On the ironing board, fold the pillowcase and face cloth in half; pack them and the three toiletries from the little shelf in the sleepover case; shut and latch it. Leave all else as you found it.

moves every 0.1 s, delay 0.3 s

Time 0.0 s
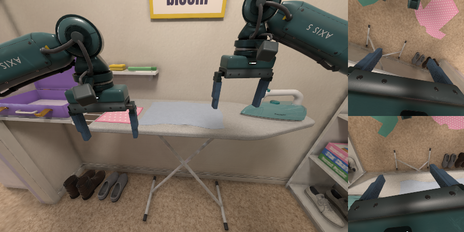C529 R544537332500600500400500491110e600516296 L460552315500600500400500491110e397522285 E495529

hold
E510499
E534497
E568494
E600491
E619490
E622489
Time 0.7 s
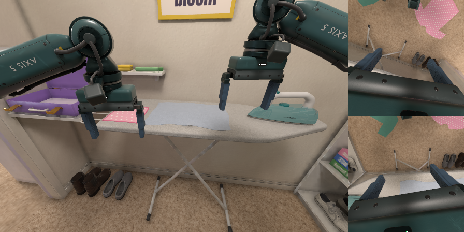C529 R552537328500600500400500499110e605516288 L467552318500600500400500499110e402522293 E500529

E608491
E579493
hold
hold
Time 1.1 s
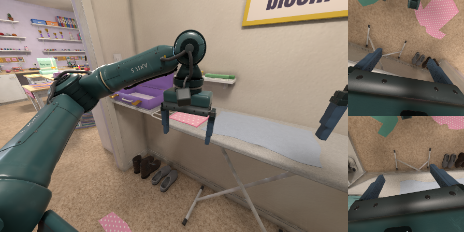C526 R594538292500600500411500546110e622517230 L515553323500600500411500546110e445523332 E528526

hold
hold
hold
hold
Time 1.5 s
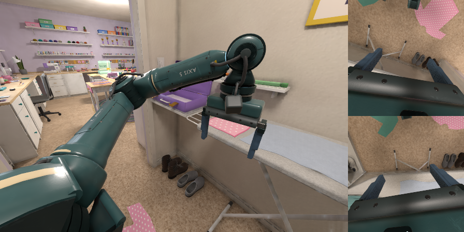C525 R605539271500600500423500564110e620518205 L535553318500600500423500564110e468524341 E540525

hold
R500499500 L500499500
R500495500e500495500 L500495500e500495500
R500488500e500488500 L500488500e500488500
R500481500e500482500 L500481500e500482500
R500477500e499479501 L500477500e501478500
R500474500e499477501 L500474500e501477499
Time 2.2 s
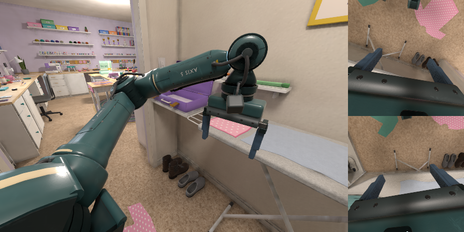C525 R606539270500600500423500564110e620517205 L535553318500600500423500564110e468524341 E540525

R500477500e499478501 L500477500e500478500
R500480500e500480500 L500480500e500480500
R500481500e500480500 L500481500e500480500
R500480500e500480500 L500480500e500480500
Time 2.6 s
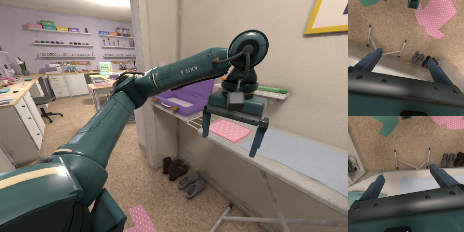C525 R606537270500600500423500564110e619517205 L535551318500600500423500564110e469523341 E540525

R500481500e500481500 L500481500e500481500
R500482500e500481500 L500481500e500481500
R500482500e500481500 L500481500e500481500
R500481500e500481500 L500481500e500481500
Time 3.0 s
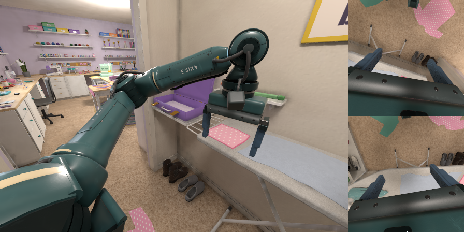C525 R606537270500600500423500564110e619517205 L535551318500600500423500564110e469523341 E540525

R500481500e500481500 L500482500e500481500
R500481500e500481500 L500481500e500481500
R500482500e500481500 L500481500e500481500
R500484500e501482500 L500484500e499482501
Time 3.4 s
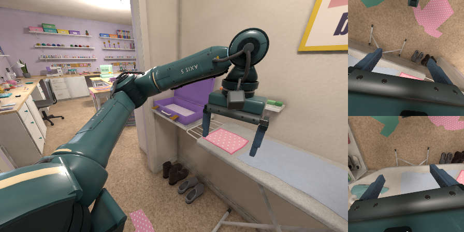C525 R606537270500600500423500564110e619517205 L535551318500600500423500564110e469523341 E540525

R500488500e502485499 L500489500e499485501
Re501492499 L500495500
hold
hold
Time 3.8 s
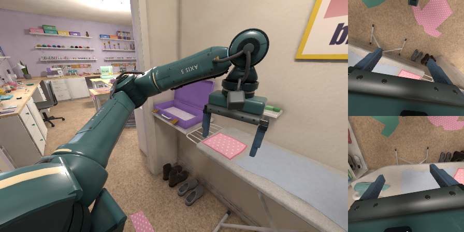C525 R606538270500600500423500564110e620517205 L535552318500600500423500564110e469523341 E540525

L500499500
hold
hold
B505503498
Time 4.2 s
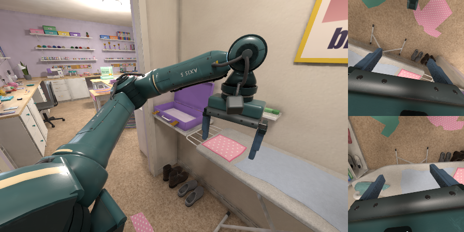C525 R606539270500600500423500564110e620518205 L535553318500600500423500564110e468524341 E540525

B514507494
B526513489
B536518485
B545522482
B551524479
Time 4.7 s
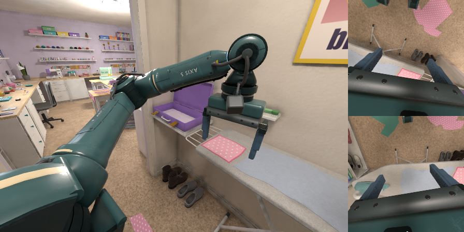C525 R606539271500600501423500564110e620518205 L535553318500600500423500564110e469524342 E540525

B555526477
B557527476
B557528476
B555526477
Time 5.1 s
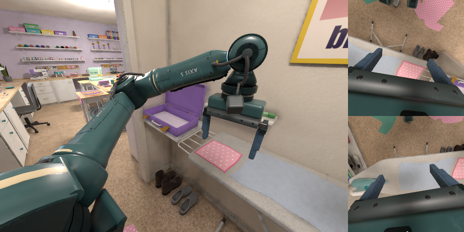C525 R606539270500600500423500564110e620518205 L535553318500600500423500564110e469524342 E540525

B550524479
B543521482
B535517486
B525512490
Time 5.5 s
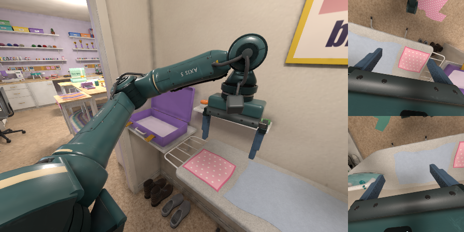C525 R606539270500600500423500564110e620518204 L535553318500600500423500564110e469524341 E540525

B514507494
hold
hold
hold
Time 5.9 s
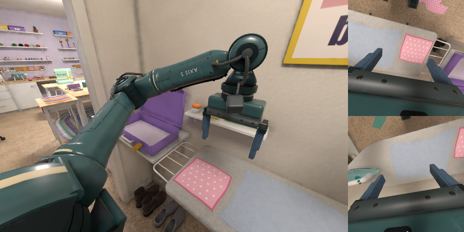C525 R606539270500600500423500564110e620518204 L535553318500600500423500564110e468524341 E540525

hold
hold
hold
hold
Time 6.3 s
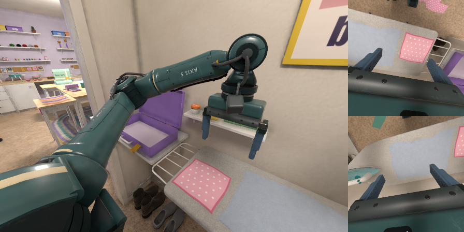C525 R606539270500600500423500564110e620518205 L535553318500600500423500564110e469524342 E540525

E494503
E474513
E442529
E409546
E385559
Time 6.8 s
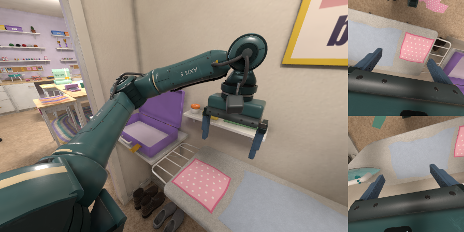C525 R605539271500600500423500564110e620518205 L534553318500600500423500563110e468524341 E540525

E377563
E386559
E411546
E446527
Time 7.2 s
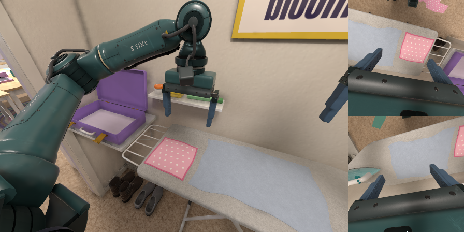C535 R586535303500600500407500536110e620514246 L503549325500600500406500535110e433520326 E521535

hold
hold
hold
hold
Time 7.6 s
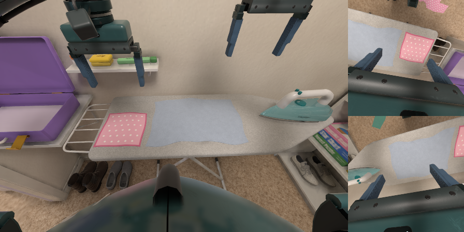C547 R547530333500600500400500494110e603509295 L463545320500600500400500494110e399515292 E497547

hold
hold
R497507505e499498500 L502503500500492500500e499492496
R495514511500500500495e498496500 L504506501500484500495e499485493
R494517513e496496500 L504507501501482499500e500487495
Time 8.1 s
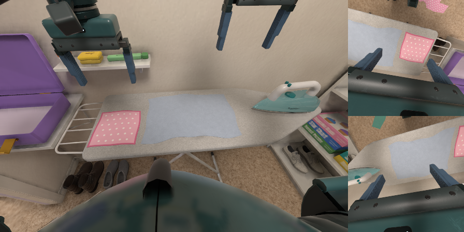C548 R544530335500600500400500491110e600509299 L461544319500600500400500491110e397515289 E495548

R494517513500501500500e495495501 L505508502501482499497
R494516513e495495501 L506509501501481499500
R494515514501501500496e494496502 L508509501500481500500
R495516513e494500504 L508509501500482500500
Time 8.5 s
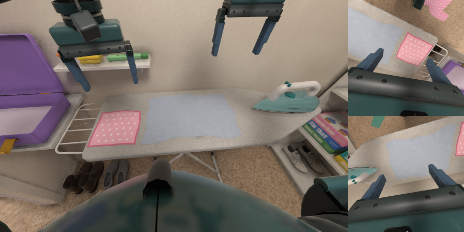C548 R542536339500600500400500491105e599508299 L462547319501600501405501469103e397511287 E495548

R495516513e495504505 L508510502501482499496
R495516513e494506507 L508510502501481499500
R494516512500500500495e493506507 L509510502500481500497
R494516511e494506506 L509510502500482500500
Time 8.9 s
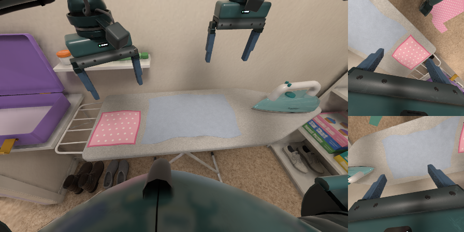C548 R540543345500600500400500493101e597506300 L465551320501600501417501444099e398510288 E495548

R495516510500501500500e494506506 L509510502501482499500
R495516511 L510510502501482499500
R495516512500500500496 L511510501501482499496
R495516512 L511511501501481500500
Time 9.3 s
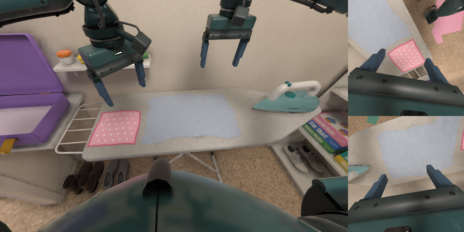C548 R537550350500600500400500493096e594509303 L469555321501600502437502422096e400510289 E495548

R495516511500501500500 L512512501500481500500
R494515511 L511511501500482499500
R493515512501501500495 L511511502501482499495
R493516511 L511512503501482499500
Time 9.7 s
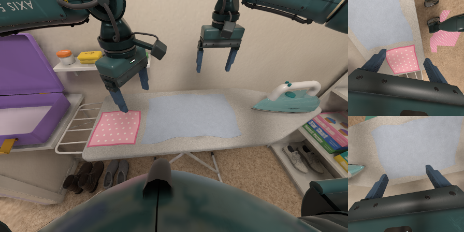C548 R535557356500600500400500493092e591512306 L474560321500600504461504408092e404510291 E495548

R495517510 L512512503501482499500
R494516511 L512512502500481500500
R494515511500500501495 L513513501500481500495
R494516511 L514513502501482499500e513498506
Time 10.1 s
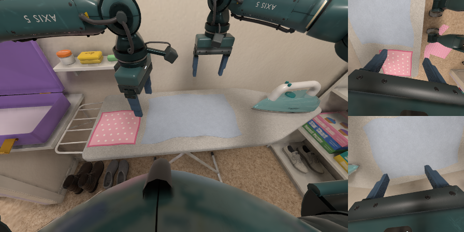C548 R532564360501600500400501495087e587515309 L479565322501600505488505401087e408510294 E495548

R493517511500501500500 L516513502501482499500
R493517511 L517513502501481498500
R494517512500500500495 L517515503501481498495
R493517512 L519515504501481499500
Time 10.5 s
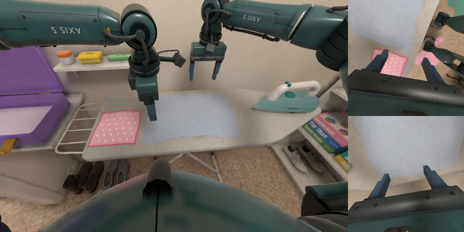C548 R529572365500600500400500495082e583519311 L485571323500600505517505402082e413511297 E495548

R492517511501501500497 L521515504501482499497
R491516510 L521515505501482498500
R491516511500500500497 L522515505501481498497
R492516510500500500500 L523516504501481499500
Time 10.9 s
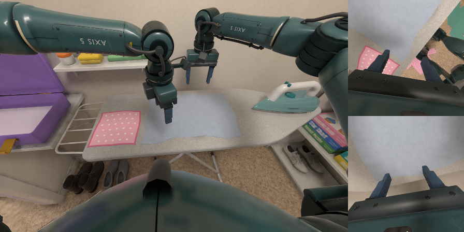C548 R526579370500600500400500495074e577523314 L493578324500600506544506411074e421512300 E495548

R494516509 L523516503501482499500
R495515509 L522515503501482498500
R495515508500501500495 L520515503501481498495
R495516507 L518517503501481499500
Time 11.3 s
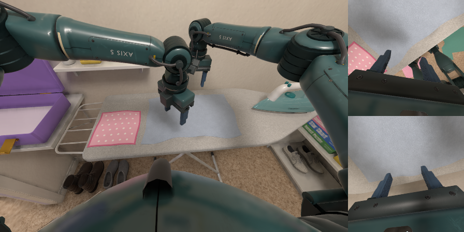C548 R523586375500600500400500496071e570527316 L503585326499600507568506427071e431514304 E495548

R496516506500500500497 L516517503501482499497
R497515505501500500500 L514516502501482498500e517504501
R498513504 L512515502501481498500
R498513502 L512514501501483498500
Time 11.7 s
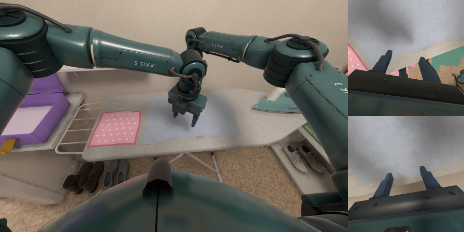C548 R521593378500600500400500497063e565532317 L512592327499600509586505449063e440518306 E495548

R499513502 L511514500501484498500
R500514502 L509514500501485498500
R501514501500500500497 L508514501501485498497
R501513500500500500507 L507515501500485498500
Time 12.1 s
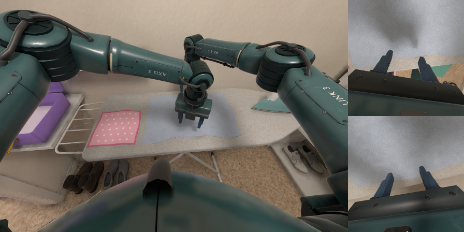C548 R520599380500600500400500497063e562535318 L517598328499600509597503474063e447520306 E495548

R501512500 L506514501500486499500
R500508500 L503508500500491499500
L501503500
L500500500
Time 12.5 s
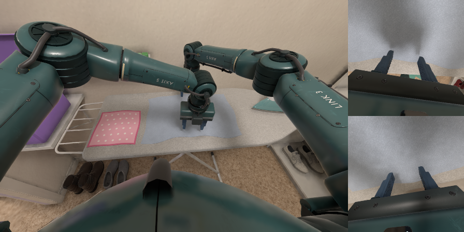C548 R520605380500600500400500497060e561538318 L521605328500600510600501497060e452523306 E495548

hold
hold
hold
R500501500 L500501500
R500502500 L500502500
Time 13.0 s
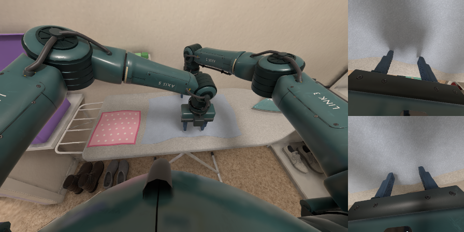C548 R520606380500600500400500497060e561539318 L521606329500599510600500503060e453525306 E495548

R500503500 L500503500
R500504500 L500503500
R500504500 L500503501
R500503500 L500503501
R500503500 L500503500
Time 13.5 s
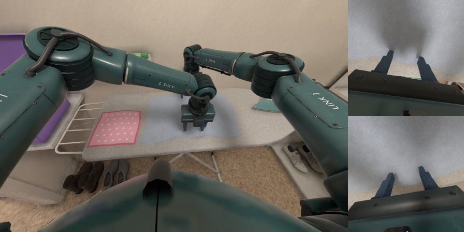C548 R520607380500600500400500497060e560540318 L521607329500600510600500502060e453525307 E495548

R500504500 L500503500
R500504500 L500503500
R500503500 L500503500
R500503500 L500503500
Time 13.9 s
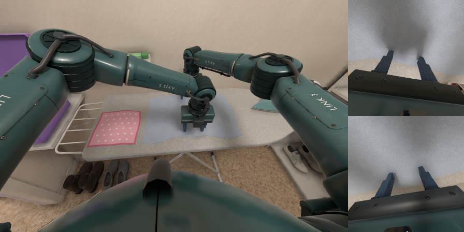C548 R520608380500600500400500497060e560541318 L521608329500599510600500502060e453526307 E495548

R500503500 L500503501
R500503500 L500503501
R501503500 L500503500
R501503500 L500503500
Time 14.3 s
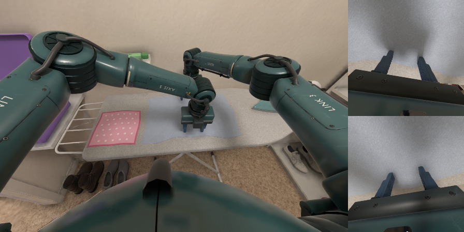C548 R520610380500600500400500497060e560541318 L521610329500599510600500502060e453527307 E495548

hold
hold
hold
L500500500
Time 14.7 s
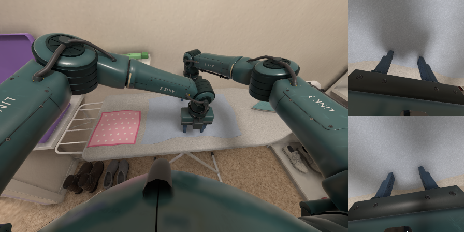C548 R520611380500600500400500497060e560542318 L521611329500599510600500502060e454528307 E495548

R499502500 L500501500
R499503500 L500503500
R500504500 L500504501
L500504501
R500505500
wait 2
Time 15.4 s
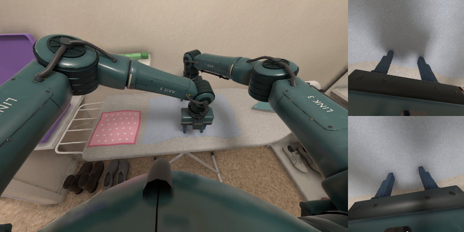C548 R520612380500600501400500497060e560542318 L521611329500599510600500502060e454528307 E495548

L500503501
R500504500
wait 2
R500504500499500500495 L500503501501500500495
hold
R500505500 L500503501500500500500
hold
R500504500500500500495 L499503500500500500494
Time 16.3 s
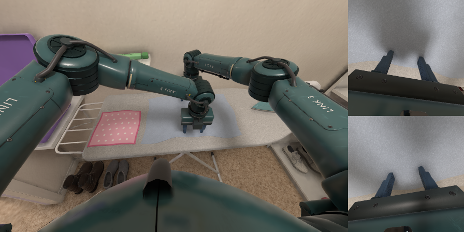C548 R520611380500600500400500497058e559543318 L521611329500599510600500502060e454528307 E495548

hold
R501505500500500500497 L500504501
hold
R501504500499500500496 L500503500500500500495
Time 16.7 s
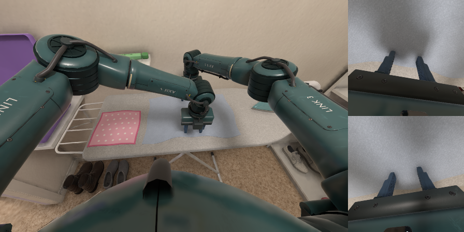C548 R520611380500600501400500497051e559543318 L521611329500599511600500502051e454528307 E495548

hold
R500505500
hold
R500505500500500500494 L500504501499500500494
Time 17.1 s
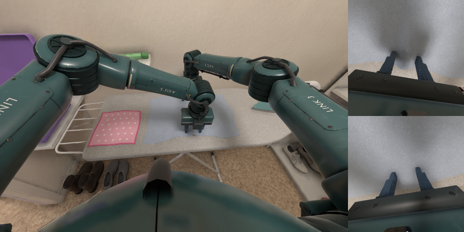C548 R520612380500600501400500497046e560543318 L521611329500599511600500502046e454528307 E495548

hold
R501504500
L499503500
R501505500499500500494 L499503500500500500494
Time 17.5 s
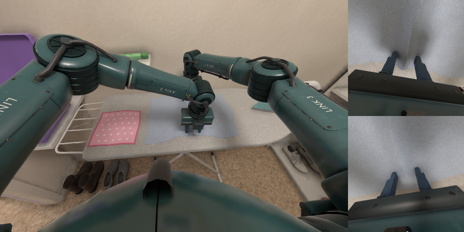C548 R520612380500600501400500497041e559543318 L521611330500599511600500502041e454528307 E495548

hold
L500504500
hold
R501504500500500500494 L500503500500500500494
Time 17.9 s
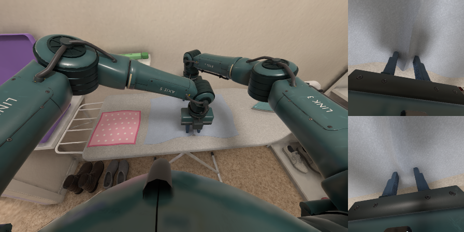C548 R520611380500600500400500498036e559543318 L521611329500599510600500502036e454528307 E495548

hold
L500504500
R500505500
R500505500499500500494 L500503500500500500494
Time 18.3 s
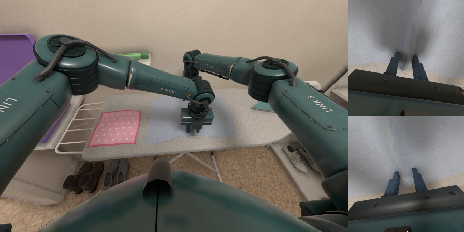C548 R520611380500600501400500498031e559543318 L521611329500599511600500502031e454528307 E495548

hold
L500504500
hold
R501504500500500500494 L500504500500500500494
hold
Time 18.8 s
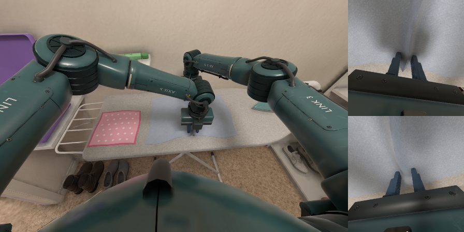C548 R520612380500600500400500498026e559543318 L521611330500599511600500502026e454528307 E495548

R501505500 L500503500
hold
R501505500499500500494 L500504500499500500495
hold
R500504499
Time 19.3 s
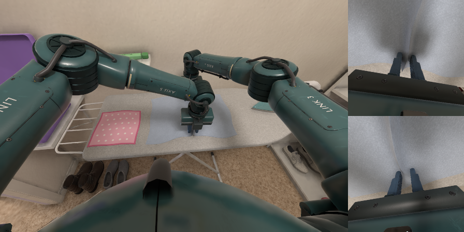C548 R520611380500600501400500498021e559543318 L521611330500599511600500502020e454528307 E495548

L500503500
R500505500500500499494 L500503500500500500494
hold
L500504500
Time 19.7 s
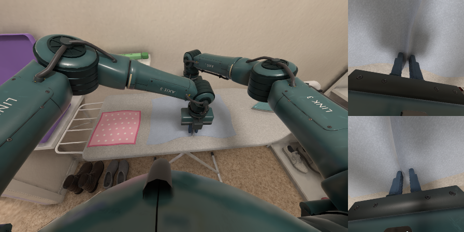C548 R520611380500600500400500498016e559543318 L521611329500599510600500503016e454528307 E495548

hold
R501504499499500500496 L500504500500500500497
L500503500500500500497
R502505500 L500503500500500500497
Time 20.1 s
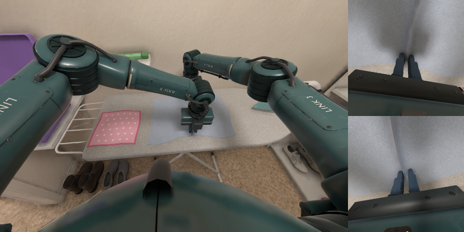C548 R520611381500600501400500498012e559543318 L521611330500599511600500503011e454528307 E495548

L500504500
hold
hold
hold
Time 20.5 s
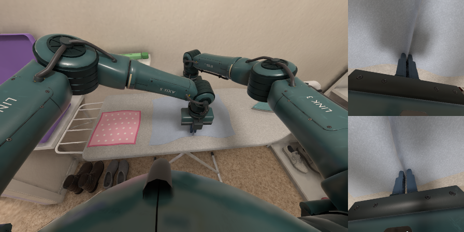C548 R520611380500600500400500497006e559543318 L521611330500599511600500502003e454528307 E495548

L500503500
hold
L500504500
hold
R502504500
L500503500
R502505500
L500504500
hold
hold
hold
L500503500
hold
L500504500
hold
R502504500
hold
R502505500 L500503500
hold
hold
L500504500
hold
hold
hold
hold
L500503500
hold
L500504500
R502504500
hold
R502505500
L500503500
hold
hold
L500504500
hold
R502504500
hold
R502505500
L500503500
hold
hold
L500504500
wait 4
L500503500
hold
hold
hold
R502504499 L499503500
R502503499 L499502500
R502499499 L499499500
R502494499 L499494501
R501488499500500500495 L500488501
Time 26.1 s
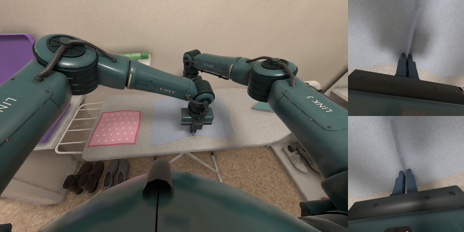C548 R520611380500600500400500497006e559543318 L521611329500599511600500502003e454528307 E495548

R501483499 L500483499
R500480499 L500481499
R500479500 L500479500
R500476500 L499477500
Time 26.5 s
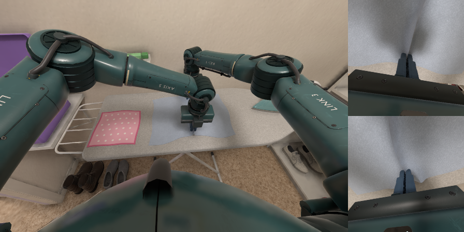C548 R520608380500600500400500498002e561541318 L521608329500599511600500503003e453526307 E495548

R500473499 L499474499
R501471499 L499472498
R502470499 L499471498
R501470498 L498471500
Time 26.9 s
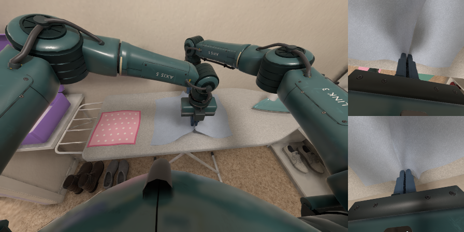C548 R520598379500600500400500497002e562536318 L521598329500599511600500503003e451521306 E495548

R500470498 L497471501
R501471499 L497471499
R503473499 L498472497
R502475499500501500500 L499475498499501500500
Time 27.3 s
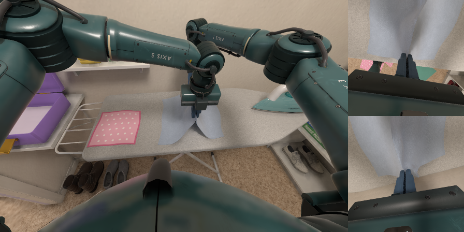C548 R521584379500600500400500497002e564529317 L520585329500599511600500503003e449515304 E495548

R501476498500502500500 L499476499499502501500
R500476497500503500500 L499477499500503500500
R500477496499503500500 L499477498500503500500
R500478496499503500500 L499478498500502500500
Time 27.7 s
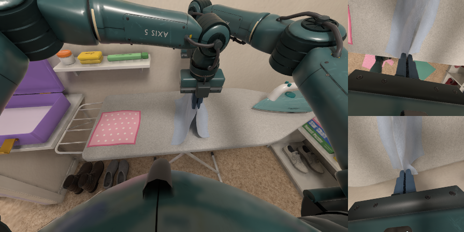C548 R521573378500600500400500499002e564524317 L519573328500599510600500502003e447509303 E495548

R501480497500503500500 L500479499500502500500
R502480498500503500500 L500479499500503500500
R502482499500502500500 L500482498499503501500
R501489499 L500489499
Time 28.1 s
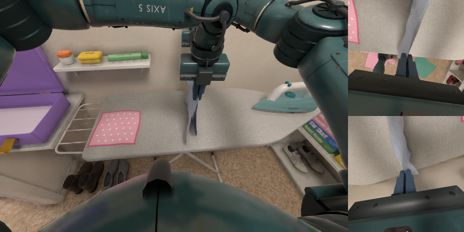C548 R522562377500600500400500503002e563519316 L519563327500599510600500498003e447505301 E495548

L500497500500500500500
R500500500
hold
hold
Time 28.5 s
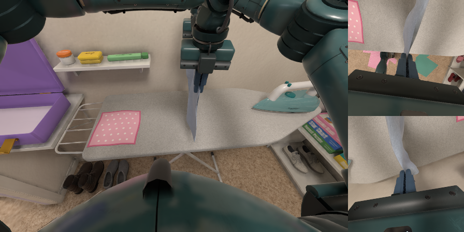C548 R522556376500600500400500505002e563515315 L519556327500600510600501495003e447502300 E495548

hold
L500500500
hold
hold
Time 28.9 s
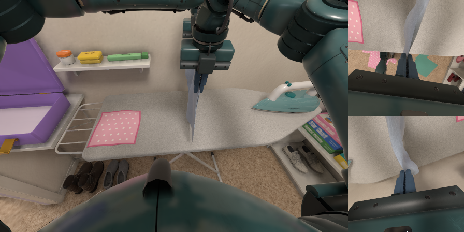C548 R522556376500600500400500505002e563515315 L519557327500600510600500495003e447502300 E495548

hold
hold
hold
hold
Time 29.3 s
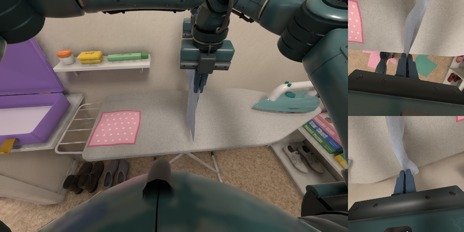C548 R522556376500600500400500505002e563515315 L519557327500600510600500495003e447502300 E495548

hold
hold
hold
hold
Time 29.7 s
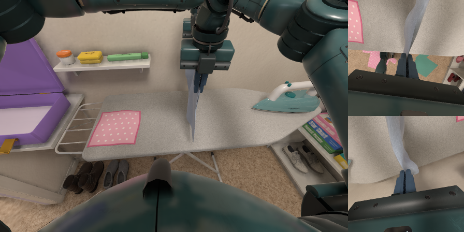C548 R522556376500600500400500505002e563515315 L519557327500600510600500495003e447502300 E495548

hold
hold
hold
hold
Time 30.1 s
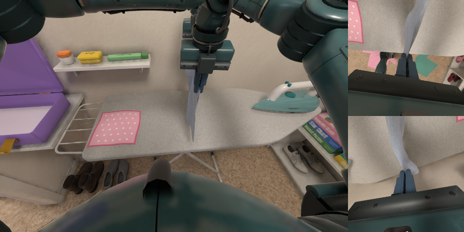C548 R522556376500600500400500505002e563515315 L519557327500600510600500495003e447502300 E495548

hold
R501498501500504500500 L497498500500504500500
R503496502500508500500 L493496501501508500500
R505496501500510500500 L491497502501510500500
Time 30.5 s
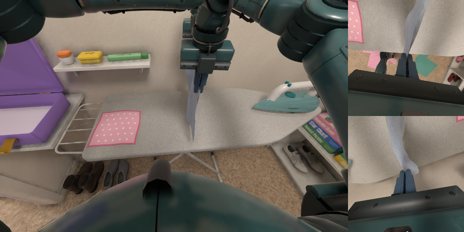C548 R522556376500600500400500505002e563515315 L519557327500600510600500495003e447502300 E495548

R506497501500510499500 L490498503501510500500
R507498501501512500500 L488498504501512500500
R507499501501515500500 L485498506500515500500
R509499502501517500500 L483499510500517500500
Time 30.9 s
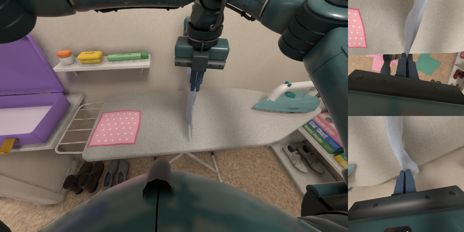C548 R524555377500600500401500517002e563515315 L516556327501599511599501483003e444502300 E495548

R510500503501517500500 L482499513501517500500
R509500502501517500500 L481499513501516500500
R508499501501517500500 L481499513501516501500
R507499500501517501500 L481499516501517501500
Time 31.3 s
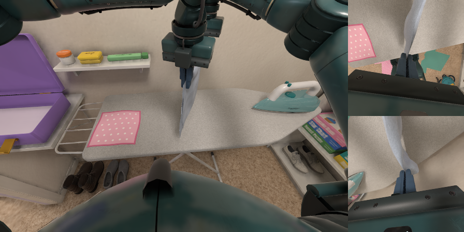C548 R527555378500600501408500539002e565514314 L509555331504599511592501461003e437504300 E495548

R507500500501517501500 L482500518501518501500
R507501500501517501500e509496497 L482500520501517501500
R506501499501517501500 L482500522502517501500
R504500499502517501500 L484501523502518501500
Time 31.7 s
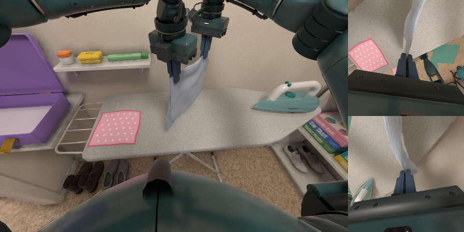C548 R531554378500600503421498561002e569514314 L501554338506599511579502439003e430506300 E495548

R504500499502517501500 L486502522502518501500
R503500499501517501500 L487502523502517501500
R501501499502516501500 L488502524502516501500
R500502498502516501500 L489501524502516502500
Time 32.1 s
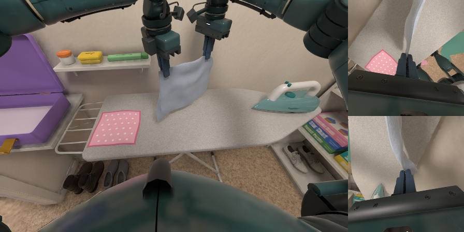C548 R533555378500600505440496580002e573513313 L493555347508599512560505420003e426510301 E495548

R502502498502516502500 L490500525503516502500
R502501499502516502500 L491500523503516502500
R501501499502515501500 L492501521502515501500
R499502499502513501500 L493502519502513501500
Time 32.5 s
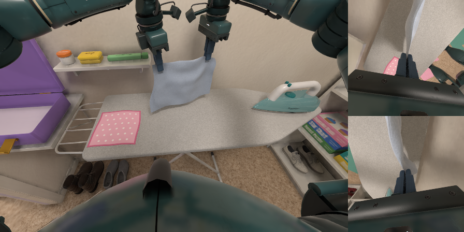C548 R534555377500600508462493592002e576512312 L488555357509599512539508408003e427513302 E495548

R499502499502510501500 L494503517503510502500
R499501499502509502500 L497502515503509502500
R499500500502509502500 L498501513502508501500
R499500500502505501500 L499501507501505501500
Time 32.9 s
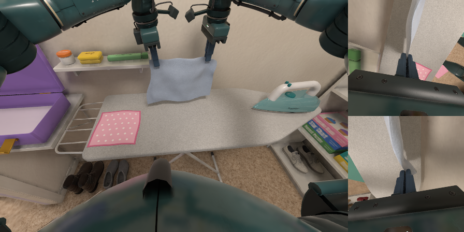C548 R534556377500599511482489598002e578512311 L485556367510599514518512402003e430515304 E495548

L499500502501502500500
hold
hold
hold
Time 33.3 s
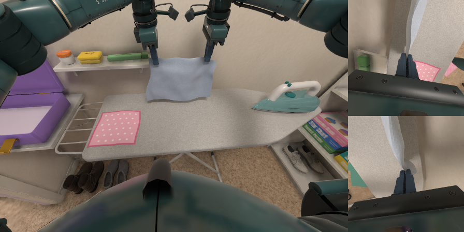C548 R534556377499599514492486599002e580512310 L484557371509598515509514401003e433516304 E495548

hold
hold
L500500500
hold
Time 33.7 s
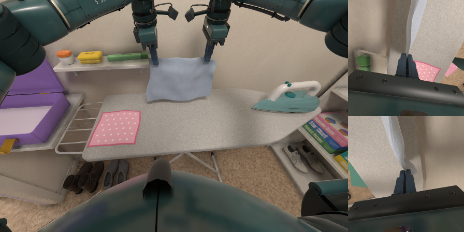C548 R534556377499599514492486599002e580512310 L484557371510598515509515401003e433516304 E495548

hold
hold
hold
hold
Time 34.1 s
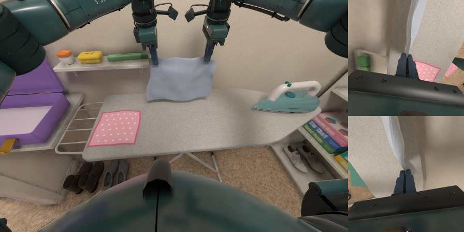C548 R534556377499599514492486599002e580512310 L484557371510598516509515401003e433516304 E495548

hold
R501505497 L501505499
R501509495 L502509497
R501512493501501500500 L501512496501500500500
R501512492 L501512494
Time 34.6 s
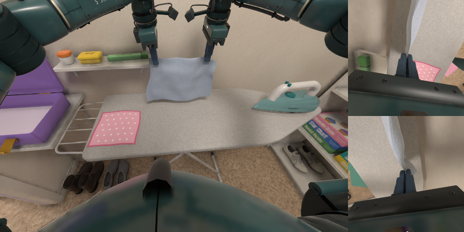C548 R534556377499599514492486599002e580512310 L484557371510598516509515401003e433516304 E495548

R501513489502500500500 L501512491502500501500
R502515487503500501500 L501512488503500501500
R502515485504500501500 L501513486504500500500
R501515484504500500500 L501514484504500500500e482499495
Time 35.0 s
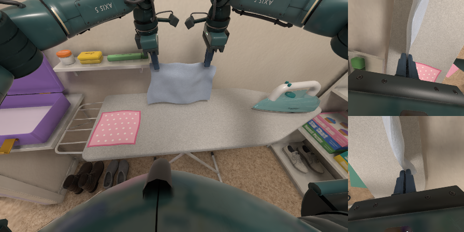C548 R534561374499599515492485599002e584513309 L484561369509598516509516402003e430518304 E495548

R500515483503500500500 L501515483504500500500
R501515483503500501500e514500492 L501516483504500500500
R501516482504500501500e514501492 L501518483503500500500
R501516482504500500500 L502518483504500500500
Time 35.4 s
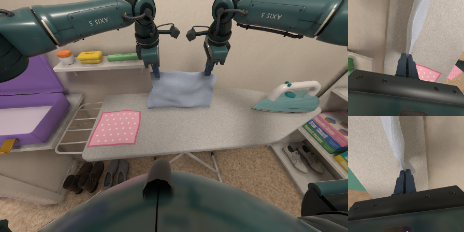C548 R534568367499598521492479597002e592515306 L485567363509597522509521403003e423519303 E495548

R502517483504500500500 L502518482504500501500
R503517483505500501500 L502519481504500501500
R502518483505500501500 L502518481504500500500
R500519482504500500500 L502517482504500500500
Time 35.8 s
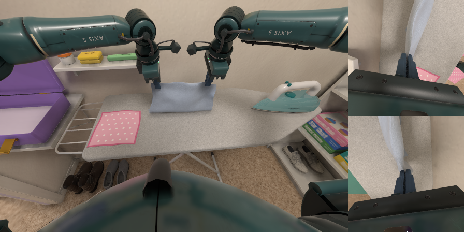C548 R535575360498596526492473596002e598516303 L485575356508596528509527404003e417520301 E495548

R499518482504500500500 L502517483504500500500
R500517483504500500500 L502519483504500501500
R502517483504500500500 L502519482504500501500
R504518482504500501500 L502518481504500500500
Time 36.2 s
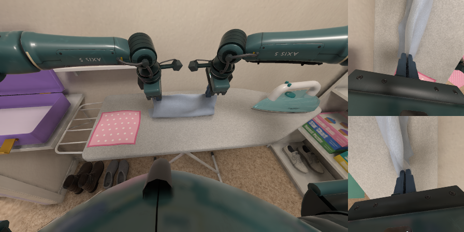C548 R535582352498594533492467594002e603519300 L486583347508594534509534406003e413522300 E495548

R503519481504500501500 L502518480504500500500
R501518481504500500500 L502518481504500500500
R500517481504500500500e503506499 L502518482504500501500
R501517482504500500500e503506499 L501517484504500501500
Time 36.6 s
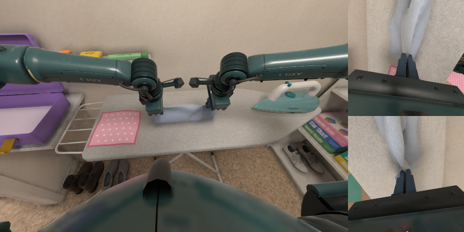C548 R536590344497592539492461592002e607522298 L487591339507591540508540409003e412525300 E495548

R501516484504500501500e503508499 L501515486504501500500
R501516486504500501500 L502513487504500500500
R502513488503500500500 L502511488503500501500
R503511489502500500500 L501510489502500501500
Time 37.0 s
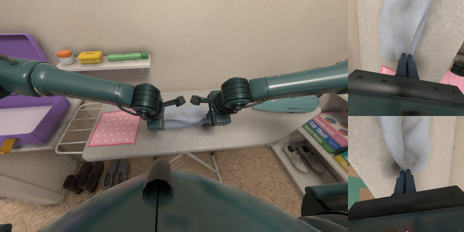C548 R537598336497589545492455589002e609526298 L488599332506589546508546411003e413528301 E495548

R503510490502500500500 L500510490502500500500
R502510491502500500500 L500510491503500500500
R501508492502500500500 L501509492e504504502
R501507492502500500500 L501507492502500500500e506503502
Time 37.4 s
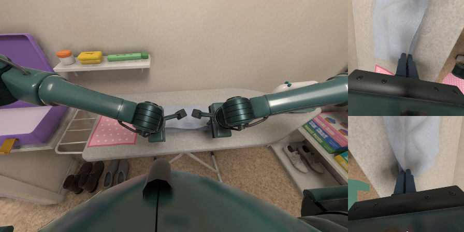C548 R537604330496587549493451587002e610530297 L489604326506586550507550414003e414532302 E495548

R501506496
L500502499
R500501500
hold
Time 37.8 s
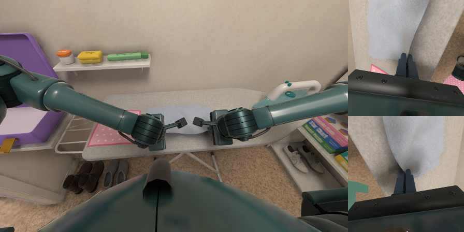C548 R538607326495585552493447585002e611533297 L489607323506584553507553416003e416534303 E495548

hold
R500500500499500500514 L500499501499500500507
R500500500499500500518 L500499500499500500517
R500499500499500500500 L500499499499500500500
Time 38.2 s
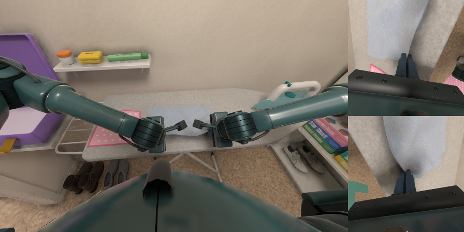C548 R538608326496585553493447585002e610533297 L489608322506584554508553416003e416534303 E495548

R500498499499500500516 L500498498498500500512
R500496498498500500500 L500497498498500500500
R501496497498500500503 L500496497498500500503
R500495495497500499500 L501496495497500500500
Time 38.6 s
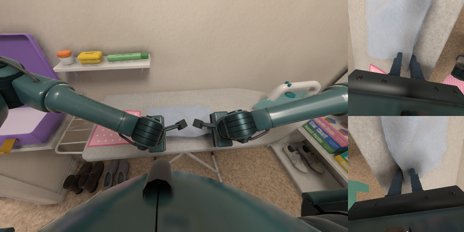C548 R538607326496586551493448585024e610533297 L489607322506585552507552415024e416534303 E495548

R500494493496500499500 L501495494496500500500
R500493492496500500500 L501494492496500500500
R501492490496500500503 L501492491496500500504
R501490491495500500500 L501490492495500499500
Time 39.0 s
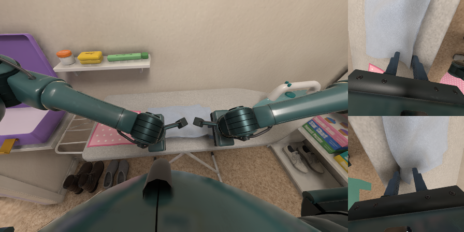C548 R538605324497588548493452587032e611532297 L489606320506587549508548413032e416533303 E495548

R499488493495500500503 L499489494495500499503
R494485497496499500500 L495485496496500499500
R490481500496499501504e493485503 L489480499496500499503
R482476501496499501500e487481508 L482476500496501499500
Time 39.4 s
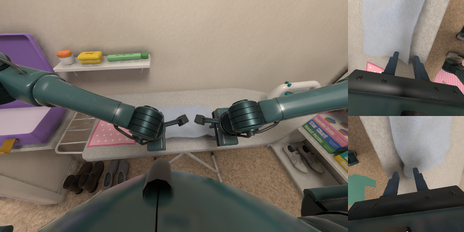C548 R538601320496591542493458591038e612529295 L489602317507590542508542410038e415531302 E495548

R475472501496499502503e482482511 L476474500496501499504
R471475501496499502500e478482513 L472475500496500499500
R470479502496499502503e476485514 L471477500496500499500
R469483503496499502500 L470481501497500500500
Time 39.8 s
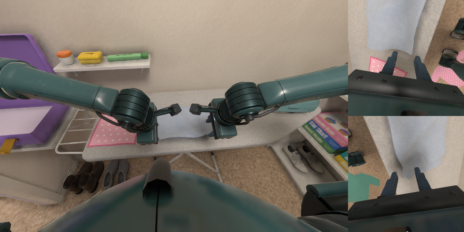C548 R532592320495593536492463593045e609523297 L483593316509593537508536407045e407525298 E495548

R469486504496500502503 L469486503497500500506
R468488505497500502500 L469489504497500499500
R466488505497499502503 L468489504497500499500
R464488504497499502500 L466490505497500500503e478499472
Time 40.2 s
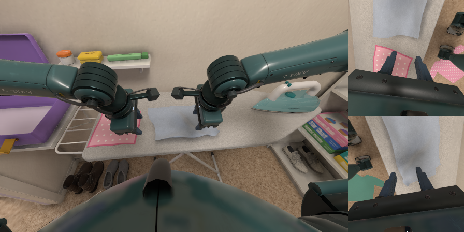C548 R519583321491595530492469595051e599516303 L470583316510594532508532405049e393521288 E495548

R462489504497499502503 L465490507496500500506
R460491506497499502500 L464491508496500500500
R458492508496500502503e464497510 L463492508497500500500
R456494507497500503500e462498508 L462493508497500500500
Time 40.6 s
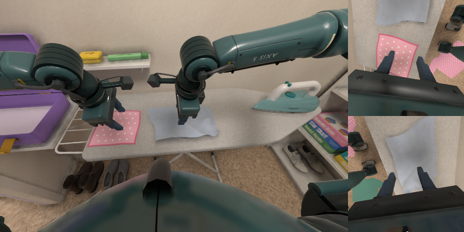C548 R504578323489596526492474596057e586514309 L456578318511595528508527404057e382521275 E495548

R457496506498499503500 L464495507497500499500
R473498503498499502500 L478498504
R491499501 L493500501500500500506
hold
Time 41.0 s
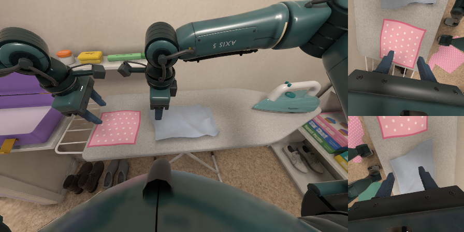C548 R485575326486597520492478597060e570513313 L440575322512597523508522403057e375523264 E495548

R501500500
L500500500500500500497
hold
hold
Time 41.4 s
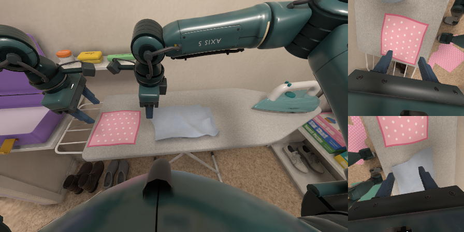C548 R480574327484597519492480598060e564514314 L436575322512597522508521403063e373525261 E495548

hold
R490507504499500500500 L494506505498500500500
R480514508497500501503 L488512511496500499500
R476517508496501501500 L485516512496500498500
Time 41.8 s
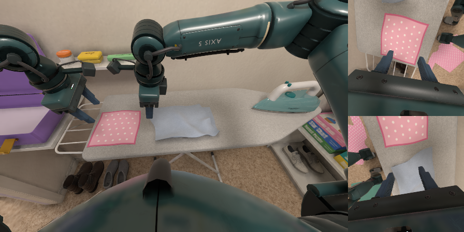C548 R480574327484597519492479597060e564513314 L436575322512597522508521403060e373525261 E495548

R477516507496501501496 L486517511496501498497
R479516507496500502500 L487516509496501498500
R481517507496500502495 L489516508496501498500
R483518506496500502500 L490518508497500498500
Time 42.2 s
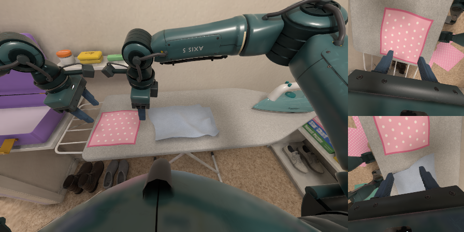C548 R472580329484598515493484598063e557517315 L431580326514598517508516402060e373527261 E495548

R485519505497501502500 L491520509497500498500
R486521506497501501500 L491521509496501499500
R486522507496500501500 L492522509496501499500
R488523507496500501500 L493523508497500499503e505504510
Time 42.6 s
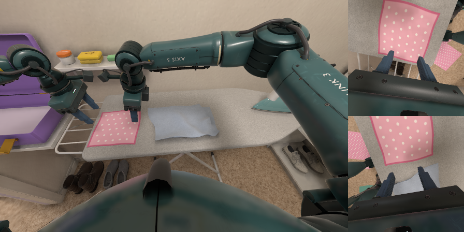C548 R464588332481598508493490599057e549524317 L426588330518598511508510401057e373529263 E495548

R489522506497500500503 L495523507497500499500
R491521506497500500500 L496521506497500499494
R493520505497501501496 L497519504497500499500
R496518504498501501500 L498517503498500500500
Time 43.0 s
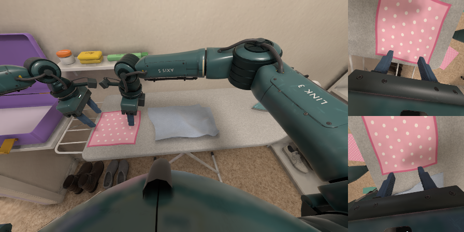C548 R459597335480598503494496600057e543532316 L423597334519598505507504400060e375532266 E495548

R498515503 L498515502
R500514501 L498514501
R501512501 L498512499
R501507501 L499506499
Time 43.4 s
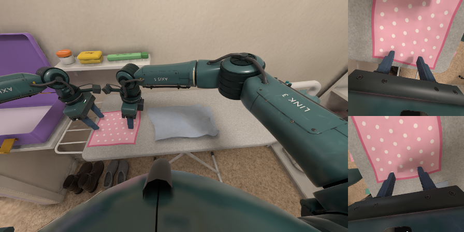C548 R456606337480598499494500600055e538539316 L422605336520598501507500400055e377535270 E495548

L500502500
hold
hold
hold
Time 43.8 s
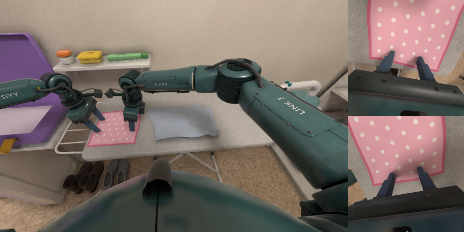C548 R456610338480598499494500600055e538541315 L421609336520598501507500400055e377536270 E495548

R499501500 L500501500
R499502500 L501502500
R499504500 L501503500
R500504500 L501503500
R500503500 L500504500
R499504500 L500504500
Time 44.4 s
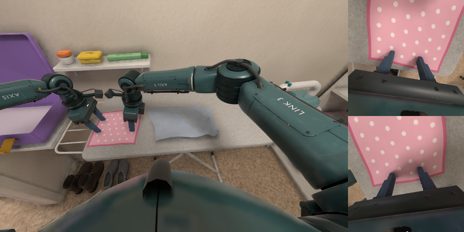C548 R456610338480598499494499600055e537542315 L422610336520598501507500400055e377537271 E495548

L500504500
hold
hold
R500503500
hold
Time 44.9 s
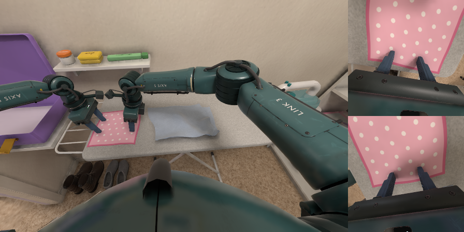C548 R456611338479598499494500600055e537542315 L422611336520598502507500400055e377537271 E495548

R499504500
L500503500
hold
hold
R500503500500500500493 L500503500500500500493
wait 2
R500504501 L500503500499500500504
hold
L500504500500500500505
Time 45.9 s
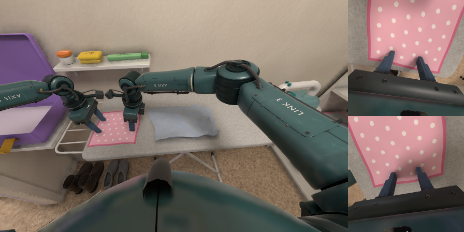C548 R456611338479598499494500600048e537542315 L422611336520598502507500400055e377537271 E495548

L500504499
hold
R500503501500500500492 L500504499499501500492
hold
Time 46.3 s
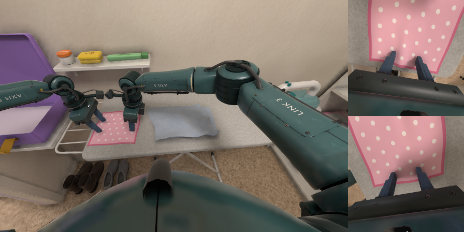C548 R455611338479598499494500600048e537542315 L422611336520598502507500400049e377537271 E495548

R500504501 L500503500500500500497
hold
R500504501500500499490 L499504499499500500493
hold
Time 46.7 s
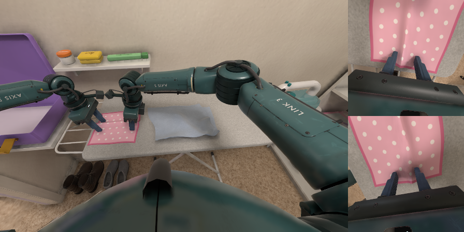C548 R455611338479598499494500600041e537542315 L422611336520598501506500400039e377537271 E495548

hold
L500504499500500500500
R500504500500500499493 L500504499500500500491
hold
R501503501500500499497
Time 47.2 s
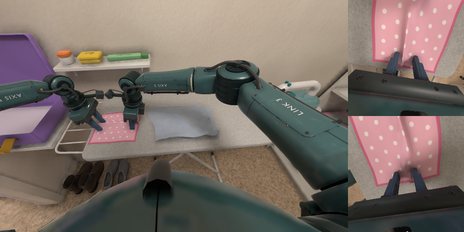C548 R455611338479598499494500600032e537542315 L422611336520598501506500400033e377537271 E495548

R501504501
R500504501500501499493 L499504500499500500492
hold
hold
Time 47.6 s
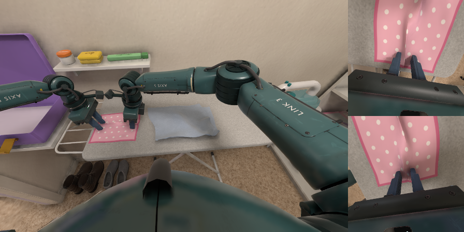C548 R455611338479598499494499600023e537542315 L422611336520598502507500400024e377537271 E495548

hold
R501504500500500499493 L500504499500500500491
hold
R501504500500500499497
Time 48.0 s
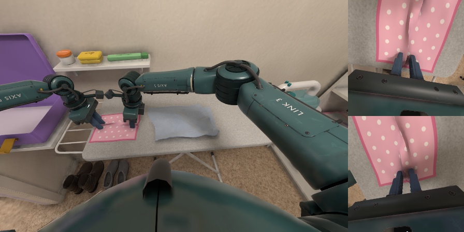C548 R455611338479598500495499600016e537542315 L422611336520598502507500400017e377537271 E495548

hold
hold
hold
hold
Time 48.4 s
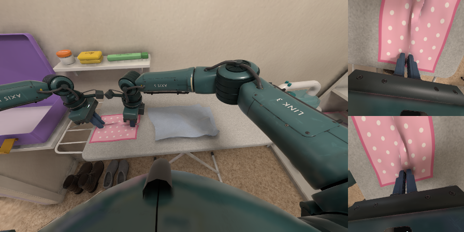C548 R455611338479598500494499600005e537542315 L422611336521598502507501400008e377537271 E495548

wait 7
L499505498
hold
R501504500499500499500
L499504498
hold
hold
R501505500
L500505498
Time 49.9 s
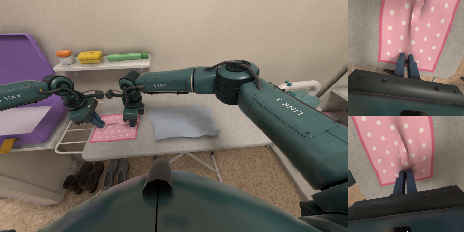C548 R455611338479598500494499600005e537542315 L422611336521598502507501400008e377537271 E495548

R501504500
hold
L499504498
hold
hold
hold
hold
hold
L500505498
hold
hold
L499504498
hold
hold
hold
hold
L500505498
hold
hold
R501505500 L499504498
hold
R501504500
hold
L500505499
hold
L499504498
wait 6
R501505500 L500505499
hold
R501504500
L499504498
hold
hold
hold
hold
hold
L500504499
L500503499
R501503500
hold
R501502500 L499502499
R501499500 L500500499
R501496500 L500497498
R501492500500500500495 L500493499499500500495
R501489500 L500488500
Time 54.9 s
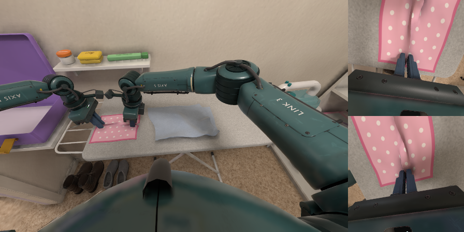C548 R455611338479598500494499600005e537542315 L422611336521598502507501400007e377537271 E495548

R501486500 L501485500501500501500
R500483501 L500483500
R500481502501500500500 L500481502
R500479503 L501480503
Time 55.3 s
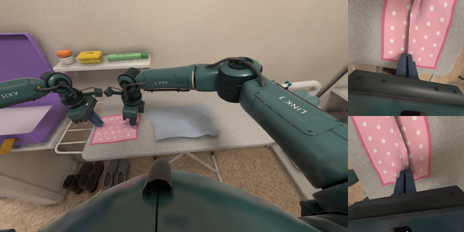C548 R456607338479598499494499600002e538540315 L422608336521598501507500400003e377536270 E495548

R499480503 L500479504501501500500
R499481503501500499500 L499479504
R499484503501500499500 L499481504502500500500
R500486504502500499500 L500483505502500500500
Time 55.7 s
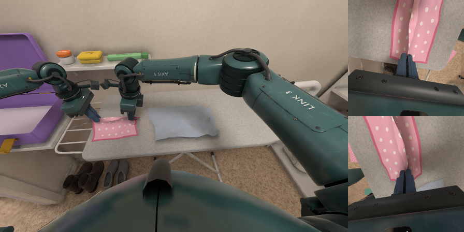C548 R456599338479598500494498600002e539536316 L422600336520598502507501400003e376534270 E495548

R500487506502500500500 L500484507502500500500
R499486508502500500500 L500485508503500500500e502490502
R498485509502500500500 L500487509503500501500e502491502
R499487508502500500500 L500489508502500501500
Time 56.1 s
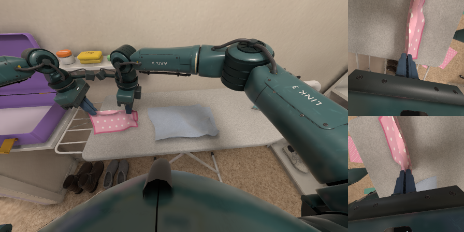C548 R455591340479598502494496600002e539532316 L422591338520598504506503400003e376531269 E495548

R499492505 L500495505
L500499502
R499499500501500500500
hold
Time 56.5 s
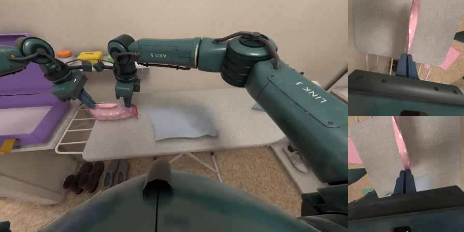C548 R455586344479598505494494600002e538529315 L422586342520598508506507400003e377529270 E495548

hold
hold
hold
R500499500
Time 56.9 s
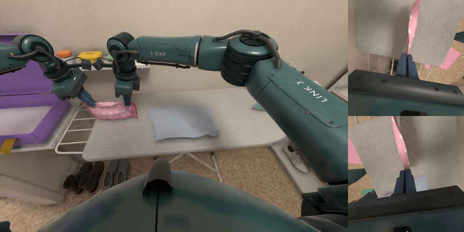C548 R455585344478597506494493600002e538529315 L422585342521597508506507400003e377529270 E495548

hold
hold
hold
hold
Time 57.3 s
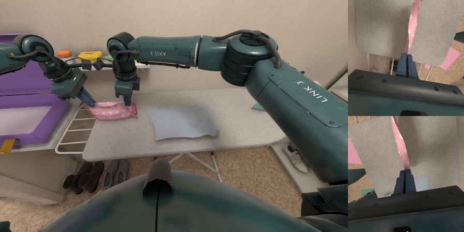C548 R455585344478597506494493600002e538529315 L422585342521597508506507400003e377529270 E495548

hold
hold
hold
R501503498502500500500 L499505498502500501500
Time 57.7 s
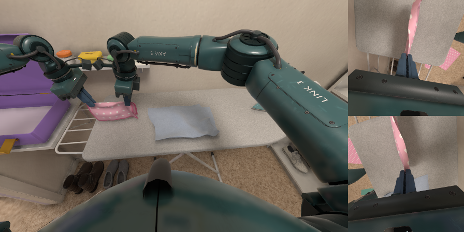C548 R455585344478597506494493600002e538529315 L422585342521598508507507400003e377529271 E495548

R501506497503500501500 L499508495503501500500
R502508496503500501500 L499509493504501499500
R502509494503499502500 L499509493504500498500
R502510493504499501500 L500509492505500499500
R502510492505500501500 L501509490505500500500
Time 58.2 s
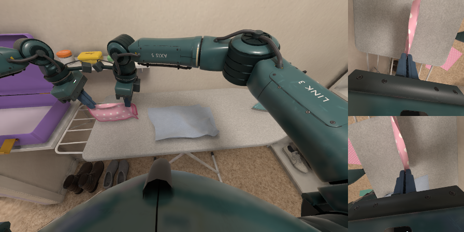C548 R455586343478597508494490599002e539529315 L422587341521597510506509401002e376530269 E495548

R502509490505500501500 L501509488505500500500
R502510489505499500500 L501509488505500500500
R501510488505499500500 L501510488505499500500
R501510488506500500500 L501511487505499500500
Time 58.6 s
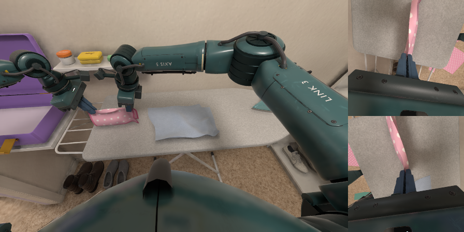C548 R456590340476596514494484599002e542529316 L422591337522596517506516401002e373532263 E495548

R502511488506500500500 L502511487506500500500
R501512487506500500500 L502511488506500500500
R502512487506500500500 L502512487506500501500
R502511487506499500500 L502513485506500501500
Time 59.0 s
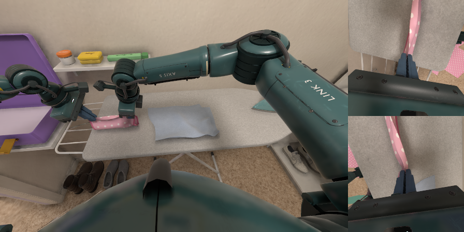C548 R457595335475594522493476597002e544528316 L422595332522595524507523403002e370534256 E495548

R502509488506499501500 L501511486506499500500
R502509489506500501500 L501509488506499500500
R502508490505500500500 L501508489505500500500
R503508491503500500500 L501508490504500501500
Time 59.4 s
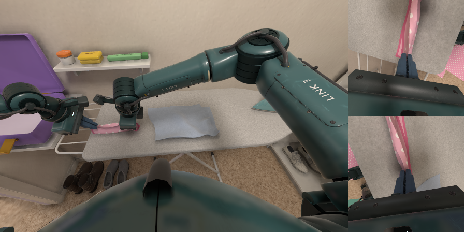C548 R457600329475592530493467594002e543528316 L423601326521592533506532406002e368536248 E495548

R502507491503500500500 L502508491503500501500
R501507492504500500500 L502506492503500500500
R500507492504500500500 L501505492503499500500
R500506492503499500500e496498499 L501505492503499500500
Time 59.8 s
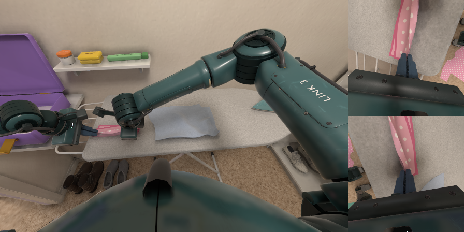C548 R458603325473589537493460591002e543528316 L424604321520589540507540409002e367538242 E495548

R501505493503499500500 L501505493504500500500
R501504494503500500500 L500505494504500500500
L500503497
R500501499501500500500 L500501499
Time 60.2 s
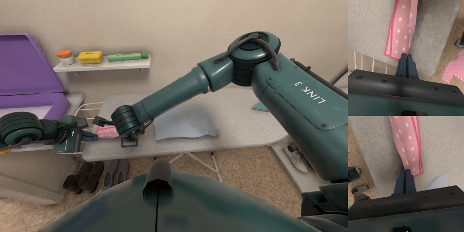C548 R458606321473587541492455589002e540529316 L424607317520587545507544411002e366539238 E495548

hold
hold
R500500499499500500514 L500499500500500500515
R501499499499500500518 L499499500499500500518
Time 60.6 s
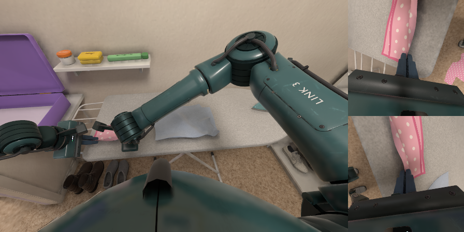C548 R459607320473586544492453588002e539529315 L425608316520586548507547412002e366539236 E495548

R501498499 L499498499
R501498499499500500513 L500497499499500500517
R500498498 L501497498
R500497498499500501503 L501497498499501500503
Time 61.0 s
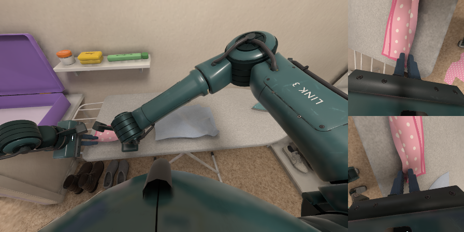C548 R459607319473586543492453588017e539529315 L424608316520586547507546412013e366539236 E495548

R500496496498500500500 L500496496498500500500
R501495494497500500500 L500494494497500500500
R501493492496500500500 L500493491496500499500
R501492490496500500503 L500492490496500499503
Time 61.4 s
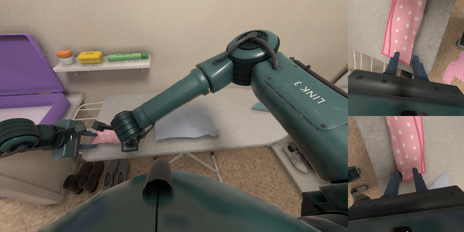C548 R459606319472586542492454589032e540528315 L425607315520587546507545411032e366539235 E495548

R500490491496500499500 L500491492496500500500
R501489493496500499500 L501490495496500500500
R505487499496500499500 L501487498496500500500
R510486503496501497497 L502484500496500500500
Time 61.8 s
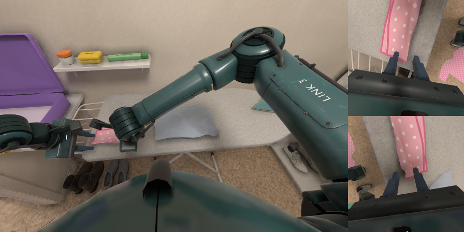C548 R459603315472589537492459591035e541527316 L425604311521589541508541409035e366538233 E495548

R518482508496501496500 L502482502495500500500
R524480510495501497500 L501481503495500501500
R527481512495501497500 L501481504496500501500
R528485512496501496496 L503482503496500500500
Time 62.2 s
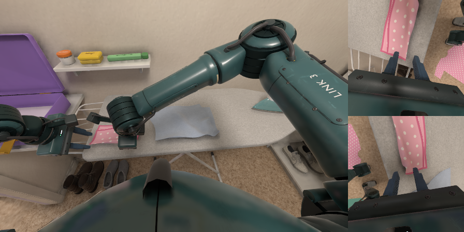C548 R461598314475591532492465593032e544524316 L425598310521591536508535407035e366538234 E495548

R528491512496501497500 L503485504496499501500
R528494513496501497500 L504487504496499501505
R531495516496501497500e527495497 L505488504496499501500
R532494518496500497497 L504488504497500502500e503492514
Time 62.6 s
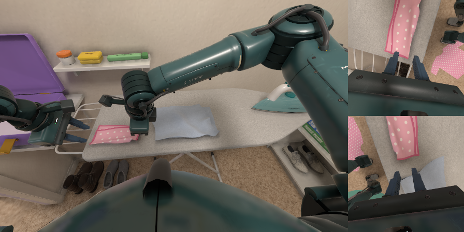C548 R473590319480594526492472596028e556519316 L426590311520593529507529404035e366536238 E495548

R534493520496500497507 L505489504497500502500e503490514
R535494523496501496500 L506490505497499502500
R536495524496501496500 L506490506497499502500
R538496526496501497497 L506491507497500501500
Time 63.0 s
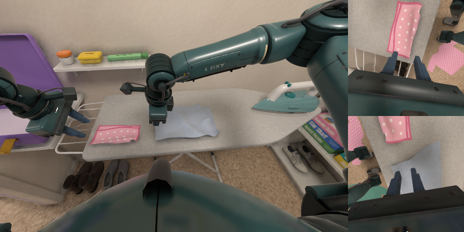C548 R486587326484597520491478597025e568518315 L428584313518595524508523403040e367534244 E495548

R541497527496500497500 L507492507497500501503
R543499529496500497500 L508493507497500502500
R545499530496501497500 L508495508497500502500
R543498528497501497500 L508497508497499501500
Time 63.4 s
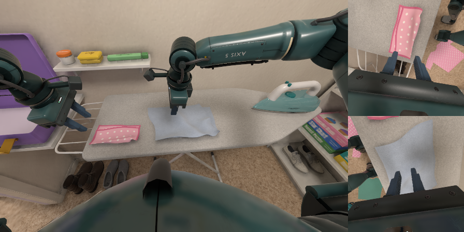C548 R502585336489598514491485598022e581519312 L430580316515597520508519402040e369530251 E495548

R527499517 L505498505498499501503
R509500506499500499503 L501499501499500501497
hold
hold
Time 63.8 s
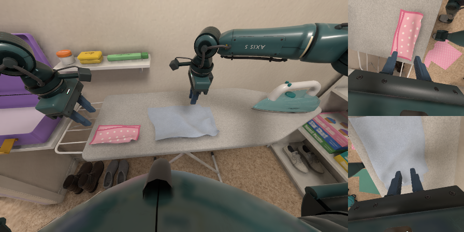C548 R521584349493599509491491599022e591521308 L434577319513598516508515401043e372527259 E495548

R499500500501500500495
hold
hold
hold
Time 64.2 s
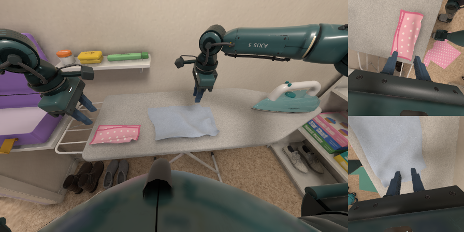C548 R524584350494600508491492599025e592521308 L434577319512598515508514401040e373527260 E495548

R504510509499500499496
R508519519498501498492e491506506
R509522522497501498500
R508519520498500498497
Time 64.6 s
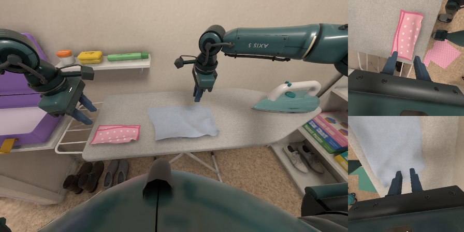C548 R523584350494599509491491599020e592521308 L434577319512598515508514401040e372527260 E495548

R507519517498500497500
R506518515498500498500
R505517513498500498500
R505517511499500498500
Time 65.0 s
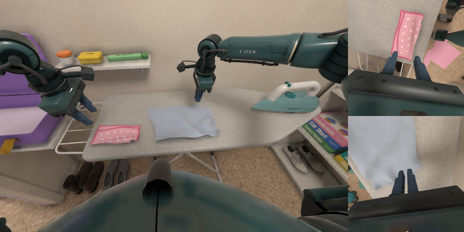C548 R527593359497600505492495600008e588525311 L434577319512598515508514401040e372527260 E495548

R504516509499500499500
R504516508499500500503
R503515508500500500503
R503514506500500500497
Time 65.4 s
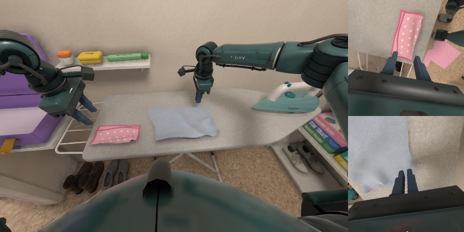C548 R529600365500600502492498600008e583530313 L434577319512598515508514401040e372527260 E495548

R502512504
R502512502499500500500
R501507501
hold
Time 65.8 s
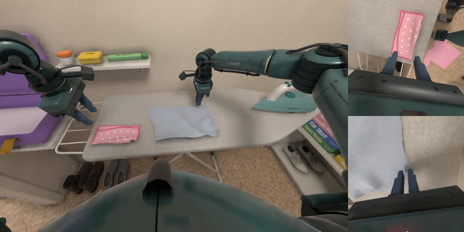C548 R531607368500600501492499600011e581534314 L434577319512598515508514401040e372527260 E495548

R500500500
hold
hold
hold
hold
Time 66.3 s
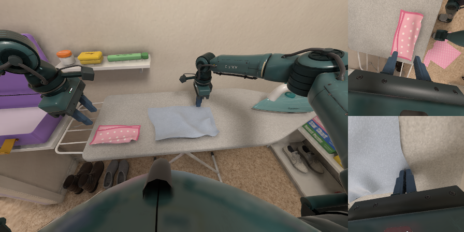C548 R531610369500600500492500600004e580536315 L434577319512598515508514401040e372527260 E495548

hold
R500501500
hold
R500501500
R500501500
hold
R500501500
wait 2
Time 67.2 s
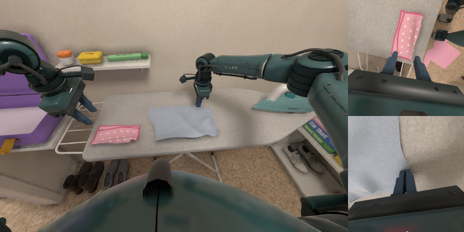C548 R531611369500600500492500600004e580536315 L434577319512598515508514401040e372527260 E495548

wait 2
R500501500
hold
R500502500
R500501500500500500497
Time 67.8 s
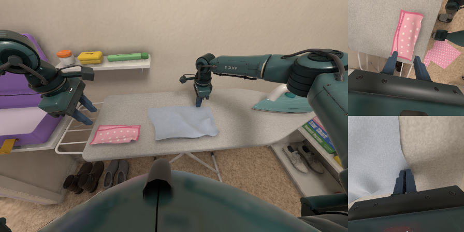C548 R531611369500600500492500600004e580537315 L434577319512598515508514401040e372527260 E495548

R500501500
hold
R500501501500500500506
R502501500
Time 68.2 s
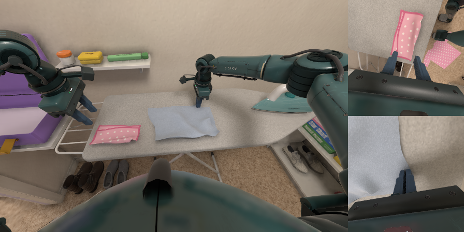C548 R531611369500600500492500600000e580537315 L434577319512598515508514401040e372527260 E495548

R505501499
R508501499
R509501499
R509501499
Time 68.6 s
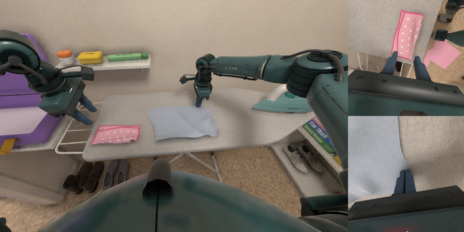C548 R532611368500600500492500600002e580537315 L434577319512598515508514401040e372527260 E495548

R508501499
R508501499
R508501499
R508501499
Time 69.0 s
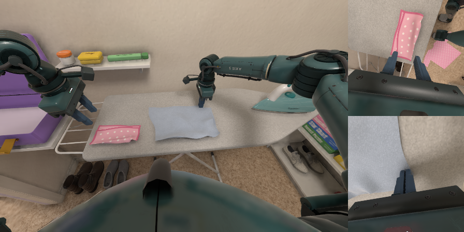C548 R535611368500600500492500600002e583537314 L434577319512598515508514401040e372527260 E495548

R508501499
R509501498
R509501498
R508501499
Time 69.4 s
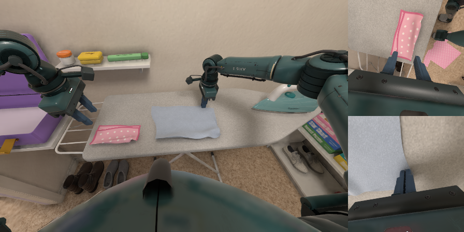C548 R538611368500600500492500600002e585536313 L434577319512598515508514401040e372527260 E495548

R508501499
R506501499
hold
R501501500
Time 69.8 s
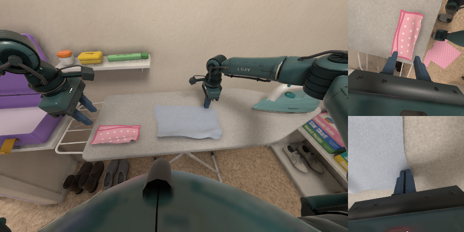C548 R542611367500600500492500600002e588536312 L434577319512598515508514401040e372527260 E495548

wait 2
R500497500500500499506 L511502501
R500493501500500499508 L522504502499500500504
R500489501 L527505502498500500500
R499487500500500500507 L526504503498500500500
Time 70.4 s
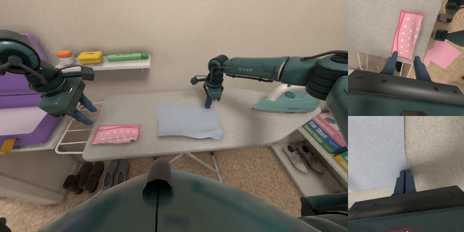C548 R543611367500600500492500600002e589536311 L434577319512598515508514401040e372527260 E495548

R499483495 L526505502498500501500
R499480490500500500506 L526506501498500501500
R500477482 L526507501498500500500
R501475475500500500507 L527507501498500500500
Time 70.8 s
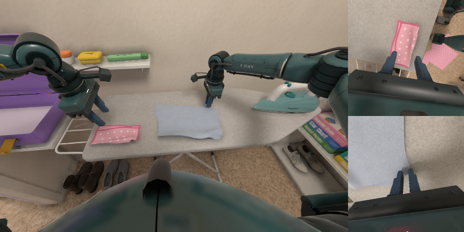C548 R543607367501600500492501600017e590534311 L444579320512599512508512401044e377526269 E495548

R502479470 L528508502499500500503
R503486467500501501503 L529509502499500500500
R502494465500502501500 L530509502498502501496e524497523
R502499464500503502504 L533510501498504501497
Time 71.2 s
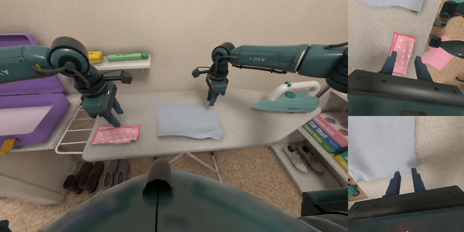C548 R543598359501600500492500600031e596529308 L456582321511599509508508401044e385525280 E495548

R503502462499504502500 L536511501498504501500
R503503461499505502505e521498482 L537513501498504501500
R502503463500505503500 L535514502498505501500
R501503467500505503503 L531514502498505501500
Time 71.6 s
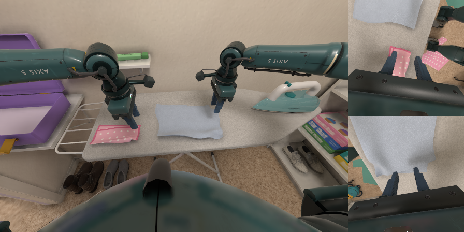C548 R544594344499600501494499600038e605527301 L470586321510599506505506400043e395525290 E495548

R501504474499504502500 L526513502498504501505
R500505480499504502500 L520512502498504501500
R499507486 L513513501499503500497
R500510491 L509513501
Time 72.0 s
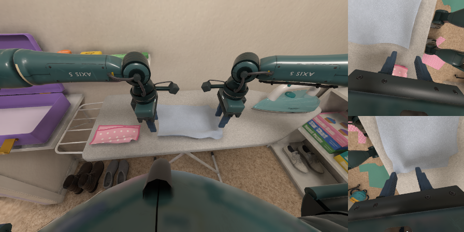C548 R545595328495600501502499600046e613527293 L485592322508600502498502400044e409527300 E495548

R500513494 L507514501
R500515495 L506515501
R500517497 L503516501
R500517499 L501515501
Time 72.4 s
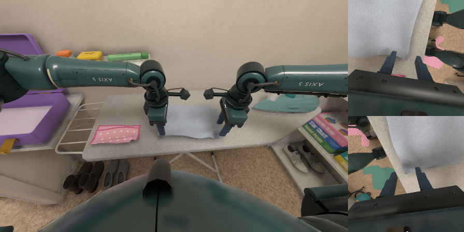C548 R545598322494600501506499600046e616529291 L492598323507600500494500400046e416531303 E495548

R500511500 L501509500
hold
hold
L499500500
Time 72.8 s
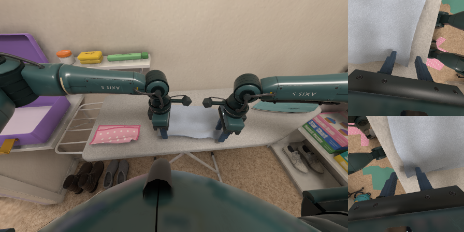C548 R545605320494600501506500600046e616532291 L493604323507600500494500400046e418534304 E495548

hold
hold
R500502500 L500503499
R500505500 L501507499
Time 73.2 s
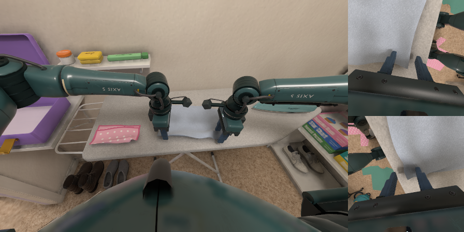C548 R545606320494600501506500600046e616532291 L493605323507600500494501400046e418535304 E495548

R500507500 L501509498
R500507500e498499502 L500509498
R500507500 L499509498
R501505500 L499507499
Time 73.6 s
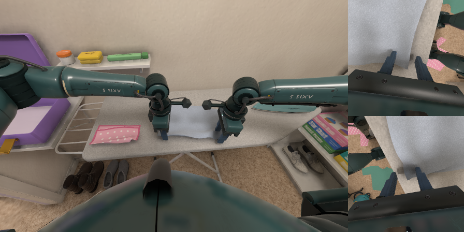C548 R545607320494600501506500600046e616532292 L493606323507600500494501400046e418536304 E495548

R501504500 L500504500
hold
hold
hold
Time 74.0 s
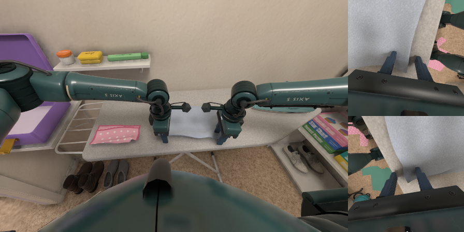C548 R545610320494600501506500600046e615533292 L493610322507600500494501400046e419537304 E495548

hold
R500501500 L500501500
R500502500 L500502500
R500502500 L500503500
R500502500 L500503500
R500502500 L500503500
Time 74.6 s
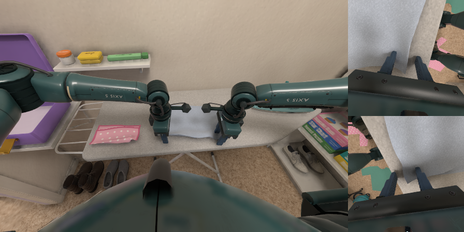C548 R545611320494600501506500600046e615533292 L493611322507600500494501400046e419538304 E495548

R500503500
L500503500499500500500
R500502500500500500491 L500502500499500500491
hold
hold
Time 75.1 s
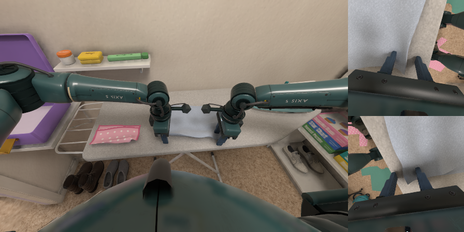C548 R545611320494600501506499600046e615533293 L493611322507600501494501400046e419538304 E495548

hold
R500502498499500500491 L500502499499500500490
hold
hold
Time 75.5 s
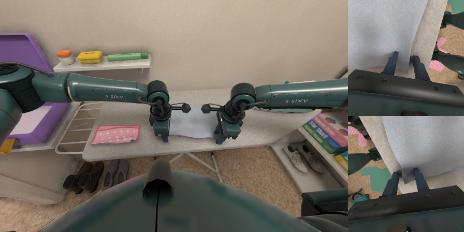C548 R545611321494600502506498600037e615533292 L493611323507600500495501400038e419538304 E495548

hold
R500502499499500500490 L500503498499500500490
hold
L500502498
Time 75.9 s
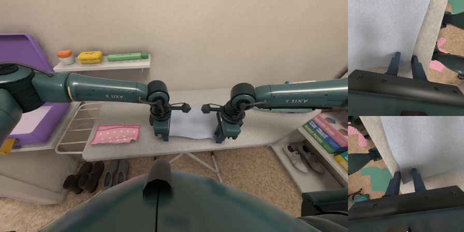C548 R545611321494600502506498600029e615533292 L493611323508600500495501400028e419538304 E495548

hold
R500502499499500500490 L500503498499500500491
hold
hold
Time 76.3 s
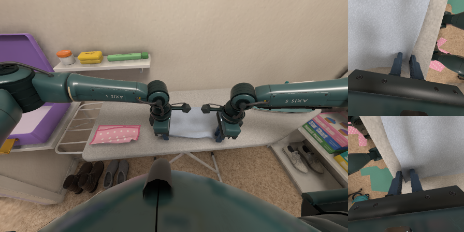C548 R545611321494600502505499600020e615533292 L493611323508600500495501400019e419538304 E495548

hold
R500502500500501500494 L500502498499500500495
R500502500500501500494 L500502498499500500495
hold
hold
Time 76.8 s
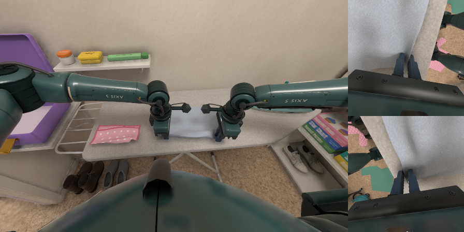C548 R545611320494600501505499600012e615533293 L493611323508600500495501400010e419538304 E495548

L499503500
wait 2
L500502500
R500503500
hold
R500502500
hold
L499503500
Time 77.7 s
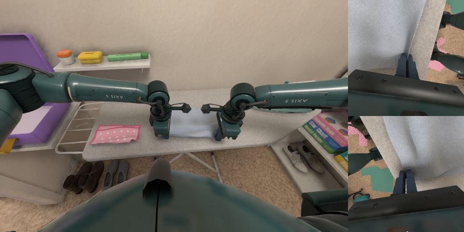C548 R545611320494600501506499600005e615533293 L493611322508600500494500400003e419538304 E495548

hold
L499502500
hold
hold
hold
L500503500
hold
L499502500
hold
hold
hold
L500503500
hold
hold
L499502500
hold
hold
hold
hold
L500503500
hold
hold
L499502500
hold
hold
hold
hold
L500503500
hold
hold
L499502500
hold
hold
hold
hold
L500503500
hold
hold
L499502500
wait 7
R500501500
L499501500
hold
L499500500
R500500501
R500498501 L499498501
R500495502500499501500 L499496502
R500492503 L500493504
R499490505 L501491505500499501500
R499489506499500500500 L501490506
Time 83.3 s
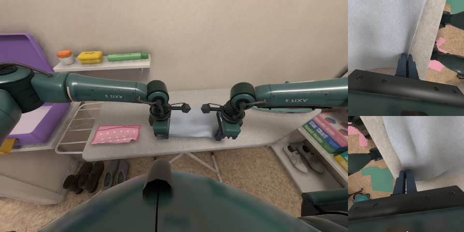C548 R545611320494600501506499600005e615533293 L493611322508600500495500400003e418538304 E495548

R499487506499499500500 L501488506
R498485507501499500500 L499484507501499500500
R496483508501499500500 L498481507
R495480512502498500500 L496478508502499500500
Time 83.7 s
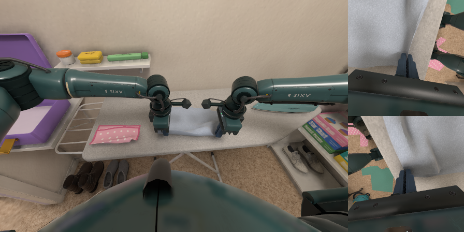C548 R545606322493600500505500600003e615532292 L493607324507600500495500400003e419536304 E495548

R495476514 L494476510502499500500
R494473513502499500500 L493474510502498500500
R493471512502499500500e493485504 L491472509
R492470511502498500500 L491472509501499500500
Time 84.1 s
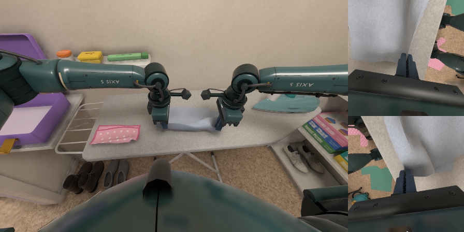C548 R543599326493600502503498600003e614529293 L492599327507600501497502400003e418532304 E495548

R492471511 L492471508502498500500
R492472511502499500500 L492471506502498500500
R492471511502498500500 L492471505502499500500
R492469509502498500500 L491470506502498500500
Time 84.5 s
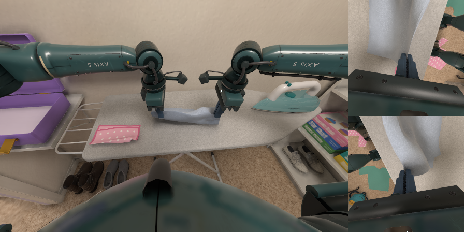C548 R541586331493600505501495600003e611523295 L489587331507600504499504400003e415526302 E495548

R491467508502498500500 L492468506502498500500
R490467507503498500500 L491468505503498501500
R490469507503499500500e490484502 L490468505
R490471507502499500500e489484502 L490470505502499500500e496483493
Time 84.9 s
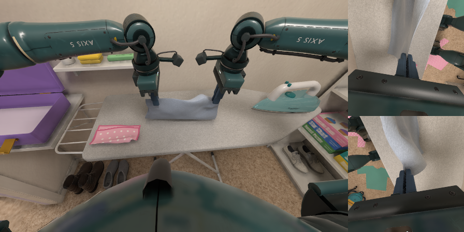C548 R537573336493600507498493600003e608518297 L485574334507599507502507400003e413520300 E495548

R490472507502498500495 L491471504502498500500
R489473506502498500500 L490472504503498500500
R489473506503498500500 L488473504
R489475505 L487474503502498500500
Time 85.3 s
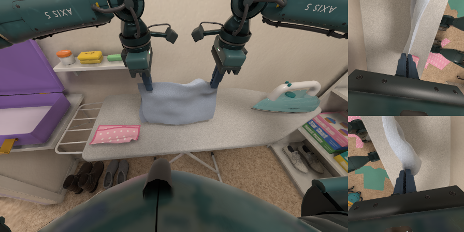C548 R533559339493599511496489599003e603512298 L481560336506599511504511401003e411513297 E495548

R488475505502499501500 L487476503502498501500
R488475505503499501500 L487477502503499501500
R488477504503498500500 L488479502502499500500
R492486502 L492487501501499500500
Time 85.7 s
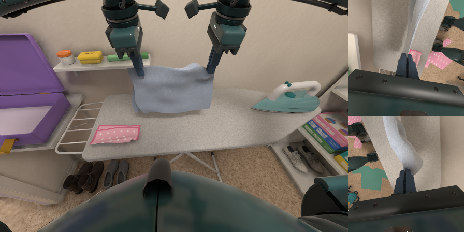C548 R528547342492599513493486599003e598507300 L476548338506599515507514401003e409508294 E495548

R497496501
hold
L501500500
hold
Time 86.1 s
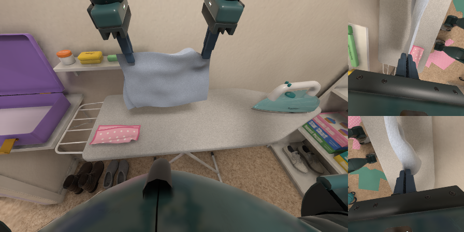C548 R523538343492598516491483598003e593503301 L471539339506598518508517402003e407505291 E495548

R500500500
hold
hold
hold
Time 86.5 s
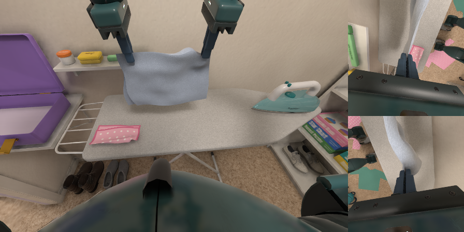C548 R523538343492598517491483598003e593503301 L471539339505598518508517402003e407505291 E495548

hold
hold
hold
hold
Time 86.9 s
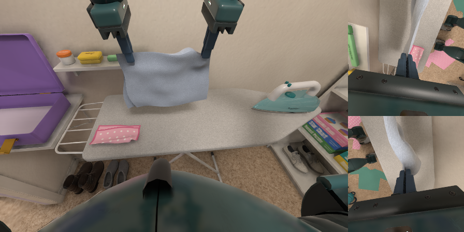C548 R523538343492598516491483598003e593503301 L471539339505598518508517402003e407505291 E495548

hold
hold
hold
hold
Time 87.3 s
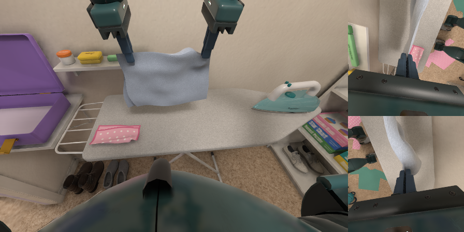C548 R523538343492598516491483598003e593503301 L471539339505598518508517402003e407505291 E495548

B500502501
B500506502
B501509503
B502512504
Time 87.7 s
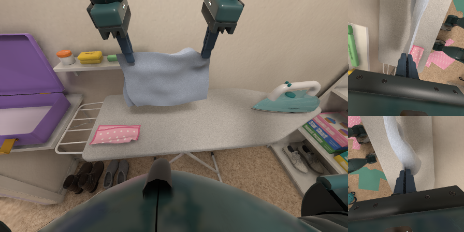C548 R523538343492598516491483598003e593503301 L471539339505598518508517402003e407505291 E495548

B502515505
B502518506
B502521506
B503523507
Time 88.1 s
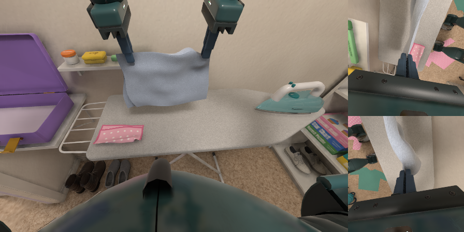C548 R523538343492598517491483598003e593503301 L471539339505598518508517402003e407505291 E495548

B503525508
B503527509
B504530510
B504532510
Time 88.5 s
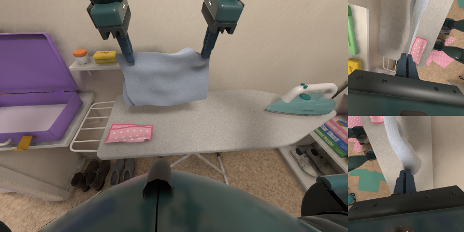C548 R523538343492598517491483598003e593503301 L471539339505598518508517402003e407505291 E495548

B504533511
B504534511
B504536512
B504538512
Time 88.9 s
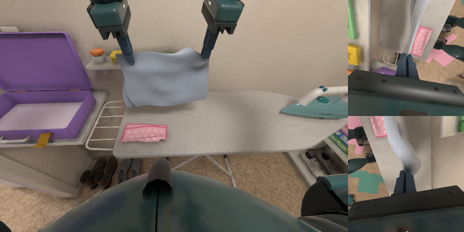C548 R523538343492598516491483598003e593503301 L471539339505598518508517402003e407505291 E495548

L499500500 B505538512
B505538512
B505539513
B504540513
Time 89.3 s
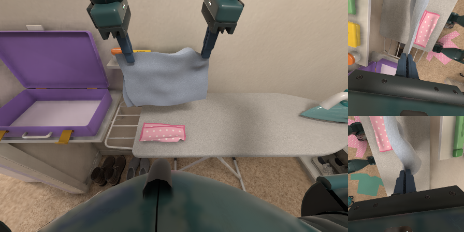C548 R523538343492598516491483598003e592503301 L471539339505598518508517402003e407505291 E495548

B504539513
B504539512
B505538512
B505537512
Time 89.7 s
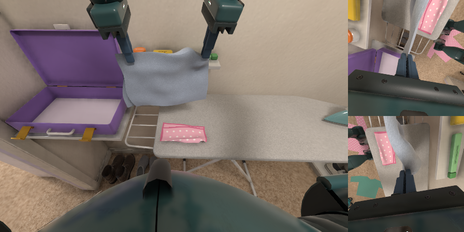C548 R523538343492598516491483598003e592503300 L471539339505598517508517402003e407505291 E495548

B504536512
B504535511
B504534511
B504532511
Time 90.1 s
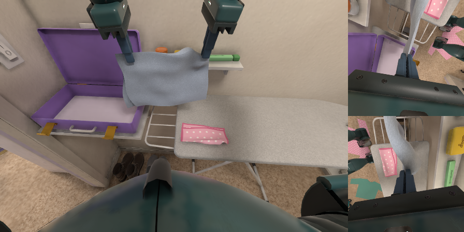C548 R523538343492598517491483598003e593503300 L471539339505598518508517402003e407505291 E495548

B504530510
B503528509
B503526508
B503523507
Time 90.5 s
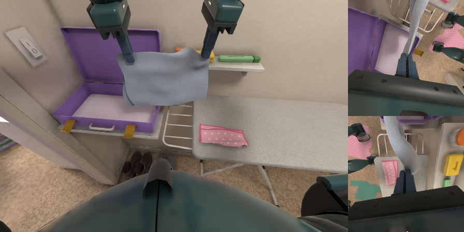C548 R523538343492598517491483598003e593503300 L471539339505598518508517402003e407505291 E495548

B503520507
B502518506
B502515505
B501513504
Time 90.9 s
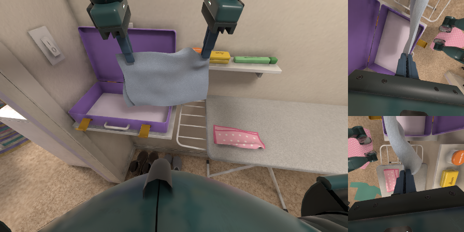C548 R523538343492598517491483598003e593503301 L471539339505598518508517402003e407505291 E495548

B501510503
B501506502
B501503501
hold
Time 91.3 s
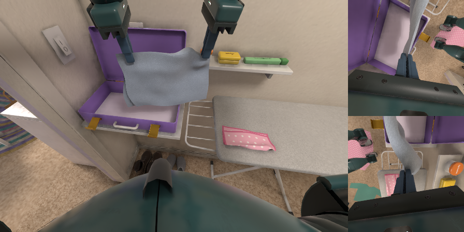C548 R523538343492598517491483598003e593503301 L471539339505598518508517402003e407505291 E495548

hold
hold
hold
E501500
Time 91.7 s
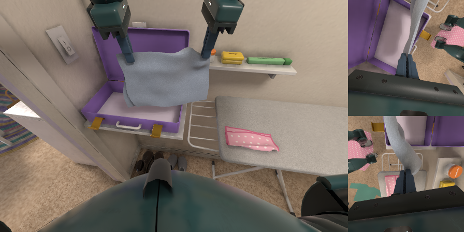C548 R523538343492598517491483598003e593503300 L471539339505598518508517402003e407505291 E495548

E513495
E534485
E551477
E551477
hold
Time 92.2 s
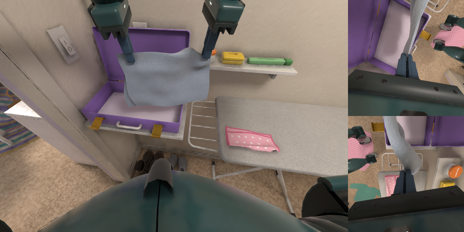C548 R524538343492598517492483598003e593503299 L472539339506598517507517402003e407505292 E496548

hold
hold
hold
hold
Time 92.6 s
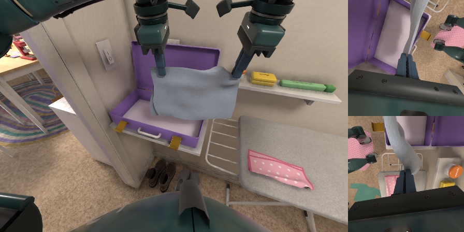C543 R546540335495598518512483598003e605505279 L494541341509598516488517402003e421507308 E507543

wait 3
R491500504501502500500 L492498508501501500500
R482500509501503500500 L484496516502503500500
R479501513501503499500 L481497520501504499500
R480501514502504499500 L482498521501503499500
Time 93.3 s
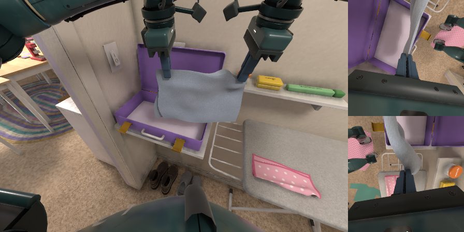C542 R548540334496598518514483598003e606505277 L496541341509598516486517402003e423507310 E508542

R483500515503504500500 L485499521502503500500
R485499515502504500500 L486500521502504500500
R485499515502503500500 L487500522502504499500
R484499516502503499500 L488500523502503499500
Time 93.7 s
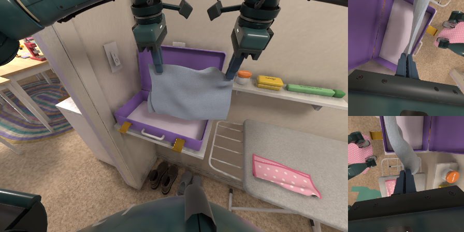C542 R540541339498598520519481596003e599503282 L489540349511598517481519404003e419509309 E508542

R486500517503504499500 L489501523503503500500
R488501518503504499500 L489502525503503500500
R489502519503504500500 L490502526503504499500
R489504521503504500500 L490503527503504499500
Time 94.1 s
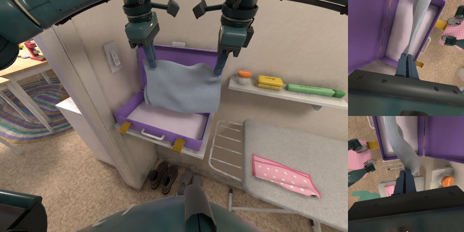C542 R533540346499597523524478595003e591502286 L483540359513597519476522405003e417511309 E508542

R491505522503503499500 L492504528503504499500
R494505521503503499500 L494505528503503499500
R496505521504504499500 L497505526503503499500
R497505520504504499500 L499506525504504499500
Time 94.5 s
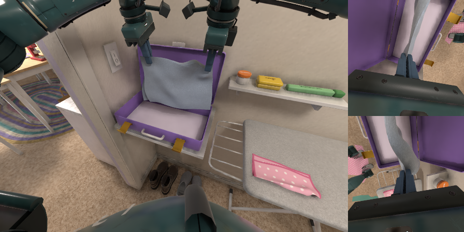C542 R528541354501596527529474592003e582503290 L479541370515596523471526408003e418513310 E508542

R499508520503502499500 L502508524504503499500
R501510520503501499500 L503510524503501499500
R503512519503501499500 L505513522503501499500
R504513518503501499500 L505514520503501499500
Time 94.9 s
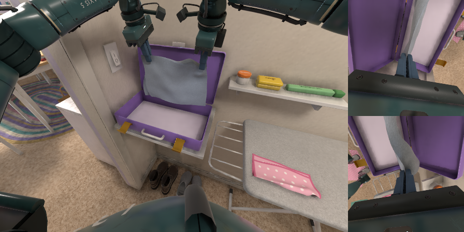C542 R526543364505595531534469589003e575505294 L477544382518595526466530411003e423516313 E508542

R505514516503501499500 L504514518503501499500
R504514515503502499500 L504515515503501499500
R503515512503501499500 L504515511503500499500
R502514510 L504515509
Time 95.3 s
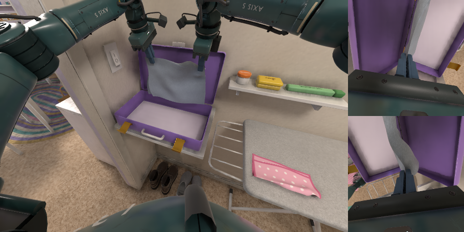C542 R527549372507594534534465587003e571508296 L479549392520594529465535413003e429519315 E508542

R503514508 L504515507
R503515507 L504516506501500500500
R503515505501500500500 L502516505
R502515503 L500515503
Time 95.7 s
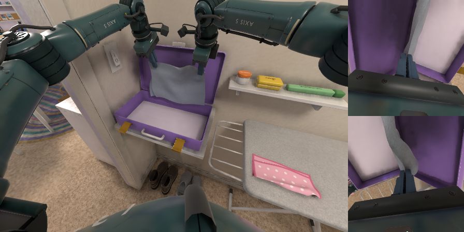C542 R528555378508592538535462586003e570512298 L481555397521592532465538414003e432522317 E508542

R502509501 L500509501
hold
hold
hold
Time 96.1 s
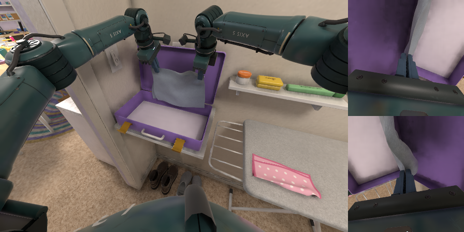C542 R530562380508592538535461585003e571515299 L482563399521592533465539415003e433526318 E508542

hold
hold
hold
hold
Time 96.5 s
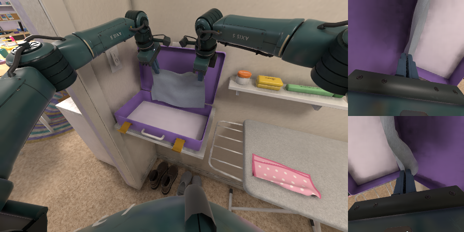C542 R530563380508592538535461585003e571516299 L482563399521592533465539415003e432526318 E508542

hold
hold
hold
hold
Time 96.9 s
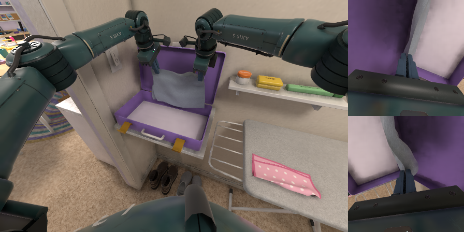C542 R530562380508592538535461585003e571516299 L482563399521592533465539415003e432526318 E508542

hold
hold
hold
hold
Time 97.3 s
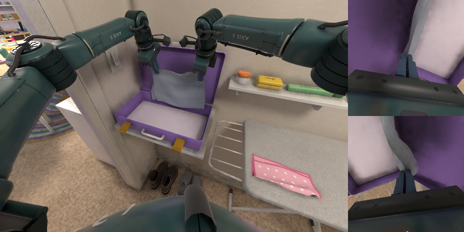C542 R530562380508592538535461585003e571516299 L482563399521592533465539415003e432526318 E508542

R500501500 L500501500
R500505500 L499504500
R499509499501500499500 L498508499
R499511499 L498511498501501500500
R499512499 L498511498
R498513498 L498511498
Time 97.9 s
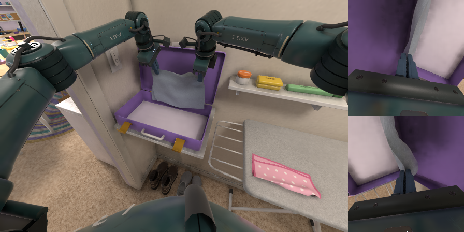C542 R530564380508592538535461585003e571516299 L481564399521592533465539415003e432526318 E508542

R498513497e502501500 L498512498
R498513495 L498514496
R498514493 L497514493
R497515491499500500500 L496515490499500500500
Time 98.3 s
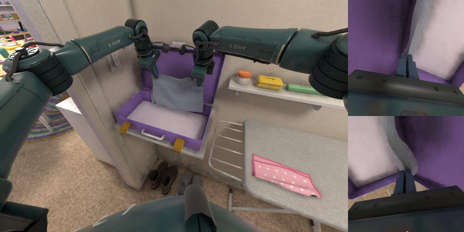C542 R529569379509592539535460585003e572518300 L481569398521592534465539415003e429529317 E508542

R495515489 L496515488
R494516487499500501500 L495516487
R494516487 L494516485499500500500
R494514487499500501500 L494516485498500500500e486501495
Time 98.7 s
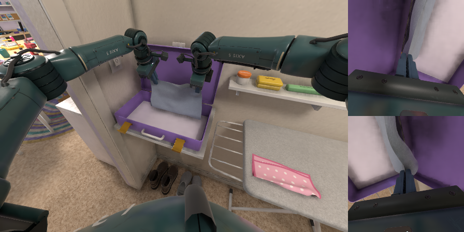C542 R528576376509592538535461585003e574519300 L479576395521592533464539415003e424532317 E508542

R493514486498500501500 L495516486498500501500e489502496
R494514486497500501500 L495515487498500501500
R494515486 L494515487498500501500
R494516485498500501500 L493516486498500501500
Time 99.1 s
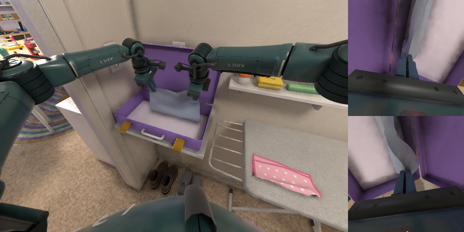C542 R525582370508592537535463586003e576520299 L477582389521593532464537414003e417533314 E508542

R494516484498500501500 L494516485497500501500
R495516484498501501500 L494515486
R495516485497501501500 L493515487498500501500
R494516485497500501500 L494517485497500501500
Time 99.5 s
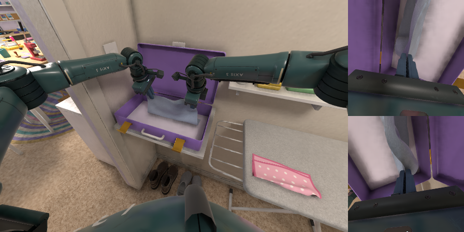C542 R522589363506594534536466587003e577522300 L474590382520594529464534413003e412536312 E508542

R494517483497500501500 L495518484496500501500
R493517482496500501500 L494517484496500502500
R492517483496500502500 L493516484496500502500
R492517484496500502500 L493516485496500501500
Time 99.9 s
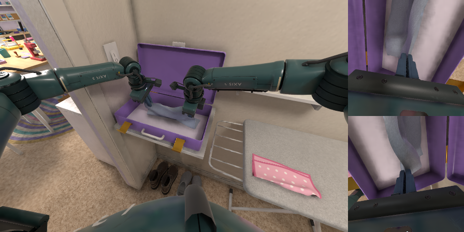C542 R520596356505595530537470588003e578525300 L471597376518595525464530412003e408538310 E508542

R494515486497500501500 L493515486497500501500
R495513488497500501500 L494512486497500501500
R495511488497500501500e498503501 L495511486497500502500
R494510489497500501500e497502501 L495510488497500502500
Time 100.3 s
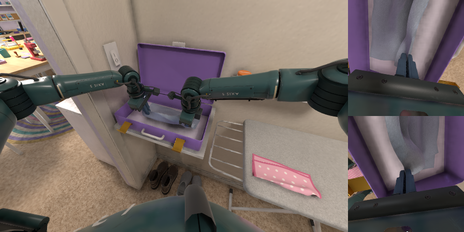C542 R516604349503597525537476589003e578528300 L469604369516597520463525410003e405541309 E508542

R494509490497500502500 L496509489497500501500
R496508490497500502500 L497509490497500501500
R498507492497500501500 L497508491497500501500
R499504495 L498505495
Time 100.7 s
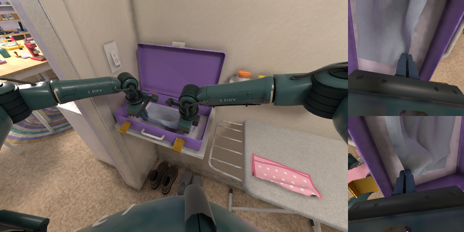C542 R514609344502598521538480590003e577530301 L466609364514598516463520409003e403542307 E508542

hold
hold
hold
hold
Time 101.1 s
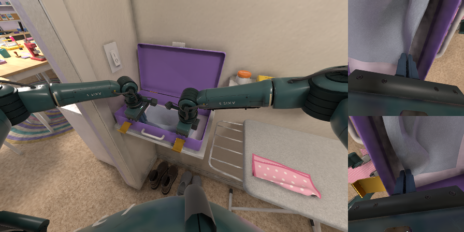C542 R513611341500598518538483591003e577532301 L465611361513598513462517409003e402543307 E508542

hold
R500502499498500501500 L500501499498500501500
R500503497497500502500 L500502498496500502500
R500503498496500502500 L500502498496500502500
R500503498496499502514 L499502498497500502505
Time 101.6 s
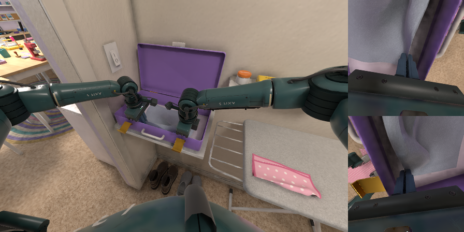C542 R513611341500598518538484591003e577532301 L465611361513598512462516409003e402543306 E508542

R500502499498500501505 L499501499498500501500
R500501499499500501506 L499500500498500500504
L500499500
R499499500499500500506 L500498500499500500506
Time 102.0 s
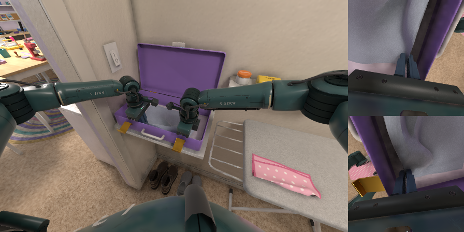C542 R513612340497599512538490592009e578534301 L465612360510599507462510408006e404543308 E508542

R499498500 L501497500
R500496499499500500500 L500496501500500501500
R500493500 L499494500
R500490500 L499490500499500500500
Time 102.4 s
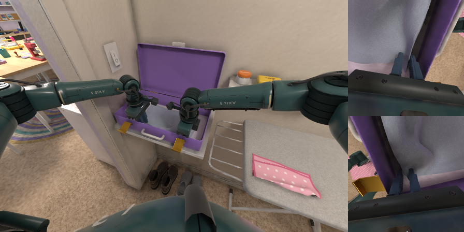C542 R513612340497599511538491592016e578534301 L465612360510599505462509408016e404543308 E508542

R499485500499500501500 L499485500499500500500
R499480500499500501505 L499480499499500500505
R500478500 L500478498
R500478499499500500500e501493499 L502477499499500501504e501487501
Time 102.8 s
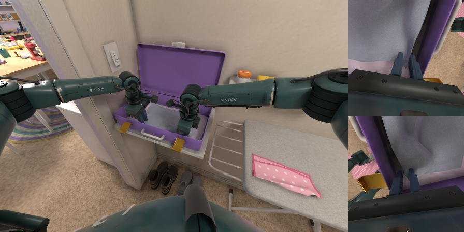C542 R513609340497599510538492592016e578533301 L465608360510599504462508408016e404542308 E508542

R503477499e505487497 L505476498499500500500e504486500
R507475498500500501507 L507475497
R510474495500500502500 L511474494499500499500
R512474492 L515473491498500499505
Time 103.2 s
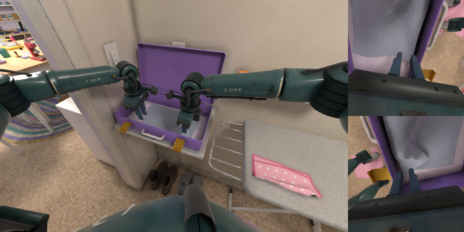C542 R513599340496600509538493592016e580529300 L465598359509600503462507408020e404538308 E508542

R515475492500500502500 L518475489498500499500
R517478491500500502504 L519478489499500499500
R520482490499500501500 L522480489499500499500
R521485489499500501500 L524483488499500499504
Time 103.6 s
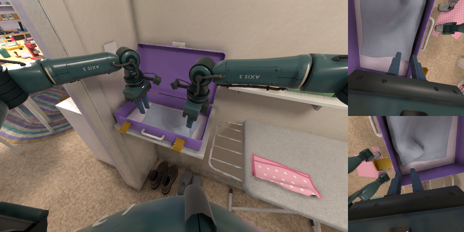C542 R517588337494599509538494592023e585523297 L470587356511599501462505408025e406533309 E508542

R525487487 L528486486499500499500
R529488484500500501504 L531488485499500499500
R531488483 L532489483
R531489483499500501500 L531490481499500499504
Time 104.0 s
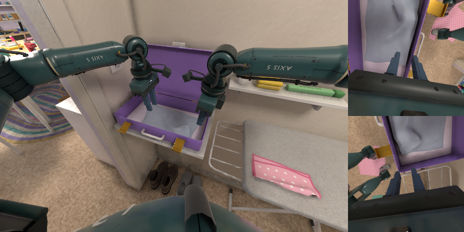C542 R526580333491599509538495592027e595519292 L480579351512599500462505408029e410529311 E508542

R528490484e526497476 L530490482
R526491486500500501504e522497477 L528491483
R522493487 L524493486499500499500
R517495489 L519495490
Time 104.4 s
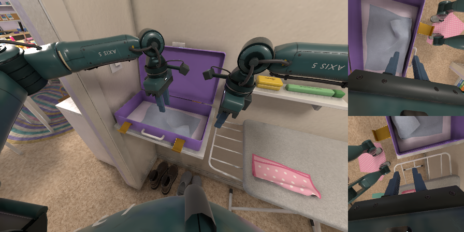C542 R540575325489599509538496592031e608518282 L494574343513599499462504407033e418527314 E508542

R509497494 L510497495
R503499499499500500500 L503499499499501500505
hold
L500500500500500500497
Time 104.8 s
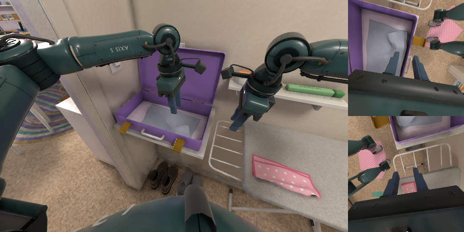C542 R548572320489599509538496592035e616518273 L504571338514599498462503407033e425525316 E508542

hold
L500500500
hold
hold
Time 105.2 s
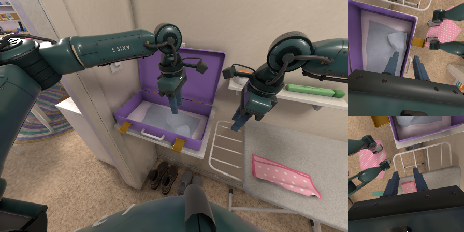C542 R549572320488599508538497592035e617518273 L504571338514599497462503408035e426524316 E508542

R508502495500500501504 L510503494500500499500e506497501
R518504490501500502500 L522505488499500498505
R525505486501500502500 L531505484
R527505484500499502500 L534505483499500499500
R528505482 L537507481499500498500
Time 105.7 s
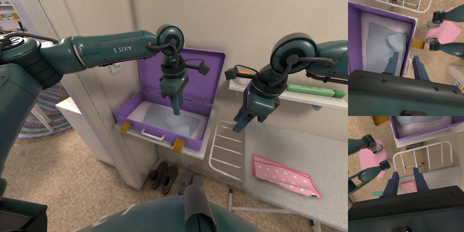C542 R551572319488599508538497592039e618519271 L507572336515599497462503408036e427524316 E508542

R530506481500500502500 L540509479499500498500
R533508481 L542509479499500498500
R534510480500500502504 L542509479499500498500
R532510480500500502500 L540509480499500498500
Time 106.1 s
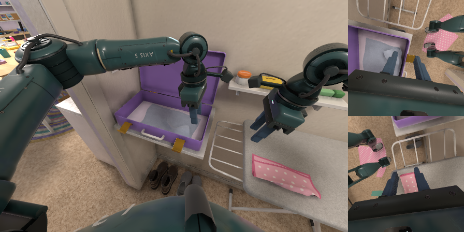C542 R563575312485598509538497593039e627524259 L523575328517598496462502408040e438525318 E508542

R530510481500500501497 L538510479499500498500
R528511483500500501500 L535512478499500498500
R528512483500500502500 L534514478499500498504
R529515481 L535516479499500498500
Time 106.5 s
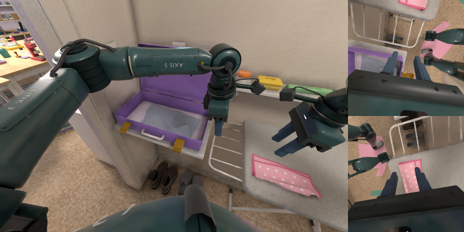C542 R577579303481598510538498593043e634531241 L540579319519598494462502407040e453527318 E508542

R529518480500500501500 L536517479499500498497
R528520481500500502500 L533519479499500498500
R526520482 L529521479499500498500
R521520484500500501505e494511473 L525521481499500498500
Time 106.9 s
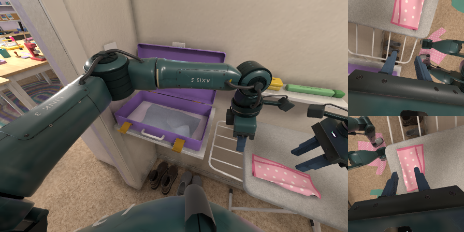C542 R590585295479597510538499593040e636537225 L556585310521597492462501408044e467530316 E508542

R517519487500500501500 L521520484
R513518491500500501500 L515519489500500499500
R510518493500500500497 L511518492
R507517495500500500500 L508516494500500499504
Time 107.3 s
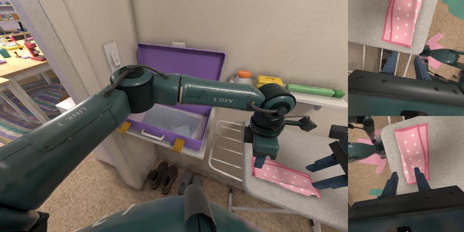C542 R600594287477597510538499593044e634542211 L568594301524597491462500407041e480535312 E508542

R505517495 L507515494
R505516496 L507514495
R505514497 L506513496500500500497
R504512498 L504511497
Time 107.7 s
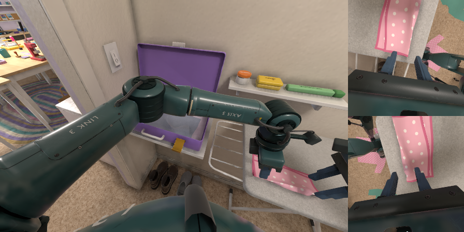C542 R604601284476596510538500593042e633543206 L573602297524597490462500407045e485540309 E508542

R503509499 L504509497
L502505498
R500501499
hold
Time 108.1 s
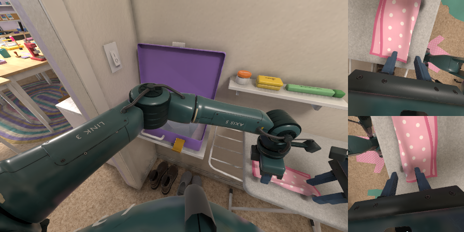C542 R606607283476597510538500593042e633543204 L575607296524597490462500408042e488543307 E508542

R500500500
hold
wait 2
R500502500 L501502500
R500505500 L501505500
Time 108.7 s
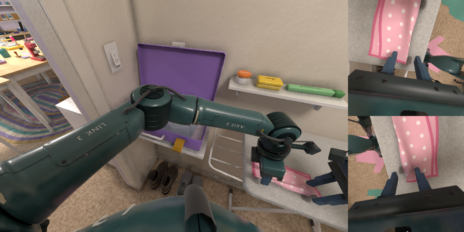C542 R606608283476597510538500593042e633543204 L576608295524596490462500408042e488544306 E508542

R500507500 L500507500
R499506500 L500507501
R499505500 L500505501
R499505500 L500504500
R500503500 L500503500
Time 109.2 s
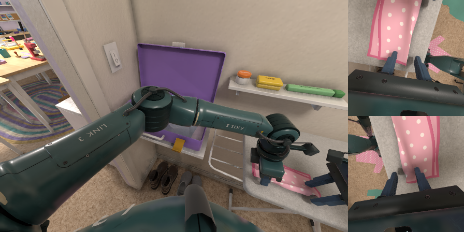C542 R606610283476597510538500593042e633543205 L576610295524596490462500407042e489545306 E508542

hold
hold
R500500500
hold
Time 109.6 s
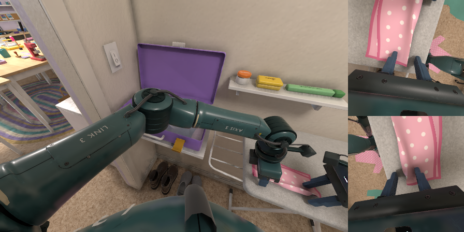C542 R606612283476597510538500593042e633543205 L576612295524596490462500407042e489546306 E508542

R500501500 L500501500
R500502500
R499502500 L501502499
R499502500 L501502499
L500502500
R500502501 L500502500
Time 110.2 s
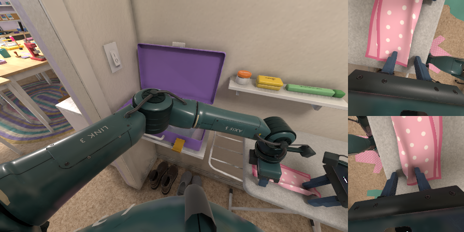C542 R606612283476597510538500593042e633543205 L576612295524596490462500407042e489546306 E508542

L500502500
R500502500500500500496 L501502500500500500496
R500502501 L501503501
R500502501499500500495 L501502502500500500492
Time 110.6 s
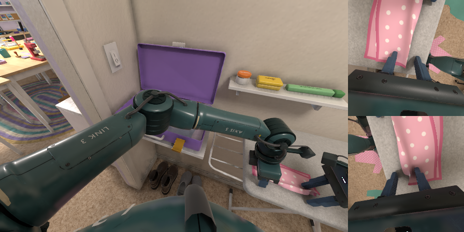C542 R606613283476597510538500593041e633543206 L576613295525596490462500407042e489547306 E508542

R500502502 L501502501
R501502502499500500496 L501502501499500501496
R501502502 L501502502
R501502501500500501496 L501502501500501500495
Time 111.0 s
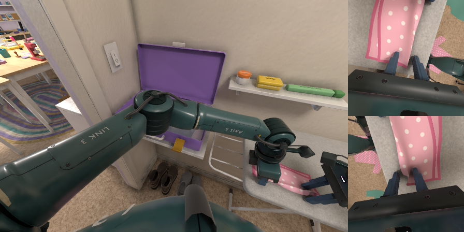C542 R606613284476597510538499593033e633543206 L577613296525596491462501407034e489547306 E508542

R501502502 L501502502
R501502501499500500496 L501502501499500500496
R501502502 L501502502
R501502502500500500496 L501502501500500501496
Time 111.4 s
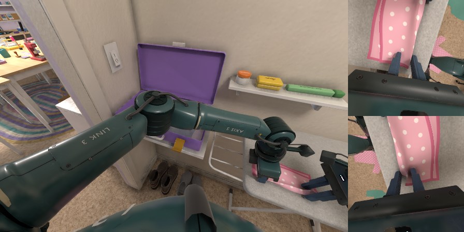C542 R607613285476597510538499593025e634542207 L577613297525596491462501408025e490547305 E508542

R501502502 L501502502
R501502502499500501496 L501502501499500500495
L501502502
R501502502500500500496 L501502502500500500496
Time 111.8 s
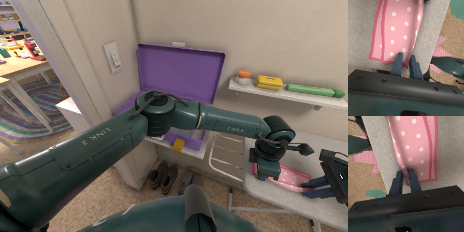C542 R607613286476597511538499593017e634542208 L577613298524597491462501408017e490547305 E508542

L502502503
R501502502500500500495 L501502503500500500497
R502502503 L500503503
R502502503 L500503504
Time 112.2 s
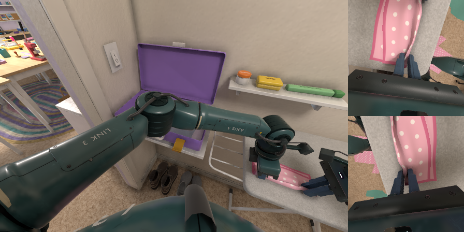C542 R607613286476597510538499593012e634542209 L578613298524596491462501408009e490547305 E508542

hold
hold
hold
Le496530497
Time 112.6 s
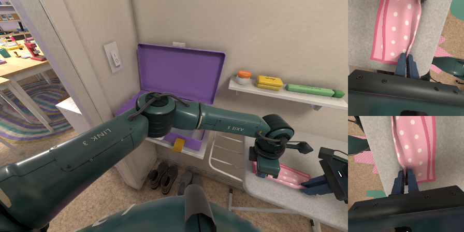C542 R607613287476597510537500593010e634542210 L578613299525596490462500408005e491547305 E508542

L500502503
L500502502500499500495
hold
R500502500 L500502501
hold
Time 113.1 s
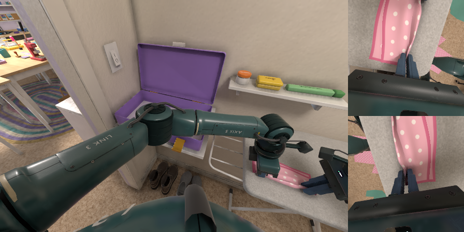C542 R607613287476597510537500593010e634542210 L578613299525596490462500408004e490555304 E508542

hold
Le500504499
L500502501
L500501500
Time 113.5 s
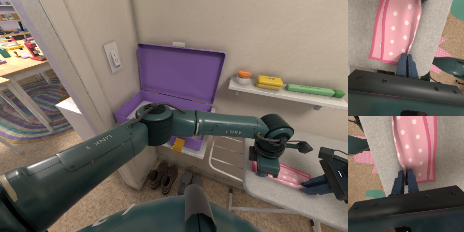C542 R607613287476597510538499593010e634542210 L578613299525596490462500408003e489555304 E508542

R500501501 Le501504499
R501500500 L500500501
R501498500 L500498501
R500496501500501500495 L500496501
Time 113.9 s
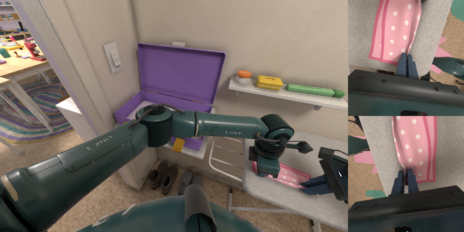C542 R607613287476597510538499593010e634542210 L578613299525596490462501407003e489556304 E508542

R500493502 L500493500
R500491502 L500491501
R500489502 L500488503
R500486502 L500486504499500500500
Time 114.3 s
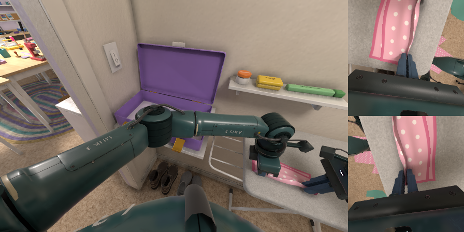C542 R607611287476597510538500592007e634542209 L578611299525596490462501407002e489556304 E508542

R500482504 L498483504
R499479506 L497479505501500500500
R495475508501500500500 L495474507
R490470509 L491470509501500500500
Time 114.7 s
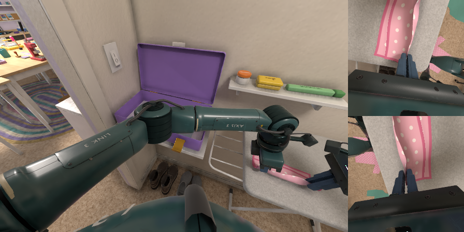C542 R607606288476597510538500592007e634542209 L578606300525596490462500407002e489553304 E508542

R486468511501500499500 L488468511501500500500
R485469512502500499500 L485469512502500500500
R483471513502500499500 L483470515502500499500
R480472516502500499500 L481472518502500499500
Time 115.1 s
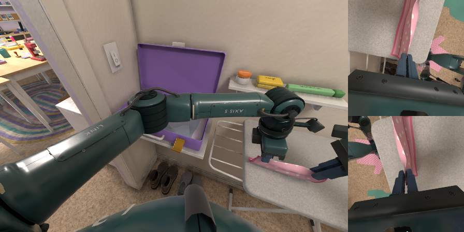C542 R604594292476596512538498592007e634541211 L575594304525596492462502408002e487548307 E508542

R476475520502500499500 L477474520502500499500
R473477523503500499500 L473475522503500499500
R471480526503500499500 L470479524503500499500e472494511
R469484528503500499500e496483539 L468484525502500499500
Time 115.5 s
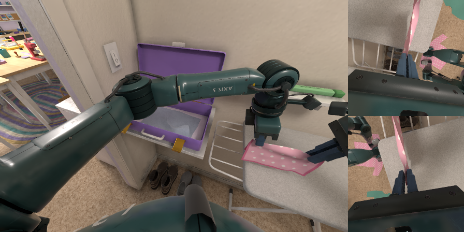C542 R596581298478596515538495592007e636539219 L567581311526596495462505408002e479541312 E508542

R469488530503500499500e494483539 L467490527502500500500
R468493529503500499500e492483537 L466493529503500499500
R467498528503500500500e489488538 L465496530503500499500
R465497529503500499500e486488540 L465497531502500499500
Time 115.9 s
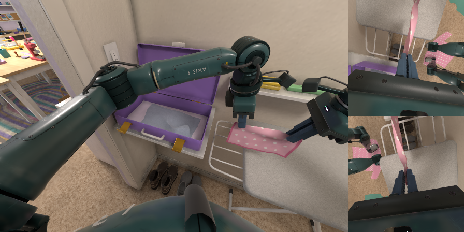C542 R583573310480596519538490592007e635533235 L553573321528596498462510408002e467538317 E508542

R464497531503500499500e482489542 L464497530502500499500
R464497532503500499500e479489541 L462498530503500500500
R463497532503500499500e476488539 L461499531503500500500
R462497533503500499500 L462499534503500499500
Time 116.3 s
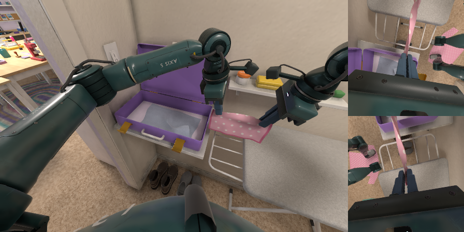C542 R568571323482596522538486591007e630527253 L538571335530595502462514408002e452538319 E508542

R462497533503500499500 L463499535503499499500
R463498534503500500500 L465499535503500499500
R466500535504500499500 L466500534503500499500
R469504537504500499500 L467502535503500499500
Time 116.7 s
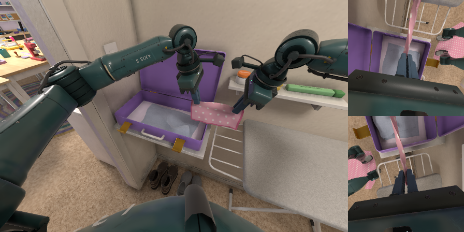C542 R552570337483595526538482591008e619521271 L521570349531595506463518409002e438539319 E508542

R469506537504500499500 L466503537503500499500
R467507537503500499500 L465504539503500499500
R468507536503500499500 L466505537504499499500
R471508535504500499500 L470507535504499499500
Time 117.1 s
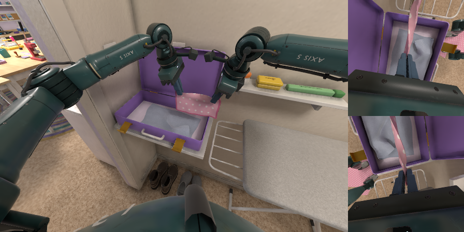C542 R537571353484594530537477590008e605520286 L506570364533594510463523410002e429539318 E508542

R476508533504500498500 L475508531504500499500
R481509530504500498500 L480509528504500499500
R486512526504500499500 L484512526503500499500
R490515522504500499500 L489515523503500499500
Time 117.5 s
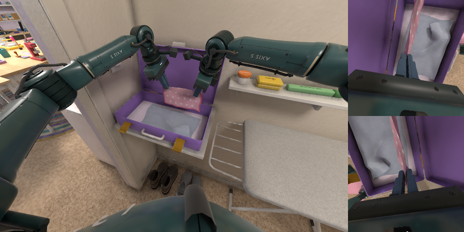C542 R523574368486593534537473589008e587523296 L492573380534593515464527411002e426540317 E508542

R494517519503500499500 L493516519
R496517517503500499500 L495516516503500499500
R498513512 L497512511
R500506505 L499506505
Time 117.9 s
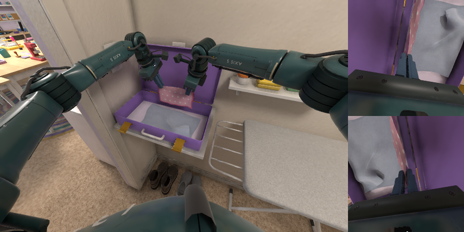C542 R517579379488591539536468587008e574527301 L486579391536591518464532412002e427542318 E508542

hold
R501500500
hold
hold
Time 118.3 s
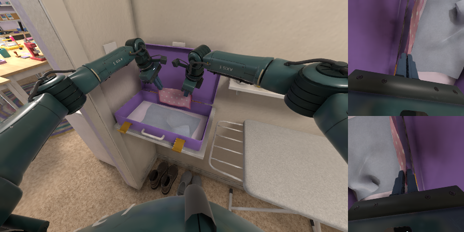C542 R516584383488591540536466587008e570531302 L485583395537591520464534413002e430544318 E508542

hold
hold
hold
hold
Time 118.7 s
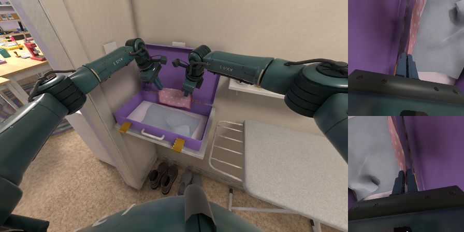C542 R516584383488591541536466587008e570531302 L485583395537591520464534413002e430544318 E508542

hold
hold
hold
hold
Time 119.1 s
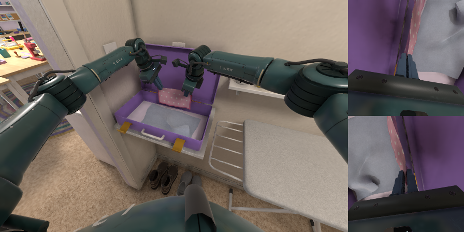C542 R516584383488591540536466587008e570531302 L485583395537591520464534413002e430544318 E508542

hold
hold
hold
R500504500 L501505500
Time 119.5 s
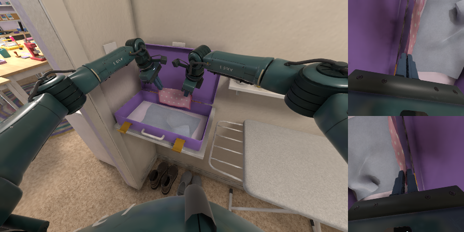C542 R516584383488591541536466587008e570531302 L485583395537591520464534413002e430544318 E508542

R499508500501500500500 L502510501501500499500
R499512501 L502515501
R500513501 L500516501
R500514500 L500516501501500500500
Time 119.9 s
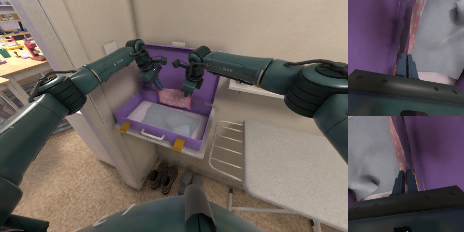C542 R516585383488591541536466587008e570531303 L485584395537591520464534413002e430544318 E508542

R499513500501500499500 L501515501
R498512498 L500514498501500499500
R498511495501500500500 L499513495501500499500
R498511492e505498499 L497511493
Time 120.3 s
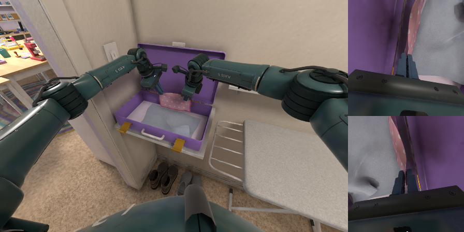C542 R516591383489590541536465586008e570534303 L485591395538590522464536414002e429548318 E508542

R497510490501500500500e504498500 L497510491
R497510490 L497511491501500499500
R496511490 L496511491
R496512489 L496511489
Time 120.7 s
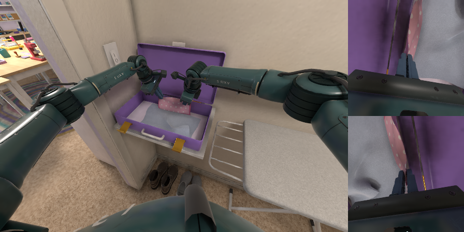C542 R515596381489590543536464586008e571534303 L484596393538590523465537414002e426551316 E508542

R497512488501500499500 L496510489
R497512488 L496512488501500500500
R495512488 L495512488
R495512489501500500500 L495512489
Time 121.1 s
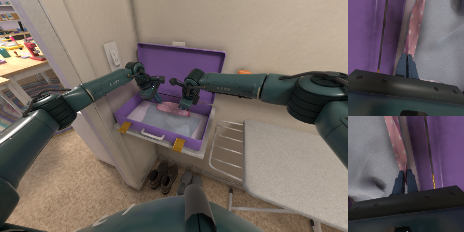C542 R513600376489589543536463586008e573535302 L483601389539589523465538414002e420554314 E508542

R495512489 L495511489
R495512489 L496510489501500499500
R495511489 L495510489
R495510489501500500500 L496509490
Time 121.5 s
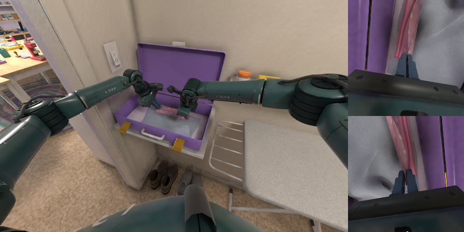C542 R511606371490589545535461585008e574536302 L481606383539589524465539415002e414557311 E508542

R495509490 L496508491
R496506492 L497507493501500500500
R497504495500500499500 L498505496
R499502498
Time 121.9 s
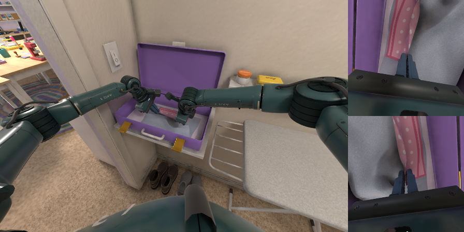C542 R509610366490588546536460585008e574537302 L479610379540588525465540415002e409560308 E508542

hold
R500500500
L500500500
hold
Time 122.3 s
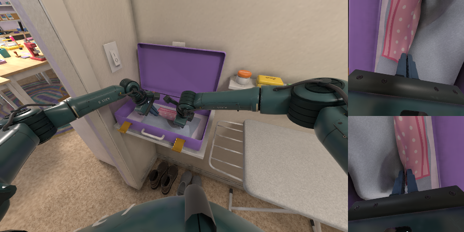C542 R508612364491588546535460584008e573538302 L478612377540588526466541415002e407561306 E508542

hold
R500499500500500500505 L499500499500500500515
R500498500500500501512 L498499499499500500518
R499497500499499501500 L498497499
R499497500499499501510 L498496499499500501513
R499496499499500501500 L497496498
R499495499498500501503 L497497497498500501500
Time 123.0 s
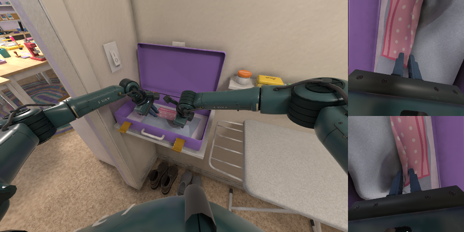C542 R508611364490588546535460584020e574538302 L478612377540588525465540415017e407560306 E508542

R499494498497500501500 L498495496497501501500
R498493496497500501500 L499493495496501501500
R498491494496500501500 L498492494496500502500
R497490493496500502500 L498491493496500502503
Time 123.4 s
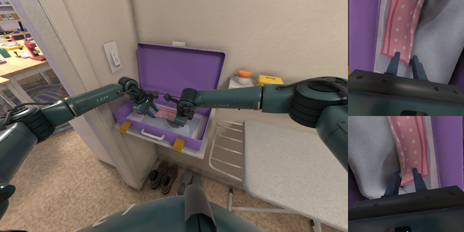C542 R507610364489589544535462586031e574537302 L477610376538589524465538414030e407559306 E508542

R497489493496500502500 L497489493496500502500
R498488493496500501503 L496487493496500502500
R499483494497500501500 L496483492498499502500
R501479494 L496479490500499502500
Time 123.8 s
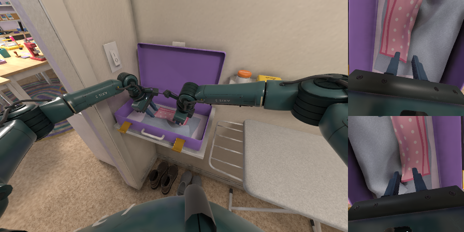C542 R506606362487591539536468588031e575536302 L476607374536591518464532413032e407557307 E508542

R504474492499500500500 L497474490501499503500
R505471491 L498470489501499503505
R508469492 L499467489501499503500
R510469493499500500503 L498467490501499503500
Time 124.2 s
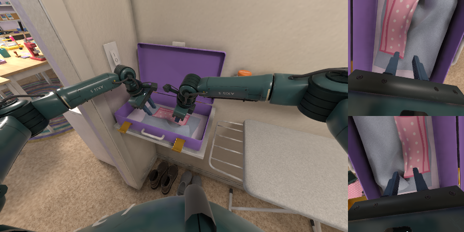C542 R506599359485592535537472589034e577532301 L474599370534593516464528411033e405554307 E508542

R511470492e511481493 L498469490501499503500
R509471492 L499471491501500503500
R508475494 L499474493501500503500
R506481496 L499479495500499503500
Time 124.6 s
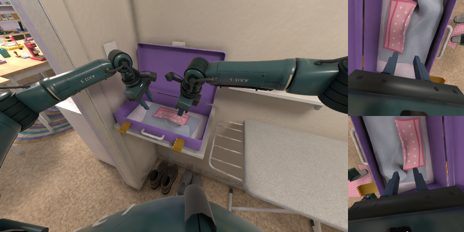C542 R509585355485593534537473589037e582525299 L473585365529594518464529411038e402548306 E508542

R503489498 L499489497500499502503
hold
L499500500500500500495
L500500500
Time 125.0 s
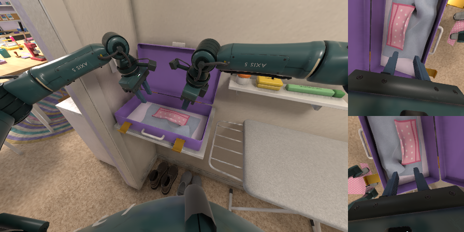C542 R513575353485593534537473589037e586519296 L473574362524595520463528411038e402542307 E508542

hold
hold
hold
R510493499499500500505 L497497498501494499500
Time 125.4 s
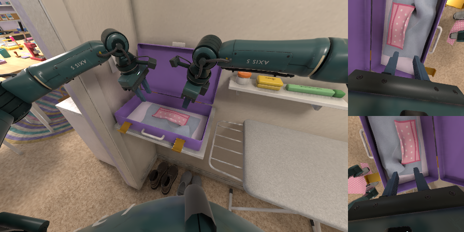C542 R513574352485593534537473589037e586518296 L473573362524595520464528411036e402542307 E508542

R522485497499500500503 L495493496501489497504
R530481496 L494489494501487496500
R533480497 L493488493501486497505
R537478497 L492487493502486497500
R540476496 L492487492502486496500
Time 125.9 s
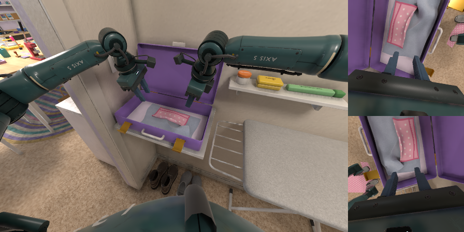C542 R518571352485593533537474589041e590517294 L472572361524594523472530409037e400542306 E508542

R542477496 L491486491501487496500
R544480496500500499503 L491486490501487497504
R544482496e524496477 L491485490501487497500
R544483495500499499500 L491485491501487496500
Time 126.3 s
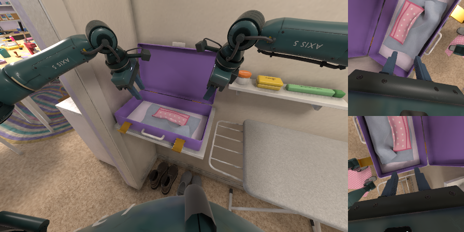C542 R534561350485593533537474589040e602515286 L468567358524592531493533406042e396540302 E508542

R546485493501498499500 L490486491502486496500
R550487493501498499500 L490488491502486497504
R554487495500498499500 L491489492501487497500
R556487497500499499505 L492490493501487496504
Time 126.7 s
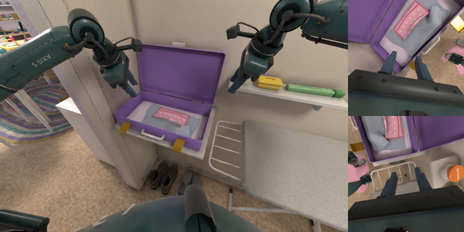C542 R553553348486593533536473590043e612515276 L464560353522590537514534407046e392538299 E508542

R555489499500499499500 L492491493501488494500
R553492500500498499500e510502483 L493491493501490493503
R551495501500498499500 L494491492501490492500
R550496502501499499500 L494491492500490492503
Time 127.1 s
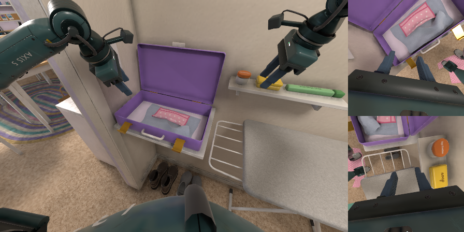C542 R576547346486593534533472590045e622517265 L460555350518588543535535413054e388537295 E508542

R550497503 L493492491500491492500
R551498504500500499500 L492494491501491492504
R553502504500500499503 L492494491501490491500
R553505504 L492493492501490491503
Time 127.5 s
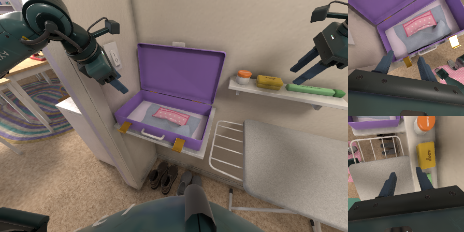C542 R599544346486593534530471591048e626519259 L457551346521585548552531421060e385537291 E508542

R551504504500500499497 L493492492501491492500
R545502505 L493492493501491492503
R533502506 L493493493501490492500
R520504506 L493494493501490492504
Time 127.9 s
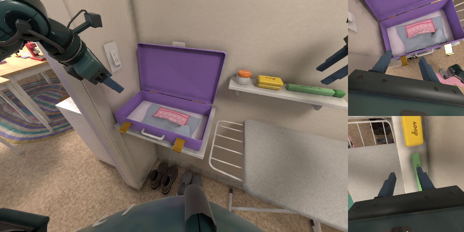C542 R622544348486593534530471591051e626521259 L454548342525581552567525430067e380537284 E508542

R508507507 L493495493501490492500
R501511508 L494496493501491492503
R498514508 L495496494501491492500
R497516507 L496496495500490491503
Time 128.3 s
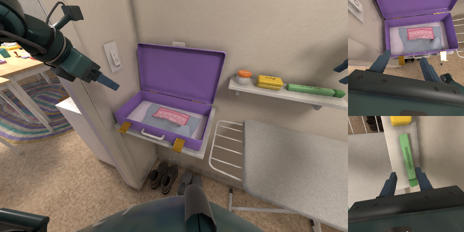C542 R637546350486593534530471591046e624521264 L451544339527577558579517441074e376537278 E508542

R497515506 L496496496500490491500
R497512504 L497497496501491493500
R498507502 L498498498501495496500
hold
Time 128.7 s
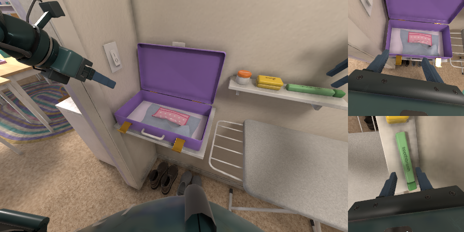C542 R637552353487593534529471591046e623523266 L448542337527573563589506454080e373537272 E508542

hold
L500500500500500500500
R500500500
R499502502
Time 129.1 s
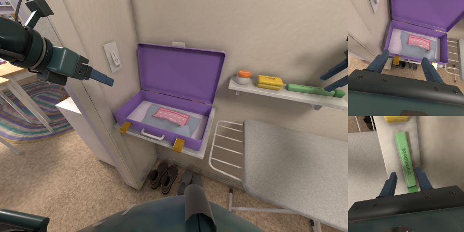C542 R636555354487593534530471591046e623524266 L447542336527571566592500461080e372537270 E508542

R499505504500500501503
R498507504e499499502
R498508504500500500496
R499508504
R499509504500500500497
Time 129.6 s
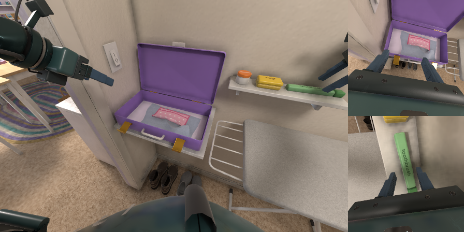C542 R636556355486593534530471591049e623525266 L448542336527570566592500461080e372537270 E508542

R500509504
R500508503
R500506502
R499504501
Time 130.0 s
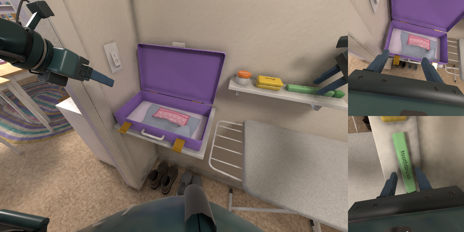C542 R635561357486593534530471591044e623525267 L448542336527571566592500461080e372537269 E508542

hold
hold
hold
R500500500500500500495
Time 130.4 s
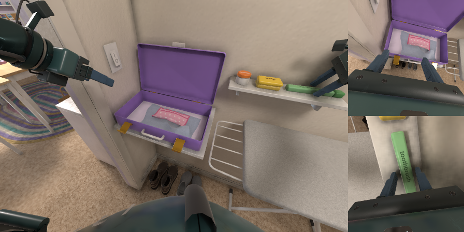C542 R635563358486593534530471591044e622527268 L448542336527570566592500461080e372537269 E508542

R500501500
hold
hold
R500500500500500500495
hold
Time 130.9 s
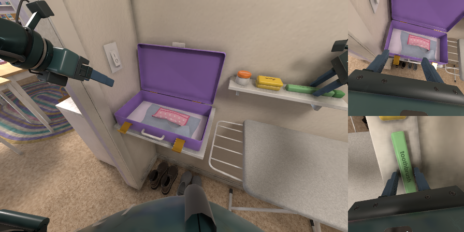C542 R635563358486593534530471591039e623527268 L448542336527570566592500461080e372537269 E508542

R500501500500500500495
hold
R500501501
hold
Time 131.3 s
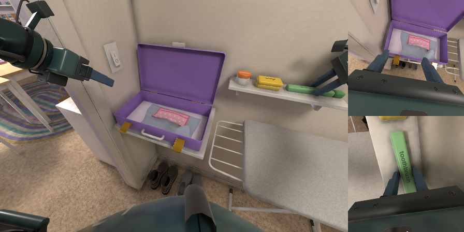C542 R635563358486593534530471591031e623527268 L448542336527570566592500461080e372537269 E508542

hold
hold
R500501500500500500493
hold
hold
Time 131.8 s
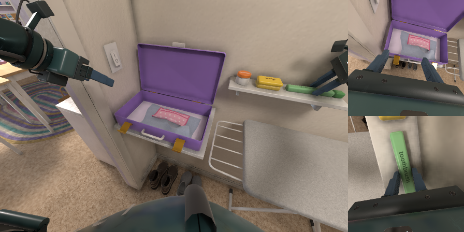C542 R635563358486593534530471591030e623527268 L448542336527570566592500461080e372537269 E508542

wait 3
R500499500
R500497499
R499495498
R499493498
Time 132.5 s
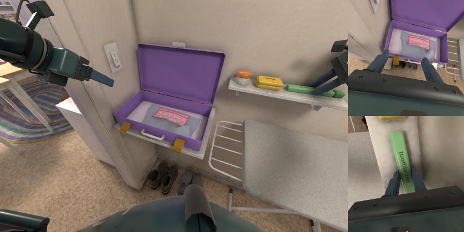C542 R635563358486593535530471591030e623527268 L448542336527570566592500461080e372537269 E508542

R499493498
R499494498
R500495498
R500495498
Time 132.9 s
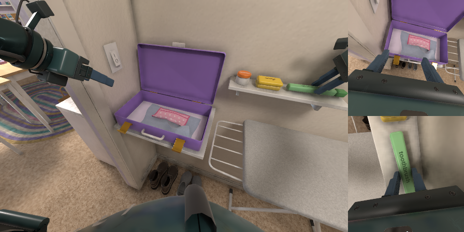C542 R635561357486593534530471591029e623526267 L448542336527570566592500461080e372537269 E508542

hold
hold
hold
R495498495
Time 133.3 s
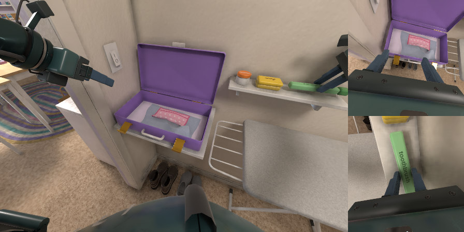C542 R635559356486593534530471591029e623525267 L448542336527570566592500461080e372537269 E508542

R490496488
R488495482
R486496480
R483495480500500501500
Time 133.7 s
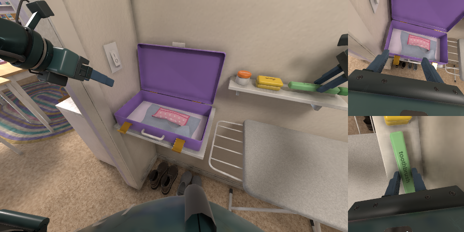C542 R633558355486593534530471591029e624525265 L448542336527571566592500461080e372537269 E508542

R481494480
R480495481
R479497483
R475499487499501500500
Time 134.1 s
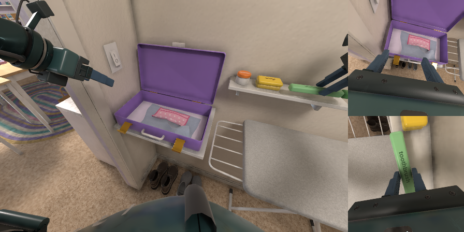C542 R627556346486593535530470591029e629526256 L448542336527571566592500461080e372537269 E508542

R470500491499502501500
R465502494
R461504496500502500500e499497501
R455504498500502500500e496493508
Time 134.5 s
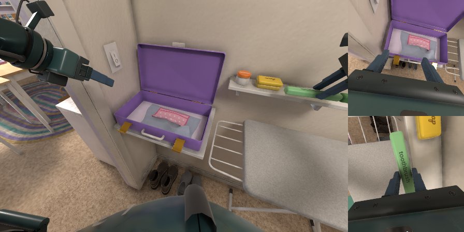C542 R616555339487593535531471590029e631527249 L448542336527571566592500461080e372537269 E508542

R450502500499502500500e494492513
R449503502e492493518
R449505504500502501500e490493521
R450506505500502501500e487492524
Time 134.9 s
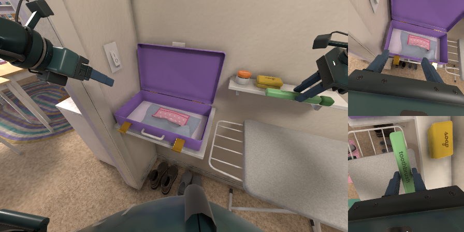C542 R598556338487593535534471590029e631525250 L448542336527570566592500461080e372537270 E508542

R450506506
R451506508499501500500
R452507509
R452509510500500501500
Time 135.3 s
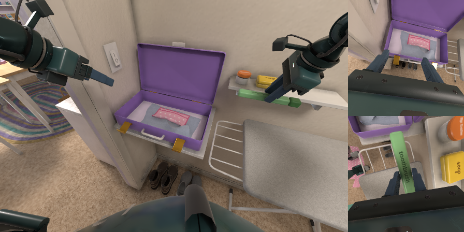C542 R576558340488593534537472589029e626522259 L448542336527571566592500461080e372536270 E508542

R451510510500500501500e474494530
R450510511e470493530
R451511511499500501500e467496530
R452512512
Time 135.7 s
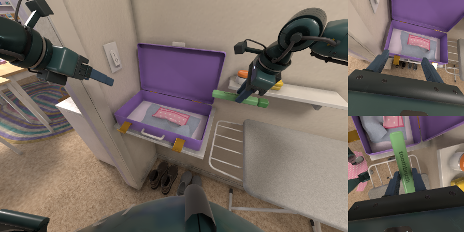C542 R554562344488593533537473589029e617519273 L448542336527570566592500461080e372537270 E508542

R453512512
R454513511
R455515510500499500500
R457515511499499500500
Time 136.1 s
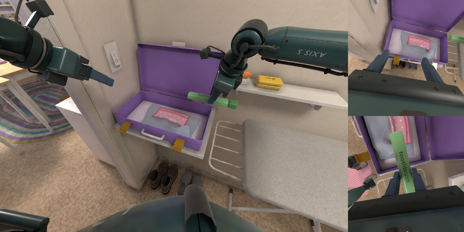C542 R533567349487594532538475589029e603517286 L448542336527571566592500461080e372537270 E508542

R459516512499500501500
R460517512
R461518511
R461519511
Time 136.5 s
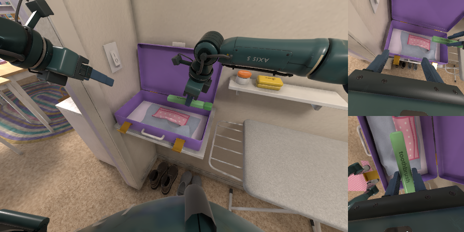C542 R513574354487594531537476590029e586520296 L448542336527571566592500461080e372537270 E508542

R461520511500500500500
R463521511
R467521511500500501500
R475520509
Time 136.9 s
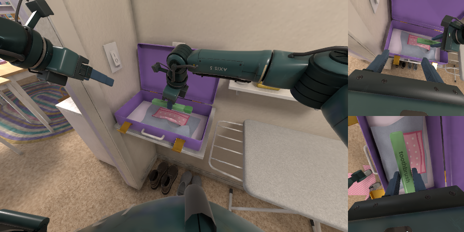C542 R496582359487594530537476590029e569525302 L448542336527571566592500461080e372537270 E508542

R483520506
R491520503
R496519501
R497519501
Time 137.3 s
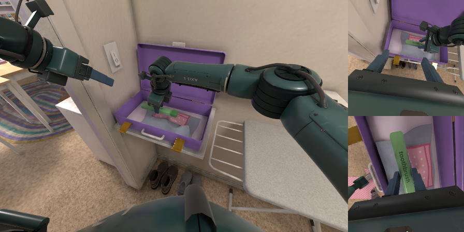C542 R483591363486594530538477590029e553532303 L448542336527571566592500461080e372537270 E508542

R497521500
R498520500
R498518500
R498516500
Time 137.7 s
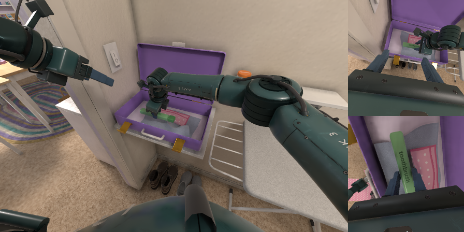C542 R480600364486594530538477590029e549537303 L448542336527570566592500461080e372537270 E508542

R498515499
R499512500
R499510501
hold
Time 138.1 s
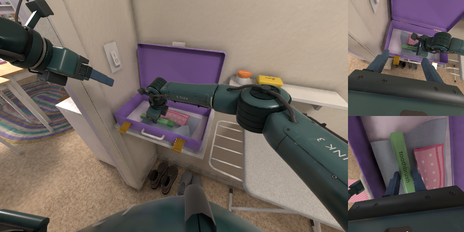C542 R479608364486594530538477590029e547542303 L448542336527570566592500461080e372537270 E508542

hold
hold
hold
hold
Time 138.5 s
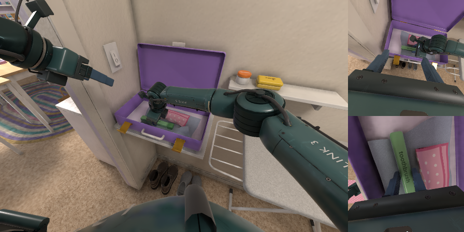C542 R479611364486594530538477590029e545544302 L448542336527570566592500461080e372537270 E508542

R501502500
R501504499
R500504499
R500503499
hold
R500501500
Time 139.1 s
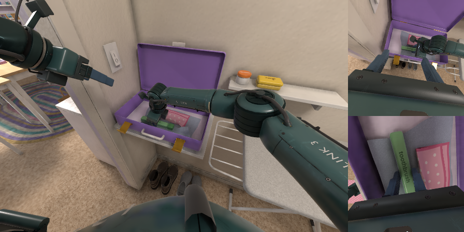C542 R479612363486594530538477590029e546545303 L448542336527570566592500461080e372537270 E508542

hold
R500501500499500500500
hold
hold
R499501500500500500514
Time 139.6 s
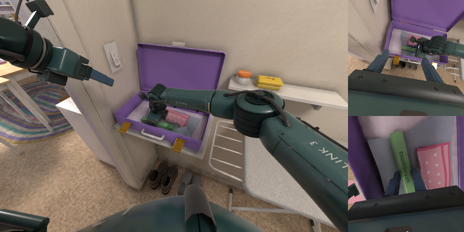C542 R479613363486594530538477590029e546545303 L448542336527570566592500461080e372537270 E508542

R499501500500500500513
hold
hold
R500499500
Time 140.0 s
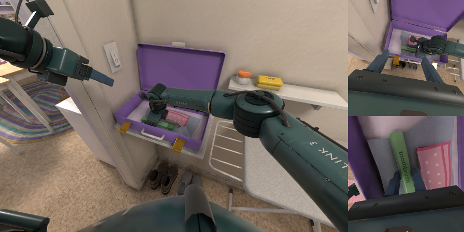C542 R479613363486594530538477590031e545545302 L448542336527570566592500461080e372537270 E508542

hold
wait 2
R500493498
R500486497
R501482495
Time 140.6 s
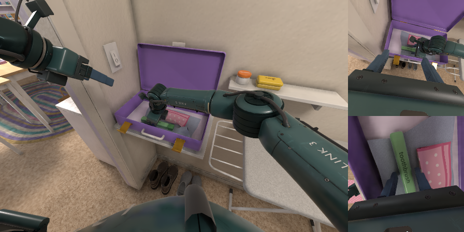C542 R479613363486594530538477590042e545545302 L448542336527570566592500461080e372537270 E508542

R501480494
R501478494
R501477495
R502477495
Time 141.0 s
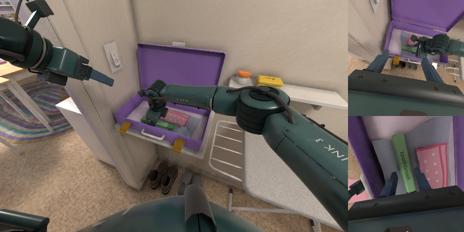C542 R479608362486594530538477590042e547542303 L448542336527570566592500461080e372537270 E508542

R503476496500499499503
R507475497500494497500e507481499
R511474497501490495505
R516474496501488494500
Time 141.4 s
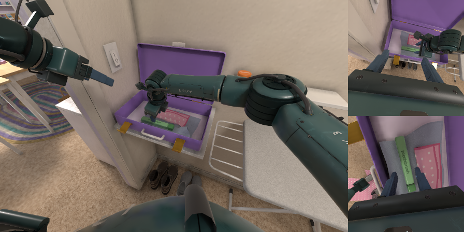C542 R480598360486594530538477590042e551536303 L448542336527570566592500461080e372537270 E508542

R521474495501487494503
R525474495501487494500
R529474495501488494503
R533474494501488494500
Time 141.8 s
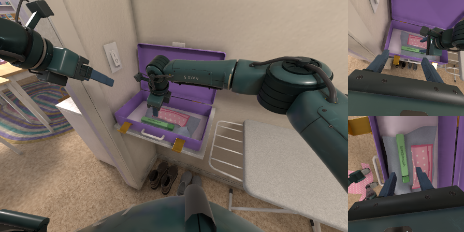C542 R485587358489595530525474593048e555528303 L448542336527570566592500461080e372537269 E508542

R535474494501487494503
R534474494501487493500
R533476495500488493503
R532478495500488494500
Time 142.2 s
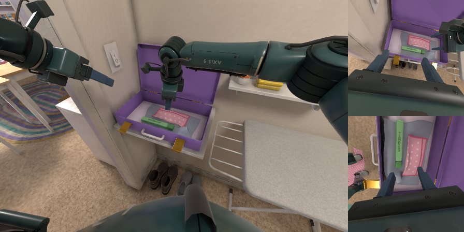C542 R497575356491595530504471595054e567520301 L448542336527570566592500461080e372537269 E508542

R532479495501488494500
R532480497501487493500
R532481499500486492504
R532482501499486492500
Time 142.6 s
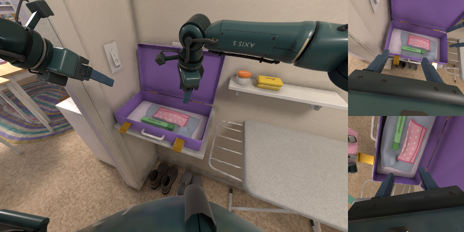C542 R512564353495595530482470594060e579515297 L448542336527570566592500461080e372537269 E508542

R534481503499486492500
R537481504500486492500
R540481506500486492504
R540483508500486492500
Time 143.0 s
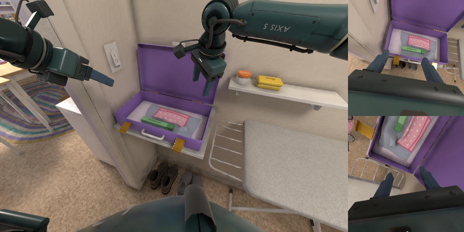C542 R526556352499596530460472587064e587511292 L448542336527570566592500461080e372537269 E508542

R538486510500486493500
R535488511500486492500
R531490512500485492504
R528493513500485492500
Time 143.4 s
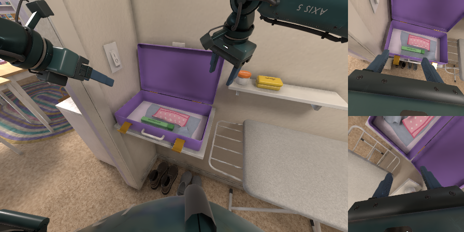C542 R543548355504595530439478576068e595509288 L448542336527570566592500461080e372537269 E508542

R525495515500486492500
R523498517499489493500
R522501519499491495500
R521503521500491496500
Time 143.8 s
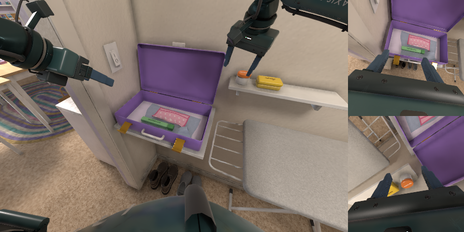C542 R557543360508595531422486561072e598509286 L448542336527570566592500461080e372537269 E508542

R520504521500491495500
R516503518499492495500
R511503515499492496500
R507505510500495497500
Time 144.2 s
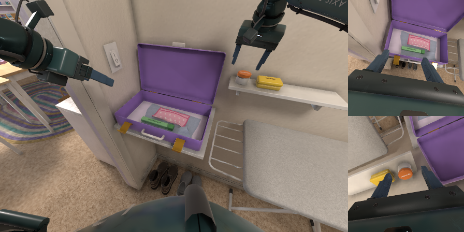C542 R567543368510594531412494548072e596511287 L448542336527570566592500461080e372537269 E508542

R503508506
R502511504
R502513504
R502512503
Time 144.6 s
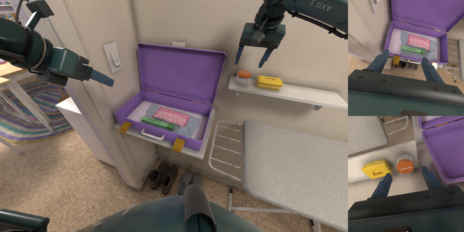C542 R572545375513594531407500538072e593512290 L448542336527570566592500461080e372537269 E508542

R501509503
R500505502
hold
R500500500
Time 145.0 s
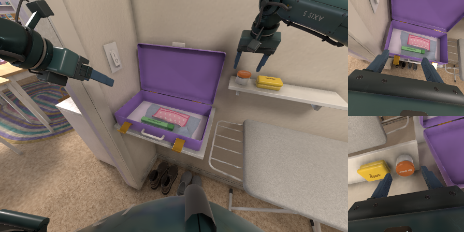C542 R573550376513594532407500538072e593515291 L448542336527570566592500461080e372537269 E508542

hold
hold
R501503501
R502506502500500500503
R502509503
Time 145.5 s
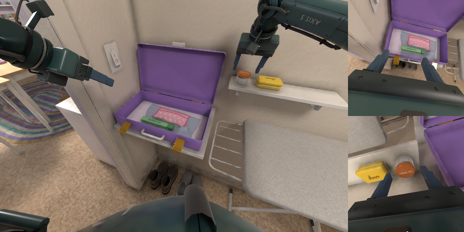C542 R573552377513594532407500538072e593515291 L448542336527570566592500461080e372537269 E508542

R502510503
R502511503500500500496
R503512504500500500495
R502511504
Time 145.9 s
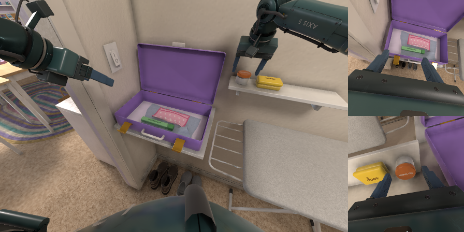C542 R574555378513594532407500538075e593517292 L448542336527570566592500461080e372537269 E508542

R501511504
R502510503
R503510503
R502508503
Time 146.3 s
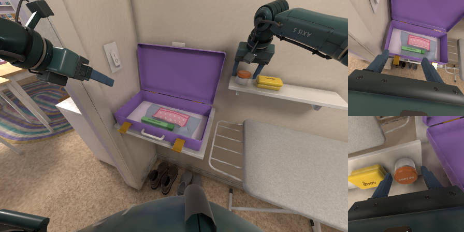C542 R575559379513594532407500538070e593519292 L448542336527570566592500461080e372537269 E508542

R501507502
R501504501
hold
hold
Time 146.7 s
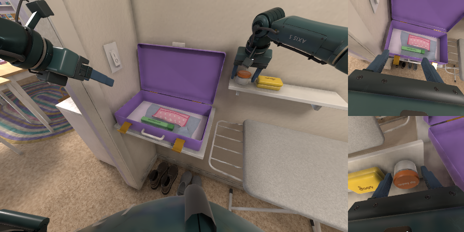C542 R576563381513594532407500538070e593521293 L448542336527570566592500461080e372537269 E508542

hold
R500500500500500500493
hold
R500500500500500500493
R500500500500500500493
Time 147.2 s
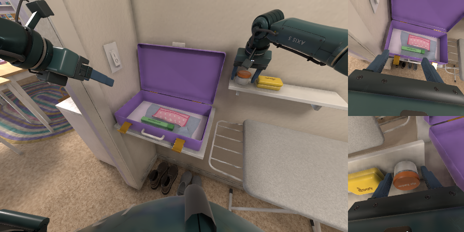C542 R576564381513594532407500538070e593522293 L448542336527570566592500461080e372537269 E508542

R500500500500500500493
R500500500500500500493
hold
hold
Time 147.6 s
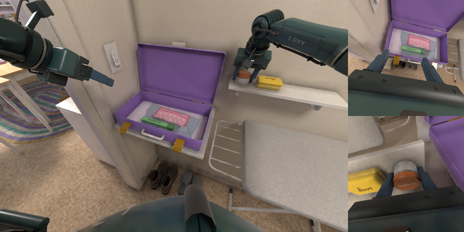C542 R576564381513594532407500538056e593522293 L448542336527570566592500461080e372537269 E508542

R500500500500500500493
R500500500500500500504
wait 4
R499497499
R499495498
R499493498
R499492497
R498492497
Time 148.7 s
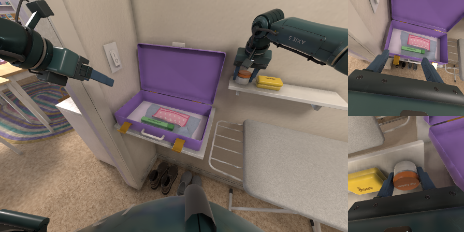C542 R576563381513594532407500538053e593521293 L448542336527571566592500461080e372537269 E508542

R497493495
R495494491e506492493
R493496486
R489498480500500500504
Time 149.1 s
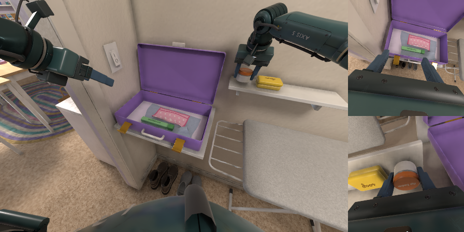C542 R575560379513594532407500538054e594520292 L448542336527570566592500461080e372537269 E508542

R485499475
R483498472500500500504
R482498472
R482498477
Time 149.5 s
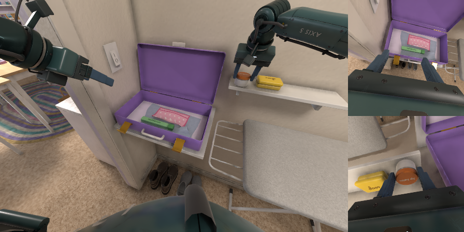C542 R571559372513594532407500538053e598517289 L448542336527570566592500461080e372537270 E508542

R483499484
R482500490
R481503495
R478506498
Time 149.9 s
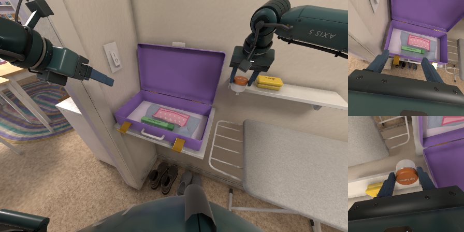C542 R563558361513594533407500538053e602515285 L448542336527570566592500461080e372537270 E508542

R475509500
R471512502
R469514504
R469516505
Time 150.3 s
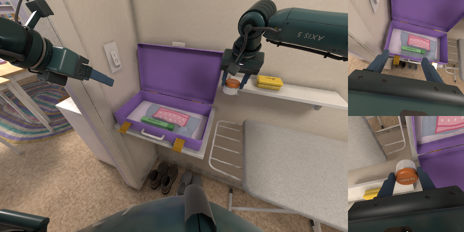C542 R554560359513594532407500538053e600514287 L448542336527570566592500461080e372537270 E508542

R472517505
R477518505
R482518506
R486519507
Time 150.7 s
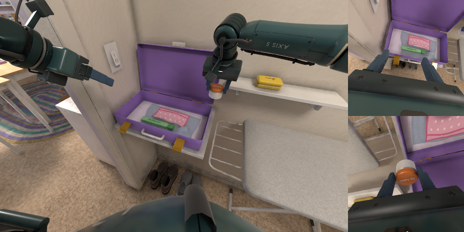C542 R541566361513594532407500538053e591516293 L448542336527571566592500461080e372537270 E508542

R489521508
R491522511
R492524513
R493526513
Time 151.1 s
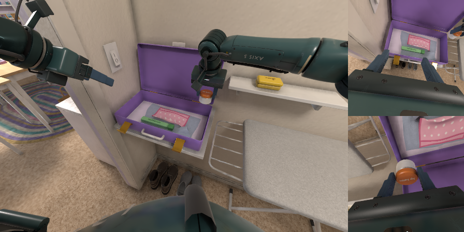C542 R534575364513594532407500538053e584520297 L448542336527570566592500461080e372537270 E508542

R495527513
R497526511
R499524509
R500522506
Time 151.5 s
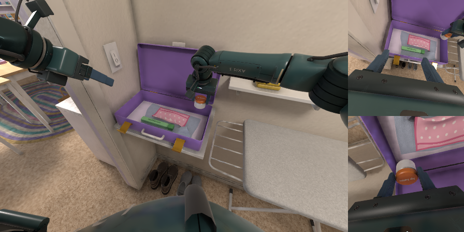C542 R530586369513594532407500538053e578526300 L448542336527570566592500461080e372537270 E508542

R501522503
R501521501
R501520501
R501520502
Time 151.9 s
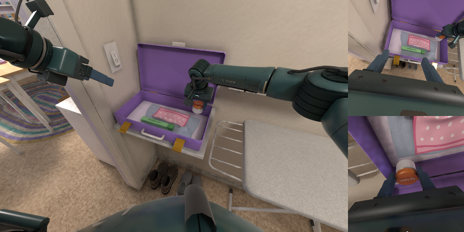C542 R530596373513594532407500538053e574533302 L448542336527570566592500461080e372537270 E508542

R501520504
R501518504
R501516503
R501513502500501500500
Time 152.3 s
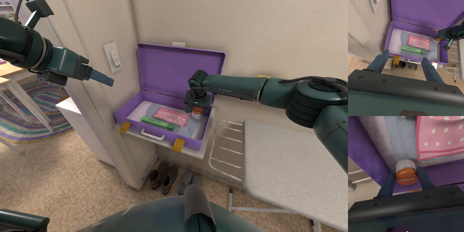C542 R530606374513594532407500538053e574538302 L448542336527570566592500461080e372537270 E508542

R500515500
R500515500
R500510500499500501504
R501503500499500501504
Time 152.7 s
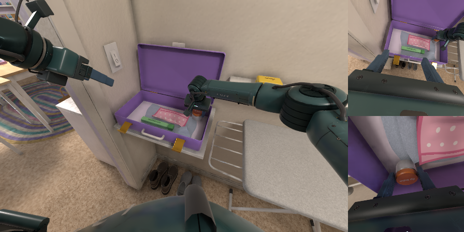C542 R531610376514593533408500539053e572541303 L448542336527570566592500461080e372537270 E508542

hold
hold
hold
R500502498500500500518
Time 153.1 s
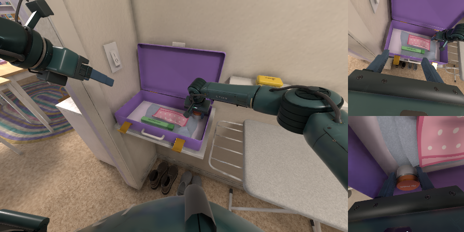C542 R531613376513594532408500539050e571543303 L448542336527570566592500461080e372537270 E508542

hold
R500501499
hold
hold
hold
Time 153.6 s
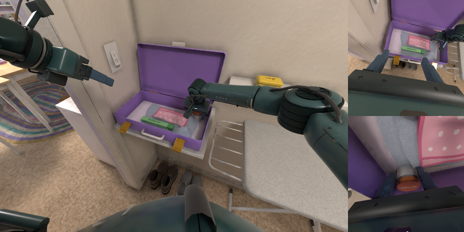C542 R531613375513594533408500539062e571543303 L448542336527570566592500461080e372537270 E508542

hold
R500495498
R499490496
R498487495
R497485494500500500504
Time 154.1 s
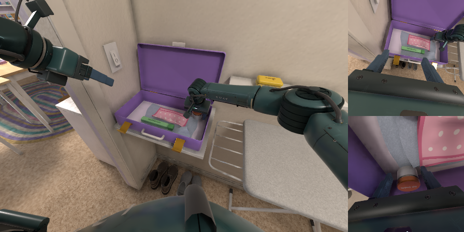C542 R531613375513594532408500539068e571543303 L448542336527570566592500461080e372537270 E508542

R497483493
R497481493499500500497
R497479494
R497478495500500500504
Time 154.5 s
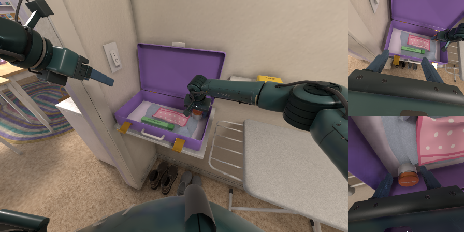C542 R530608373513594532408500539072e573539302 L448542336527570566592500461080e372537270 E508542

R499476495
R502473494500500500503
R506469493e510480495
R509465491500500500504e513477493
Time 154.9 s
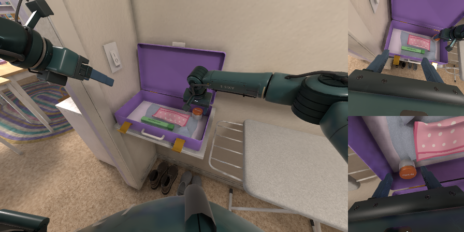C542 R529599370513594532408500538073e575534302 L448542336527570566592500461080e372537270 E508542

R513464490
R516465489499500500503
R518466489
R519467489500500500504
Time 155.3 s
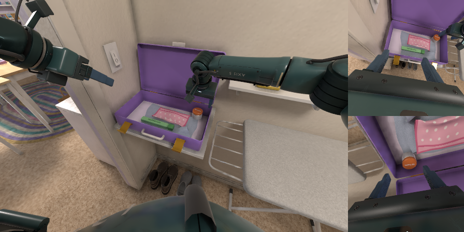C542 R531585367513594533408500538080e580526300 L448542336527570566592500461080e372537269 E508542

R522471490
R526474491499500500504
R531474494
R536472495499499499505
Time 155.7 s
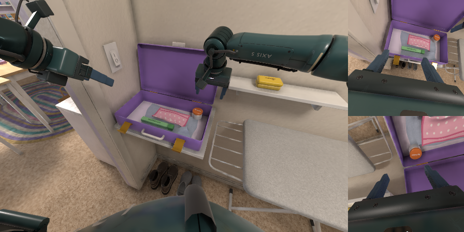C542 R539570362513594532408499538087e588518295 L448542336527570566592500461080e372537269 E508542

R540473495
R542475495500499500504
R542479497
R540483499500499500504
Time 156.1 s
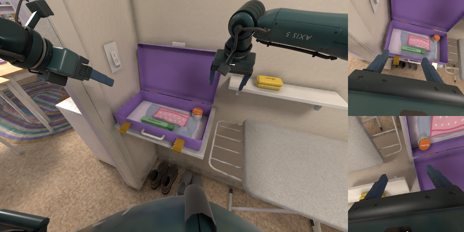C542 R552558359513594532407500538096e597514288 L448542336527570566592500461080e372537269 E508542

R536489501
R533493502499500499500
R531497505
R532500508
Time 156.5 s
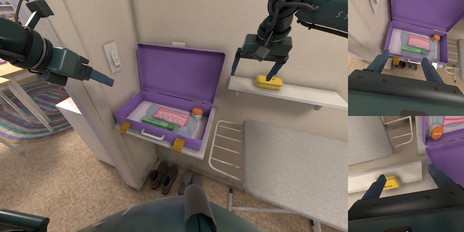C542 R570549357512594532407500536104e607512281 L448542336527570566592500461080e372537269 E508542

R532502510e504500496
R531503512e502501498
R524502512501500500500
R516503510
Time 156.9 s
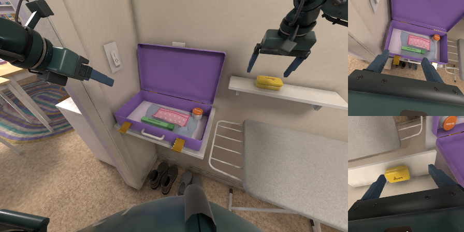C542 R584547360513594531407501536104e610514278 L448542336527570566592500461080e372537269 E508542

R509505509
R504509507
R502512505
R501513503
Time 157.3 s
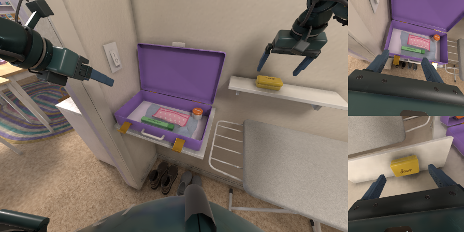C542 R595548364513594531407500536104e611514278 L448542336527570566592500461080e372537269 E508542

R501509502
hold
hold
hold
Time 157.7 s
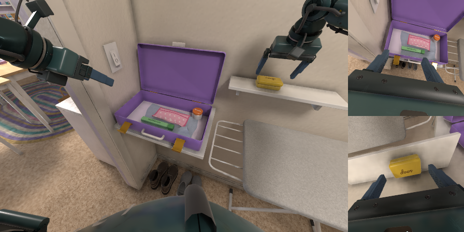C542 R596553367513594531407501536104e610517279 L448542336527570566592500461080e372537269 E508542

R500503501
R500507503
R501510504
R502512504
R502513504
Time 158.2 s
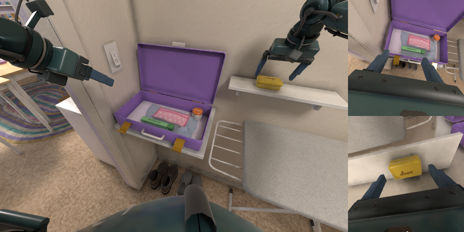C542 R597554367513594532407501536104e610517279 L448542336527570566592500461080e372537270 E508542

R502513504500500500503
R502512505
R502511505
R500509504500500499495
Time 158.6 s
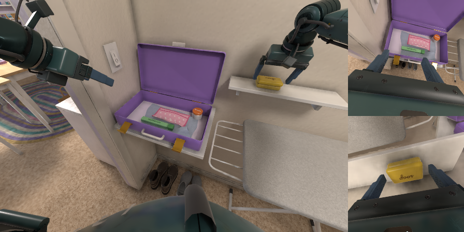C542 R597559369513594531407501536104e610519280 L448542336527570566592500461080e372537270 E508542

R499507503
R499504501
hold
hold
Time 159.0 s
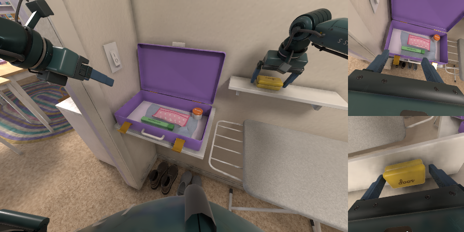C542 R598564371513594531407501536102e610521282 L448542336527570566592500461080e372537269 E508542

hold
hold
R500500500500500500460
R500500500500500500460
R500500500500500500460
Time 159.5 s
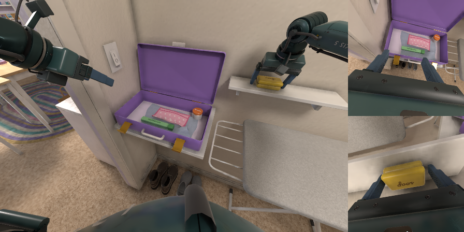C542 R598565371514594531407501536102e610522282 L448542336527570566592500461080e372537270 E508542

R500500500500500500460
R500500500500500500490
R500500500500500500490
R500500500500500500490
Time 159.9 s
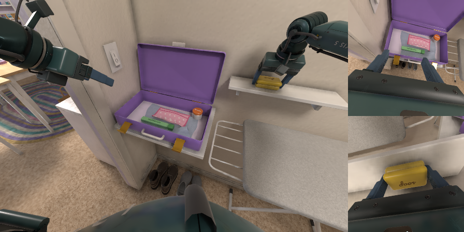C542 R598565371514594531407501536087e610522282 L448542336527570566592500461080e372537270 E508542

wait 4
R500498499
R500495498
R499492498
R498492498
R498493497
R498494495500501500500
R495494491501507501500
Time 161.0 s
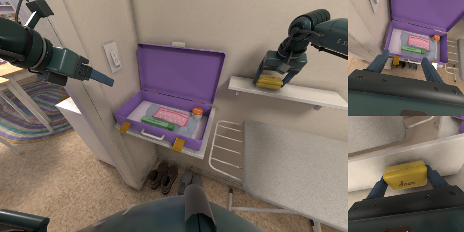C542 R598563370514594531407501536087e610521281 L448542336527570566592500461080e372537269 E508542

R491495488501513501500
R487496483500516500500
R483497479500517500500
R479498477500517501500
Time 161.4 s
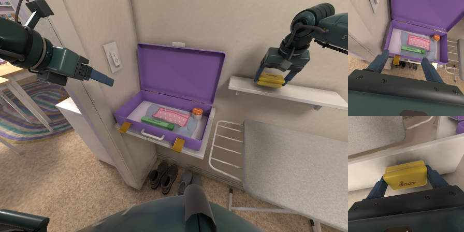C542 R596560368514594531408501540087e611520280 L448542336527571566592500461080e372537269 E508542

R476499477500517501500
R474499479500517501500
R473500482499517501500
R472501485499517501500e487491508
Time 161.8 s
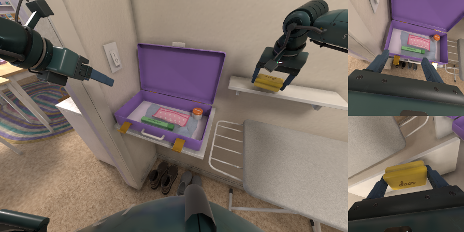C542 R589559359521594527421500562087e611517278 L448542336527570566592500461080e372537270 E508542

R471501489500517500500
R467504492500518500500
R462508495500519500500
R459511497500518500500
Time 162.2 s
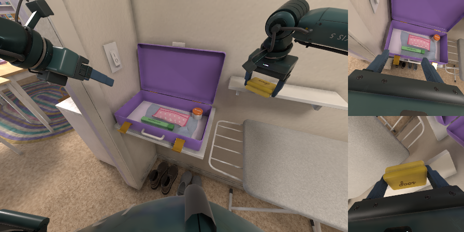C542 R577559351527594521440499580087e608514280 L448542336527571566592500461080e372537270 E508542

R458513498500518500500
R460515498500518500500
R463515499500518500500
R468515500500518501500
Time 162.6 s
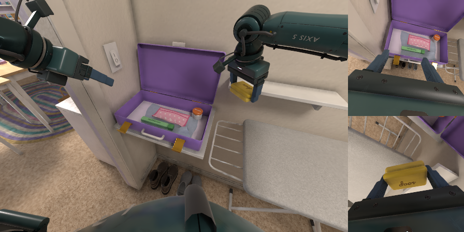C542 R561562349532594513464499593087e597513288 L448542336527571566592500461080e372537270 E508542

R473515500500517501500
R477516499500516500500
R479518499500514500500
R480522500501512500500
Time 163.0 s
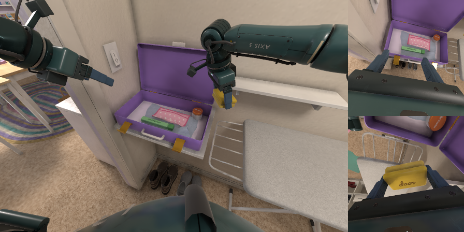C542 R545569349534594503491500600087e582516296 L448542336527571566592500461080e372537270 E508542

R481525501501512500500
R483526501500512500500
R485526502500512500500
R489525501500512500500
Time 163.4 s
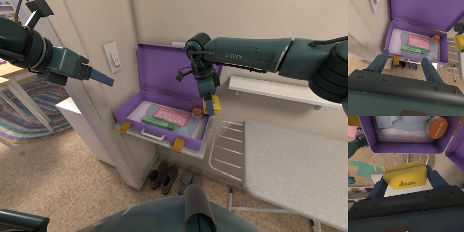C542 R535577348534594496514500599087e573521300 L448542336527570566592500461080e372537270 E508542

R493524499500511501500
R497524499500507501500
R499523499
R500522500
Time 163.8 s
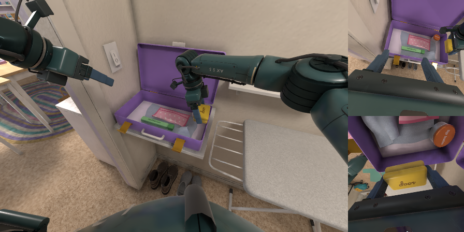C542 R529589349532594489532500595087e565528303 L448542336527571566592500461080e372537270 E508542

R500521500
R499520500
R499520500
R500518500
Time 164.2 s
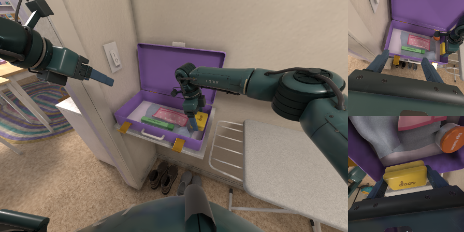C542 R528599349531594487538500593087e564534303 L448542336527570566592500461080e372537270 E508542

R500517499
R500514500
R499511500
R499506500
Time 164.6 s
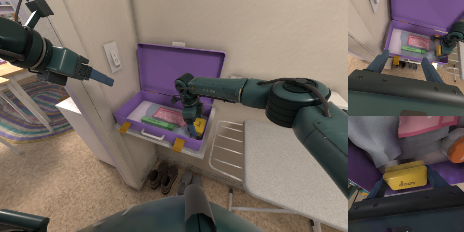C542 R528608349531594487538500593087e563539304 L448542336527570566592500461080e372537270 E508542

hold
hold
R500501500
R500503500
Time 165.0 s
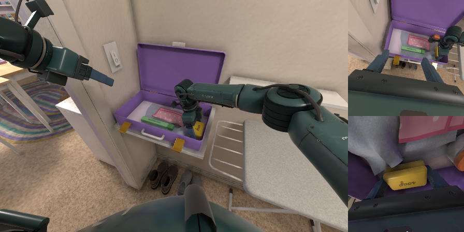C542 R528613349531594487538500593087e562542304 L448542336527571566592500461080e372537270 E508542

R500505501
R500504501
hold
R500501500
hold
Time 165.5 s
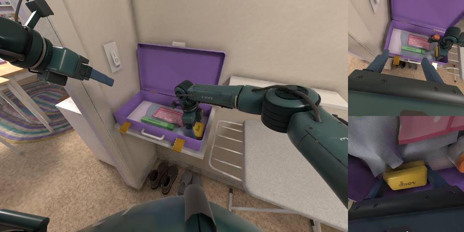C542 R528614349531594487538500593087e562543304 L448542336527570566592500461080e372537270 E508542

hold
R500501500500501499514
hold
hold
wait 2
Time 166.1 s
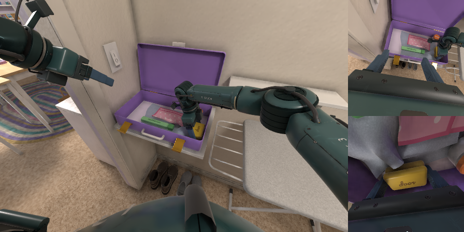C542 R528615349531594487538500592090e561543304 L448542336527570566592500461080e372537270 E508542

hold
R499493500
R497487500
R496483501
R495480502
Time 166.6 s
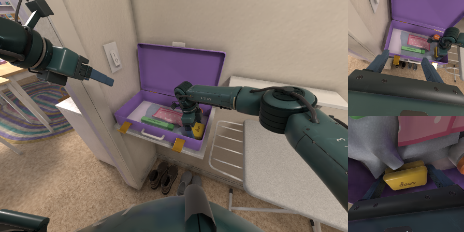C542 R528615349531594487538500592101e561543304 L448542336527570566592500461080e372537270 E508542

R495477503
R495476501
R496475501
R497476500501499501492
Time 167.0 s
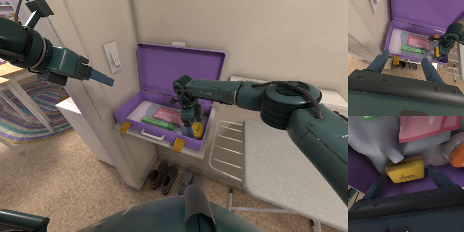C542 R526608349531594487538500592101e560540304 L448542336527570566592500461080e372537270 E508542

R499474497504499503500
R501472493506499504485e524477496
R502470489508499505500e530474493
R502470484508499506493
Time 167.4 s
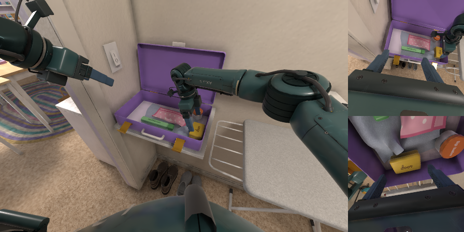C542 R524597350531594488538500593100e560534304 L448542336527570566592500461080e372537270 E508542

R504470480508499506500
R505472478508499506493
R505476479508499506500
R506482480508499505492
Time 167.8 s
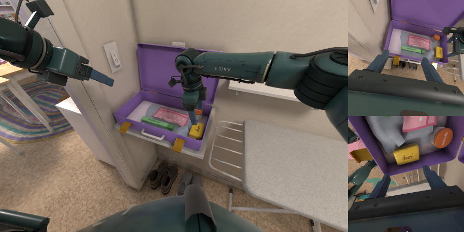C542 R525584345524597499537492593077e572524301 L448542336527570566592500461080e372537269 E508542

R508488480508499505500
R510492480508500504492
R512494480508500504500
R513495479508500504492
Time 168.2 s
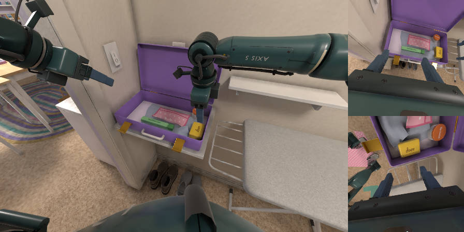C542 R527574336515598513536482592062e586517295 L448542336527570566592500461080e372537270 E508542

R513496478508500504500
R513496478509501503492
R512496479509501503500
R510497481508500504492
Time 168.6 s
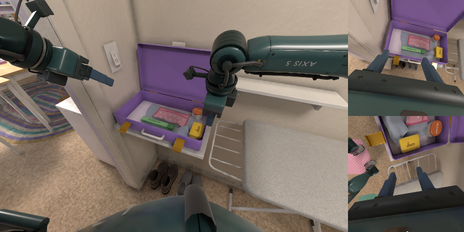C542 R532571327509596526537473589046e599515288 L448542336527570566592500461080e372537269 E508542

R508497484508500504500
R507497488508500503500
R504498494
R501499498501500501500
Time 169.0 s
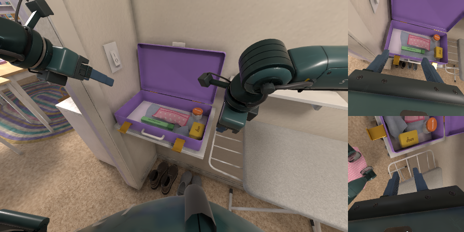C542 R537569317504592539540463584030e609515280 L448542336527570566592500461080e372537270 E508542

hold
hold
L506496507
L513492515501500499504e511496523
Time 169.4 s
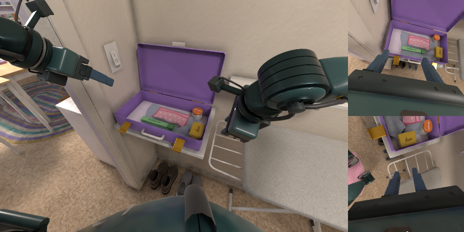C542 R539568314501589546541458581030e613515276 L448542336527570566592500461080e372537270 E508542

L518490520
L519488522
L521487524501499500497
L523487526
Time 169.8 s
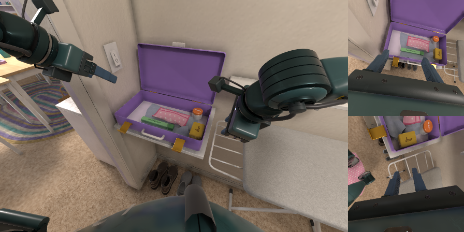C542 R539568314501589545541458581030e613515276 L450540339527570566592500461080e375536275 E508542

L525486529502500499500
L525484531
L525484531e527488526
L525486530501500499500e527489523
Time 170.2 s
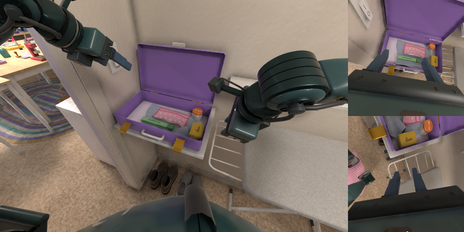C542 R539568314501589545541458581030e613516276 L459535349527569567593500462081e384535290 E508542

L525489529502500499500
L525492530502500499505
L527494532
L530494535502500500500
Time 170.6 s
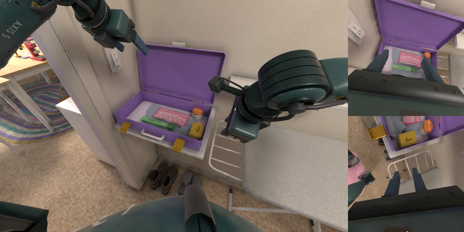C542 R539568314501589545541458581030e613515276 L470528363528568567592500462081e396530302 E508542

L533496538
L534497541502500499500
L533497541
L530498539502499499500
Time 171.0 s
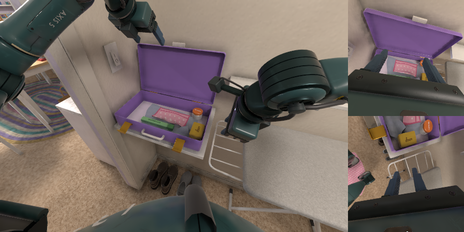C542 R539568314501589545541458581030e613515276 L483525377529567569592500462086e410528310 E508542

L525499533502500499503
L518500527502500499500
L510503521502500499496
L506505516
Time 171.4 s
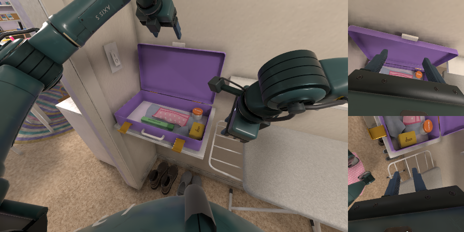C542 R539568314501589545541458581030e613515276 L497524394529566570593500462086e429525317 E508542

L504508513
L504510510
L503510509
L503509506
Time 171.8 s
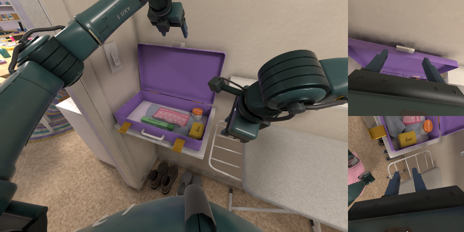C542 R539568314501589545541458581030e613515276 L503526404529564571593499462084e439524318 E508542

L502505503
hold
hold
L500500500
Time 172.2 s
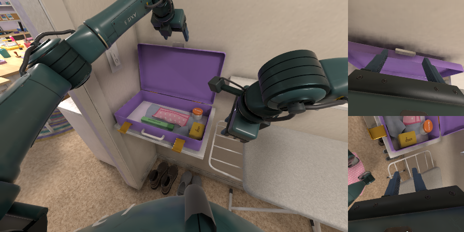C542 R539568314501589545541458581030e613515276 L504530408530564571592499462084e442525318 E508542

hold
L500502501500500500503
L501504503
L502506505500500501495
L503508507
L505509507500500500496
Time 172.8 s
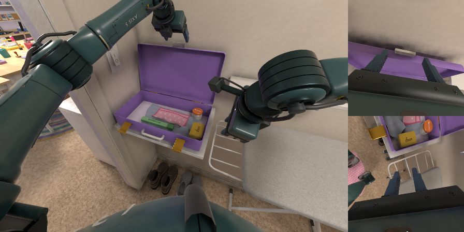C542 R539568314501589545541458581030e613516276 L505530408530564571593499462085e442526319 E508542

L504508507
L503507506
L503506506
L501505505
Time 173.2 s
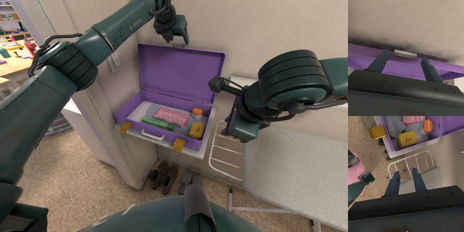C542 R539568314501589545541458581030e613516276 L506534411529564571592500462078e445526319 E508542

L500502502
L500500500500500500503
hold
L500500500500500500494
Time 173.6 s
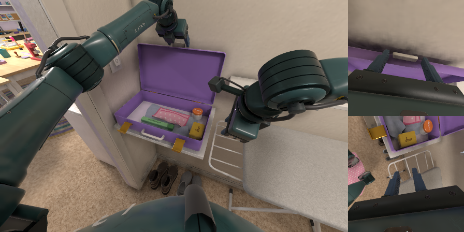C542 R539568314501589545541458581030e613515276 L507536414529564571593500462078e448527319 E508542

hold
L500500500
hold
hold
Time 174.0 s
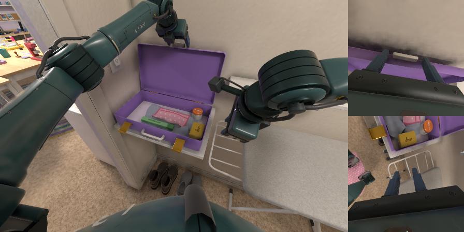C542 R539568314501589545541458581030e613516276 L507536414529564571593500462080e448527319 E508542

L500500500500500500460
L500500500500500500460
L500500500500500500460
L501500499500500500460
L501500499500500500490
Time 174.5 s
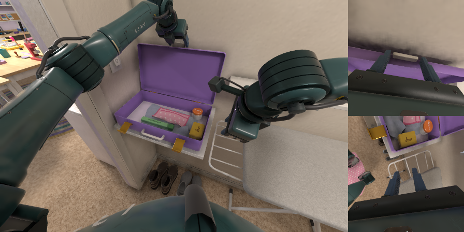C542 R539568314501589545541458581030e613516276 L507536414529564571593500462067e448527319 E508542

R500500500 L501500499500500500490
L501500499500500500490
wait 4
L500499497
L498499493
L496498488
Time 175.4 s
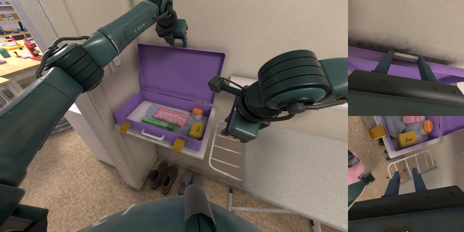C542 R539568314501589545541458581030e613516276 L507536414529564571593500462060e448527319 E508542

L495498484
L494498482
L494499481
L492499480
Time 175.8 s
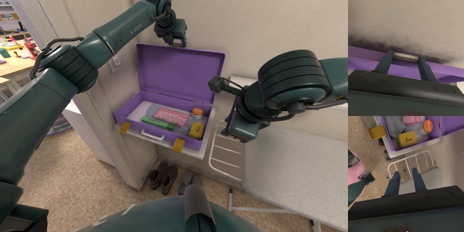C542 R539568314501589545541458581030e613516276 L505536410529564572593500463060e444528319 E508542

L491499478
L490501477
L490502476
L490504477
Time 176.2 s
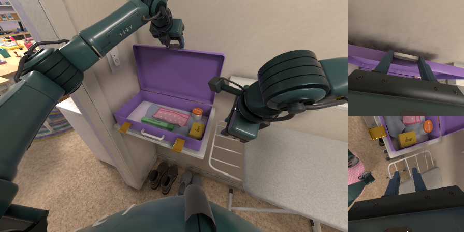C542 R539568314501589545541458581030e613516276 L502535402528564572593500463060e435529318 E508542

L490506477
L489507476
L490509475
L490510477
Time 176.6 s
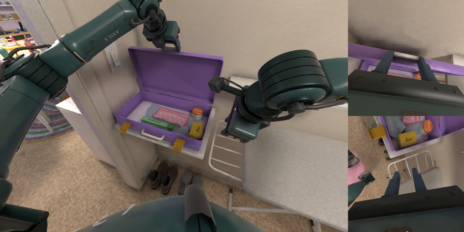C542 R539568314501589545541458581030e613516276 L498536392529563572593500463060e425531317 E508542

L491511478
L491512479
L491513479
L491514480
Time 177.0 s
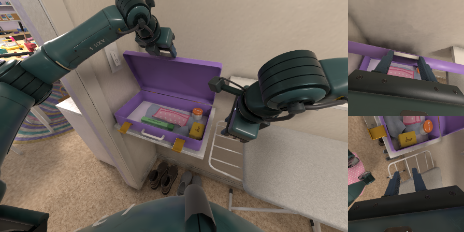C542 R539568314501589545541458581030e613516276 L494538382529563572593500463060e416534314 E508542

L491515482
L492516484
L492515486
L493514489
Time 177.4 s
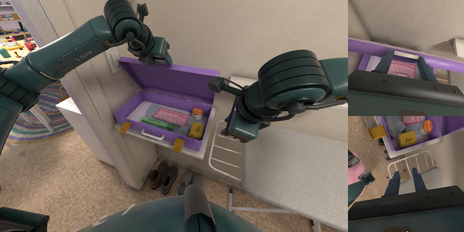C542 R539568314501589545541458581030e613516276 L490543372529563572593500463060e409537311 E508542

L494513492
L496509497
hold
hold
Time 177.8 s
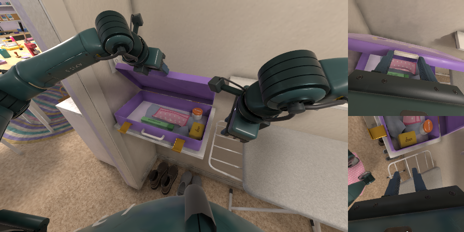C542 R539568314501589545541458581030e613516276 L487547365529563572593500463060e403539308 E508542

L497508499e497498498
L496513493
L495517489
L495520488
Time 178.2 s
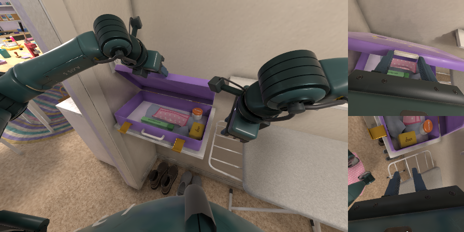C542 R539568314501589545541458581030e613516276 L486548364529563572593500462060e402540307 E508542

L495523487
L495525488
L495525489
L495525490
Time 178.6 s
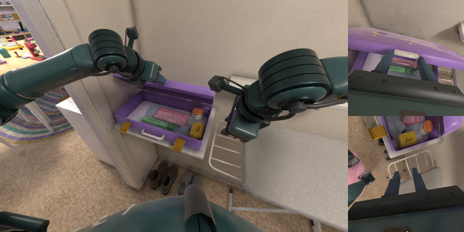C542 R539568314501589545541458581030e613515276 L484554358529563572593500463060e398541304 E508542

L495525491
L496525492
L496527493
L497528494
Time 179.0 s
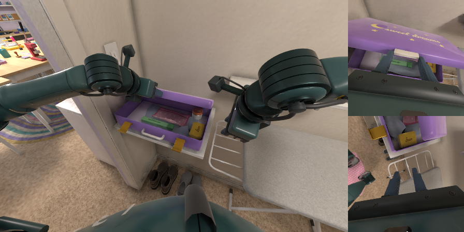C542 R539568314501589545541458581030e613515276 L481563351529564572593500462060e394545300 E508542

L497527496
L498526498
L499524499
L499523500e497505495
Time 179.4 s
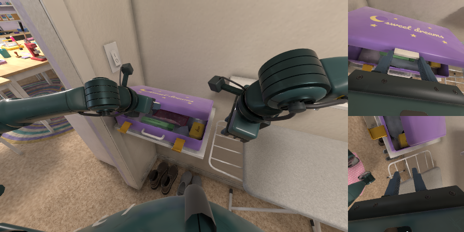C542 R539568314501589545541458581030e613515276 L479573346529564571593500463060e390549297 E508542

L499523502
L498522503
L499518503
L499515503
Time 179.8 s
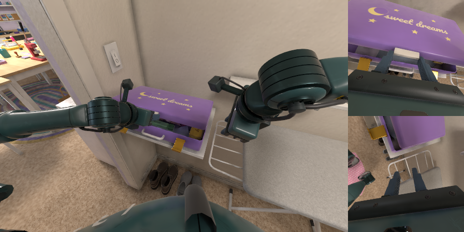C542 R539568314501589546541458581030e613516276 L478583343529564571593500463060e388553294 E508542

L499512503
L499511504
L500509504
L500508504
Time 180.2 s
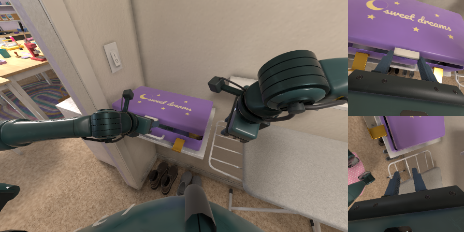C542 R539568314501589545541458581030e613516276 L477590341529564571593500462060e387556291 E508542

L500507504
L499505504
L499503504
hold
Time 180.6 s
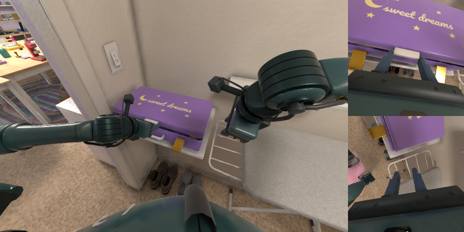C542 R539568314501589545541458581030e613516276 L477593341529564571593500462060e387557290 E508542

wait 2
L500503504
L500504504
L500504504
L500504505
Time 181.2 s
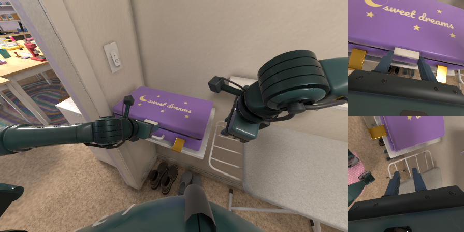C542 R539568314501589545541458581030e613516276 L477594341529564571593500462060e386558290 E508542

L500504505
L500500501
hold
hold
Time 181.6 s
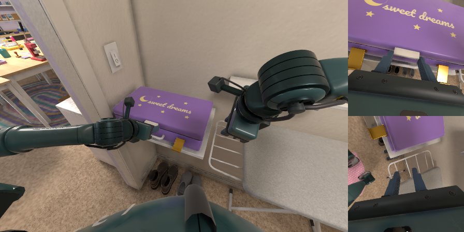C542 R539568314501589545541458581030e613516276 L477595341529564571593500462060e387559290 E508542

hold
hold
hold
hold
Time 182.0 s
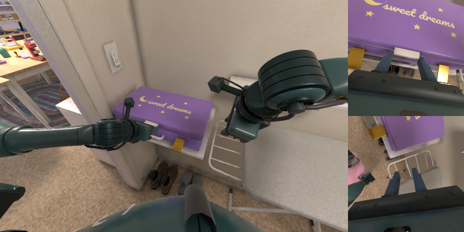C542 R539568314501589545541458581030e613516276 L477596340529564571593500462060e387559289 E508542

L500500501
L500501501
L500502501
L500503501
L500504501
L500504501
L500504501
L501505501
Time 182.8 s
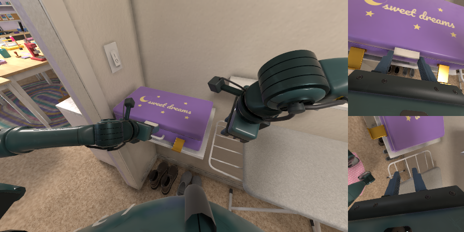C542 R539568314501589545541458581030e613516276 L477596341529564571593500462060e387559289 E508542

L501505501
L500500501
hold
hold
hold
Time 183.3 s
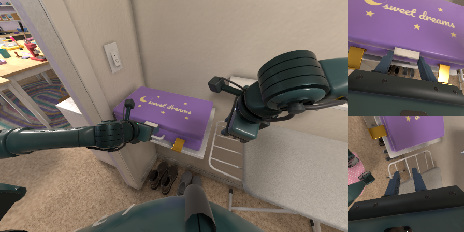C542 R539568314501589545541458581030e613516276 L477596341529564571593500462060e387559289 E508542

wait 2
R499500503500500500503 L501501501
R498500506500500500496 L501501501500500500514
R498500507 L500501501500500500512
R498499508500500500496 L500501499499500500507
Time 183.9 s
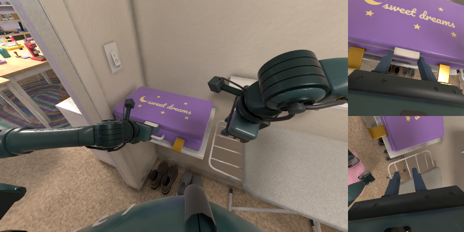C542 R539568314501589545541458581030e613516276 L477596340529564571593500462060e387559289 E508542

R497499508 L498499496498500501500
R496499509 L497496494497500501500
R496500511 L496494492497500501500
R495501511500500500496 L494494490497500502495
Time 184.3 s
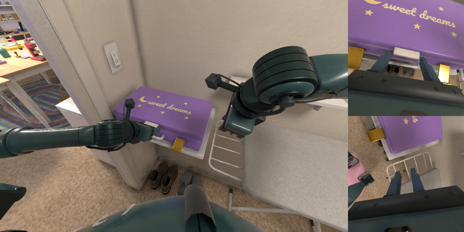C542 R538568317501589545541458581024e612516277 L477597340529565570593500462070e387559289 E508542

R494501512 L492495489496500502500
R493500513500500500497 L492496489496500501490
R491500514498499501500 L490499491497500501500
R489501516496499502497 L488502492498500501489
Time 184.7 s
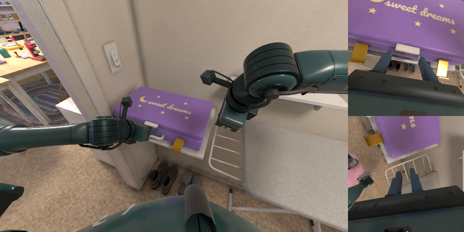C542 R536568322501589545541459581020e609516280 L475594336527569567593500462065e385557288 E508542

R486502521495499502500 L484504494
R484503525495498502497 L480505495498500501489
R481503526495498502500 L477506496
R480504526495499502500 L477507497498500500488
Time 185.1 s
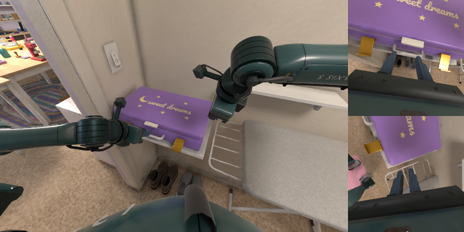C542 R532568329499591541541463583014e605517284 L470594333526572564593500462045e382554285 E508542

R480505527495499502500 L477508499
R481506527495498502497 L478508502499500501492
R481507524496498502505 L480509504499500501500
R481507521496499502500 L481510506499500500494
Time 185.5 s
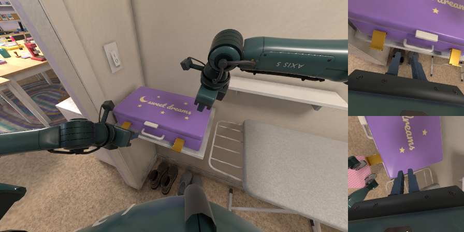C542 R524570340495594534540471587011e596519291 L460597331526574563593499462025e375550274 E508542

R483507519495499502500 L479511508
R485507517495498502500 L478512509500500500495
R488508514497499501500 L479514508
R489509511499500501503 L480515507500500500495
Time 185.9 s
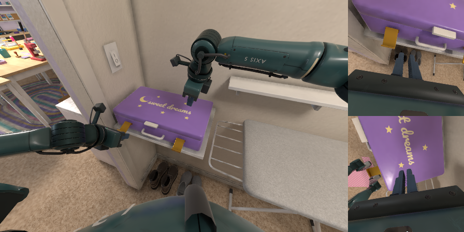C542 R515573351492596526539479590006e585522297 L451601333526574562593500462013e371546266 E508542

R490511509499500501503 L484513505
R491513510499500501500 L490511503
R492514510498500501500 L496510503
R493514509 L501510504
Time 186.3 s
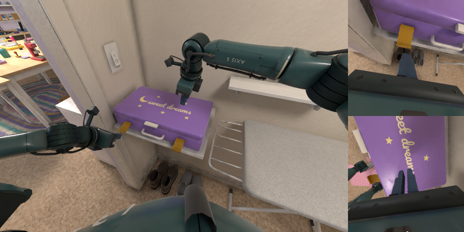C542 R510577356490597521538484591009e577526300 L442607336526575562593500462000e370544261 E508542

R493513508499500501500 L504509507
R493513508499500501503 L505509510
R494512507498500501503 L505509512
R494512505498500501497 L505509512
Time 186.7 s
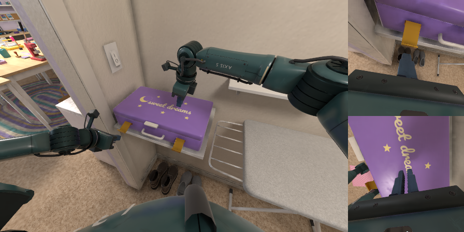C542 R506583361489598518538487592009e571530302 L441611338526575562592500462000e370544261 E508542

R495510505 L505507510
R496507505499500500500 L504506508
R498504503499500500500 L502503505
hold
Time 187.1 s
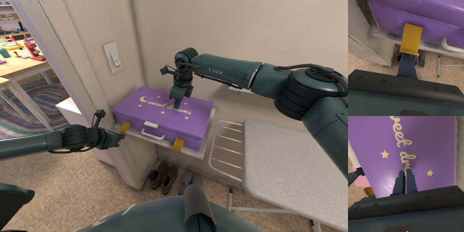C542 R504588363487598516538490592003e566533303 L443615343526575562593500462000e372549267 E508542

hold
hold
R500501500
R500504500
R500506501
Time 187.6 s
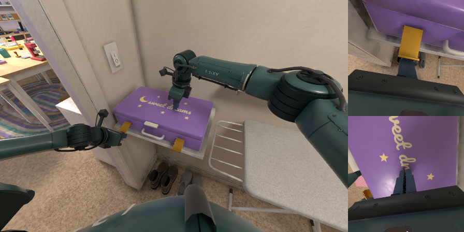C542 R503590364487598515538491592003e563535304 L444616345526575562593500462000e373550269 E508542

R500506501
R499505501
R499505501
R499507501
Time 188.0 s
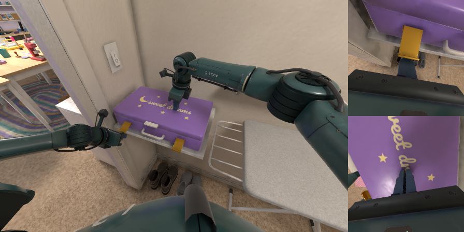C542 R503592365487598515538491592003e563535304 L444616345526575562593500462000e373550269 E508542

hold
hold
R499506501
hold
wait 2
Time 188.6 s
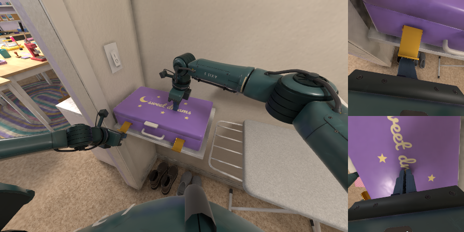C542 R503592365488598515538491592004e563536304 L444616345525574562593500462000e373550269 E508542

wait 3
L498498499
L497495498
L497493498501501500500
L498492498
L499491498500500500500
L499490499
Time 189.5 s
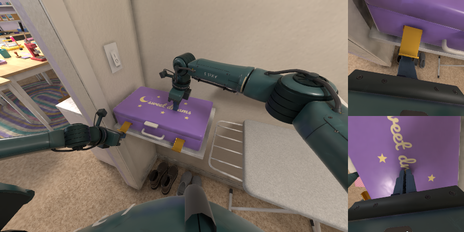C542 R503592365488598515538491592004e563536304 L443615344526574562592500462000e372550268 E508542

L499490500
L499489501
L499488503
L500488504
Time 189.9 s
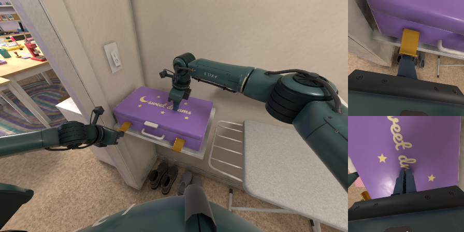C542 R503592365488598515538491592003e563536304 L442611343526574562592500462000e371547266 E508542

L501489505
L501490505
L502490506
L502490507
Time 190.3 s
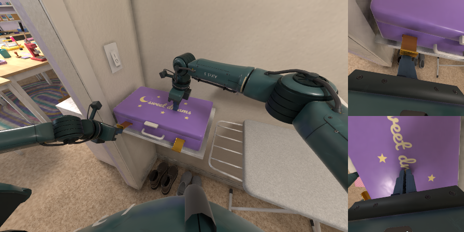C542 R503592365488598515538491592003e563536304 L442605344526574562592500462000e371546265 E508542

L502492508
L502493508
L502494507
L502495506
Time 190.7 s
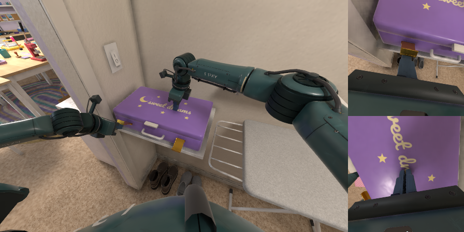C542 R503592365488598515538491592004e563536304 L443600346526574562592500462000e371546266 E508542

L502496505
L502498505e501497505
L502499504
L502498504
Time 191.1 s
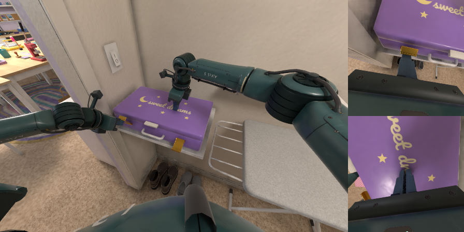C542 R503592365488598515538491592004e563536304 L444598349526574562592500462000e372546268 E508542

hold
hold
hold
hold
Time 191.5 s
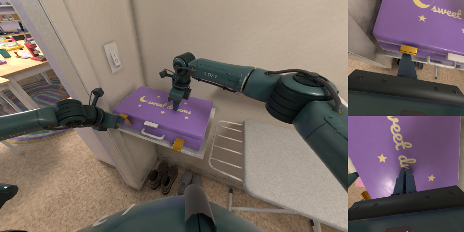C542 R503592365488598515538491592004e563536304 L445596350526574562592500462000e372545270 E508542

hold
L499502502
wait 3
L501500502
L501499504
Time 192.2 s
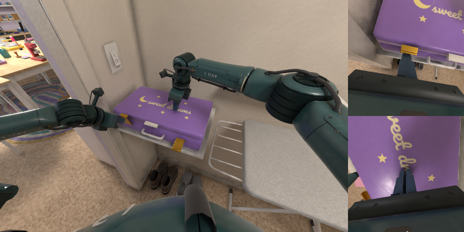C542 R503592365488598515538491592004e563536304 L445597350526574562592500462000e372545270 E508542

L502499505
L502499505
L502499505
L502500505
L501501504
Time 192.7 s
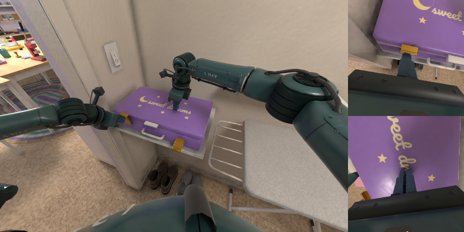C542 R503592365488598515538491592003e563536304 L445596351526574562592500462000e373546271 E508542

L500501504
L500501504
L501501504
R499507501 L501500505
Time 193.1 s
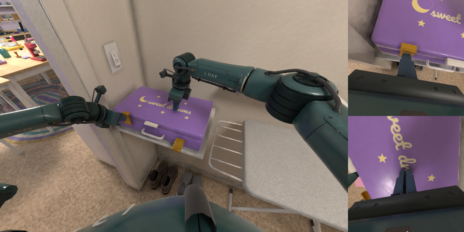C542 R503592365488598515538491592004e563536304 L446596353526574562592500462000e374546272 E508542

L502500506
L502500507
L500501501500500500500
hold
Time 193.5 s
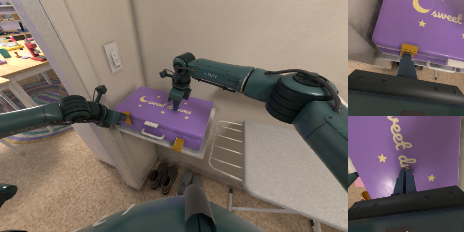C542 R503592365488598515538491592003e563536304 L446596354526575562592500462000e374546273 E508542

hold
hold
hold
hold
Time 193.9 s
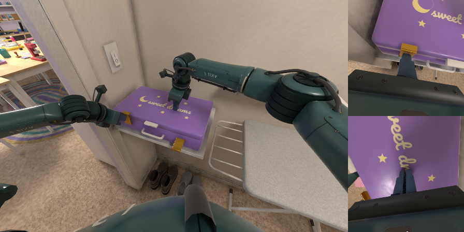C542 R502592365487598515538491592003e563536304 L446596353525575562592500462000e374546273 E508542

L499500497
L499500492501500500500
L498501490
L497501489
L499501489
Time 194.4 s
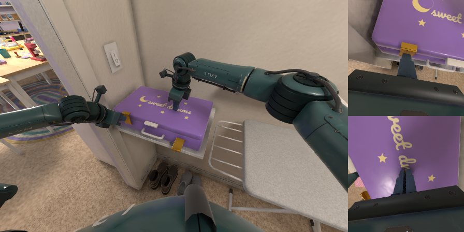C542 R503592365487598515538491592003e563536304 L446596352525574562592500462000e374546273 E508542

L501501491499500500500
L505502491498500500500
L509503490498500501500
L516506487498500501500
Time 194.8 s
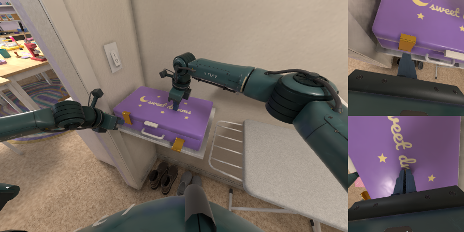C542 R503592365488598515538491592003e563536304 L446596347525574562592500462000e372545269 E508542

L522509484497500501500
L526512484497500501500
L529513486497500501500
L530512487497500501500
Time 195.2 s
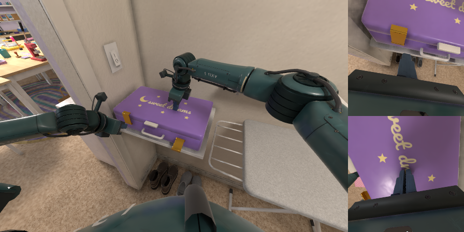C542 R503592365488598515538491592003e563536304 L451598342525576560592500462000e373546270 E508542

L529511487497500501500
L527513487499500500500e519514523
L526515488
L527516489501500499500
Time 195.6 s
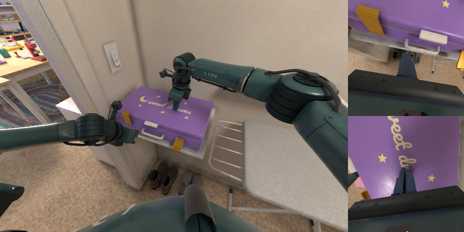C542 R503592365487598515538491592003e563536304 L463603335523579557592500462000e378552280 E508542

L528518489502500499500
L527518490
L527516491501500500500
L526512492502500499500
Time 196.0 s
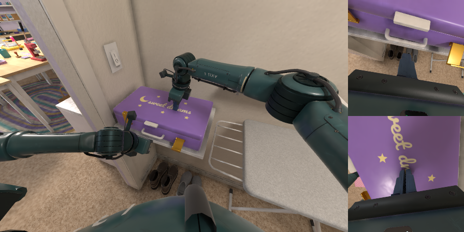C542 R503592365488598515538491592003e563536304 L476609330524578558592500462000e386560289 E508542

L524508493
L521505493501500499500e521510512
L519502494e520501515
L518500495501500500500e521495518
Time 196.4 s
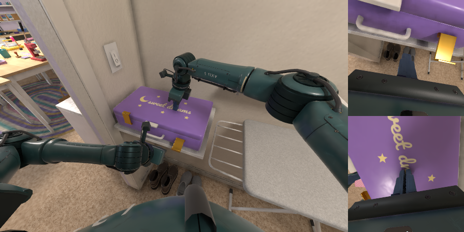C542 R503592365487598515538491592003e563536304 L487615325525576560593500462000e397570295 E508542

L519500495501500500500e523494518
L519500496e522496515
L517500496501500500500e520497513
L513500496e516496511
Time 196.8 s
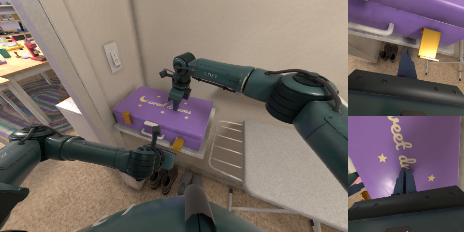C542 R503592365488598515538491592003e563536304 L496616323525575561593500462000e407572302 E508542

L509500497501500499500e512493509
Le506493506
R499506500 L502501500
hold
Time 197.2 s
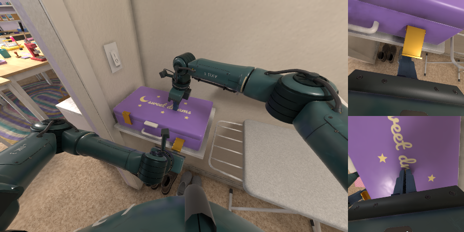C542 R503592365487598515538491592003e563536304 L502616321525574562593500462000e416570307 E508542

hold
L500498500499501500500
L500496499499501501500
L499494498499500501500
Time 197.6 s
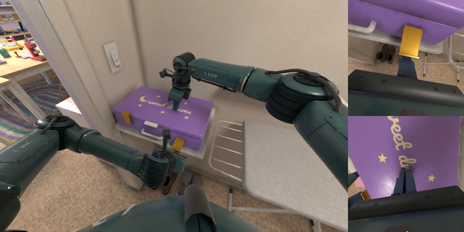C542 R503592365488598515538491592003e563536304 L503616320526574563593500462000e418569309 E508542

R499507501 L499492498
L499491499
L499491500
L500490501
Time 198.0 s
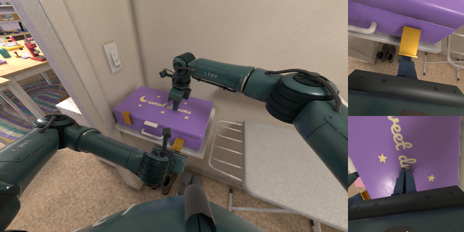C542 R503592365488598515538491592003e563536304 L503613319525575561592500462000e418568309 E508542

L500489502
L501489503
L501489503
L502489504
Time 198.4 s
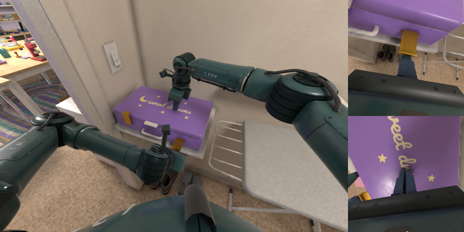C542 R503592365488598515538491592003e563536304 L503609319525575561592500462000e418566310 E508542

L502490505
L503490505
L503490505
L503491506
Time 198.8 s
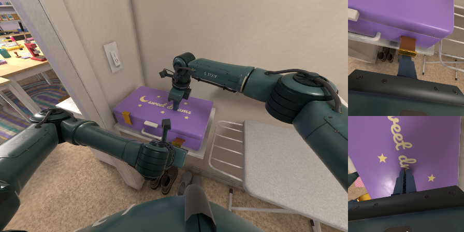C542 R503592365488598515538491592003e563536304 L503604320525575561592500462000e418564311 E508542

L503493507
L503494507
L503495507
L502496507
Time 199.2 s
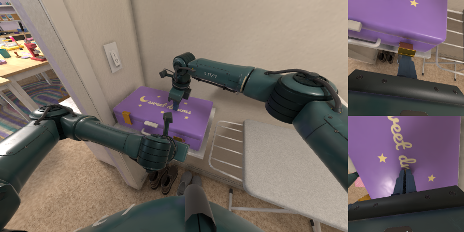C542 R503592365488598515538491592003e563536304 L505600322525575562592500462000e419562312 E508542

L501497506
L501498505
L501499504
hold
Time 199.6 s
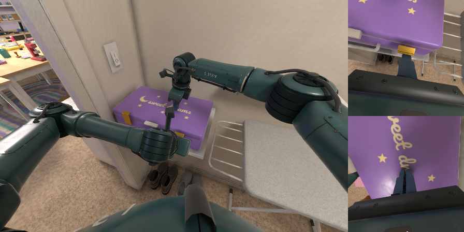C542 R503592365488598515538491592003e562536304 L506597324525575561592500462000e420560313 E508542

hold
hold
L500500502
L501499504
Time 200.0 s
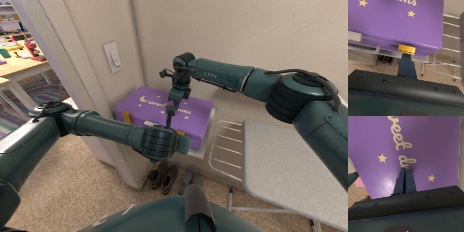C542 R503592365488598515538491592003e562536304 L506597325525575561592500462000e420559313 E508542

L502498505
L502499505
L501499505
L501499504e501496501
L501500504e501496501
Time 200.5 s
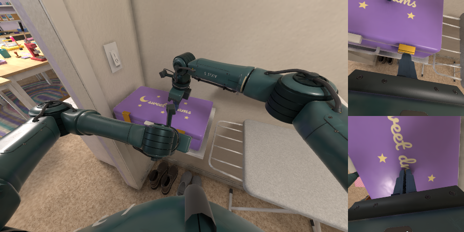C542 R503592365488598515538491592003e562536304 L507596326525575562592500462000e420559313 E508542

L501501504
L501501504
L501501504
L501501505
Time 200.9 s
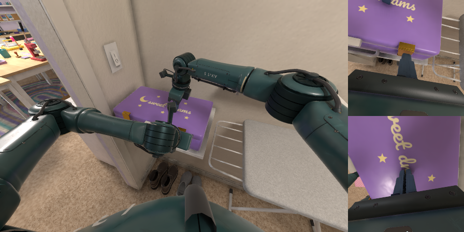C542 R503592365488598515538491592003e562536304 L507596328525575562592500462000e421558314 E508542

L501501506
L502500507
hold
L500501502500500500500
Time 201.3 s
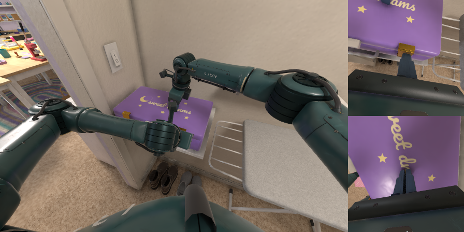C542 R503592365488598515538491592003e563536304 L508596329525575561592500461000e421558314 E508542

L499500502
hold
L500501502501500499500
hold
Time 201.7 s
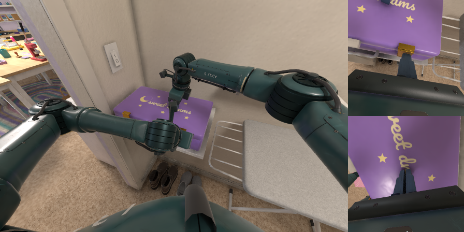C542 R503592365488598515538491592003e563536304 L508596328525575561592500461000e421558314 E508542

hold
R499502500 L499498500499499500500
R500496500 L497495498
R500490499 L497493495498500501500
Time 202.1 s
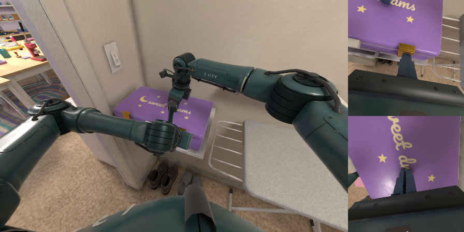C542 R503592365488598515538491592003e563536304 L507596328526575561592500461000e420558314 E508542

R500484498 L497492493498500502500
R501482497 L498491492497500501500
R502481498500500500511 L497490493497499501514
R504480496 L494488495496499502513
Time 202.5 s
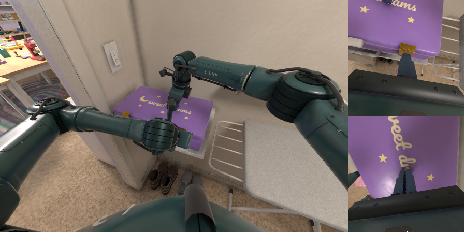C542 R503590365488598515538491592003e563535303 L507594327525576560593500462000e420557313 E508542

R507480492500500500519 L491484496495500502523
R513479488 L487478498495500502500
R516478484500500500515 L482474500495500502525
R518477482 L478473501495500502500
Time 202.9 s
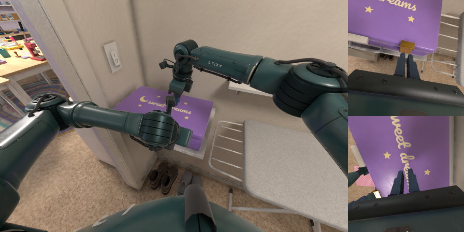C542 R504582363487598515538491592014e565530303 L505589324522580556593500463011e421554314 E508542

R519478481499500500515 L475473503495500502520
R520481480 L476475504495500503500
R520484479499500500511 L477477504495500503511
R522486478500500499500 L478479502496500502500
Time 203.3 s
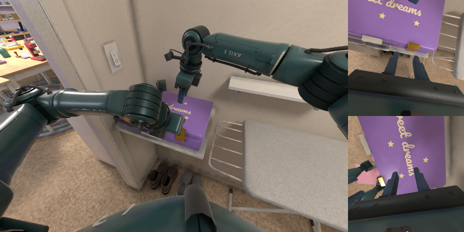C542 R510572357487598515538490592038e575525301 L497579324520584550593500463038e414548313 E508542

R523489477500500498508 L478480502497500501507e480486489
R524490474 L477482501497500501500
R525491472499500498507 L477483501498500501508
R527492471 L476484502498500501500
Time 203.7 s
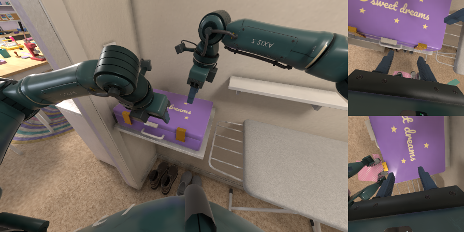C542 R519564348488598515538490592057e587521296 L487568325518588544593500462058e406542309 E508542

R528491471500500498507 L475485502498500501507
R529492470500500498500 L476486502498500501500
R529492471499500498508 L476486502498500501507
R529493472499500498500 L477487502498500501500
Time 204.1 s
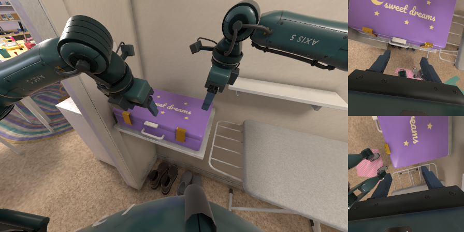C542 R530560336490598515538490592073e599519289 L477561326517590541593500462073e397538303 E508542

R528494472499500498507 L477488503498499501508
R526494473499501498500 L479488503498499501500
R524493474500501498508 L481489502497500501507
R522494477500500498500e516499477 L482490501
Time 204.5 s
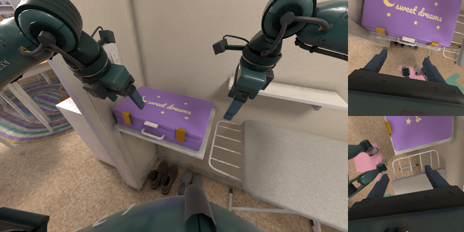C542 R543557323493599516538488592088e612519279 L466554326516591538592500462087e390536297 E508542

R520496480499500498507e513498479 L484491502498500501508
R517497483499500497500 L486493502498500502500
R514498487 L489495501498500501500
R508499493500500499500 L493497500
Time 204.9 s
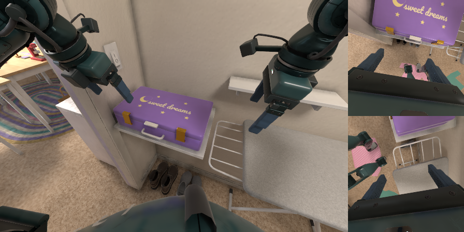C542 R554554311496599516538487592103e620519268 L457549327515593535593499462102e385535292 E508542

hold
hold
hold
hold
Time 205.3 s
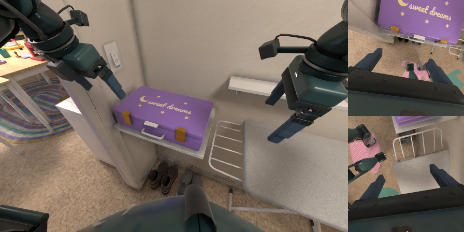C542 R560553306498599516538486592110e624519262 L453547328514594532593500462110e384534290 E508542

hold
hold
L501499500
hold
L500500500
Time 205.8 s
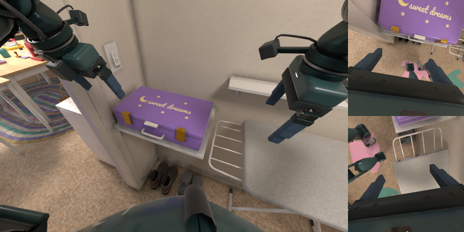C542 R560553306499599515538486592110e624519262 L452547328514594532593500462110e384534290 E508542

hold
hold
hold
hold
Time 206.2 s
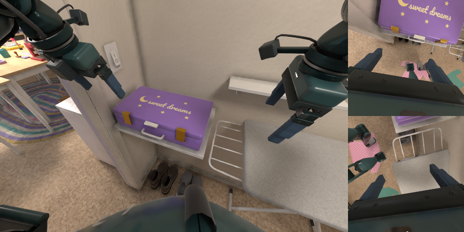C542 R560553306498599515538486592110e624519262 L453547328514594532593500462110e384534290 E508542

hold
hold
hold
hold
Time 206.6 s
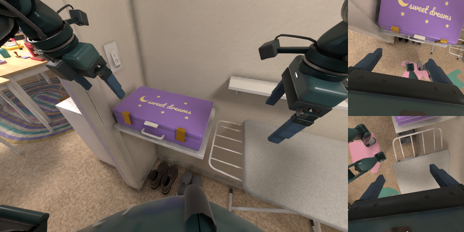C542 R560553306498599515538486592110e624519262 L453547328514594532593500462110e384534290 E508542

hold
hold
hold
hold
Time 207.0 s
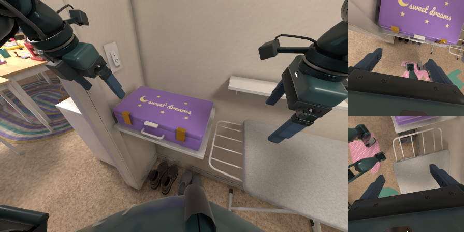C542 R560553306498599515538486592110e624519262 L453547328514594532593500462110e384534290 E508542

done
